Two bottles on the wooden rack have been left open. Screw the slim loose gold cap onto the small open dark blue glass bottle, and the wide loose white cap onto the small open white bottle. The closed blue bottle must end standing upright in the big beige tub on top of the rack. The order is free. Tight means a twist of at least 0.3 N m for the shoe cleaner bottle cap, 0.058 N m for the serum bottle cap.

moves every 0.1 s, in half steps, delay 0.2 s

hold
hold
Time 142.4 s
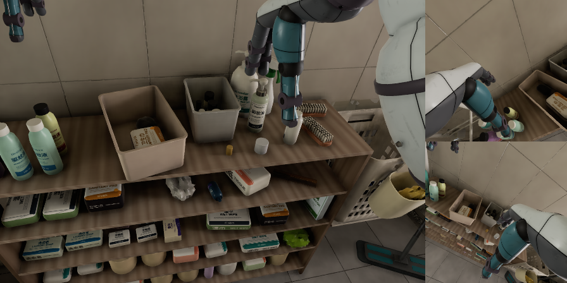C541 R528552348500600499478501598119t521487652i530630654m506630655e588579266 L417547394500600500521500402119t521514652i530370654m506370654e340561326

Ri501500500m501500500
Ri503500500m502500500
R500500500m503500500 L500500500
Ri503501500
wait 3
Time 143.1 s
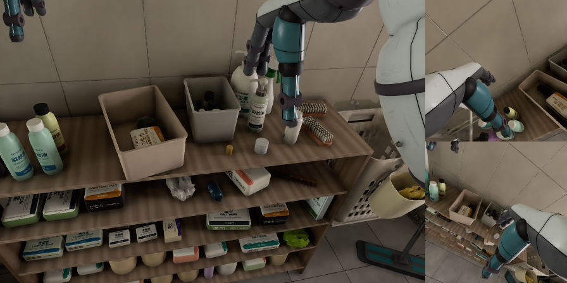C541 R528552348500600499479501598119t521486652i534630654m509630655e588579266 L417547394500600500521500402119t521514652i530370654m506370654e340561326

R500502500i500499500 L500502500
R501514504500504502500t500503501i500496501m500496500 L501508496502506502500t500497501i500503501m500504500e489498498
R499530508503510504500t500507501i500493501m500493500 L504520491503512504500t500493501i500507501m500507500e477500494
R499556516503518506500t500510501i500491501m500490500 L505538485505524507500t500490501i500510501m500510500e455500488
R500578522505524507500t500511500i500490500m500490500 L508554478508534509500t500489500i500510500m500511500e437498481
R499600529508532511500t500510500i500490500m500489500 L511568472510542512500t500490500i500510500m500511500e422494472
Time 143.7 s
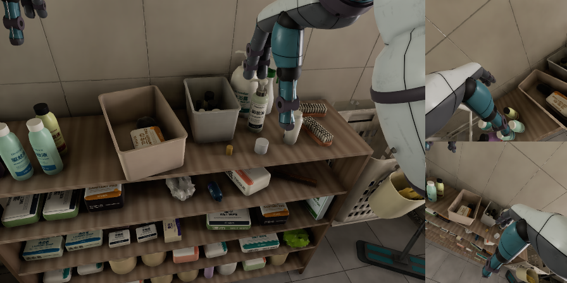C541 R528555348499600500482500598116t521490653i534626655m509626654e588582266 L417549393499600501517502401116t522510653i530374655m506374654e338561326

R498614531510536512500t500510500i500490500m500489500 L512578465511548514500t500490500i500510500m500511500e424512475
R498622533510538512500t500510500i500490500m500489500 L513584461513552516500t500490500i500510500m500511500
R498624535510538512500t500511500i500490500m500489500 L513586461515552516500t500489500i500510500m500511500
R496624535511536514500t500511500i500489500m500489500 L513586463517550517500t500489500i500511500m500511500
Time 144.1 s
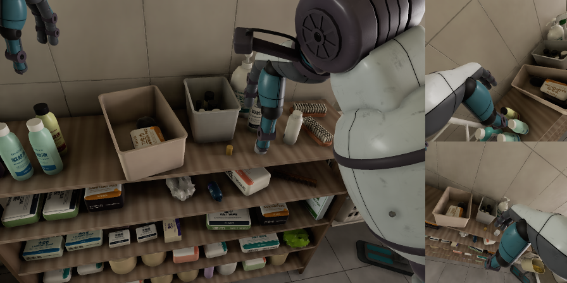C541 R528574354492600506503494600089t522503653i534612655m509613654e587603267 L419562388490599510489509401088t522497653i530388655m506388654e324561321

R496624533513536514500t500511500i500489500m500489500 L513586461520548519500t500489500i500510500m500510500
R498624531515536514500t500509500i500495500m500495500 L513586459522548520500t500497500i500504500m500505500e457572486
R500624531517536515500t500502500i500496500m500496500 L513586459524546520500t500498500i500503500m500503500e460566483
R498624531517534515500t500502500 L513588461524544520500t500502500i500501500m500501500
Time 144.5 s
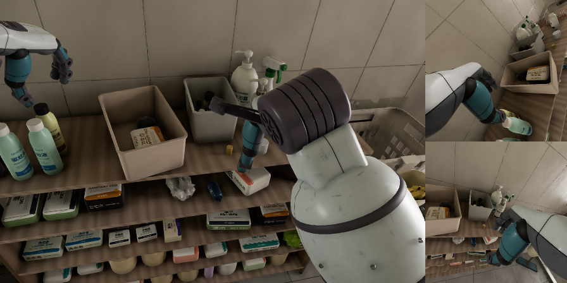C541 R527599361485597517530488595062t521516653i534599655m509599655e581628263 L422579381484595528453517413061t522483653i530401655m506401655e314573318

R498626531517534515500i500497500 L511586463526542522500t500496500i500504500m500502500
R498626531519534517500t500507499i499495499m500496499 L511588461529542523500t500499500i500501500m500501500
R496626531521534516500t500501500i500499500m500499500 L509588462531540523500t500498500i500502500e456550472
R496626531521532516500i500501500 L509590460533538522500t500499500i500499500e460550471
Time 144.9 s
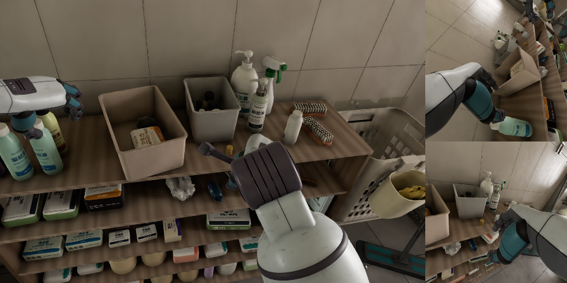C541 R527624368480593532554483583053t522521653i534595655m509595655e572651254 L425596374481585550426522436057t522482653i530404655m506404654e306586314

R496628531521532516500 L509590460535538522500e462554468
R496628533524530518500 L511590461535536522500
R494626534524530518500e386596446 L510590464537534522500
R494616536521526516500 L510590464539532523500
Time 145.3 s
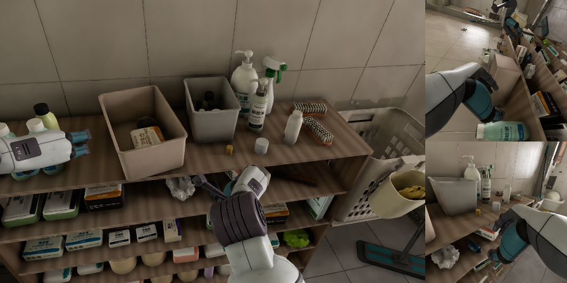C541 R526649375478584549573481565051t521522653i534594655m509594654e556673242 L427613367485567573409519464054t522480653i530405655m506405654e298596309

R493598540519522513500 L506588464541530523500
R492570542514516510500 L508580466536526520500e479562465
R491546540509510506500 L507570470532522517500e482550469
R494522534507506503500 L506550479525516512500
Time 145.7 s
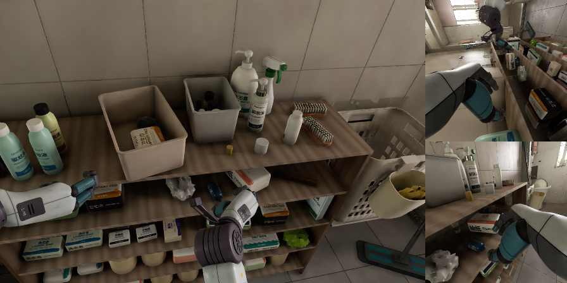C541 R525671383479573565586482548051t521522653i534594655m509594654e534690234 L429630361494542590401509489054t522480653i530405655m506405654e293611302

R496510523 L502534487516510507500
R496500513 L499516496507504505500
L500506500502502502500
hold
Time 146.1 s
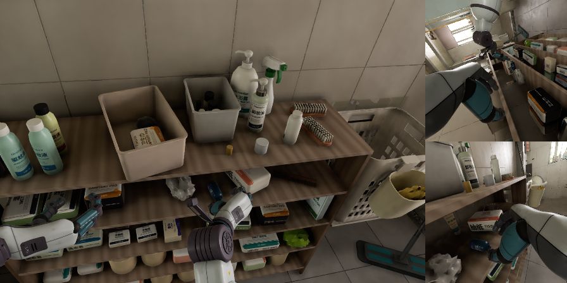C541 R523677390480569569589483543051t521522653i534594655m509594654e525694237 L431640356502525597400501502054t522480653i530405655m506405654e290620297

R502502500 L500500500
hold
hold
R497502507
R494504511
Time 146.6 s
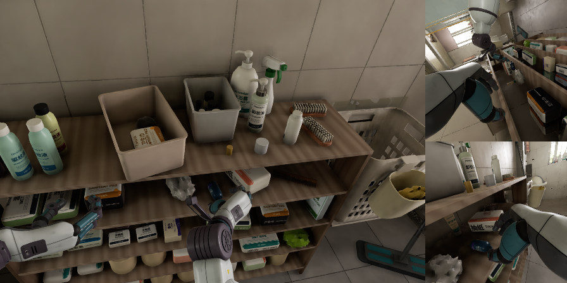C541 R523677391480569569589482543051t521522653i534594655m509594654e525694238 L431641356503524597400500503054t522480653i530405655m506405654e290620296

R490508522e496502521
R485512529e493502528
R483516538498502500500e487504537
R481518540
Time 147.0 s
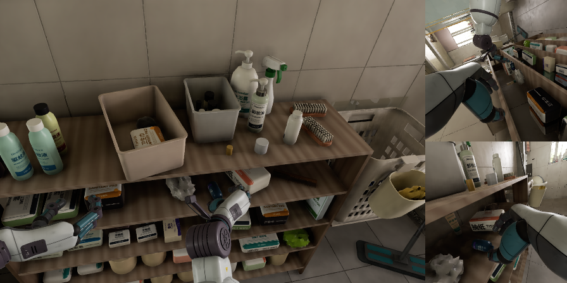C541 R522678393480569569589483543051t521522653i534594655m509594654e524694240 L431641356503524597400500503054t522480653i530405655m506405654e290620296

R483516540
R484518534
R491516526
R493514520
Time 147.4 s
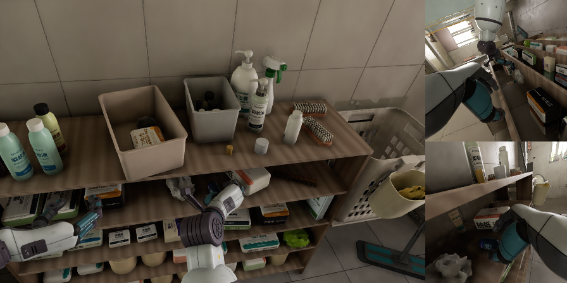C541 R519681401481570569589483542051t521522653i534594655m509594654e521695247 L431641356503524597400500503054t522480653i530405655m506405654e290620296

R496510513
R497506507
hold
hold
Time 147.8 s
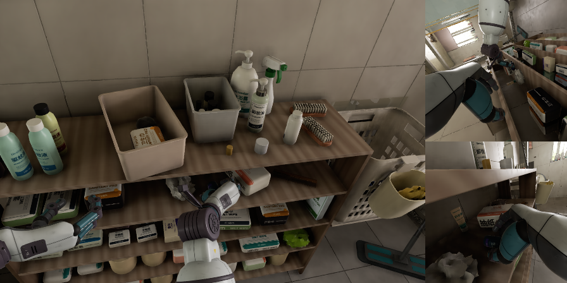C541 R517684405481570569589483542051t521522653i534594655m509594654e519696251 L431641356503524597400500503054t522480653i530405655m506405654e290620296

hold
R500504502
R500508502
R500512500
R500512498
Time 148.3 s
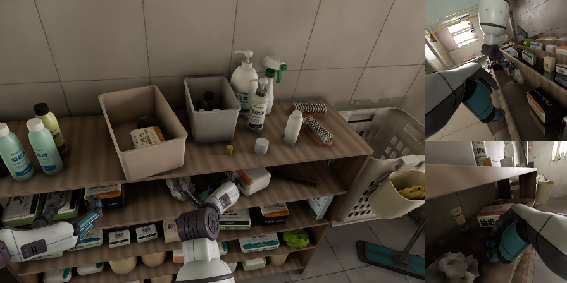C541 R517685405481570569589483542051t521522653i534594655m509594654e518696251 L431641356503524597400500503054t522480653i530405655m506405654e290620296

R500512500
R500498502
Rt498499500
R500498502
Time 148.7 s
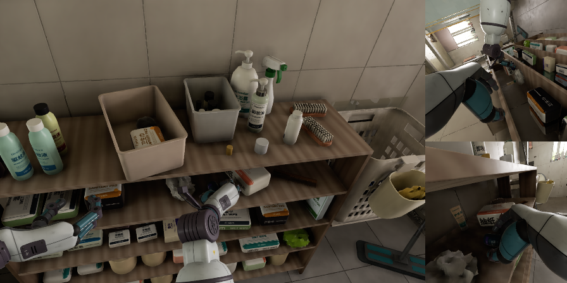C541 R517686405481570569589483542051t523523653i534594655m509594654e518696250 L431641356503524597400500503054t522480653i530405655m506405654e290620296

hold
hold
hold
R500500500
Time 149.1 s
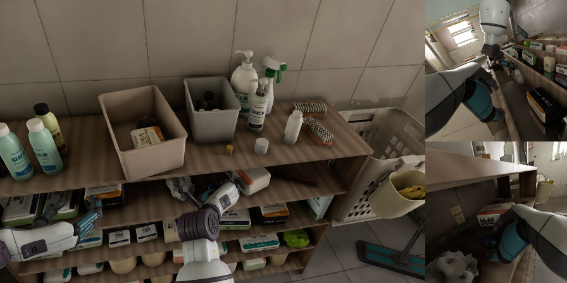C541 R517686406481570569589483542051t522522653i534594655m509594654e518696251 L431641356503524597400500503054t522480653i530405655m506405654e290620296

R500498500t500502500i500498500m500498500
Rt500505500i500495500m500495500
R500498500i500495500
Rt500504500i500495500m500495500
Rt500504500i500495500m500495500
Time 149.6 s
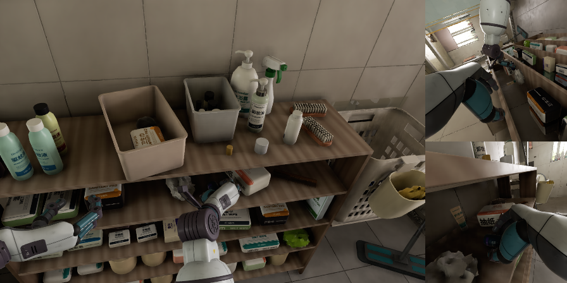C541 R517685406481570569589483542048t521524653i534592655m509592654e518696251 L431641356503524597400500503054t522480653i530405655m506405654e290620296

Ri500495500m500495500
Rt500504500i500495500m500495500
Rt500504500i500495500m501500500
Rt500504500i500495500m500501500
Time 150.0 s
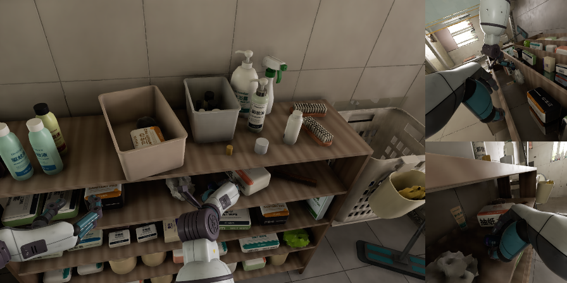C541 R517685406481570569589483542036t522529653i534585655m509585655e518696251 L431641356503524597400500503054t522480653i530405655m506405654e290620296

Rt500504500i500495500
Rt500504500i500497500
Rt499500500i500499500m500499500
Rt500506499i499496499m500496499
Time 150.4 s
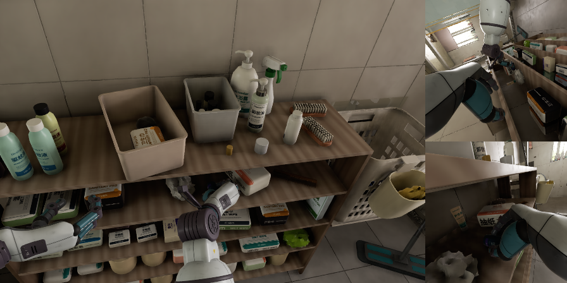C541 R517685406481570569589483542029t522533653i534580655m509585655e518696251 L431641356503524597400500503054t522480653i530405655m506405654e290620296

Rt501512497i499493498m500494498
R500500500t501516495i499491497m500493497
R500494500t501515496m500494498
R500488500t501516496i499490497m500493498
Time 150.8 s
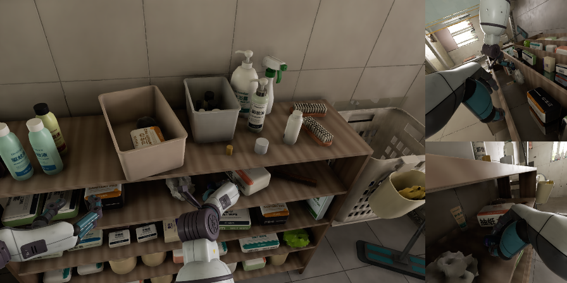C541 R517685405481570569589483542026t522534653i534579655m509583654e518696251 L431641356503524597400500503054t522480653i530405655m506405654e290620296

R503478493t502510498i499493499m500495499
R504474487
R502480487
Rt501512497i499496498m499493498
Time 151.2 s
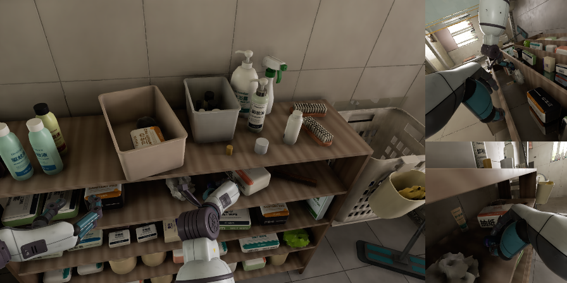C541 R517683405481570569589483542024t521535653i534578655m509583654e518696251 L431641356503524597400500503054t522480653i530405655m506405654e290620296

Rt501514496i499497498m499492497
Rt501515496i499496498
Rm500491497
R501498496i499495499
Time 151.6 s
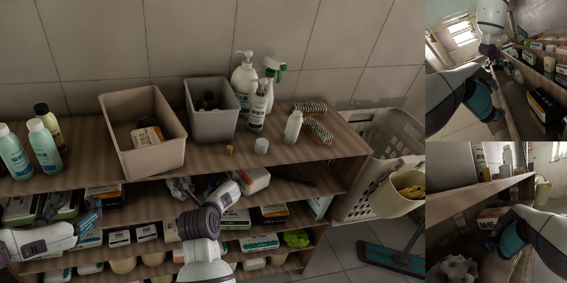C541 R517681404481570569589483542022t522536653i533575654m509583654e519696251 L431641356503524597400500503054t522480653i530405655m506405654e290620296

R502498491
R505498483
R506498477
R505498475e512498475
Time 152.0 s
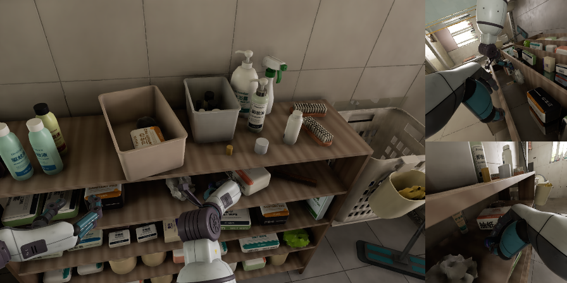C541 R517681403481570569589483542021t522537653i533574654m509583654e519696250 L431641356503524597400500503054t522480653i530405655m506405654e290620296

R506498477
R505498481
R502498487
R501500494
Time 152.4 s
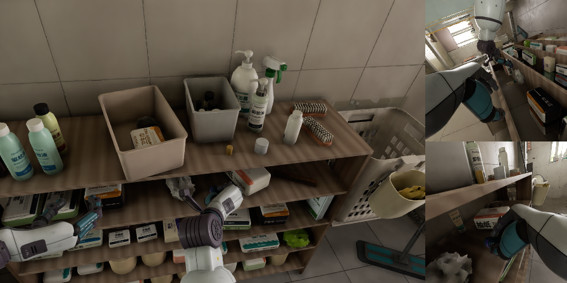C541 R519680398481570569589483542021t522537653i533574654m509583654e521696245 L431641356503524597400500503054t522480653i530405655m506405654e290620296

hold
hold
hold
R502498489
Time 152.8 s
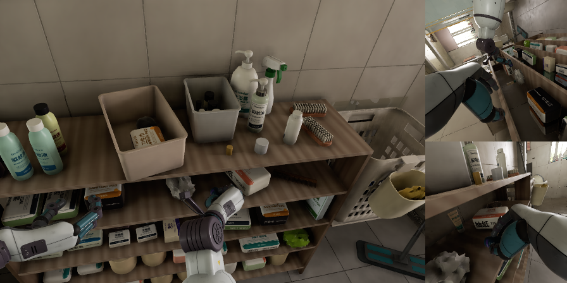C541 R519680396481570569589483542021t522537653i533574654m509583654e521696244 L431641356503524597400500503054t522480653i530405655m506405654e290620296

R504494477500500498500
R503482463497494496500
R500468455494488491500e551476470
R490450449487476484500e589454477
R480434449479464475500e612436491
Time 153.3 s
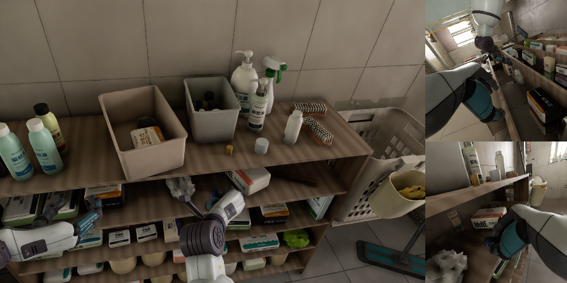C541 R520679392481571568588482543021t522537653i533574654m509583654e523695240 L431641356503524597400500503054t522480653i530405655m506405654e290620296

R471418453474452468500t499514496i500496499m500490496e603432517
R464410458473446464500e609418537
R454406462472440460500e623394550
R450408462474436458500e631372559
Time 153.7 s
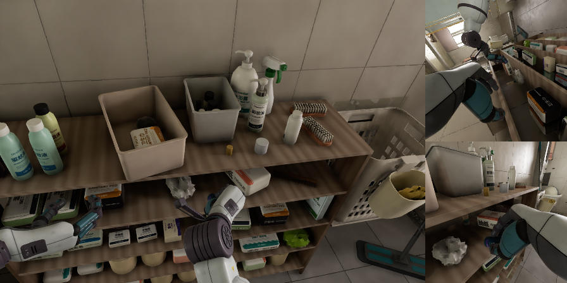C541 R516667381479582554573476564021t522537653i533574654m509583654e541685238 L431641356503524597400500503054t522480653i530405655m506405654e290620296

R442410464478434459500e615364562
R433414466482432461500
R425418467487430462500
R418424466489430463500
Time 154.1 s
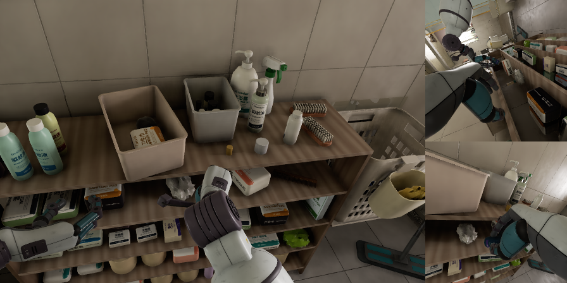C541 R506650373487594532531473591021t522537653i534574654m509583654e565662249 L431641356503524597400500503054t522480653i530405655m506405654e290620296

R417426467493428465500
R419428468498430466500
R432440472499440474500
R447452477501452482500
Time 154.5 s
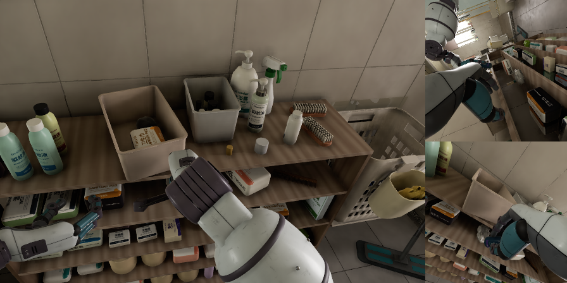C541 R491635365501598522477479595021t522537653i534574654m509583654e579633263 L431641356503524597400500503054t522480653i530405655m506405654e290620296

R454460482502460487500
R458462483504462487500e508430523
R459466485506464487500e496474531
R459468485506464489500e476532545
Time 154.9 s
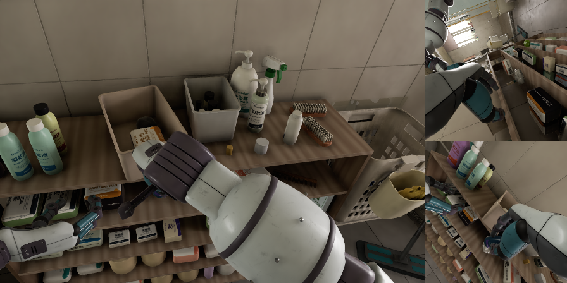C541 R479625360510596525442485580021t522537653i534574654m509583654e584610271 L431641356503524597400500503054t522480653i530405655m506405654e290620296

R457470488506464489500e464566558
R459472489506464487500e457572565
R446474494509456484500t500514496i499498499e449560577
R429476499515444481500e442546584
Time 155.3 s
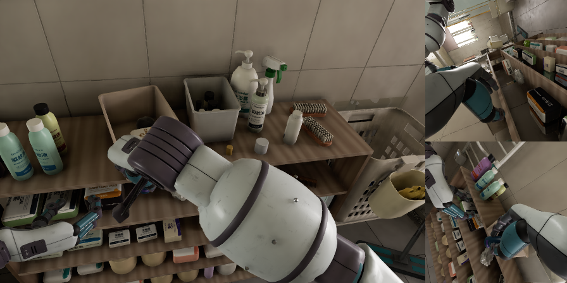C541 R471618357512594532423488562021t522537653i534574654m509583654e581612280 L431641356503524597400500503054t522480653i530405655m506405654e290620296

R415482512521436480500e435540589
R407494525525432481500
R405506536524436485500
R404512542520446488500
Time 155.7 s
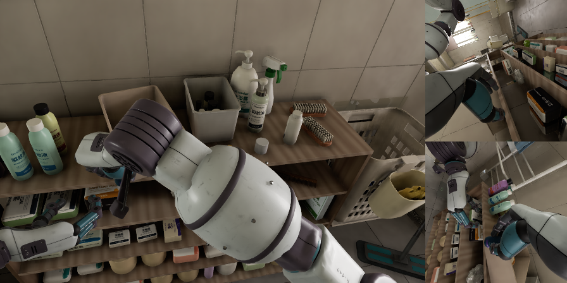C541 R458613357509589545404495529021t522537653i533574654m509583654e569622296 L431641356503524597400500503054t522480653i530405655m506405654e290620296

R415522546515462491500
R430534548511476496500
R453548545506488499500
R477558539
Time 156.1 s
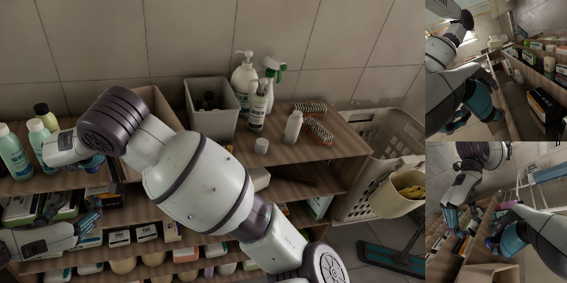C541 R438615366497581559401503490021t522537653i533574654m509583654e553631312 L431641356503524597400500503054t522480653i530405655m506405654e290620296

R493556528
R499548514
R501534504
R502522502
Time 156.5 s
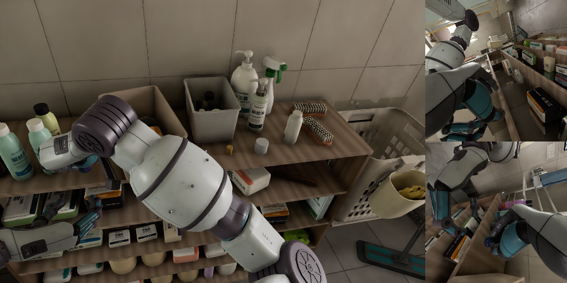C541 R431626374494580560401504485021t522537653i533574654m509583654e548637314 L431641356503524597400500503054t522480653i530405655m506405654e290620296

R502512500
R502504500
hold
hold
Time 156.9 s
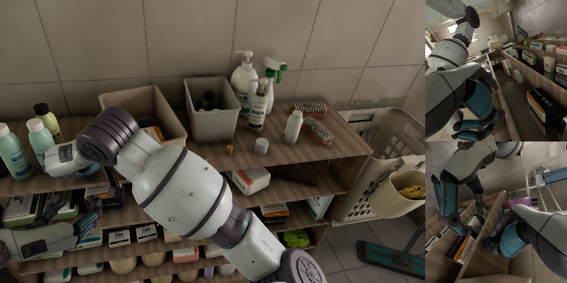C541 R431631375494579561401504485021t522537653i533574654m509583654e549639311 L431641356503524597400500503054t522480653i530405655m506405654e290620296

hold
R500502500
R500508500
R500512500i500498500m499489496
R500512500
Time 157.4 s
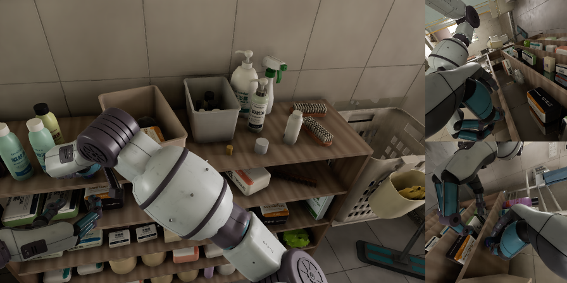C541 R431631375494579561401504485021t522537653i533574654m509583654e549639311 L431641356503524597400500503054t522480653i530405655m506405654e290620296

R500512500
R500500500
R500498500
hold
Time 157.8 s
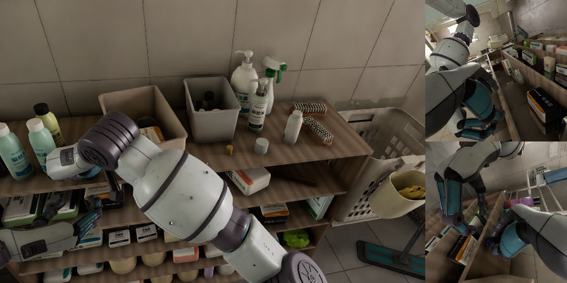C541 R431633375494579561401504485021t521537652i533574654m508583654e549640310 L431641356503524597400500503054t522480653i530405655m506405654e290620296

hold
hold
hold
Rt499511497m500491496
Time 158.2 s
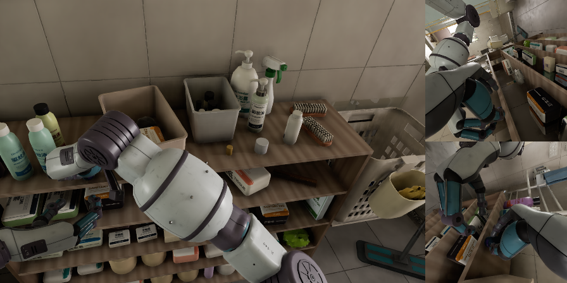C541 R431633375494579561401504485021t522537652i534574654m508583654e549640310 L431641356503524597400500503054t522480653i530405655m506405654e290620296

Rt500504499i500499500m500496499
Rt500499500i500501500m500501500
hold
Ri500501500m500501500
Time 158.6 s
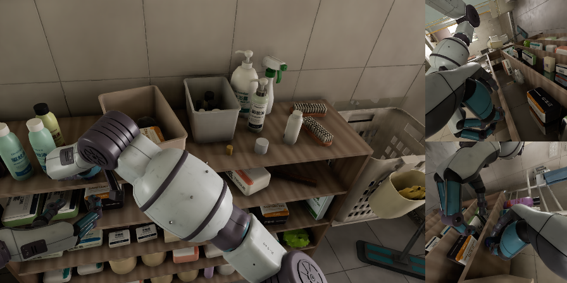C541 R431633375494579561401504485022t522536653i534574654m508583654e549640310 L431641356503524597400500503054t522480653i530405655m506405654e290620296

Rt500499500i500502500
Rt500497500i500503500m500502500
Rt500493500i500508500m500506500
Rt500490500i500514500m501510499
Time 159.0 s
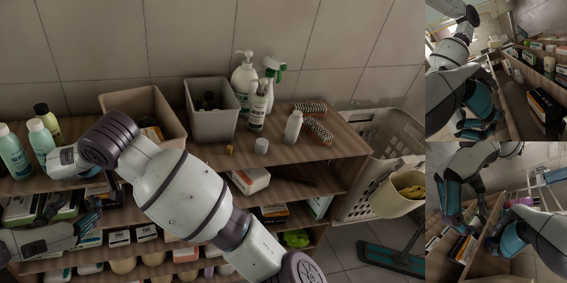C541 R431633375494579561401504485025t522535653i534576654m508585655e549640310 L431641356503524597400500503054t522480653i530405655m506405654e290620296

Ri500513500
Rm501503500
hold
Rm500498500
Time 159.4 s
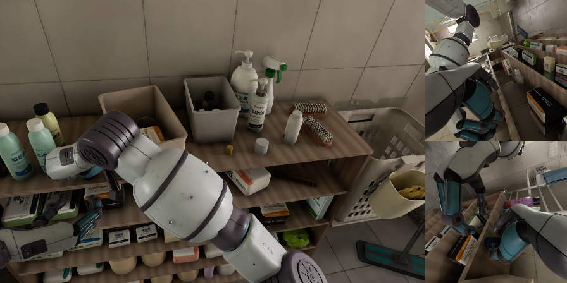C541 R431633375494579561401504485046t522525653i534590654m509594654e549640310 L431641356503524597400500503054t522480653i530405655m506405654e290620296

Rm500498500
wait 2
R501492496
R502482489
R502464479
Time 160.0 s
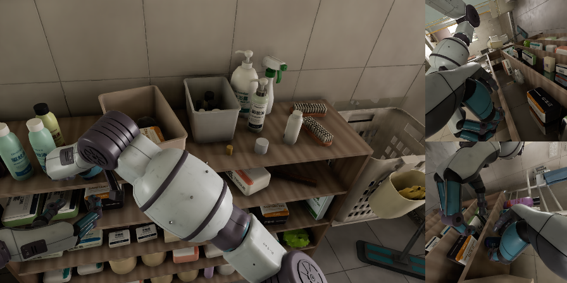C541 R431633375494579561401504485047t522524653i534592654m509592654e549640310 L431641356503524597400500503054t522480653i530405655m506405654e290620296

R507450472
R519432470 L500496500
R534420473 L500490500
R551414480 L500480502
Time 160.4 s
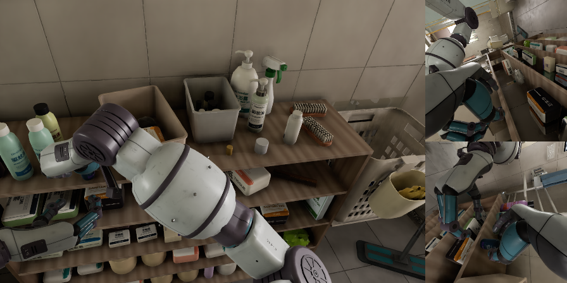C541 R432625371494579561401504485047t522524653i534592654m509592654e550637311 L431641356503524597400500503054t522480653i530405655m506405654e290620296

R570416491500500500500i500499500m500499500 L499470506
R590430504t500504500i500496500m500495500 L498458513
R603450516 L499454518t500499500i500501500m500501500
R615472527i500496500m500495500 L501460526e501456514
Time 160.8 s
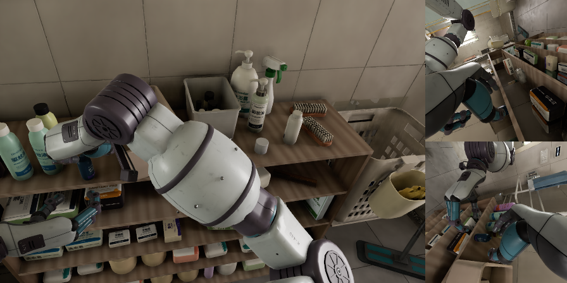C541 R444608367494579561401504485046t522524653i534591654m509592654e556627311 L431636357503524597400500503054t522480653i530405655m506405654e290617297

R621488537496500499500t500503500i500497500 L500472535
R626498544490500500500e551472434 L501484536
R625502546484500499500t500499500i500501500 L500496535
R625502548475498498500t500504500i500498500m500497500 L499500529
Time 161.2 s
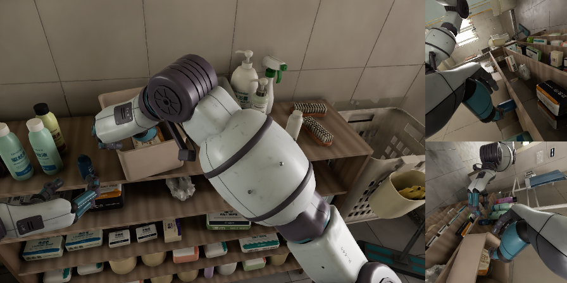C541 R467602373493580560401503484037t522529653i534586654m509586654e570619297 L430629362503524597400500503053t522479653i530405655m506406654e290609299

R623502548469498498500t499501500i500499500m500499500 L499502518
R620506553465498496500t500502500m500499500
R615514558462498493500t500507499i499496500m500497499
R605526570460496491500t500500501i500500501m500501500
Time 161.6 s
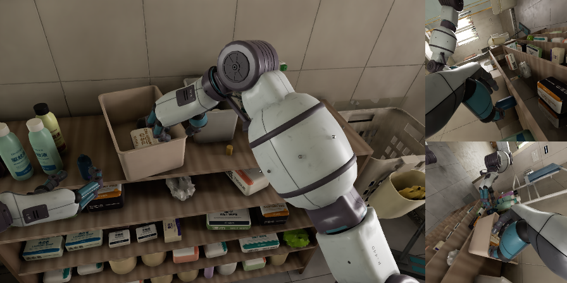C541 R492603382492589544402500482033t522531653i534585654m509584654e575614291 L430629367503524597400500503053t522479653i530405655m506406654e290608300

R592536579460498491500i500501500
R577550583464498490500e451476578
R566556581468498490500t500499500e461452566
R551554566473500489500e471448552
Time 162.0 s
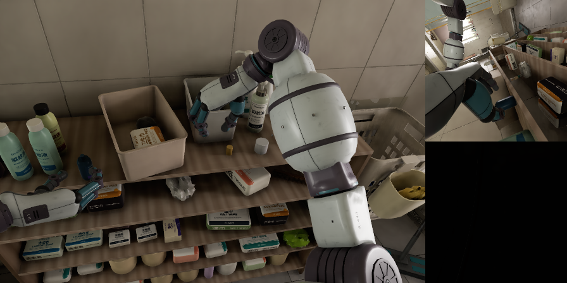C541 R513609395494598518402498480033t521531654i533584655m509585654e567614303 L431629367503524597400500503053t522479653i530405655m506406654e290608300

R535548548482500491500e473466542 L500498500
R520538529490500492500e482486524 L502500500
R509524515
R501512504
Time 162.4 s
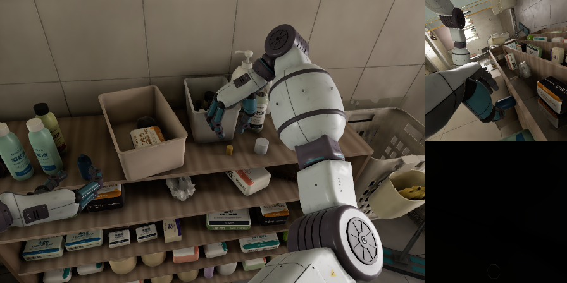C541 R523620407498600501402498478033t521531653i534585654m509585654e560606314 L430629367503524597400500503053t522479653i530405655m506406654e290609300

R498504500
hold
hold
R500508500 L499504504
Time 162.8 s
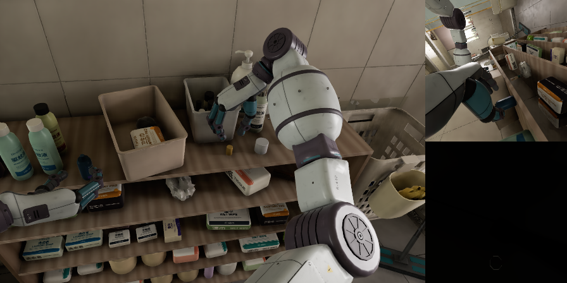C541 R524622408500600500402500478033t521531653i534585654m509585654e559605316 L431629367503524597400500503053t522479653i530405655m506406654e291609300

R500516500 L498506511
R502528498 L497512517
R502538500 L498514525
R504546497 L498518531
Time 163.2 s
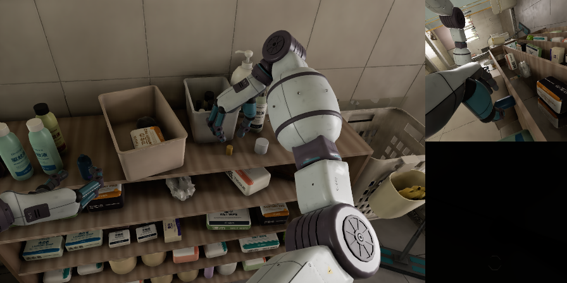C541 R524624408500600501402500478033t521531653i534585654m509585654e560606315 L430630369503524597400500503053t522479653i530405655m506406654e290609300

R502546500498502500500 L498518533
R502540498 L497516529
R500530500 L500512524e505496505
R500520500 L501508518e503494506
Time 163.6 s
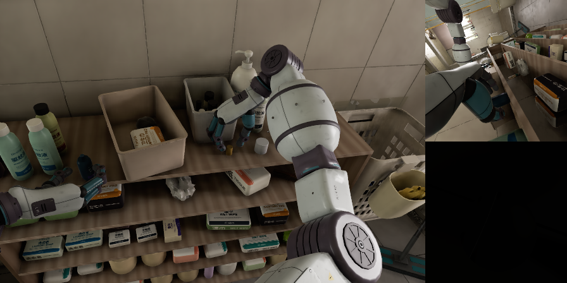C541 R524633407500600500402500479033t521531653i534585654m509585654e561609313 L430633375503524597400500503053t522479653i530405655m506406654e291611300

R500512500 L502502510e503498504
L499502504
hold
L500500500
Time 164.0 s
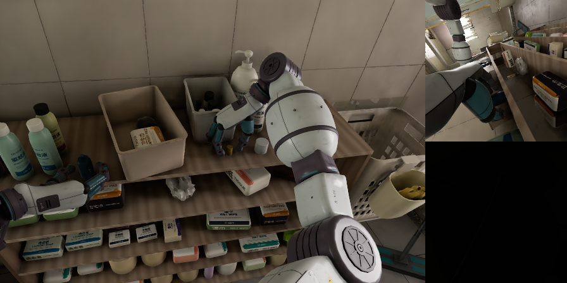C541 R524637407500600500402500479033t521531653i534585654m509585654e561611313 L430635378503524597400500503053t522479653i530405655m506406654e292611301

Lt500498500i500503500m500502500
Lt500495500i500506500m500505500
Li500506500
Lt500495500i500506500m500505500
Lt499496500i500506500m500505500
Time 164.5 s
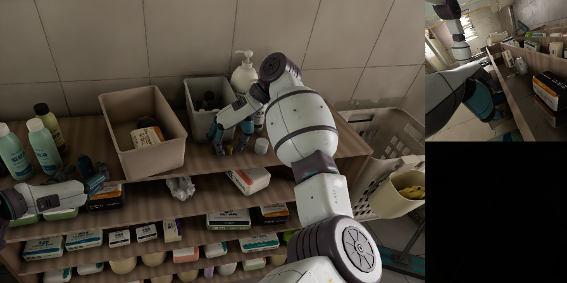C541 R524637407500600500402500479033t521531653i534585654m509585654e561611312 L430635378503524597400500503048t522477653i530408655m506408654e292611301

Lt499496500i500506500m500505500
Lt500496500i500507500m500505500
Lt500495500i500501500m500505500
Lt500495500m500505500
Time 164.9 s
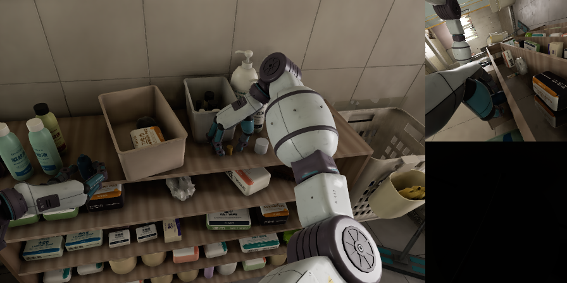C541 R524637407500600500402500479033t521531653i534585654m509585654e561611312 L430635378503524597400500503036t521472653i530416655m506415654e292611301

Lt500500499m500505500
Lt500496499i500506499m500501499
Lt501489498i500510498m500503498
Lt501483497i500513497m500504498
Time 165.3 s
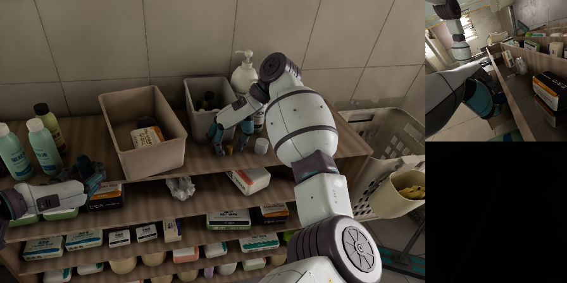C541 R524637407500600500402500479033t521531653i534585654m509585654e561611312 L430635378503524597400500503031t521469654i530417655m506419655e292611301

Lt501483496m500505498
Lt502482496i500512497m500506498
hold
hold
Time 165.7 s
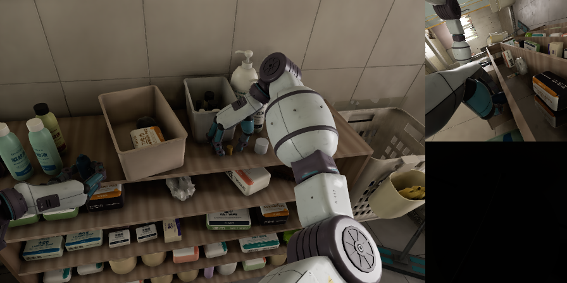C541 R524637407500600500402500479033t521531653i534585654m509585654e561611312 L430635378503524597400500503028t521468653i530420655m506419654e292611301

Rt500504500i500498500m500497500
Rt500506500i500496500m500496500
Rm500495500
Rt500505500i500496500m500496500
Rt500504500i500496500m500496500
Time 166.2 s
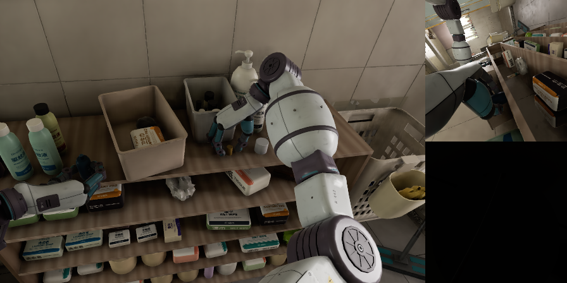C541 R524637407500600500402500479028t522534653i534583654m509583654e561611312 L430635378503524597400500503028t521468653i530420655m506419654e292611301

Rt500504500i500496500m500495500
Rt500504500i500496500m500495500
Rt500504500i500496500m500495500
Rt500505500i500496500m500495500
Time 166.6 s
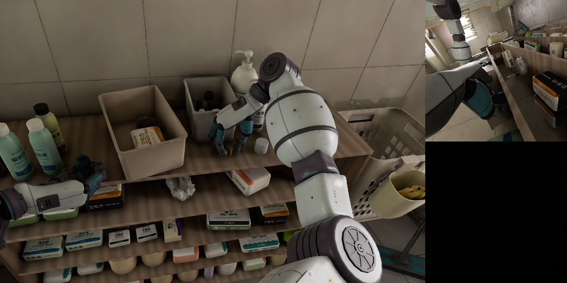C541 R524637407500600500402500479017t522540653i534578654m509577654e561611312 L430635378503524597400500503028t521468653i530420655m506419654e292611301

Rt499500500i500496500m500499500
R500496498i500496500m500501500
R501486496i500495500
R499468492t500503499i500500499m500499499
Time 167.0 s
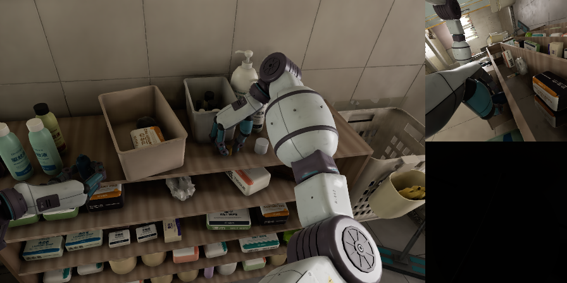C541 R524637407500600500402500479010t522542654i534574655m509573655e561611312 L430635378503524597400500503028t521468653i530420655m506419654e292611301

R492450487t501509498i499499499m500496499
R478432480t502512497i499498499m500495498e507478497
R460420471t501509497e507476497
R443414468t501509497i499495498m499495498e502478502
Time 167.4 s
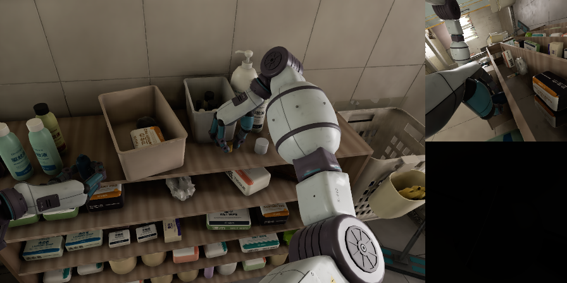C541 R524631406500600500402500479010t521543653i534572654m509574654e562610312 L430635378503524597400500503028t521468653i530420655m506419654e292611301

R425416467t501510497i499494498m499494498
R411422472498502502500t501512497i499493498m499493498
R404428475500508502500t501514496i499493498m500493497
R400438476500514502500t501515495i499492497m500493496
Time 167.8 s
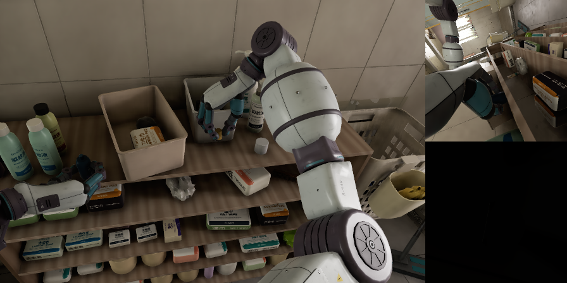C541 R513614399501600500402501479007t522544653i533572654m509573654e562605313 L430635378503524597400500503028t521468653i530420655m506419654e292611301

R395450473498520502500e490494512
R390466468498524502500e493498507
R387482462500526502500i498493498e496504503
R384496458500528502500e496508503
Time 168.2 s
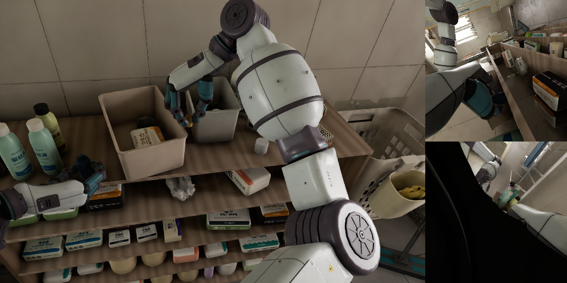C541 R493601394501600500401501488006t522545653i534571654m509572654e559604317 L430635378503524597400500503028t521468653i530420655m506419654e292611301

R384506456501528504500e493510505
R382508459501528504500e488510510
R381514461501528504500e479510518
R380520469501528504500e470512526
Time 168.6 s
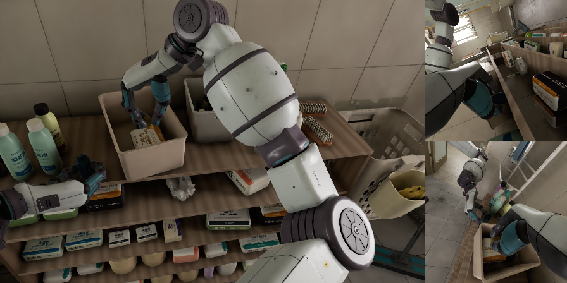C541 R469599385501600500400501507006t522545653i534572654m509572654e557604318 L430635378503524597400500503028t521468653i530420655m506419654e292611301

R384528479501528504500e461516532
R396536487501524504500e463518529
R411542494500520502500
R437544500500516502500
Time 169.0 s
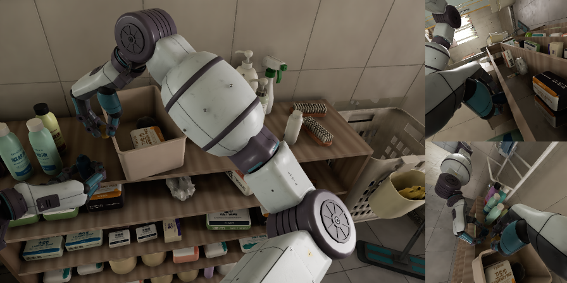C541 R445603379501600500404501527006t522545653i534572654m509572654e551606323 L430634378503524597400500503028t521468653i530420655m506419654e292611301

R460540501500510502500 Li499513496
R482534501
R494522501t500512496i499493497m500494498
R500512502t500509497i499495498m500495498
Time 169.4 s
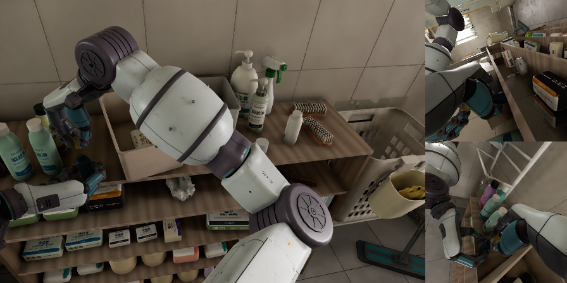C541 R431611378501600500407501538006t522545653i534572654m509573654e545610328 L430635378503524597400500503028t521468653i530420655m506419654e292611301

R500506500
hold
hold
hold
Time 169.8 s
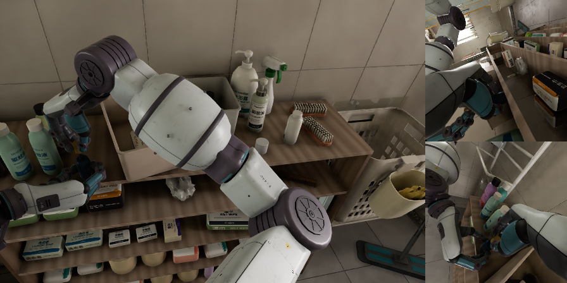C541 R431614378500600500408500538007t521545653i534571654m509573654e545612327 L430635378503524597400500503028t521468653i530420655m506419654e292611301

hold
R500504502
R500506502
R498510502
R498510502
R498512502
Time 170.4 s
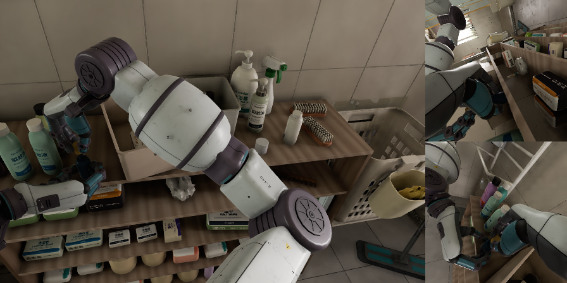C541 R430615378500600500408500538007t521544653i534571654m509573654e545612327 L430635378503524597400500503028t521468653i530420655m506419654e292611301

R500512502
R500512502
R500512500
R500512500
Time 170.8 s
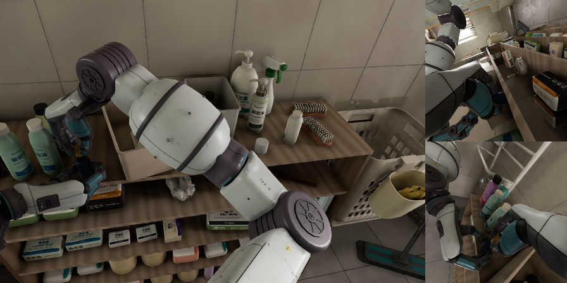C541 R430617378500600500407500538007t521544653i534571654m509573654e546613326 L430635378503524597400500503028t521468653i530420655m506419654e292611301

R500512500
R500498500t501513496i499494498m499494498
R500498500
hold
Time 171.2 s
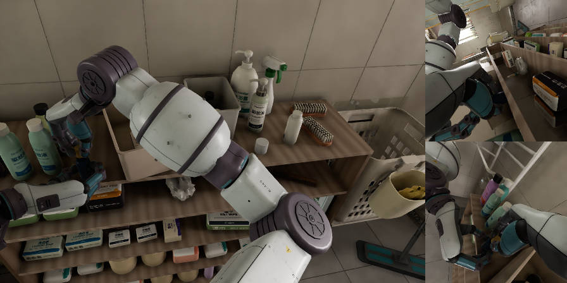C541 R430618378500600501408499538007t521544653i534571654m509572654e546614326 L430635378503524597400500503028t521468653i530420655m506420654e292611301

Ri498494498
hold
hold
Rt501510497i499495498m500495498
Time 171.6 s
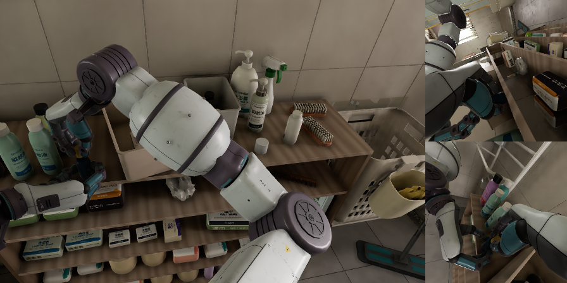C541 R430618378500600500408500538006t521545653i534571654m508572654e546614326 L430635378503524597400500503028t521468653i530420655m506420654e292611301

R500502502
R501502504
hold
hold
R498502502t501511497i499494498
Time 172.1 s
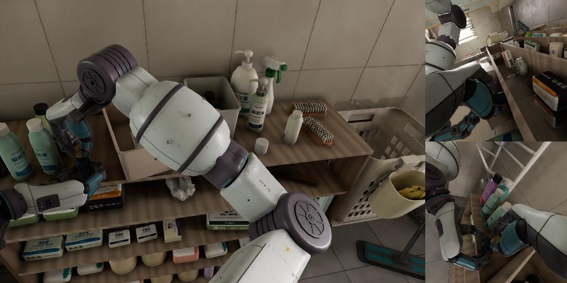C541 R430618379500600500408500538007t521545653i534571654m508572654e546614326 L430635378503524597400500503028t521468653i530420655m506420654e292611301

R499502504t501513496i499493498m500494497
R498502502t501515495m500493497
R498500498t501510497i499495498m500495498
hold
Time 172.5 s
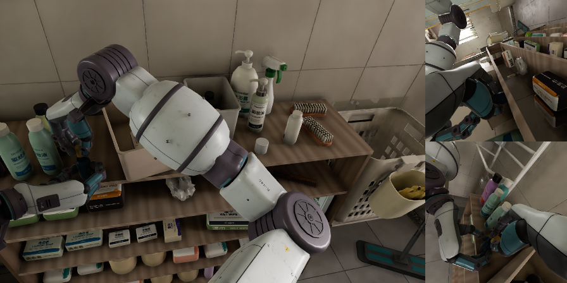C541 R430618379500600500408500538006t521545653i534571654m508572654e545614326 L430635378503524597400500503028t521468653i530420655m506420654e292611301

R500502498
R502502498
R502502498
R502502498
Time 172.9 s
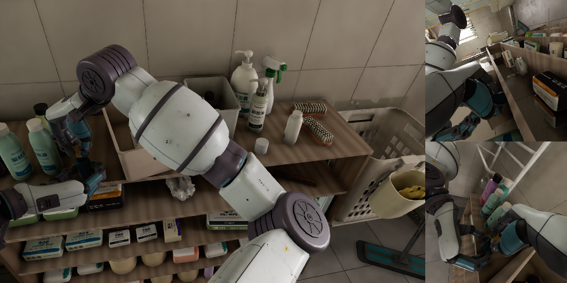C541 R430618379500600500408500538006t521545653i534571654m509572654e545614326 L430635378503524597400500503028t521468653i530420655m506420654e292611301

R502502500
R502502502
R503502504
hold
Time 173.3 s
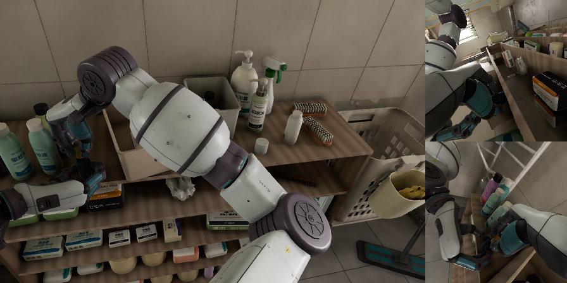C541 R430619379500600500408500538006t521545653i534571654m509572654e546614326 L430635378503524597400500503028t521468653i530420655m506420654e292611301

R500502502
R498502502
R498504500
hold
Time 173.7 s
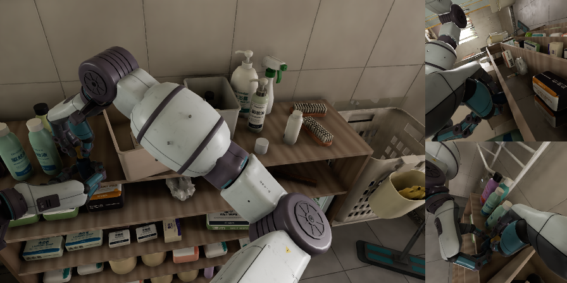C541 R431619379500600500408500538006t521545653i534571654m509572654e546614326 L430635378503524597400500503028t521468653i530420655m506420654e292611301

R500502498
hold
hold
hold
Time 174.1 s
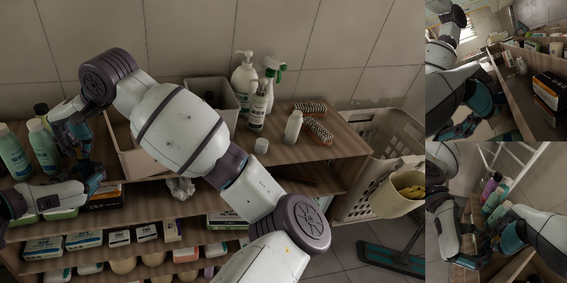C541 R430620379500600500408500538006t521545653i534571654m509572654e546615326 L430635378503524597400500503028t521468653i530420655m506420654e292611301

hold
R500502500500506500500
R500502498500528500500
R500502498500554500500
R498500498500578500500i498494498e496506503
R498500498500594500500t501513496i498493498m500493497
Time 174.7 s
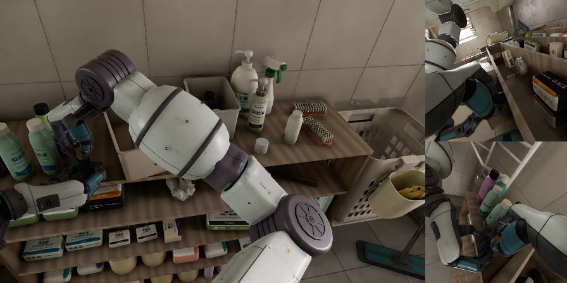C541 R430620379500600500413500549006t521545653i534571654m509572654e546615325 L430635378503524597400500503028t521468653i530420655m506420654e292611301

R496500499500604500500t501514496i498492498
R496500499502604500500
R496500499502586500500
R498500498502564500500
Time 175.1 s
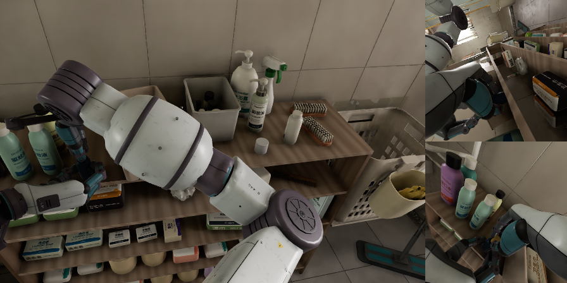C541 R430620379499600499462501592006t521545653i534571654m509572654e543615328 L430635378503524597400500503028t521468653i530420655m506420654e292611301

R500500500502552498500
R498500500500548498500e457482530
R496500499500548498500e479432528
R498500498500546498500e497388525
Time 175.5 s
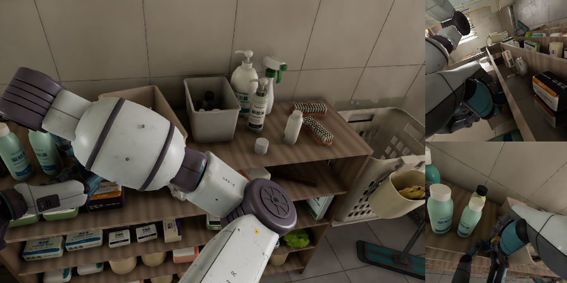C541 R430620379498600501507500600006t521545653i534571654m509572654e532616335 L430635378503524597400500503028t521468653i530420655m506419654e292611301

R500500500500546498500e498368521
R500500502498544498500e491372516
R498500502498544500500e482380513
R498500500498548500500e474378511
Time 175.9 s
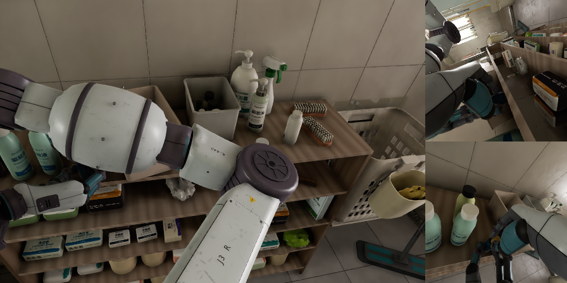C541 R429620379500600501539500592006t521545653i534571654m509572654e530597340 L430635378503524597400500503028t521468653i530420655m506420654e292611301

R500500500500556500500e461378509 Lt501482495m501504499e498500500
R498500500500560500500e450382507 Le500496500
R498500500498568500500e438394507
R498500502498584500500e426394506
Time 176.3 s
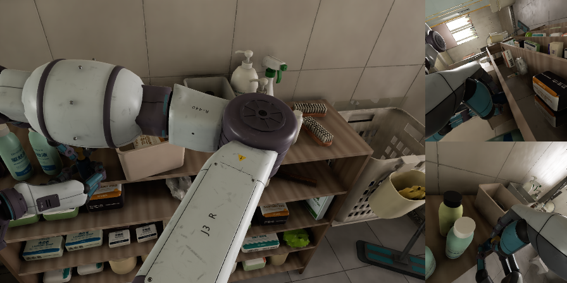C541 R429621379499600501569500572006t521545653i534571654m509572654e525572342 L430635378503524597400500503028t521468653i530420655m506420654e292611301

R498500502498594500500e418406505
R496500503498588500500e427424501
R498500502498568500500t502510497i499495498m500495498e447444498
R500500500498536500500t500502500i500499500m500499500
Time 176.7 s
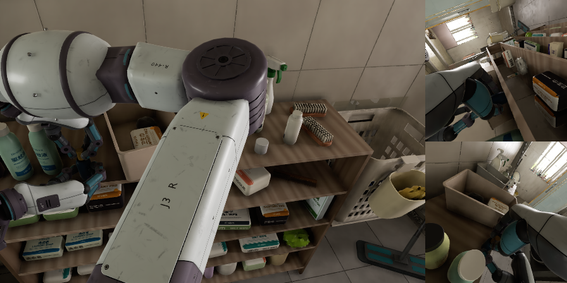C541 R429620379499600501598500521006t521545653i534571654m509572654e511551343 L430635378503524597400500503028t521468653i530420655m507419654e292611301

R498500500498512500500t500499500i500501500m500501500
hold
Rt500500499i500501500m500501500
Rt500499500i500501500m500501500
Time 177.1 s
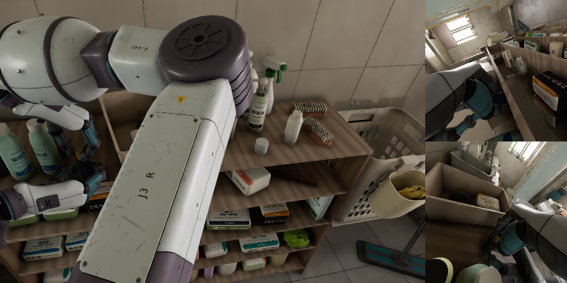C541 R429620379499600500600501498009t521543653i534572655m509574654e505544343 L430635378503524597400500503028t521468653i530420655m507419654e292611301

Rt500496500i500504500m500504500
Rt500492500i500509500m500508500
Rt501491500i500512500m500511500
Rt501494500i499508500m500506500
Ri500502500m500501500
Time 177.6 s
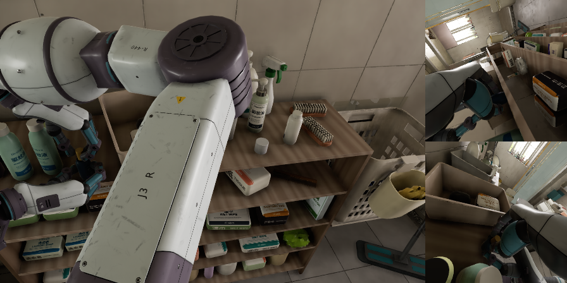C541 R429621379499600500600501498018t521539653i534577655m509578654e505544343 L430635378503524597400500503028t521468653i530420655m507419654e292611301

hold
R500500500500492500500e495478493
R500500500502468500500i500499500e503456481
R502498498502440500500
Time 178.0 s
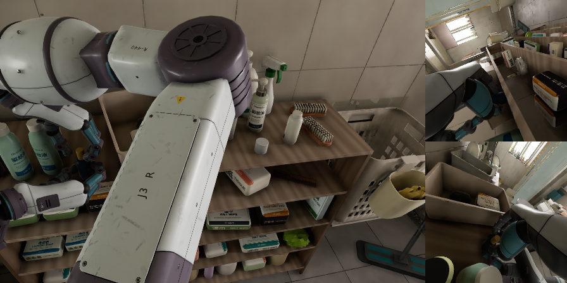C541 R429621379499600500600501498029t521533653i534584655m509583654e505544343 L430635378503524597400500503028t521468653i530420655m507419655e292611301

R501498496500414500500e548482475 Lt503483496m500505498
R504498497500400500500e574506474
R504498497502394500500
R504500497502394500500
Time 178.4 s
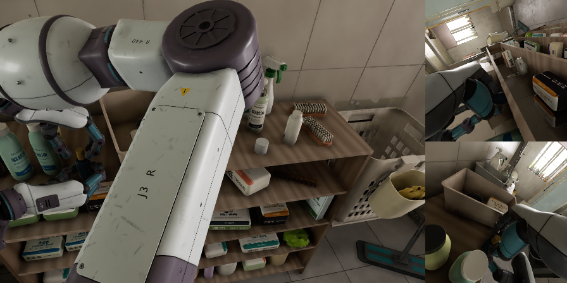C541 R429621379500600500594501535029t521533653i534583655m509583654e509538339 L430635378503524597400500503028t521468653i530420655m507419655e292611301

R503500495502392500500e619562464
R504500497502392502500
R506500501500394502500
R506500501500396502500
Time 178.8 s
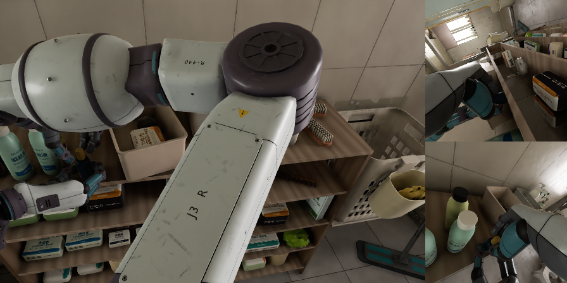C541 R429620379501600499545500590029t521533653i534583655m509583654e528545333 L430634378503524597400500503028t522468653i530420655m506420654e292611301

R504498499501402504500e591554444
R504500499501408504500
R504500501501414504500e555532459
R505500503501420504500
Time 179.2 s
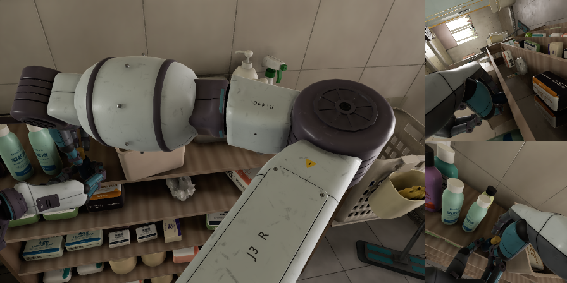C541 R430621378502600500474501596029t521533653i534583655m509583654e548556323 L430635378503524597400500503028t522468653i530420655m506420654e292611301

R503498504499426504500
R503500504498430502500
R501500504498434502500
R501500504498454502500
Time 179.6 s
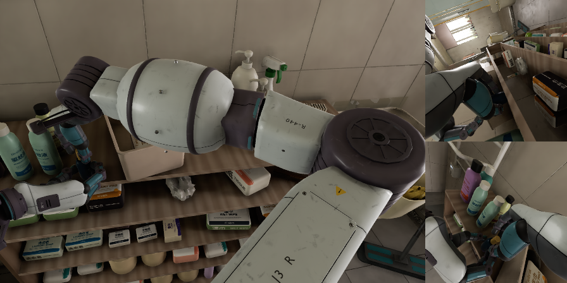C541 R430620379501600501425500567029t521533653i534583655m509583654e556562318 L430635378503524597400500503028t522468653i530420655m506420654e292611301

R500500502e498502502
Re502494498
Rt500501500i500499500m500499500
Rt500505500i500495500m500496500
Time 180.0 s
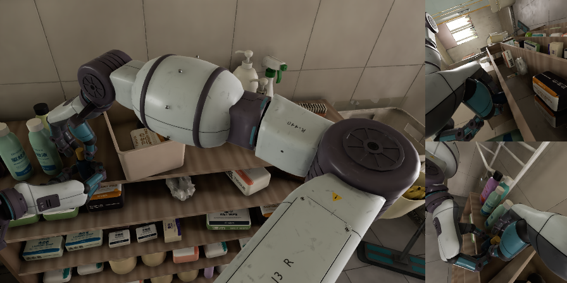C541 R430621379500600500408500539029t521533653i534583655m509583654e556566319 L430635378503524597400500503028t522468653i530420655m506420654e292611301

Rm500496500
Rt500504500i500495500m500495500
Rt500504500i500495500m500495500
Rt500504500i500495500m500495500
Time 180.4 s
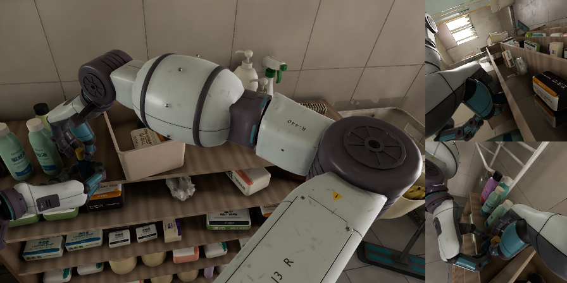C541 R430621379500600500408499539022t522537653i534579655m509580654e556565319 L430635378503524597400500503028t522468653i530420655m506420654e292611301

Rt500504500i500495500m500495500
Rt500504500i500495500m500495500
Rt500504500i500494500m500495500
Rt500502499i499498499m500499499
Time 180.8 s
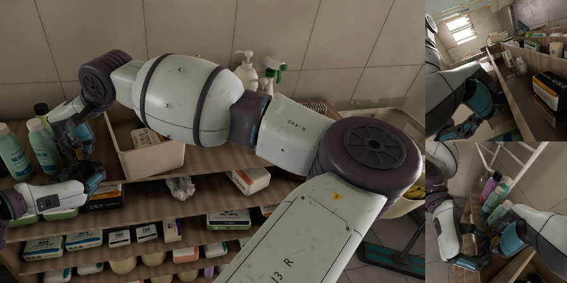C541 R430621379499600500408499539012t522541653i534573655m509574654e556565319 L430635378503524597400500503028t522468653i530420655m506420654e292611301

Rt500508497i499497498m500497498
Rt501515495i498494497m499495497
Rt501516495i498493497m499493497
Ri498492498
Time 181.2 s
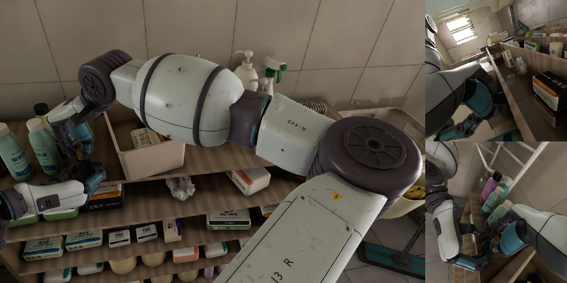C541 R430621379499600500408499539009t522542653i534571655m509572654e556565319 L430635378503524597400500503028t521468653i530420655m506420654e292611301

Rm500493497
Ri499492497
hold
R500498500500502500500
R500500500500524500500
R500500498500550500500
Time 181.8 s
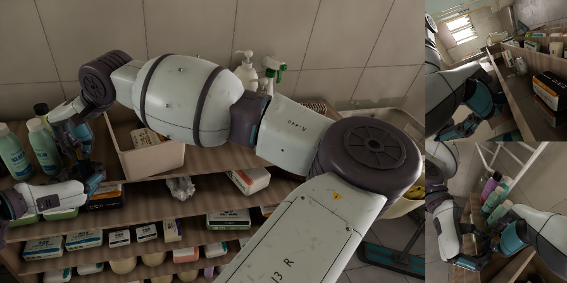C541 R430621379499600500408499539006t521544653i534570654m509572654e556565319 L430635378503524597400500503028t522468653i530420655m506420654e292611301

R499500496500566500500e500504500
R497500496500572500500e494528513
R498500500500576500500e484528523
R498500500500584500500
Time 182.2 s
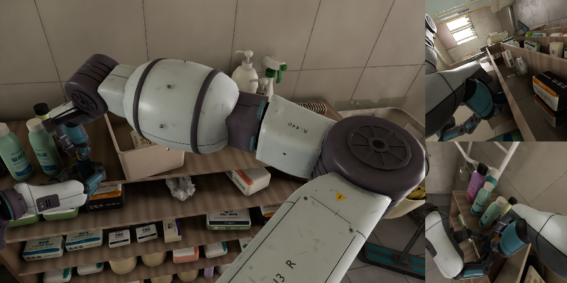C541 R430621379500600500427500568006t521544653i534570654m509572654e556564318 L430634378503524597400500503028t522468653i530420655m506420654e292611301

R498500498502590500500
R495500497502596498500e434466551
R494500499500600498500
R494500501500592498500e409462558
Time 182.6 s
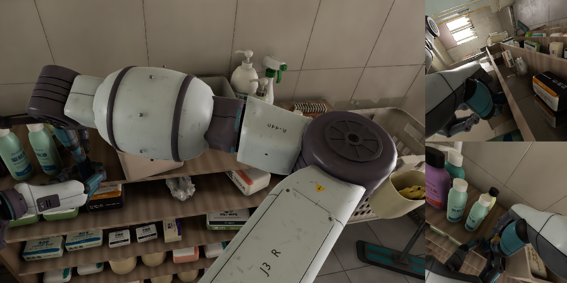C541 R430621379499600500478500598006t521544653i534570654m509572654e551567324 L430634378503524597400500503028t521468653i530420655m506419654e292611301

R496500501500580498500
R498500500499566496500
R498500500499556496500
R498500500499552496500e440468525
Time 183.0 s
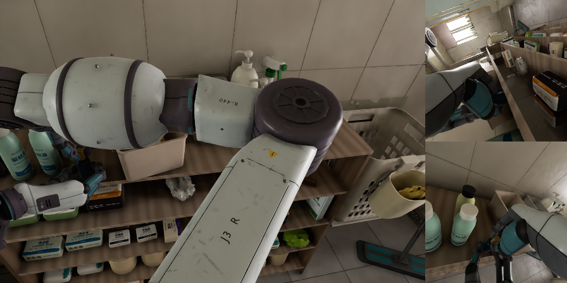C541 R429621379498600500539501592006t521544653i534570654m509572654e536561334 L430634378503524597400500503028t521468653i530420655m506420654e292611301

R498500498500552498500t503514496i498493498e442452517
R498500498500552498500e441446513
R498502500498552498500e443456513
R498500502498552498500e447458510
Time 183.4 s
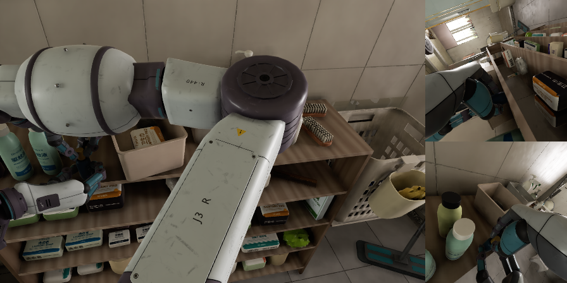C541 R429621379499600501570500572006t520544653i534570654m509572654e524555339 L430635378503524597400500503028t521468653i530420655m506420654e292611301

R500502500498550498500t505515496m499492497e449462508
R500500500500550498500e450458503
R500500500500550500500e453460501
R500502502498536500500t506513496i499495498e467472500
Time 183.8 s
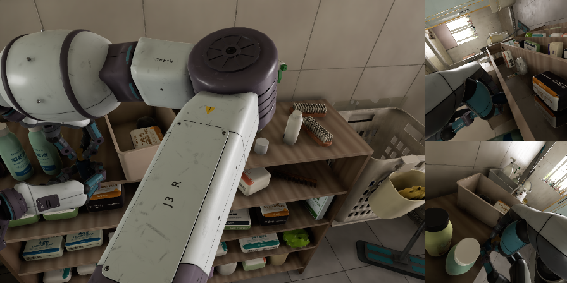C541 R429621379499600501590500543006t519544653i534569654m508573654e514547341 L430635378503524597400500503028t521468653i530420655m506420654e292611301

Rt506509497i499496499m500493497
R500500500t507510497
Rt506512496i498496498m500492496
Rt506514496i498494498m500491496 Lt502485497i500511497m500504499
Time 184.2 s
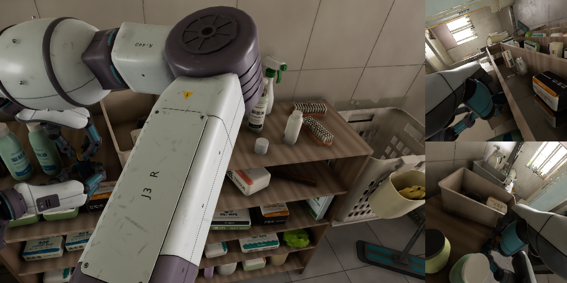C541 R429621379499600500597501523006t520544653i534569654m508573655e508541340 L430635378503524597400500503028t521468653i530421655m506420654e292611301

Lt501494499i500504499m500502500
Lt500501500i500499500m500499500
Rt505514495
Li500499500m500499500
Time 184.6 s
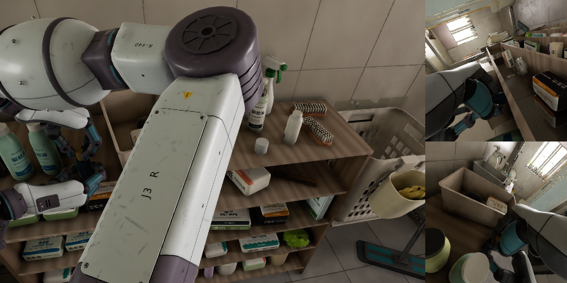C541 R429621379500600500597500524006t521544653i533569654m509572654e507541340 L430635378503524597400500503029t521469653i530420655m506419654e292611301

Lt500500499i500499500m500499500
Lt500502500i500498500m500498500
Lt500505500i500493500m500494500
Rt500510497i499495498m500494497 Lt500508500i500490500m500491500
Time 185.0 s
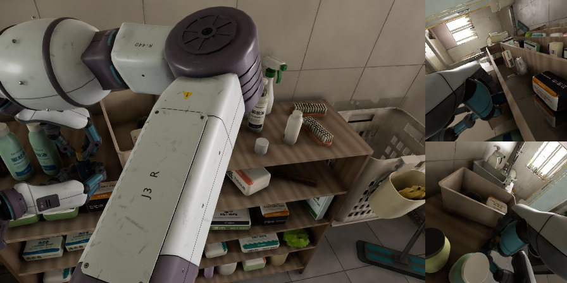C541 R429621379500600500597500524006t524545653i534570655m509572654e507541340 L430635378503524597400500503032t521471653i530418655m506418654e292611301

Rt500509498m500495498 Lt501509500i500489500m500489500
Rt499509498 Lt501505500
Rt499509497 Lt500501500
hold
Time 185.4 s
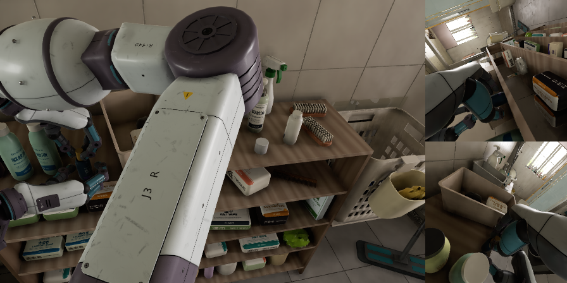C541 R429621379500600500597500524006t524544653i534570655m509571654e507541340 L430635378503524597400500503052t521479653i530407655m506407654e292611301

hold
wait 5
Rt498509497i499496498
R500498500 L500500498
R500486500 L500498490
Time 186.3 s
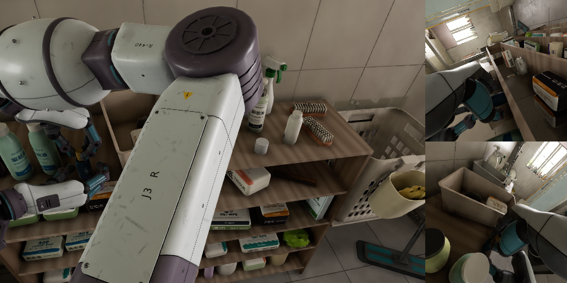C541 R429621379500600500597500524006t524544653i534570654m509571654e507541340 L430635378503524597400500503054t521479653i530405655m506405654e292611301

R500470502 L498494480
R503452506500490500500 L499488464
R506436509500478500500t498510497 L498484447
R513426518502464500500t498512496i499495498m500494497e533468471 L497482442
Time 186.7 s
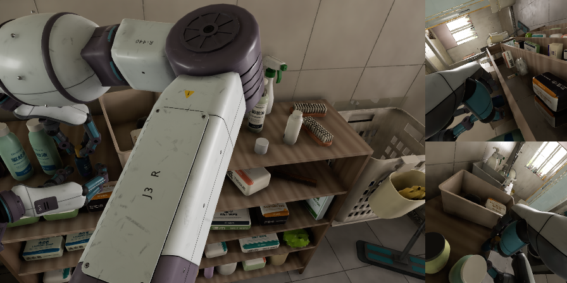C541 R429617380500600500597500524006t523544653i534570654m509571654e508540340 L430634375503524597400500503054t521479653i530405655m506405654e291611301

R519424527502450500500t499513496i498494499m500493497e546468465 L498482443
R523424534502438500500t499514495i498494498m500492496e562476460 L500486455
R523424538500430500500e572486458 L500490469
R526430544500426500500e579512465 L501496486
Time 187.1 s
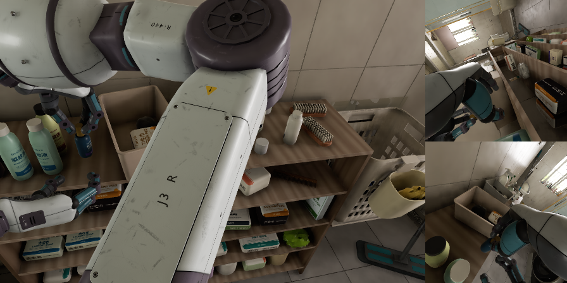C541 R432602384500600500586500551006t522544653i534570654m509572654e514534335 L429630364503524597400500503054t521479653i530405655m506405654e289611299

R526438550502426500500e583540474
R527456558502426500500e579574489
R529470566502426500500e575594496
R532484575502426502500e566590494
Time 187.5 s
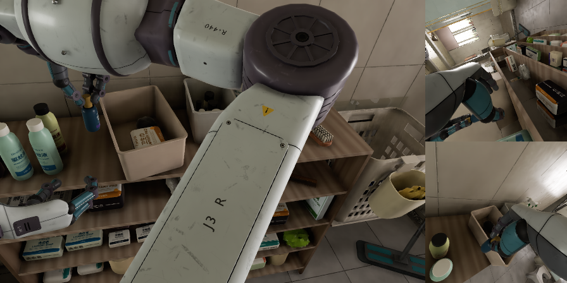C541 R436589393501600499550500587006t522544652i533570654m509572654e529536328 L429629361503524597400500503054t521479653i530405655m506405654e289610298

R531494582500426502500e553564488 L500500500
R528500576500432502500
R523500567502440502500
R517502550503456504500
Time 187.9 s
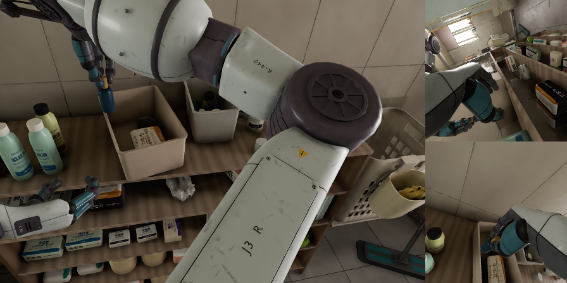C541 R442586408502600499500501600006t522544652i533570654m509572654e541551327 L430629361503524597400500503054t521479653i530405655m506405654e289610298

R513502536501470504500
R506500519500484502500
hold
hold
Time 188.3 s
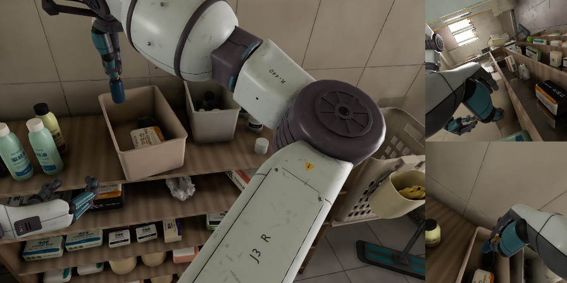C541 R446586418501600499472501596006t522544652i533570654m509572654e544557327 L429630361503524597400500503054t521479653i530405655m506405654e289610298

hold
R500500500500500502500
R500502500
R500508500
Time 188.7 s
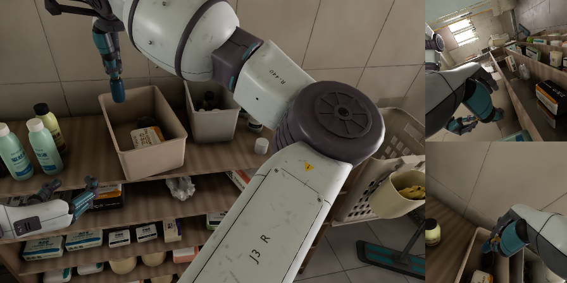C541 R446586418501600500471500596006t522544652i533570654m509572654e544558327 L429629361503524597400500503054t521479653i530405655m506405654e289610298

R502516500
R502534502e504508499
R503552504e509514496
R503570504e510522498
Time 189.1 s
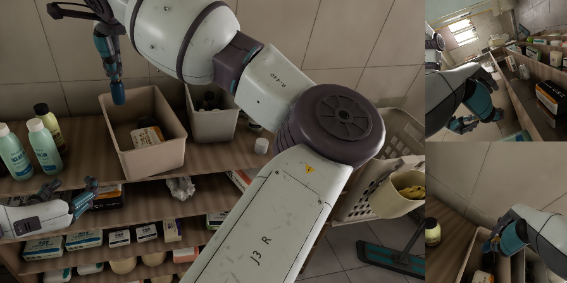C541 R446588418500600500471500596006t522544652i533570654m509572654e545559327 L429629361503524597400500503054t521479653i530405655m506405654e289610298

R502582502e514532497
R500586502e510532500 L500500500
R500580502e508530501
R500566500
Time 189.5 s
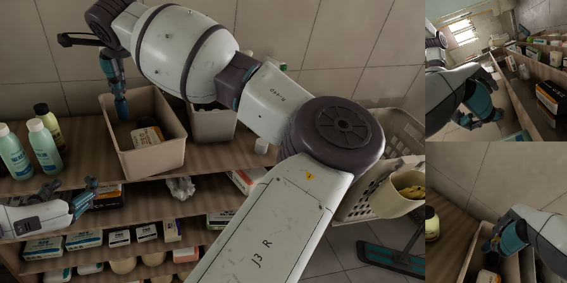C541 R446603419500600500471500596006t522544652i533570654m509572654e547563326 L429629361503524597400500503054t521479653i530405655m506405654e289610298

R500552498
R500534500
R500522500
R500510500
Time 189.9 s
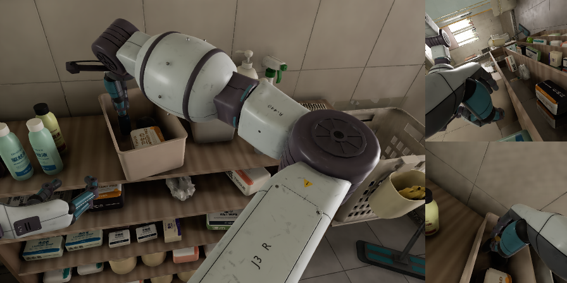C541 R446616419500600500471500596006t522544652i533570654m509572654e548568327 L429630361503524597400500503054t521479653i530405655m506405654e289610298

hold
hold
Rt498513496i499495498
R500500500
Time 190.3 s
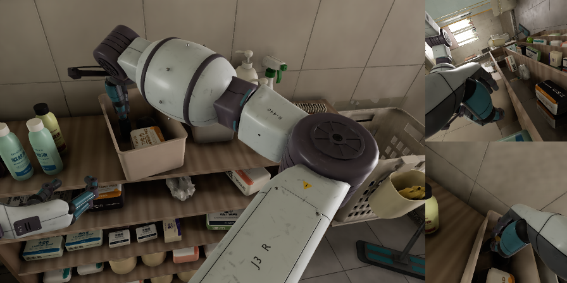C541 R446618419500600500471500596006t522544652i533570654m509572654e548570327 L429630361503524597400500503054t521479653i530405655m506405654e289610298

R500506500
R500510500
R500512500
R500512500
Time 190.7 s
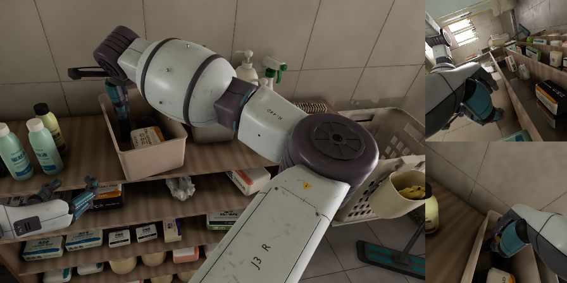C541 R446619419500600500471500596006t521544652i534570654m509572654e548570327 L429630361503524597400500503054t521479653i530405655m506405654e289610298

R500512500
R500498500t501514496i499496499m499491496
R500498500
hold
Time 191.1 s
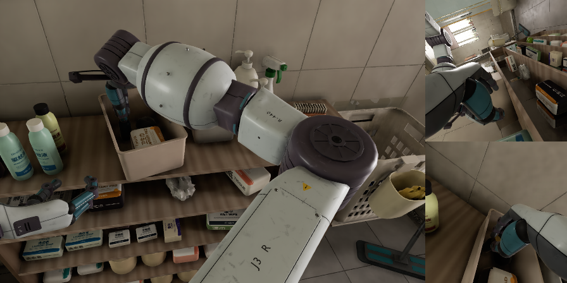C541 R446620419500600500471500596006t520544652i534569654m509572654e549571327 L429629361503524597400500503054t521479653i530405655m506405654e289610298

hold
hold
hold
Rt501511496m500492496
Rt500505499i500498500m500497499
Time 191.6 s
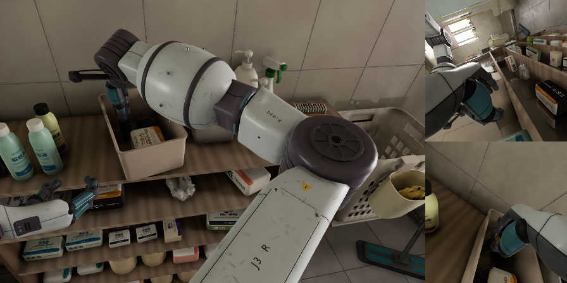C541 R446620419500600500471500596007t521544653i534570654m509572654e548571327 L429630361503524597400500503054t521479653i530405655m506405654e289610298

Rt500499500i500501500m500501500
hold
Ri500501500
Rt500500499i500501500m500501500
Rt500498500i500503500m500502500
Rt500494500i500508500m500506500
Rt500490501i500512500m500511500
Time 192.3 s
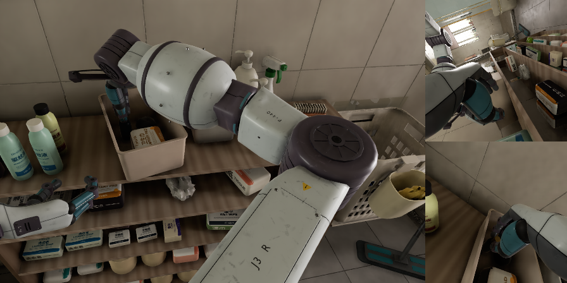C541 R446620419500600500471500596010t521542653i534572655m509574654e548571327 L429630361503524597400500503054t521479653i530405655m506405654e289610298

Rm500508500
Rt501495500
hold
hold
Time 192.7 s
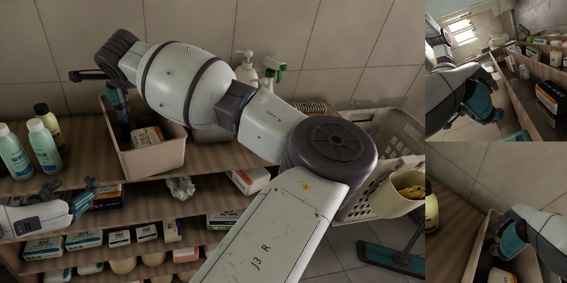C541 R446620419500600500471500596029t521533653i534583654m509584654e548571327 L429630361503524597400500503054t521479653i530405655m506405654e289610298

R500494500
R500486500
R500466500
R500444500
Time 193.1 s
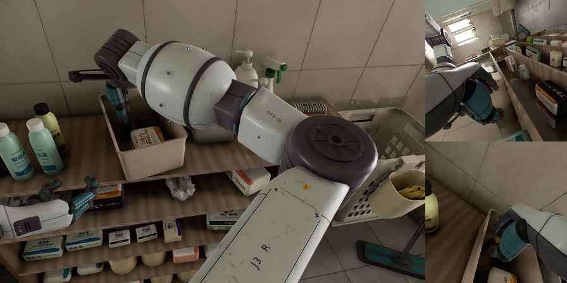C541 R446620419500600500471500596032t521532653i534584655m509584654e548571327 L429630361503524597400500503054t521479653i530405655m506405654e289610298

R500420500e494470499
R500406498e490460500
R500404498e488458500
R500408498
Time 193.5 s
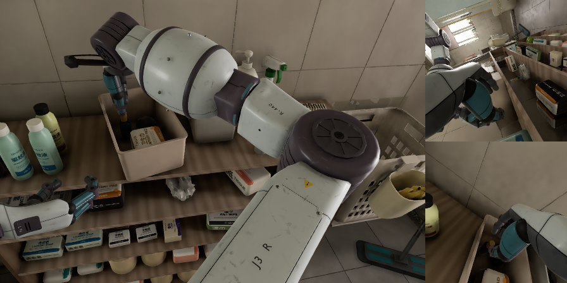C541 R446609419500600500471500596032t521532653i534584655m509584654e548567327 L429630361503524597400500503054t521479653i530405655m506405654e289610298

R500430500
R500454502
R500480502
R500492500
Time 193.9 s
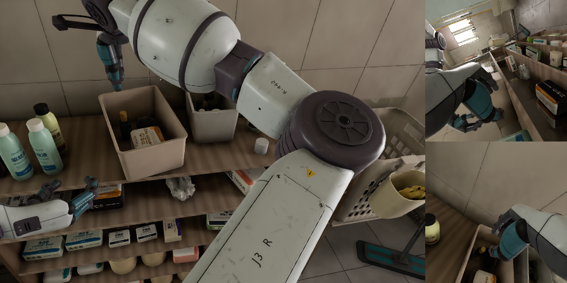C541 R446591419500600500471500596032t521532653i534584655m509584654e546560327 L429629361503524597400500503054t521479653i530405655m506405654e289610298

hold
R500500500
hold
hold
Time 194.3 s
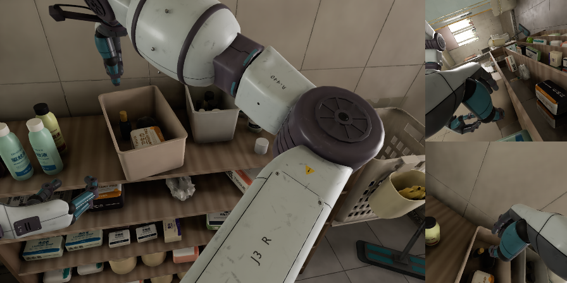C541 R446589419500600500471500596032t521532653i534584655m509584654e545559327 L429630361503524597400500503054t521479653i530405655m506405654e289610298

R512502500500496498500t500497500i500503500m500503500
R528502499502492498500t500493500i500506500m500507500
R557504498501484496500t500490500i500509500m500510500e536512473
R577508498503476493500t500489500i500511500m500511500e548518463 L502500500
R599510498503470493500e556520453 L510500498
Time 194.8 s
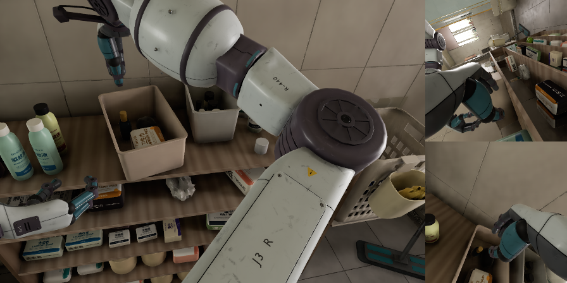C541 R448589419501600500468500595038t521529653i534587655m509587654e547560326 L429630361503524597400500503054t521479653i530405655m506405654e289610298

R611510496503468493500 L522500498
R621510496504466491500 L542502496
R621512496504464491500 L560502495
R619514496504464491500e547526448 L580504491e577516553
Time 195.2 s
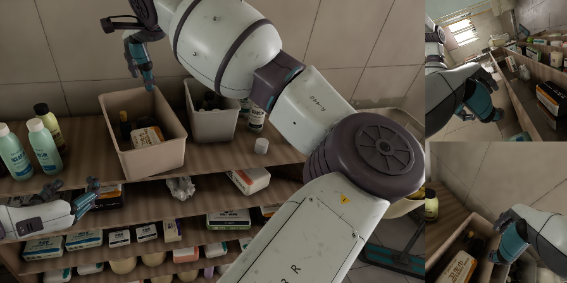C541 R467591418506600503450500587059t521519653i534598655m509598655e557564317 L431630361503524597400500503054t521479653i530405655m506405654e290611300

R619512496505466493500e543522449 L592506489t500501500i500499500m499499500e590514558
R619512494507466493500e540520452 L600504490500502500500t500504500i500496500m499496500e596516557
R621512494509466492500e534522455 L601504494m500496500e601520552
R621512494509464492500e531520458 L600498502e601510548
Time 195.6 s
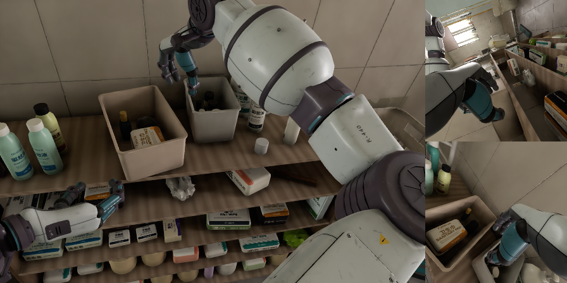C541 R491593418510599510430500571059t521518653i534598655m509598655e568570307 L446630360503524597400500503054t521479653i530405655m506404654e305614310

R621512494509466492500e526518463 L597496508e600502544
R621512494509466494500e522514465 L597492519
R619512494509466494500 L596490525500502502500
R621512494511466494500 L595488529
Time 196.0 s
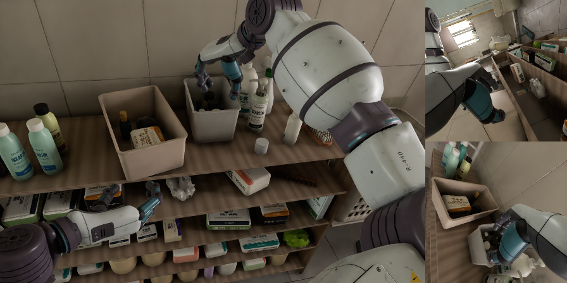C541 R516595417511598519414500552059t521518653i534598655m509598655e574575297 L467630360504524597400500504061t521483653i530401655m506401654e326616320

R619514494511466494500 L595488527e590492524
R621512494513466495500 L595488529e591490520
R619512494513466495500 L597488529e590488516
R613516495513470495500 L597488529e590488512
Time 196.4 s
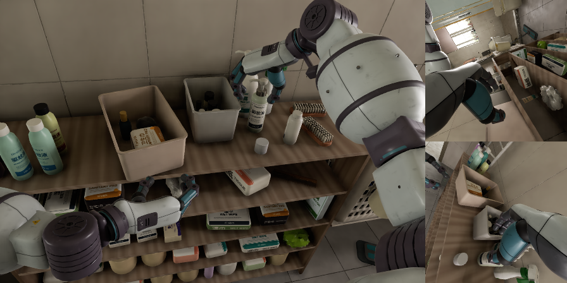C541 R541597416508595529404499529059t521518653i534598655m509598655e578578292 L486628365504524597400499504061t521483653i530401655m506401654e346615327

R602520499511472494500 L593488529e587488508
R580522503509478494500 L584488527e578488506
R556522508506486497500 L571490523e565490502
R530520509504492497500 L552492517e547494499
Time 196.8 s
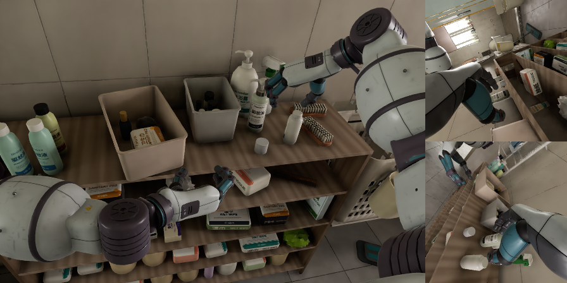C541 R564600416502592540400499507059t521518653i534598655m509598655e578578291 L506626372503524597400499504062t521483653i530401655m506401654e365612330

R512516508 L533494512e528496499
L513498506e510498500
hold
hold
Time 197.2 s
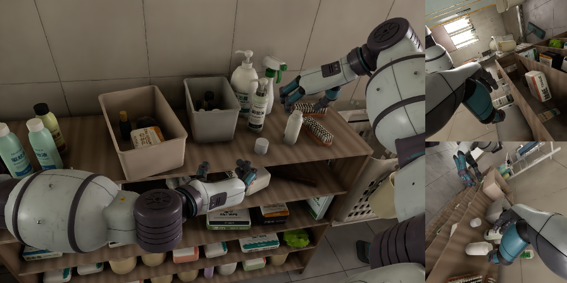C541 R572604418499590543400500499059t521518653i534598655m509598655e577579294 L518624375504525597400499504062t521483653i530401655m506401654e376611330

R500500500 L500500500
R500502500i500499500m500499500
R500508502
R501514504
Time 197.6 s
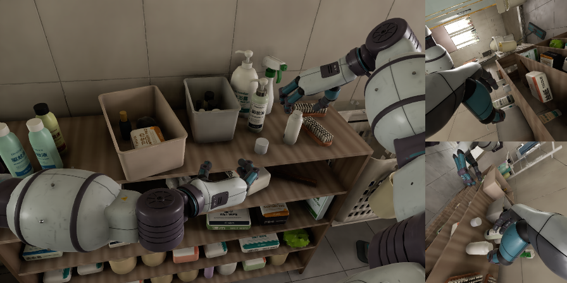C541 R572605418500590543400500499059t521518653i534598655m509598654e577579294 L518624375504524597400500504062t521483653i530401655m506401654e377611330

R501524506t500501500
R502534510498500500500
R503546514
R501550518
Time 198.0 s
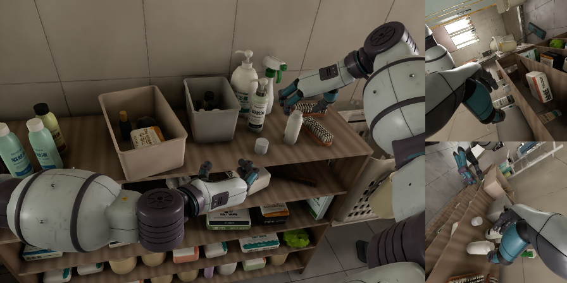C541 R572607418500590543400500499059t521518653i534597655m509597654e577580294 L518624375504524597400500504062t521483653i530401655m506401654e377611330

R501548518 L498500502
R499540516
R499532514
R500526512
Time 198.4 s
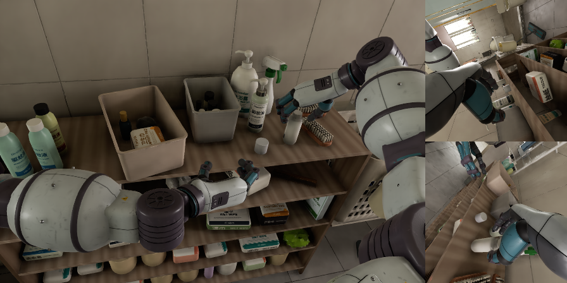C541 R572617422500591542400500499058t521519653i534597655m509597654e575582297 L518624376504525597400500504062t521483653i530401655m506401654e377611330

R501518508
R501510504
hold
R498500500
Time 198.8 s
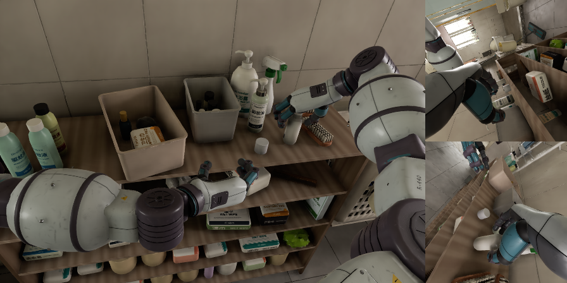C541 R572623424500591542400500499058t521519653i534597655m509597654e574583299 L518624376504525597400500504062t521483653i530401655m506401654e377611330

Rt500501500i500498500m500498500
Rt500505500i500495500m500495500
Rm500495500
Rt500504500i500495500m500495500
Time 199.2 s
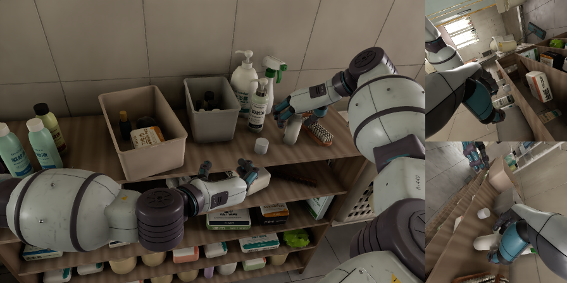C541 R572623424500591542400500499057t521519653i534597655m509597654e574584299 L518624376504524597400500504062t521483653i530401655m506401654e377611330

Rt500503500i500495500m500495500
Rt500503500i500495500m500495500
Rt500503500i500495500m500495500
Rt500504500i500495500m500495500
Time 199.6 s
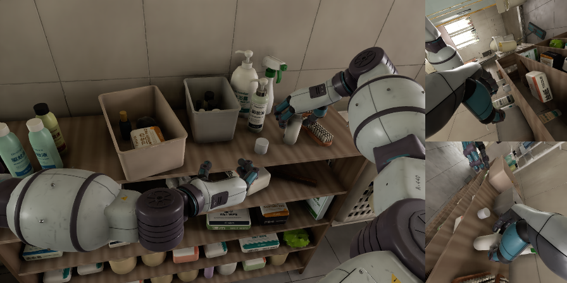C541 R572623424500591542400500499046t522524653i534590655m509590654e574584299 L518624376504524597400500504062t521483653i530401655m506401654e377611330

Ri500495500m500495500
Rt500504500i500495500m500495500
Rt500499500i500495500m500499500
Rt500503499i499499499m500498499
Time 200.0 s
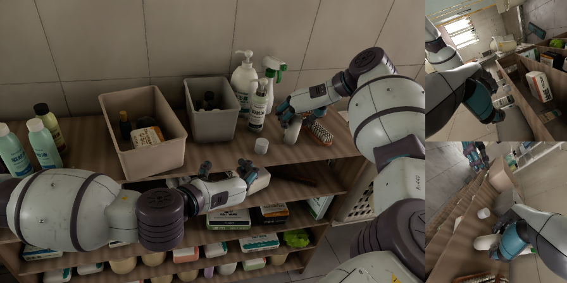C541 R572623424500591542400500499036t522527653i534584655m509584655e574584299 L518624376504524597400500504062t521483653i530401655m506401654e377611330

Rt501512498i499496499m500495498
Rt501520496i499493498m500492497
Ri499492498m500492497
R500496500t501518496i499491498m500490497
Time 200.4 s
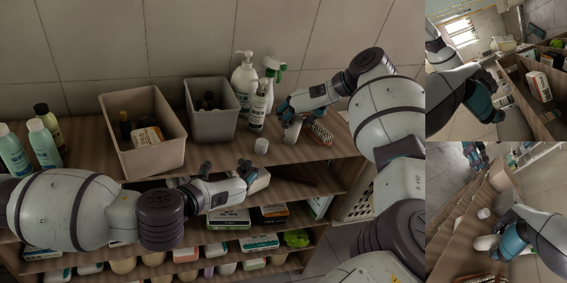C541 R572623424500591542400500499034t522528653i534582654m509583654e574584299 L518624376504524597400500504062t521483653i530401655m506401654e377611330

R500490500t501519496i499490498
R497480496
R494472491e506486491
R492468487t502520495m499490496
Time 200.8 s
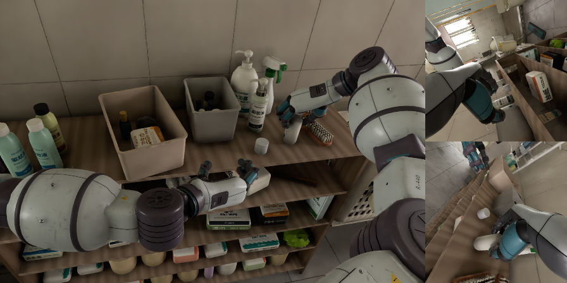C541 R572622424500591542400500499032t521529653i534581655m509582654e574583300 L518624376504524597400500504062t521483653i530401655m506401654e377611330

R491466485t502521495i498490497m499489496
R492474487
R494482491
R497492494
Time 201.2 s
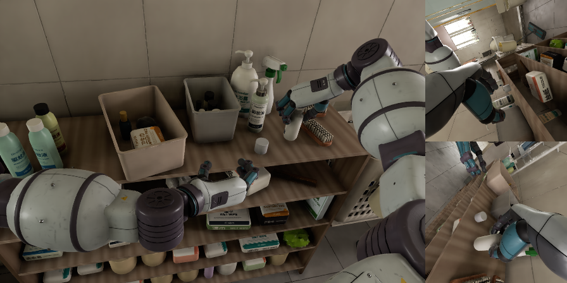C541 R571616422500591542400500499032t521529653i534581655m509582654e575581297 L518624376504524597400500504062t521483653i530401655m506401654e377611330

hold
hold
hold
R491496496500498500500
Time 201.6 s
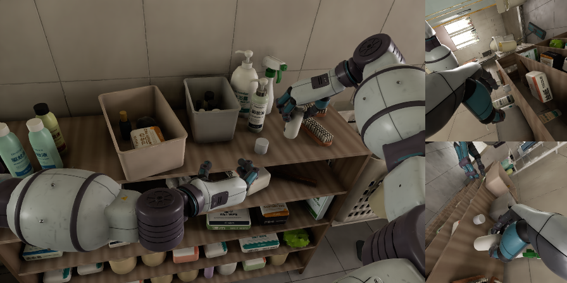C541 R570614421500591542400500499032t521529653i534581655m509582654e576581296 L518624376504524597400500504062t521483653i530401655m506401654e377611330

R480488491500496500500
R465478484500492500500
R451470477500488500500
R436468471500482500500
R425472469498480500500
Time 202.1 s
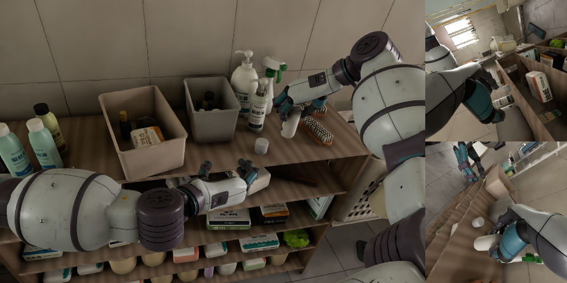C541 R566612419499591542400500497032t521529653i534581655m509582654e577581295 L518624376504524597400500504062t521483653i530401655m506401654e377611330

R416486473498480500500e504498491
R414500473500480500500e505498493
R412512474500480502500e504502491
R414520473498482502500e503508493
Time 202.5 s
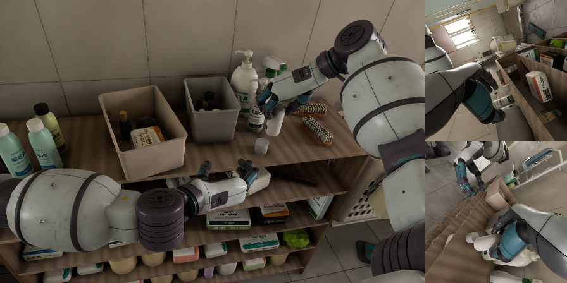C541 R551607413494591541401501484032t521529653i534581655m509582654e578581292 L518624376504524597400500504062t521483653i530401655m506401654e377611330

R413526471498488502500e506506491
R415530469498492502500
R423530472500494502500
R438534475 L500500498
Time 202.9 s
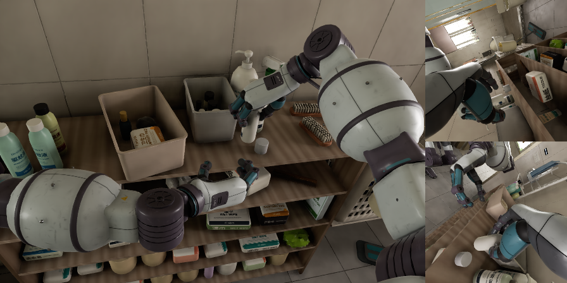C541 R534611407490591540404501473032t521529653i534581655m509582654e579582290 L518624376504525597400500504062t521483653i530401655m506401654e377611330

R458536481
R473536489
R487530494 L502500500
R496524499
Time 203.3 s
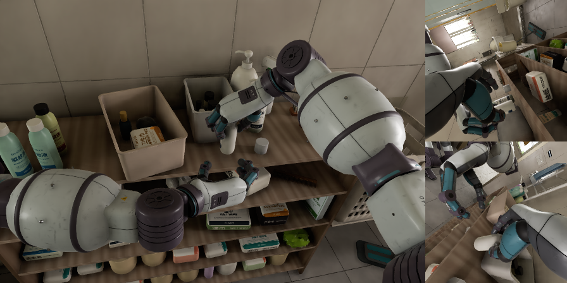C541 R520618402488591540404501471032t521529653i534581655m509582654e581583287 L518624376504524597400500504062t521483653i530401655m506401654e377611330

R500516498
R500510500t502516497i499493498m500492498
Rt501505499i500498499m500497499
Rt500499500i500501500m500501500
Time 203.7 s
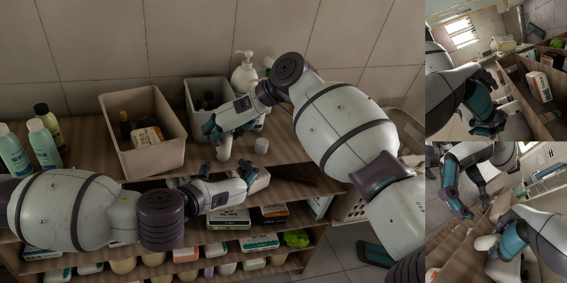C541 R519623401488591540404500471032t521529653i534581655m509582654e581584286 L518624376504524597400500504062t521483653i530401655m506401654e377611330

hold
Ri500501500m500501500
Rt501500500i500501500m500501500
Rt501497500i500503500m500503500
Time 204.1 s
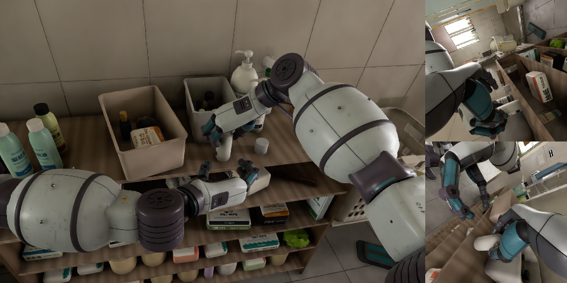C541 R519623401488591540404500471035t521527653i534582655m509583655e581584286 L518624375504524597400500504062t521483653i530401655m506401654e377611330

Rt501494500i500509500m500509500
Rt500491500i500512500m500511500
Rt500492500i500511500m500510500
Rt500496500
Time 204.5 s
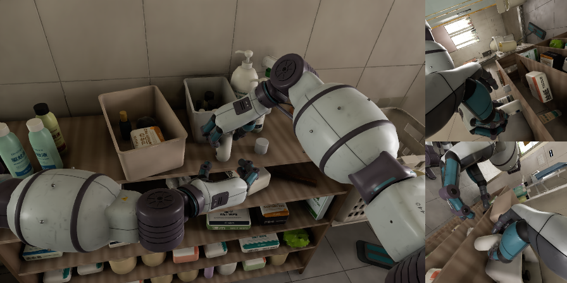C541 R519623401488591540404500471042t522524653i534586655m509588655e581584286 L518624375504524597400500504062t521483653i530401655m506401654e377611330

Rt500499500
Rt500501500
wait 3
R502490498
R503478493
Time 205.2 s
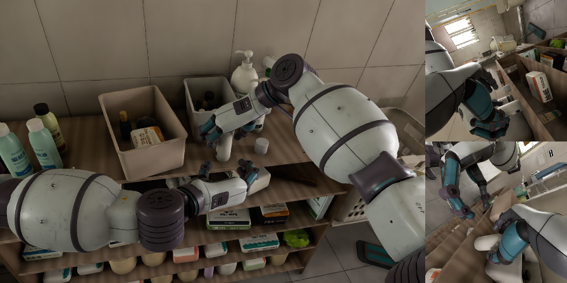C541 R519623401488591540404500471058t522518653i534597655m509597655e581584286 L518624376504524597400500504062t521483653i530401655m506401654e377611330

R504460489
R505446485
R516436487496500499500
R531438492489500498500
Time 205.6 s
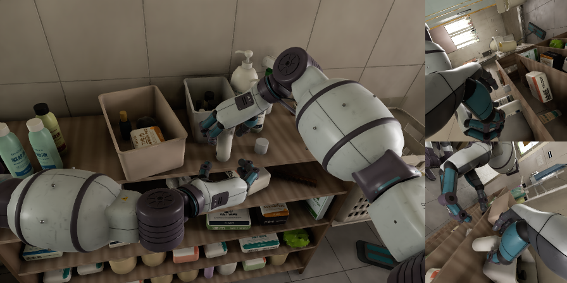C541 R519618400488591540404500470058t522518653i534597655m509597655e581584286 L518624376504524597400500504062t521483653i530401655m506401654e377611330

R552452507483500497500e486480533 L499500504
R568472524475500495500e473478554 L499502508
R577498545468500490500e456476581 L501502516
R578524559463500489500t500502500i499498500m500498500 L502504524
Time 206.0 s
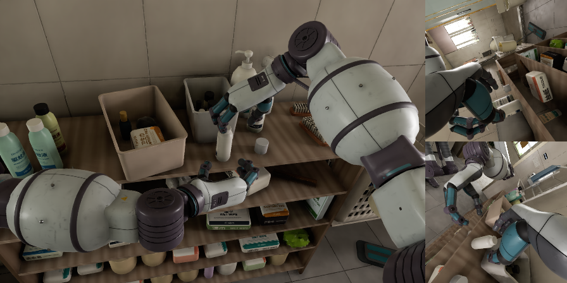C541 R527606399489594533405499470058t522518653i534597655m509597655e580582288 L518624376504524597400500504062t521483653i530401655m506401654e377611330

R569544566465500486500t500503500m500498499 L503502536502502498500
R556558561469500485500t500507500i499497500m500496499 L504504542t500499500i500501500m500501500
R537558548475502488500t500501500i500499500m500499500 L502506542
R524550532484502491500 L503502536e502490502
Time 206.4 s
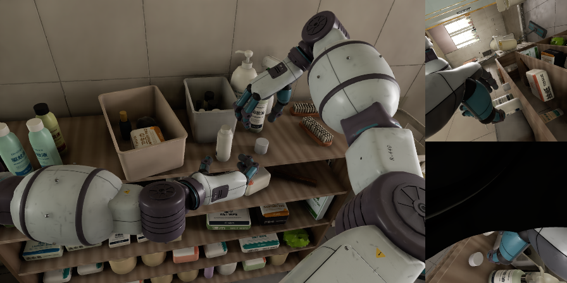C541 R542612410495599510405498470054t522520653i533595655m509596654e569578306 L519624381505524597400500505061t521483653i530401655m506401654e377611330

R513538518 L500502524
R505526507497500494500i500501500 L501500516
hold
hold
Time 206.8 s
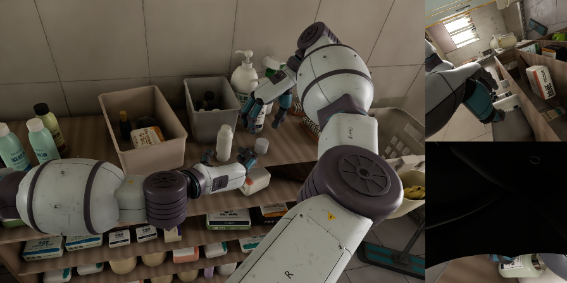C541 R547621415499600500404499471053t521521653i533594655m509595655e557579320 L519625388505524597400500505060t521482653i530402655m506401654e377610330

R500502500 L498500502
hold
L500500500
hold
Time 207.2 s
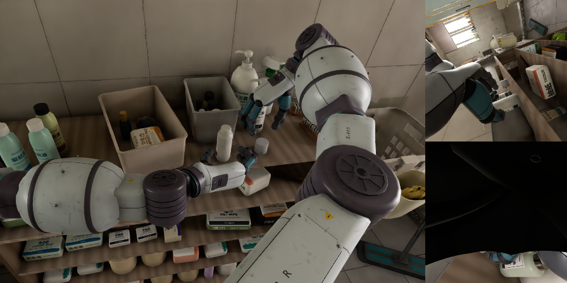C541 R547622415500600499404500471054t521521653i533595655m509595655e557579320 L519625389505524597400500505060t521482653i530402655m506401654e377610330

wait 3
R502506498 L501502504
R501514496 L500504510
R503526493 L500508520
R505536493502498500500 L499510529
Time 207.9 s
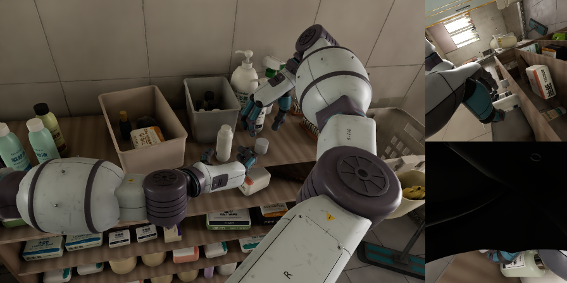C541 R547623415500600499404500471054t521521653i533595655m509595655e557580320 L519625389505524597400500505060t521482653i530402655m506401654e377610330

R507542493e514510485 L498512533
R505542493e512510486 L498512535
R501536494e509510492 L498510533
R500530498 L499508529
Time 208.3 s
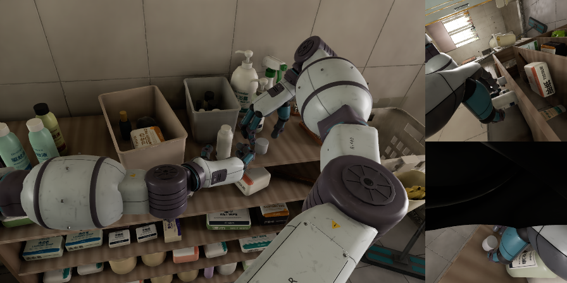C541 R548630413501600500405501470054t521521653i533595655m509595655e560582318 L519627395505524597400500505060t521482653i530402655m506401654e377611330

R500518500 L499506518
R500510500 L500502512
hold
hold
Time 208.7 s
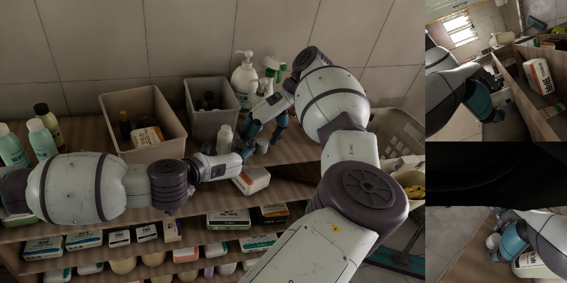C541 R548636413500600500405500470054t521521653i533595655m509595655e561584317 L518629400505524597400500505060t521482653i530402655m506401654e378611330

hold
Rt500503500i500497500m500496500 Lt500497500i500504500m500503500
Rt500505500i500495500m500495500 Lt500495500i500506500m500505500
Rm500495500 Lm500505500
Rt500504500i500495500m500495500 Lt500496500i500506500m500505500
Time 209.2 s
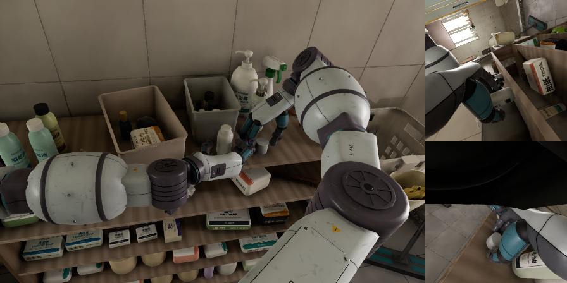C541 R548636413500600500405500470051t522522653i533594655m509593655e561584316 L519629401505524597400500505057t521481653i530404655m506403654e378611330

Rt500504500i500495500m500495500 Lt500496500i500506500m500505500
Rt500504500i500495500m500495500 Li500506500m500505500
Rt500504500i500495500m500495500 Lt500496500i500502500m500505500
Rt500504500i500495500m500495500 Lt500496500m500505500
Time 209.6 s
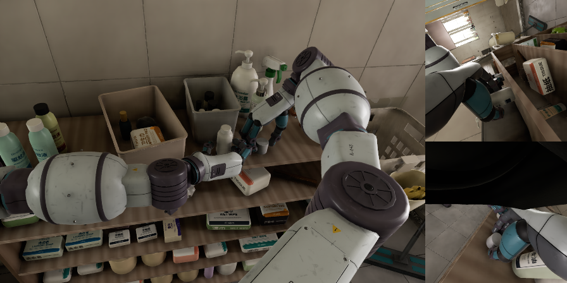C541 R548636413500600500405500470039t522527653i533587655m509586655e561584316 L519629401505524597400500505044t521476653i530412655m506410654e378611330

Rt500504500i500495500m500495500 Lt500496500m500505500
Rt499500500i500495500m500499500 Lt500496500m499500500
Rt500510498i500496499m500496498 Lt500495499i500506499m500501499
Rt502522494i499492497m499491496 Lt501484496i500513497m500505498
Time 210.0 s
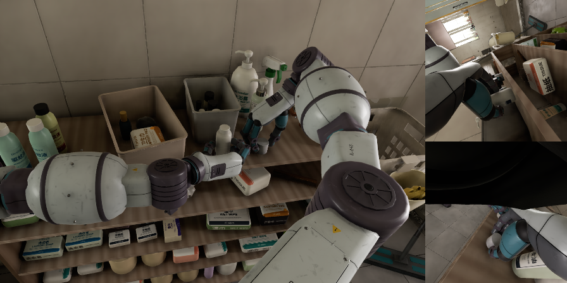C541 R548636413500600500405500470031t522530654i533582655m509582655e561584316 L519629401505524597400500505038t521472653i530413655m506414655e378611330

Rt503531491i498488496m499487495 Lt502475493i500519495m501510497
Rt503529491i498487496 Lt503472492i500519495m500510497
Ri498485496m500486495 Lt503472492i499520494m500511497
hold
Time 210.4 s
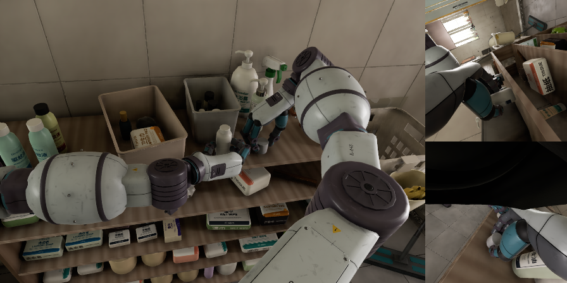C541 R548636413500600500405500470028t521533653i533581654m508581654e561584316 L519629401505524597400500505034t521470653i530416655m506415654e378611330

Lt503471492
Li500518495
hold
hold
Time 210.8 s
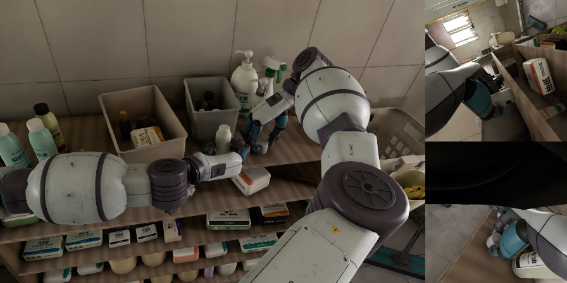C541 R548636413500600500405500470028t521533653i534581655m509581654e561584316 L519629401505524597400500505034t521471653i529417654m506416654e378611330

hold
L500500502
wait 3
R502488498
R501474496
R497452494500496500500
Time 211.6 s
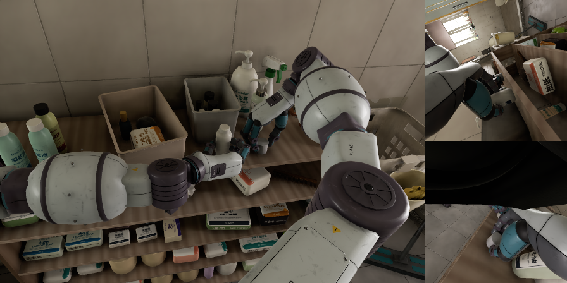C541 R548636413500600500405500470028t521533653i534581655m509581654e561584316 L519629401505524597400500505034t521470653i530417654m506416654e378611330

R493434493500490500500
R484416491500478500500e484468515
R478410490500470500500e477458520 L498500500
R474422493500468500500e474452523 Le498498500
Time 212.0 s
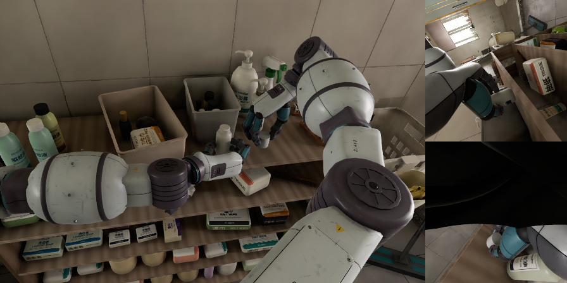C541 R548627412500600501406500467028t521533653i534581655m509581654e561582316 L519629401505524597400500505034t521470653i530417654m506416654e378611330

R475442495498470498500t504528491e473442519 Le500500502
R477456496498472498500e470424514
R475456497498472500500e466412512 L500500500
R464458492500468500500e463406509
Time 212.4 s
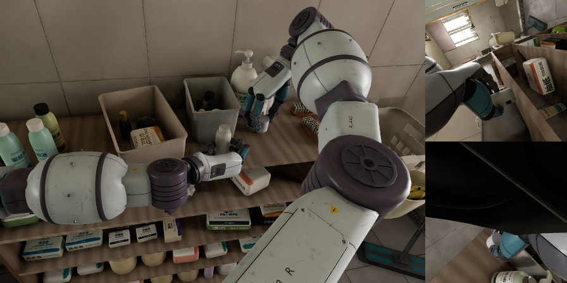C541 R543612410500600501415500448028t521533653i534581655m509581654e556572320 L518629401505524597400500505034t521470653i530417654m506416654e378611330

R451462491500460498500e453406511
R437472489500454498500e451416509 L500500500
R422490488500450498500e456438512
R414506487500450498500e464460513
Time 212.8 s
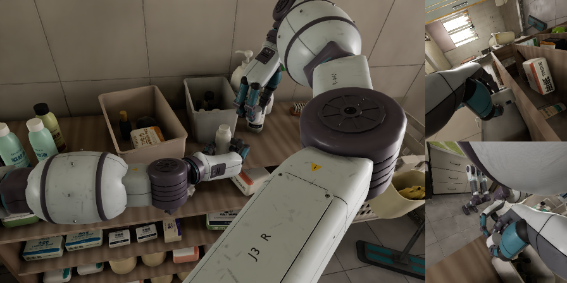C541 R536603409499600501429500429028t522533653i534581655m509581654e549554322 L518629401505524597400500505034t521470653i530417654m506416654e378611330

R416514487498454498500e470478514
R429512491498462500500e476488513
R450510493498474500500e483494507
R471506495500484500500e489496506 L502500500
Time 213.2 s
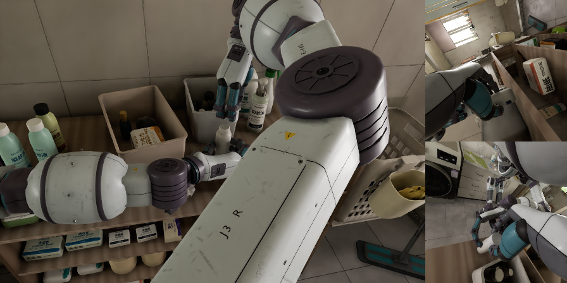C541 R520603406500600501457501410028t522533653i534581655m509581654e541544324 L518629401505524597400500505034t521470653i530417654m506416654e378611330

hold
hold
L500500500
R500500500
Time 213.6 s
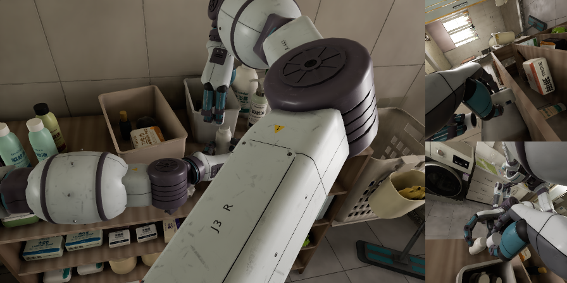C541 R512605405500600501470501405028t522533653i534581655m509581654e539543325 L519629401505524597400500505034t521470653i530417654m506416654e378611330

R500500500
R502500500
R506502499
R508504499
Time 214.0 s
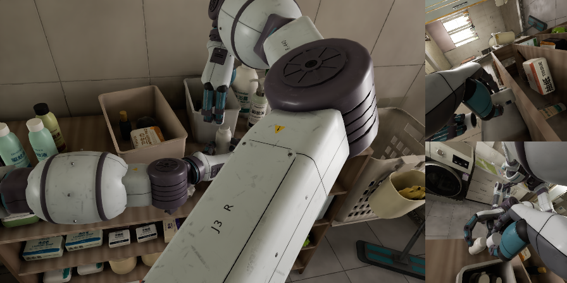C541 R512604405500600500470500405028t522533653i534581655m509581654e539543325 L519629401505524597400500505034t521470653i530417654m506416654e378611330

R510506498
R510506498
R509504496
R509504496
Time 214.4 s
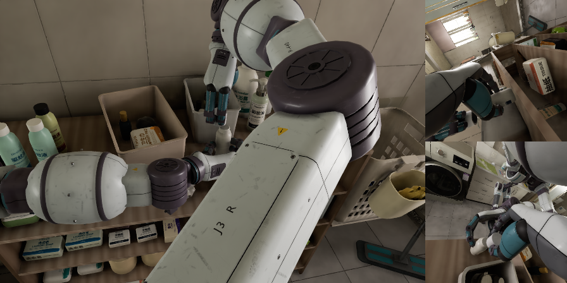C541 R514605404500600500470500405028t522533653i534581655m509581654e540543325 L519629401505524597400500505034t521470653i530417654m506416654e378611330

R510504498
R510504498
R510506498
R508506499
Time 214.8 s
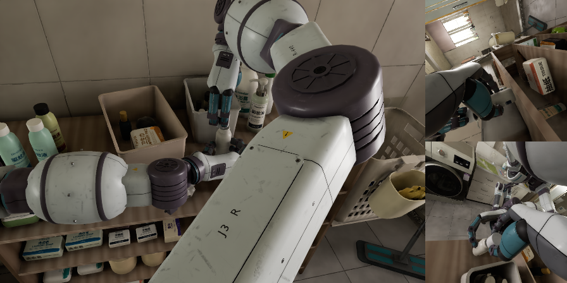C541 R516606404500600500470500405028t522533653i534581655m509581654e541544324 L519629401505524597400500505034t521470653i530417654m506416654e378611330

R506508499
R502510500
R500512500e506512501
R500512500e509518502
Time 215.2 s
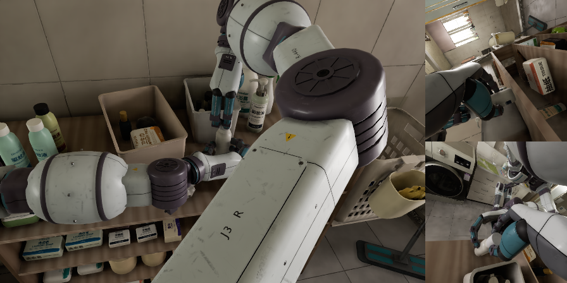C541 R518608404500600501470501405028t522533653i534581655m509581654e542545324 L519629401505524597400500505034t521470653i530417654m506416654e378611330

R502512500
R500512500
R498510500
R500500500 Lt502470491m501509497
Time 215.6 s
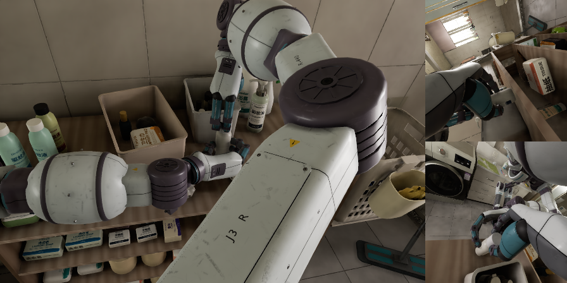C541 R518610404500600500470500405028t522533653i534581655m509581654e543548324 L519629401505524597400500505033t521470653i530417654m506416654e378611330

hold
hold
hold
R498500500
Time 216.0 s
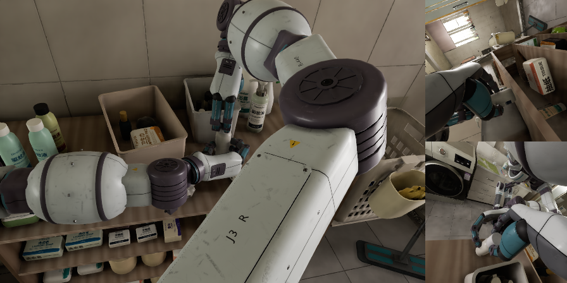C541 R518610403500600500470500405028t522533653i534581655m509581654e544548324 L519629401505524597400500505033t521470653i530417654m506416654e378611330

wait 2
R498500500500520500500e515518495
R498502500500550500500e538542485
R502502502500580502500e564568470
R504502501501598504500e580572449
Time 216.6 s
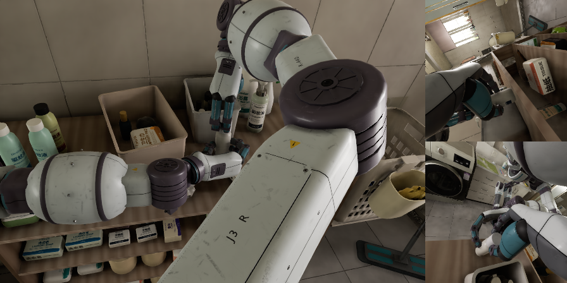C541 R517610403500600500465500406028t522533653i534581655m509581654e544549324 L518629401505524597400501505033t522471653i530417654m506416654e378611330

R504504499501610504500e589564431
R502502498501614504500e591560418
R502502500503614504500
R502502502503614504500
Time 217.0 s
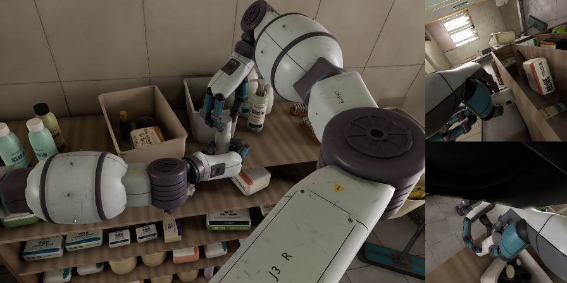C541 R518610404501600500416501446028t522533653i534581655m509581654e558562315 L518629401505524597400501505033t521471653i530417654m506416654e378611330

R502502500503608504500 L500500500
R500502498503600504500
R500502498505594503500
R500502500505590503500
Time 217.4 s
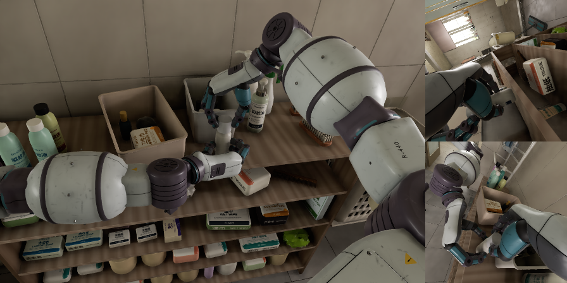C541 R518610404501600499402502522028t522533653i534581655m509581654e574570297 L518629401505524597400501505033t521471653i530417654m506416654e378611330

R500502500504586501500
R498502500502584502500e518528468
R498502500502582500500
R500502498502582500500
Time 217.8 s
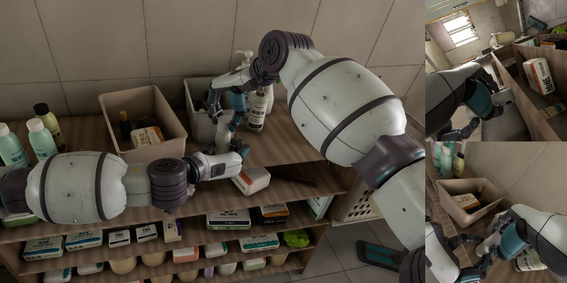C541 R518610404500600499435501576028t522533653i534581655m509581654e581576284 L518629401505524597400501505033t521470653i530417654m506416654e378611330

R498502500502586500500
R498502498502590500500
R496502501500594498500
R498502500500600498500
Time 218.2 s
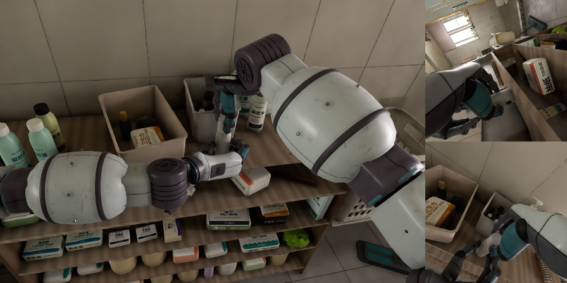C541 R518611403499600500488500599028t522533653i534581655m509581654e583578282 L518629401505524597400500505033t521470653i530417654m506416654e378611330

R498502500500594498500
R498502500499572496500
R498502500497550496500
R498502500497540496500 L502500500
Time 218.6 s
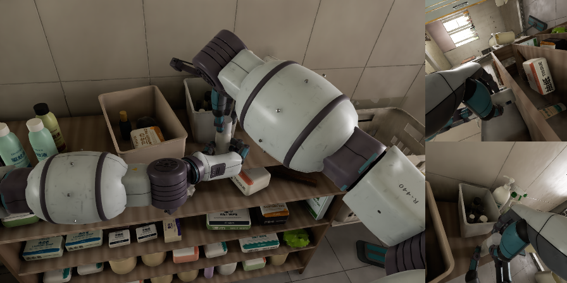C541 R518611403498600501553500585028t522533653i534581655m509581654e578575291 L518629401505524597400500505033t521470653i530417654m506416654e378611330

R498502500498538498500
R498502500500536498500t503528492i497484495
R498502500498542498500
R498502498498556498500e466478545
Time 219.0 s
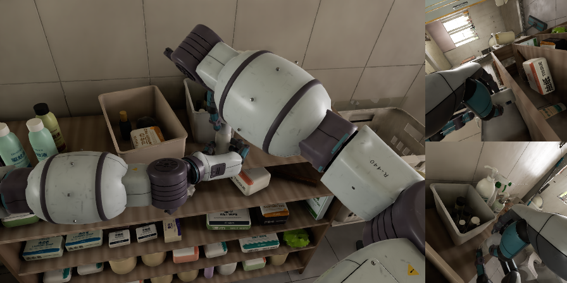C541 R518611403499600501577500564028t522533653i534581655m509581654e573572299 L518629401505524597400500505033t521470653i530417654m506416654e378611330

R498502500498562500500 L500500500
R496502501498552498500e465478541
R498504500498540498500e471472530
R498502500498534498500e471452522 Lt504470491i499517495
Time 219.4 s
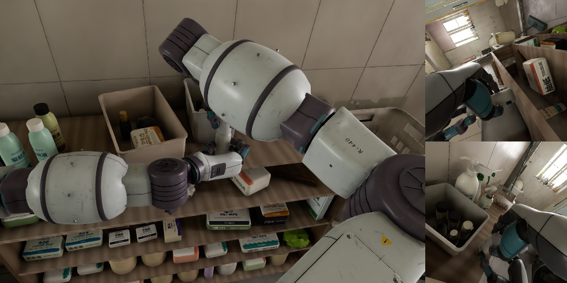C541 R518611403499600501595501532028t522533653i533581655m509581654e567569307 L518629401505524597400501505033t521470653i530417654m506416654e378611330

R498502500498534500500e469444520
R498502500498534500500e470444516
R500502500498534500500e468446516
R500504500498534500500e468452516
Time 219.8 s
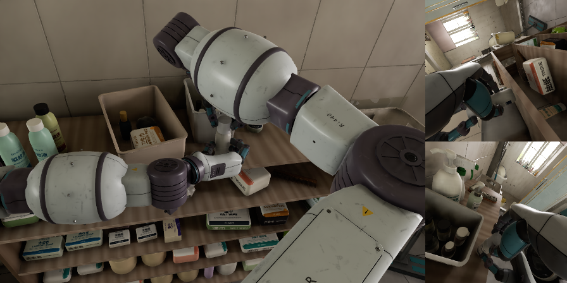C541 R518611403499600501600500506028t521533653i533581655m509581654e561561312 L518629401505524597400500505033t521471653i530417654m506417654e378611330

R500502500498534500500e468458516
R500502500498534500500e470460514
R500502500500534500500t508529491i498486495e468464516
R498502500500534500500e470470516
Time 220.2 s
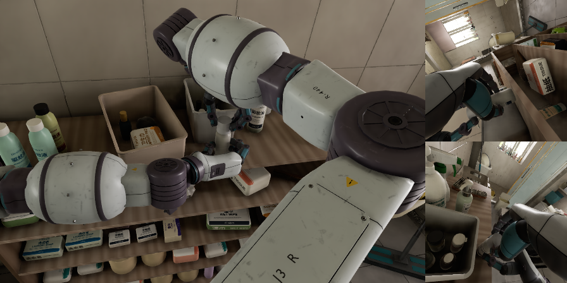C541 R518611403499600501598501482028t518532653i533580654m509581654e556552314 L518629401506524597400500506033t521471653i529418654m506417654e378611330

R500502498498530500500e474478515
R500502500498518500500t510529491i498487496
hold
hold
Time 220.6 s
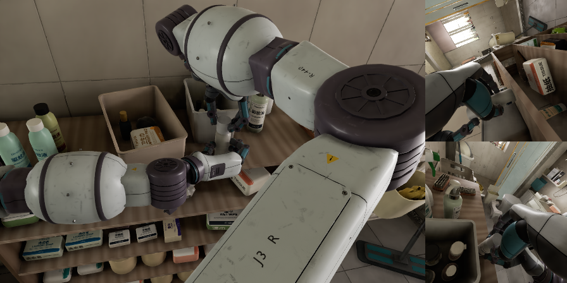C541 R518611403500600501592500461027t517532653i534579654m509581654e550546317 L518629401506524597400500506032t522471653i529418654m506418653e378611330

R500504500500512500500t512529491e487488506
R498504500500522500500
R498504500498526500500e479484510 Lt503469490i500515496m500506498
R500504500498526500500
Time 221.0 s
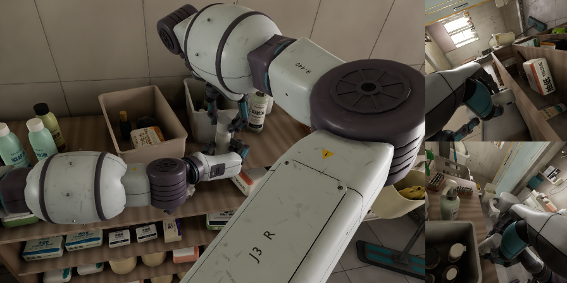C541 R518611403500600501590500457027t518532653i534579654m510581654e549544318 L519629401506524597400500506032t521471653i529418654m506418653e378611330

R502504500500518500500e487490506
hold
R500504500
R500504500
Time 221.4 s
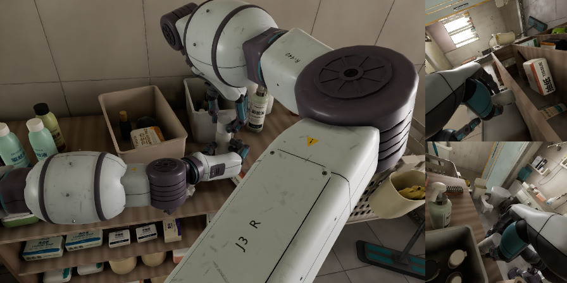C541 R518611403501600501582500443028t521532653i534580654m510581654e546542319 L518629401506524597400501506029t522468653i530419654m506417653e378611330

R500504500498504500500
R500504500498512502500e493498505
R500504500498520502500e485490507
R500506500498526500500 Lt501480494i499514496m500511498
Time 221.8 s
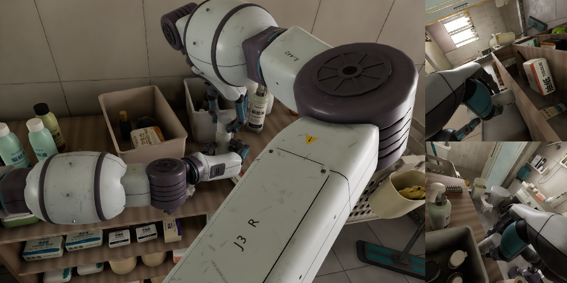C541 R518611403500600501582500443028t521533653i534580654m510581654e545542319 L518629401506524597400501506029t522468652i530419654m506417653e378611330

R500506500498524500500i497484495e483492509 Lt500486496i500511497m500510498
R502506500498516500500 Lt499496500i500506499m500506499
Lt498502501i500500501m500503499
Rt501529491 Lt498506502i500496501m500501499
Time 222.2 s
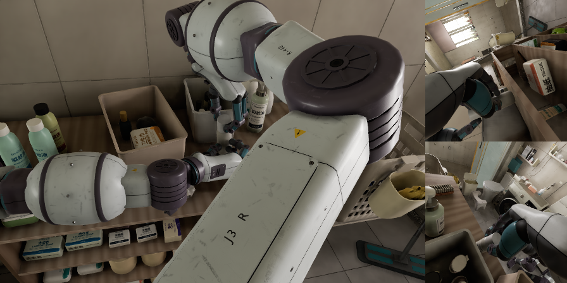C541 R517610404500600501572501431027t527532653i534581654m509579654e542540321 L519629400506524597400501506011t524454649i529427652m506419654e378611330

Lt498507502i500495501m500501500
R500502502500500500500
hold
hold
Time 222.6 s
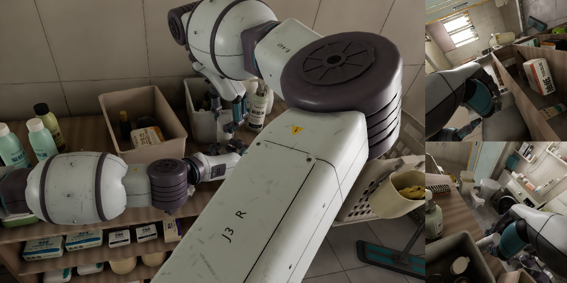C541 R517610404500600502570502429027t526532653i533581654m509579655e542539321 L519629400506524597400500506017t522459651i530425653m506419654e378611330

Rt500528491
R500500500500500500500
hold
Lt500499500i500501500m500503499
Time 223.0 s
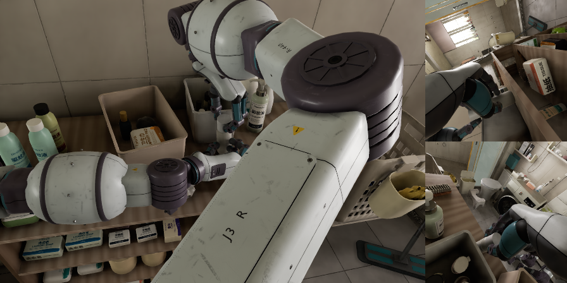C541 R517610404499600503570502429027t526532653i533581654m509579655e542539321 L519629401505524597400500506020t522462652i530424653m506419654e378611330

hold
R500500500500500500500
Rt500528491 Li500501500m500503500
Lt500498500
Li500501500
Li500501500m500503499
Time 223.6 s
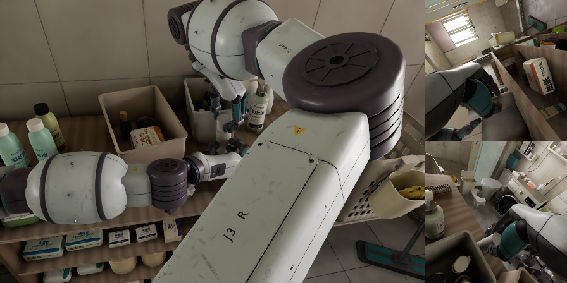C541 R517610404499600504570503429027t525532653i533581654m509579655e542539321 L519629401505524597400500505019t522461652i530425653m506420654e378611330

Rt500516496i499491498m500493497 Lt500497499i500501500m500504499
Rt500502500i500499500m500499500 Li500501500
Rt500499500i500501500m500501500
hold
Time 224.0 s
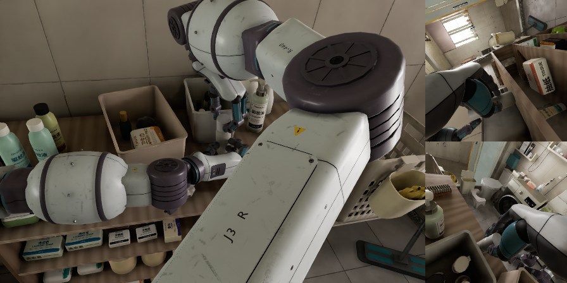C541 R517610404499600503570503429028t524532653i534581654m509580655e542539321 L518629401505524597400500505017t522461652i530426653m506420655e378611330

Ri500501500m500501500
Rt500500499i500501500m500501500
Rt500497500i500505500m500505500
Rt499493500i500508500m500511499
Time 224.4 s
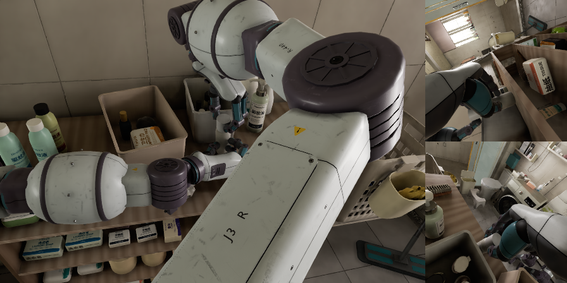C541 R517610404499600503570503429032t524529653i534583655m509581655e542539321 L518629401505524597400500505016t522460652i529427653m506421655e378611330

Rt498491500i500509500m500511500
Rt497494500i500505500m500507500
Rt498499500m500502500 Li500501500
Rt499502500 Lt500498500m500501500
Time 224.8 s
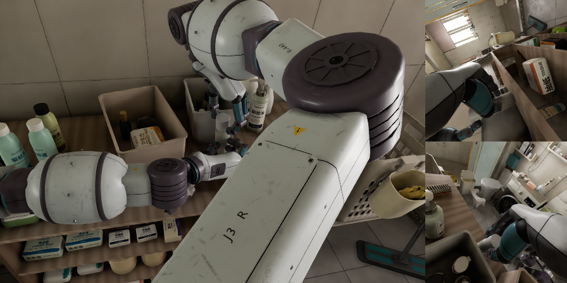C541 R517610404499600503570503429050t523522653i534592655m509592655e542539321 L518629401505524597400500505014t522459652i529427653m506423654e378611330

Lt499504502i500497501m500500501
Lt499501502i500500501m500503501
Lt500499501i500502501m500504500
Lt500495500m500505500
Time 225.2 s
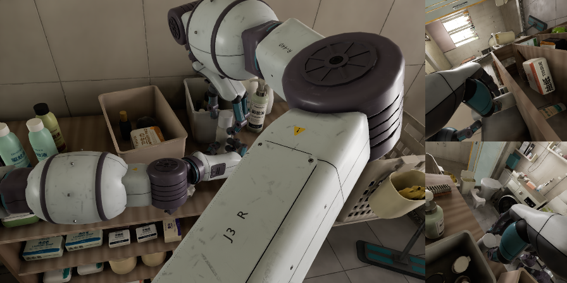C541 R517610404499600503570503429050t522522653i534592655m509593654e542539321 L518629401505524597400500505015t522460653i529426654m506424654e378611330

Lt500494500i500505500m500499500
Lt500495500i500505500
Rt500501500 Lt500495500i500505500
Ri500501500 Lt500498500m500503500
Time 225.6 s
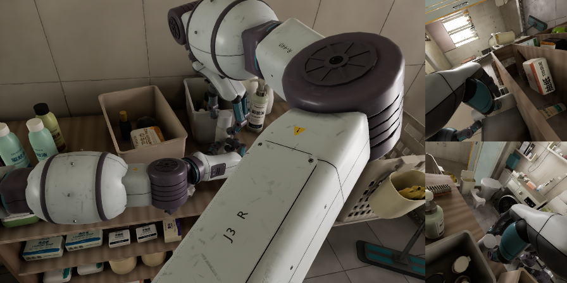C541 R517610404499600503570503429050t522522653i534592655m509593654e542539321 L518629401505524597400500505007t521455653i529430655m506427655e378611330

Rt500498500i500503500m500502500 Lt500506500i500493500m500499500
Lt500510500i500488500m500496500
Rm500502500 Lt500512500i500486500m500491500
Lt500512500i500488500m500490500
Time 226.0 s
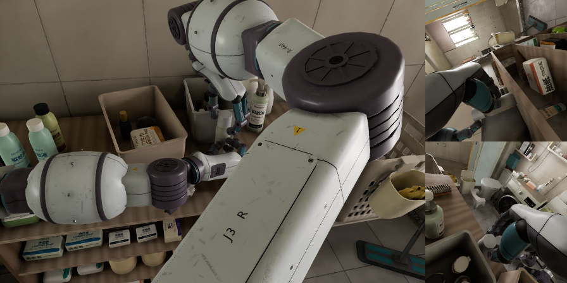C541 R517610404499600503570503429051t522522653i534594655m509594654e542539321 L518629401505524597400500505007t522456653i529430655m506426655e378611330

Lt500511500i500489500m500489500
Lt500511500i500489500m500489500
Lt500511500i500489500m500489500
Lt500509500i500492500m500492500
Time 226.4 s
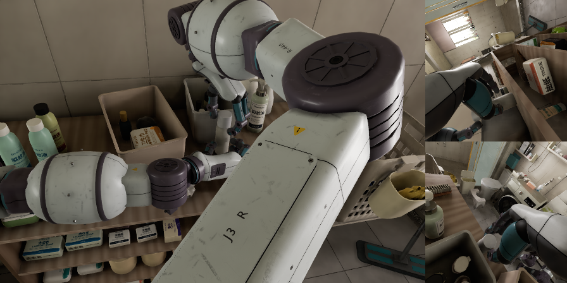C541 R517610404499600503570503429054t522521653i534595655m509595655e542539321 L518629401505524597400500505036t521470653i530414655m506413655e378611330

hold
hold
hold
hold
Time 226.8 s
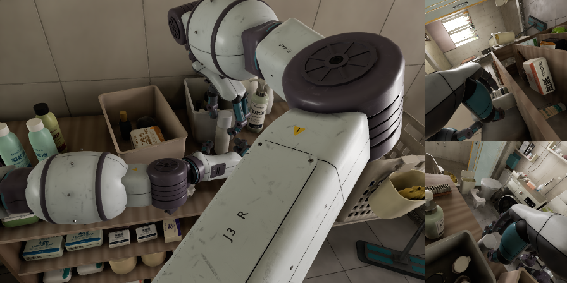C541 R517610404499600503570503429054t522521653i534595655m509595655e542539321 L518629401505524597400500505056t521480653i530404655m506404655e378611330

L500500502
L501500504500498500500
L500500510500496500500
L501500514500494500500
L502500520500492500500
L504500522500490500500
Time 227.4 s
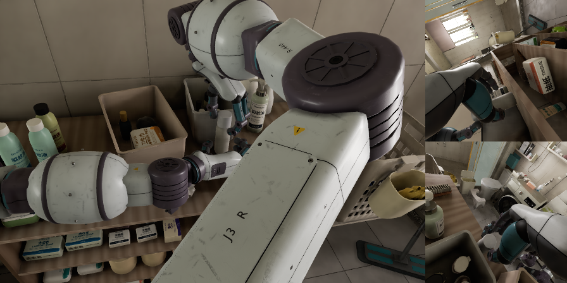C541 R517610404499600503570503429054t522521653i534595655m509595655e542539321 L518629402504524597400500504056t521480653i530404655m506404655e379611330

L504500524500490500500
L502500520500492500500
L501500516500494500500
L500500512500496500500t500498500i500501500m500501500
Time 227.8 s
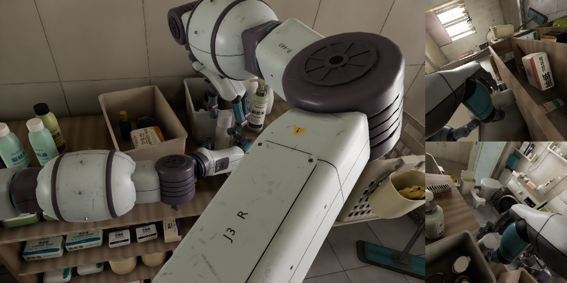C541 R517610404499600503570503429054t522521653i534595655m509595655e542539321 L519629406498524597400500497056t521480653i530404655m506404655e383612329

Lt500494500i500504500m500504500
Lt500494500i500505500m500506500
Lt500495500i500505500m500505500
Lt500496500i500505500m500506500
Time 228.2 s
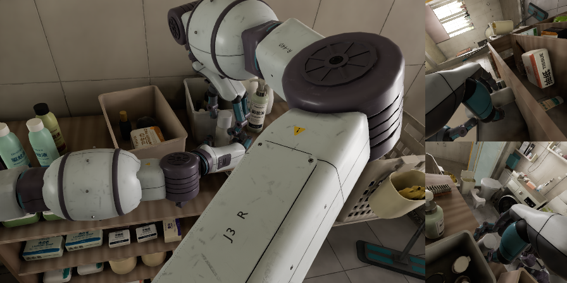C541 R517610404499600503570503429054t522521653i534595655m509595655e542539321 L519629409495524597400500494053t521478653i530405655m506405655e385612329

Lt500496500i500505500m500506500
Lt500496500i500505500m500506500
Lt500501500i500506500m500506500
Lt500494499i500504499m500502499
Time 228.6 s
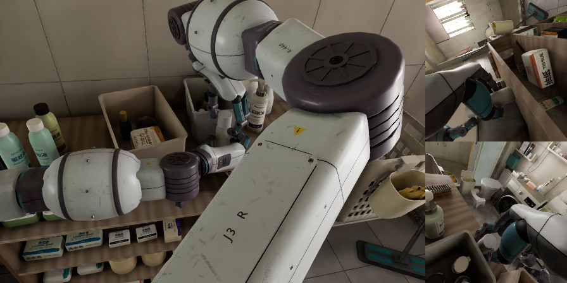C541 R517610404499600503570503429054t522521653i534595655m509595655e542539321 L519629409495524597400500494040t522473653i529412655m506413655e385612329

Lt501482496i500510497m500504498
Lt502470492i500515496m500507497
Lt503470491i500517495m500509497
L502500498t503471492i500519495m500511497
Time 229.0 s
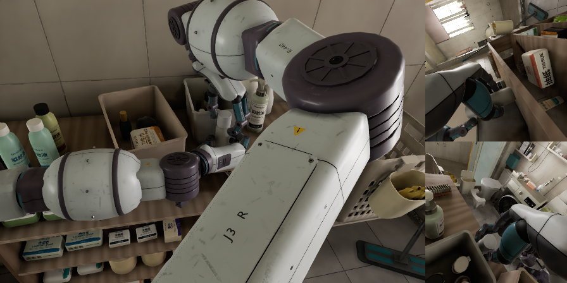C541 R517610404499600503570503429054t522521653i534595655m509595655e542539321 L519629409495524597400500494036t521472653i530415654m506415655e385612329

L501500494
L500500488m501511496
L497500484
L497500482
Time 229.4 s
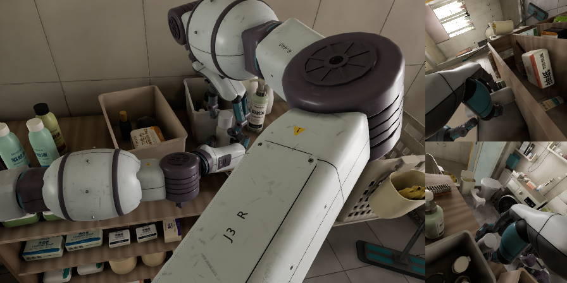C541 R517610404499600503570503429054t522521653i534595655m509595655e542539321 L519629408495524597400500495034t522470653i530415655m505415655e385612329

L497500482e496494503
L497500484e496494503
R500500500500496500500 L498500488
R500500500500492500500e508508499 L500500490
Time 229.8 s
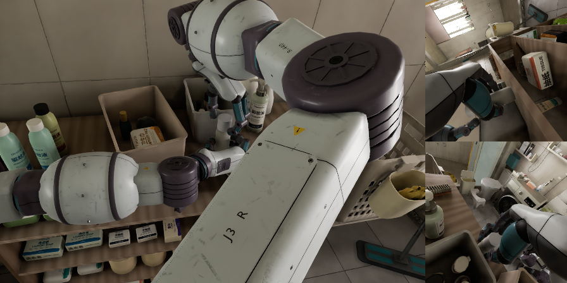C541 R517610404499600503570503429054t522521653i534595655m509595655e542539321 L518629405495524597400501495034t522470653i530415655m506416655e384612329

R500500500500482500500e515514495
R500500500498472498500
R500502500498464498500e519514490
R498500500498458498500e526520487
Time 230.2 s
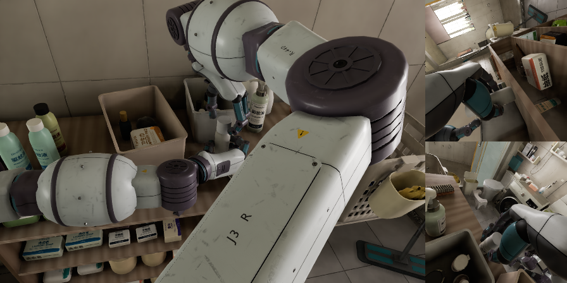C541 R517610404499600503574503433054t522521653i534595655m509595655e544541320 L518629403495524597400500495034t522470653i530415655m506416655e383612329

R502502500500454498500e534528484
R502500500500452498500e537536483
R500500500500454498500e536536483
R500500500500460498500
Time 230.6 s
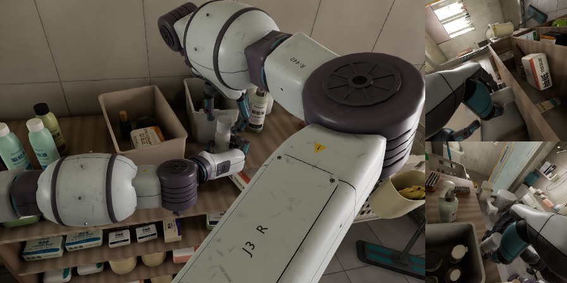C541 R517610404499600501590501457054t522521653i534595655m509595655e549544318 L518629403495524597400500495034t522470653i530415655m506416655e383612329

R498502500500468500500e522518486
R500500500500478500500
R500500500500488500500e509514496
hold
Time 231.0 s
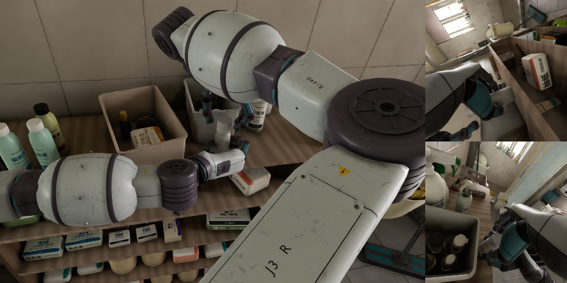C541 R517610404500600500599500485054t522521653i534595655m509595655e555550315 L518629403495524597400500494034t522470653i530415655m506416655e383612329

hold
hold
R499502496t500503500i500498500m500498500
R497504494t500506500i500495500m500495500
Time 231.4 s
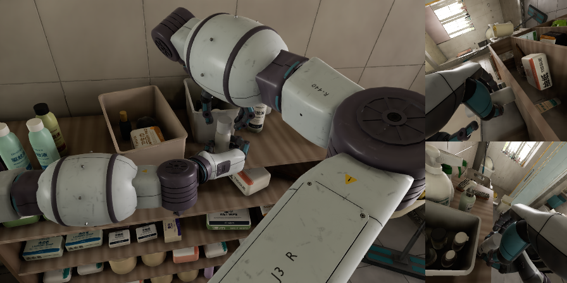C541 R517610404500600500600500490054t522521653i534595655m509595655e556552314 L518629403495524597400500494034t522470653i530415655m506416655e383612329

R497504494i500495500m500495500
Rt500505500i500495500m500495500
Rt500504500i500495500m500495500
Rt500504500i500495500m500495500
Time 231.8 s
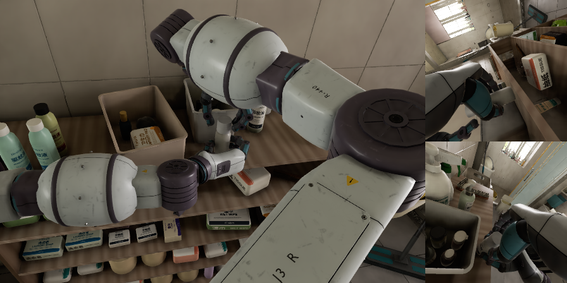C541 R517611403500600500600500490044t522526653i534590655m509590654e556552314 L518629403495524597400500494034t522470653i530415655m506416655e383612329

Rt500504500i500495500m500495500
Rt500504500i500499500m500495500
Rt499504500i500501500m500495500
Rt499504500m500500499
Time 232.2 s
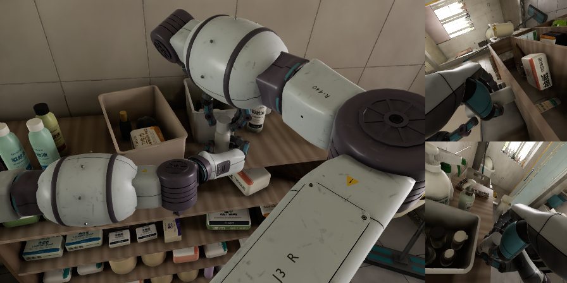C541 R517611403500600500599500490034t522530653i534585655m509585655e556552314 L518629403495524597400501494034t522470653i530415655m506416654e383612329

Rt500504499i499496500m500497499
Rt501515496i499490498m499491497
Rt502525492i498486496m499485495
Rt502520494i499489497m499488496
Rt502518495i499491498m500490497
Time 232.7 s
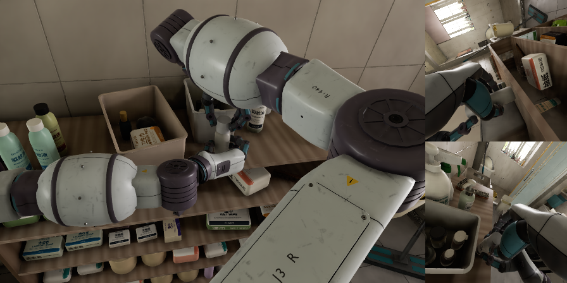C541 R517611403500600500600500490028t521534653i534584655m509582654e556552314 L518629403495524597400501494034t522470653i530415655m506416654e383612329

Rm500490496
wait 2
R500500500500506500500
R500500500500512500500
R500500500500516500500e489492508
R500498500500516500500t503521494i498489497m500489496
R500498500500516500500t504524493i498488497m499487496e487484506
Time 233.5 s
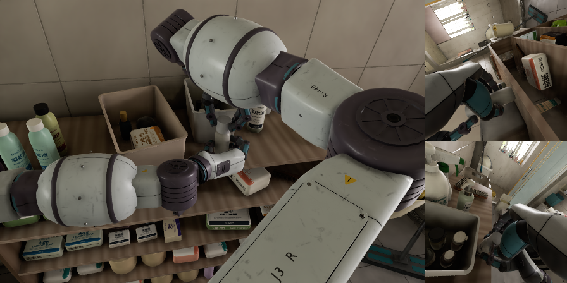C541 R517611403500600500599500486028t521534653i534584655m509583654e556552314 L518629403495524597400501495034t522470653i530415655m506416654e383612329

R500500500498514500500t505526491i498487496m499485494 L500502500
R498498500500514500500e485482507
R500500500500514500500t507526492
R500498502500512500500e489486504
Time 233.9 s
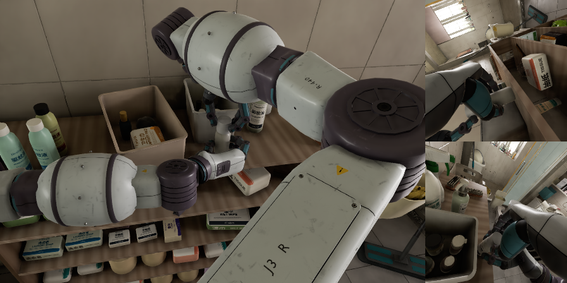C541 R517611403500600500597500476028t519535653i534583654m508583655e553550316 L518629403495524597400501495034t522471653i530415654m506416654e383612329

R500498502500510500500
R500498500500508500500
R500498498500508500500e494494503
Rt510526492e494494503
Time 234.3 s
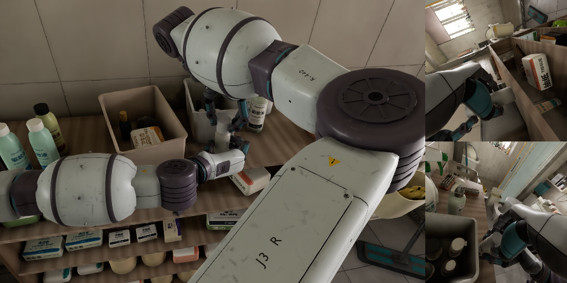C541 R517611404501600500595500469027t518535652i535583654m508583654e551547317 L518629403496524597400501495035t522471653i530416654m506416654e383612329

R500498500500506500500
R500500500
R500498502500506500500
Re493492503
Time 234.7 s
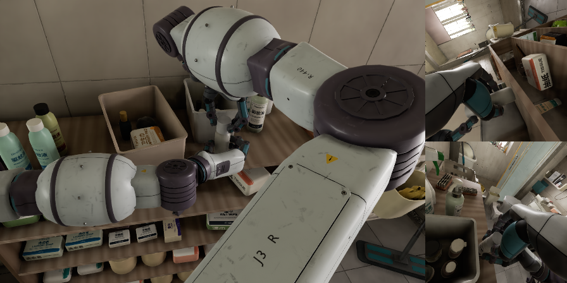C541 R517611403501600500594500466027t518535652i535583654m508583654e551547317 L518629403496524597400501495035t521471653i530416654m506416654e383612329

R500500500500506500500t511526492i497487497 Lt504469491i499518495m500509498
hold
R500498500500506500500
Rt512526492i497486496
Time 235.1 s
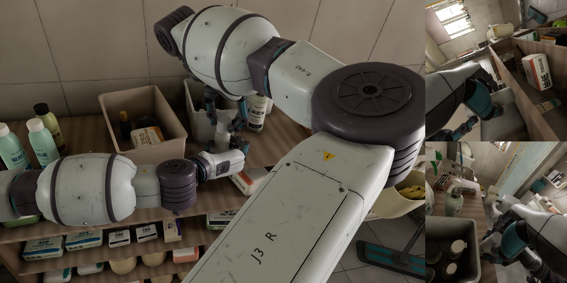C541 R517611404500600500593500464027t518535652i535583654m508582654e550546317 L518629403496524597400501496035t521471653i530416654m506416654e383612329

R500500500500506500500
R500500500500500500500 L500500500500500500500
Rt513527492
hold
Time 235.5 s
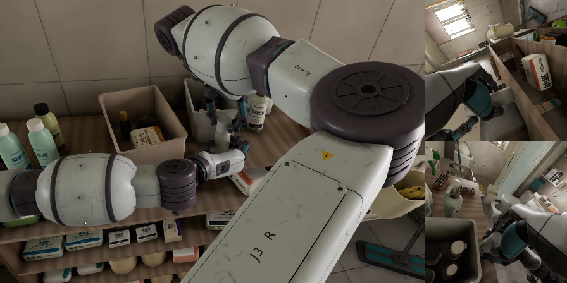C541 R517611404500600500592500462027t518535652i535583655m508582654e550546318 L518629403496524597400500496035t521471653i530416654m506417654e383612329

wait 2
Rt510520494i497489497m500490496
Rt503507499i499496499m500496499
Rt500499500i500501500m500501500
hold
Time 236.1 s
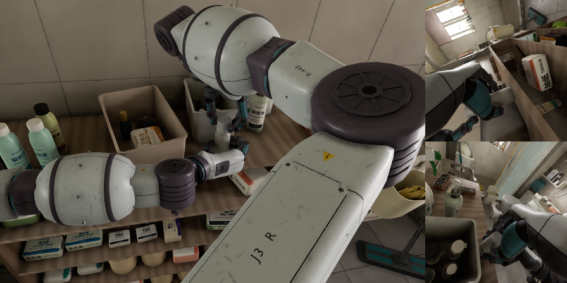C541 R517611404500600500593500464027t519535653i535583655m509582654e550546317 L518629403497524597400501497035t521471653i530416654m506417654e382612329

Rt501500500i500501500m500501500
R500500500t501500500i500501500m500501500
Rt501498500i500503500m500503500
Rt502493500i499507500m500507500
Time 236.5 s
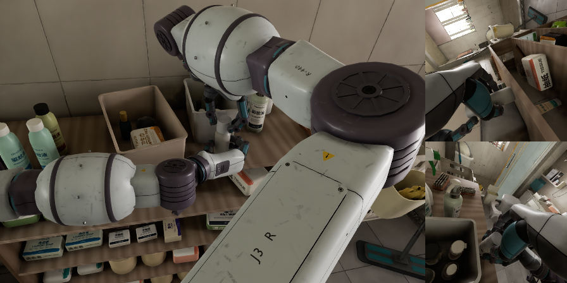C541 R517611404500600500593500463031t518532653i535585655m509584654e550546317 L518629403496524597400500496034t521471653i530416654m506416655e382612329

Rt503489500i499509500m500509500
Rm500508500 L500500500
hold
hold
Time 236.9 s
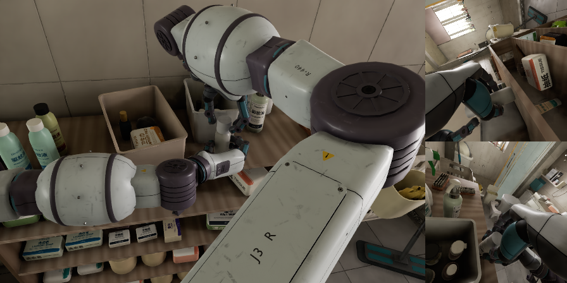C541 R517611404500600500593500462045t520526653i534592655m509590654e550546318 L518629403496524597400500496034t521471653i530415654m506416655e383612329

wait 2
Lt503477494i500514496m500507497
Lt501492499i500505499m500503499
Lt500501500i500499500m500499500
hold
Li500499500m500499500
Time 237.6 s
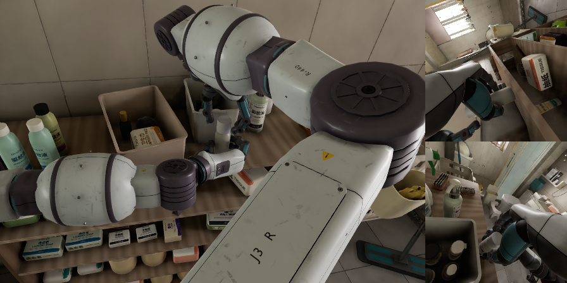C541 R517611404500600500593500462053t521521653i534595655m509595654e550546318 L518629403496524597400500496035t522471653i530415654m506416655e383612329

Lt500500499m500499500
Lt500502500i500497500m500497500
Lt500506500i500493500m500492500
Lt500509500i500490500m500490499
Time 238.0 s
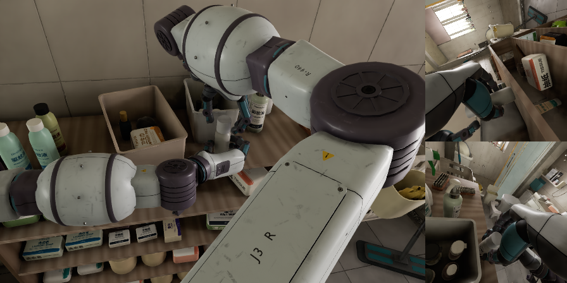C541 R517611404500600500593500462053t521521653i534595655m509595654e550546318 L518629403496524597400500496039t521473653i530413655m506414655e383612329

Lt500508500i500491500m500491499
Li500495500
hold
hold
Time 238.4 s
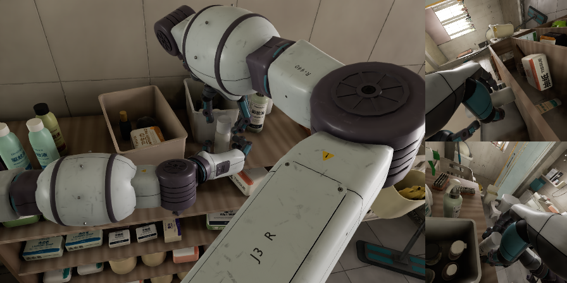C541 R517611404500600500593500462053t521521653i534595655m509595654e550546318 L518629403496524597400500496057t521481653i530404655m506404654e383612329

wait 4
R500494500500496500500
R500486500500490500500
R500472498500478500500
R503460495500466500500 L500500498
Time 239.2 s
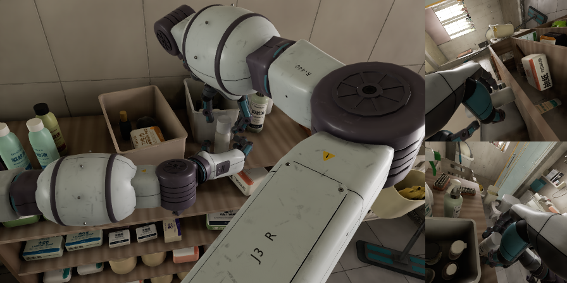C541 R517610404500600500593500464053t521521653i534595655m509595654e550546317 L518629403496524597400500496060t521483653i530402655m506402654e383612329

R508444488500454500500e538502462 L500498490
R512436479500446500500e552520454 L500494480
R519432470500440500500e565536443 L503490463
R524434463500438500500e568552441 L504486446
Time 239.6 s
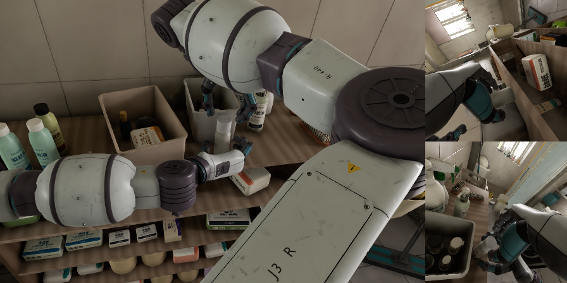C541 R518601402500600500599500490053t521521653i534595655m509595654e554545313 L518629402496524597400500496060t521483653i530402655m506402654e382612329

R526438463500442500500e564556441 L503482428
R524448465500452500500e552550450 L501480420
R518464474500464500500e534538465 L502482422
R511478484500476500500e522528478 L502484435
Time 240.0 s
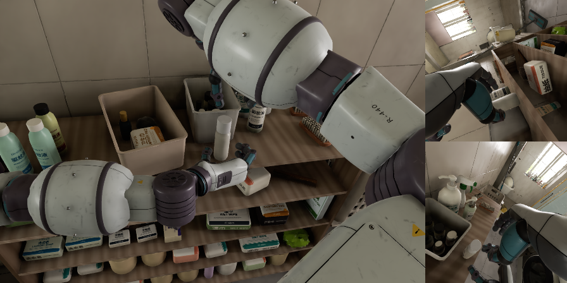C541 R522588395500600500595500531053t521521653i534595655m509595654e567554301 L519626390496524597400501496061t521483653i530402655m506402654e381612329

R505490493 L501488453
L500492469
L501498484
hold
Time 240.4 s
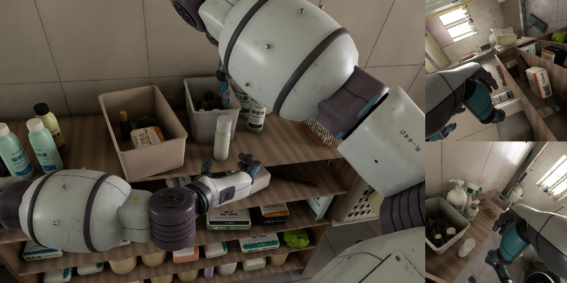C541 R524583392500600500589500545053t521521653i534595655m509595654e572560296 L519623378496524597400501496061t521483653i530402655m506402654e382612329

hold
hold
R500500500
hold
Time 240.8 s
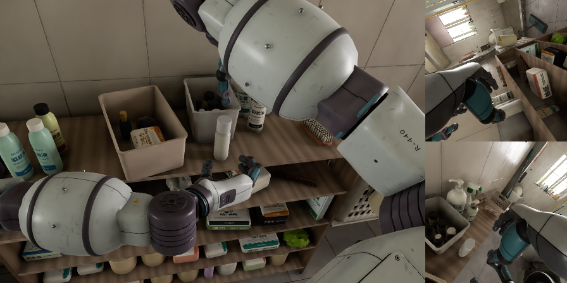C541 R524583392500600500590500544053t521521653i534595655m509595654e572560296 L519623376496524597400500496061t521483653i530402655m506402654e382612329

hold
hold
hold
hold
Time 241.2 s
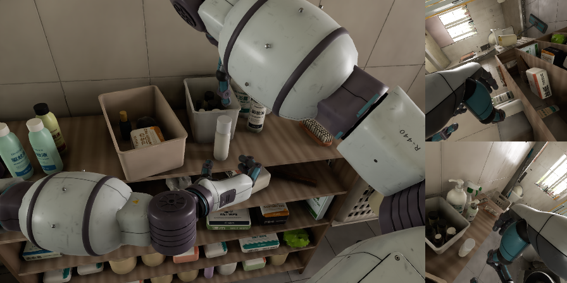C541 R524583392500600500590500544053t521521653i534595655m509595654e572559296 L519623376496524597400500496061t521483653i530402655m506402654e382612329

hold
hold
hold
hold
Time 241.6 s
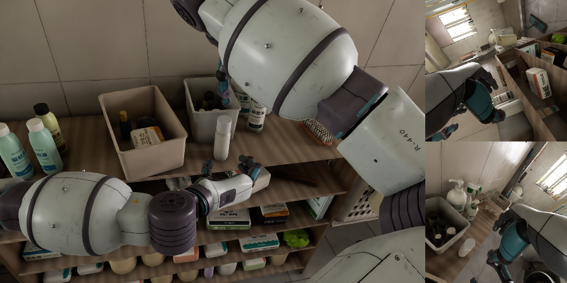C541 R524583392500600500590500544053t521521653i534595655m509595654e572559296 L519623376496524597400500496061t521483653i530402655m506402654e382612329

done
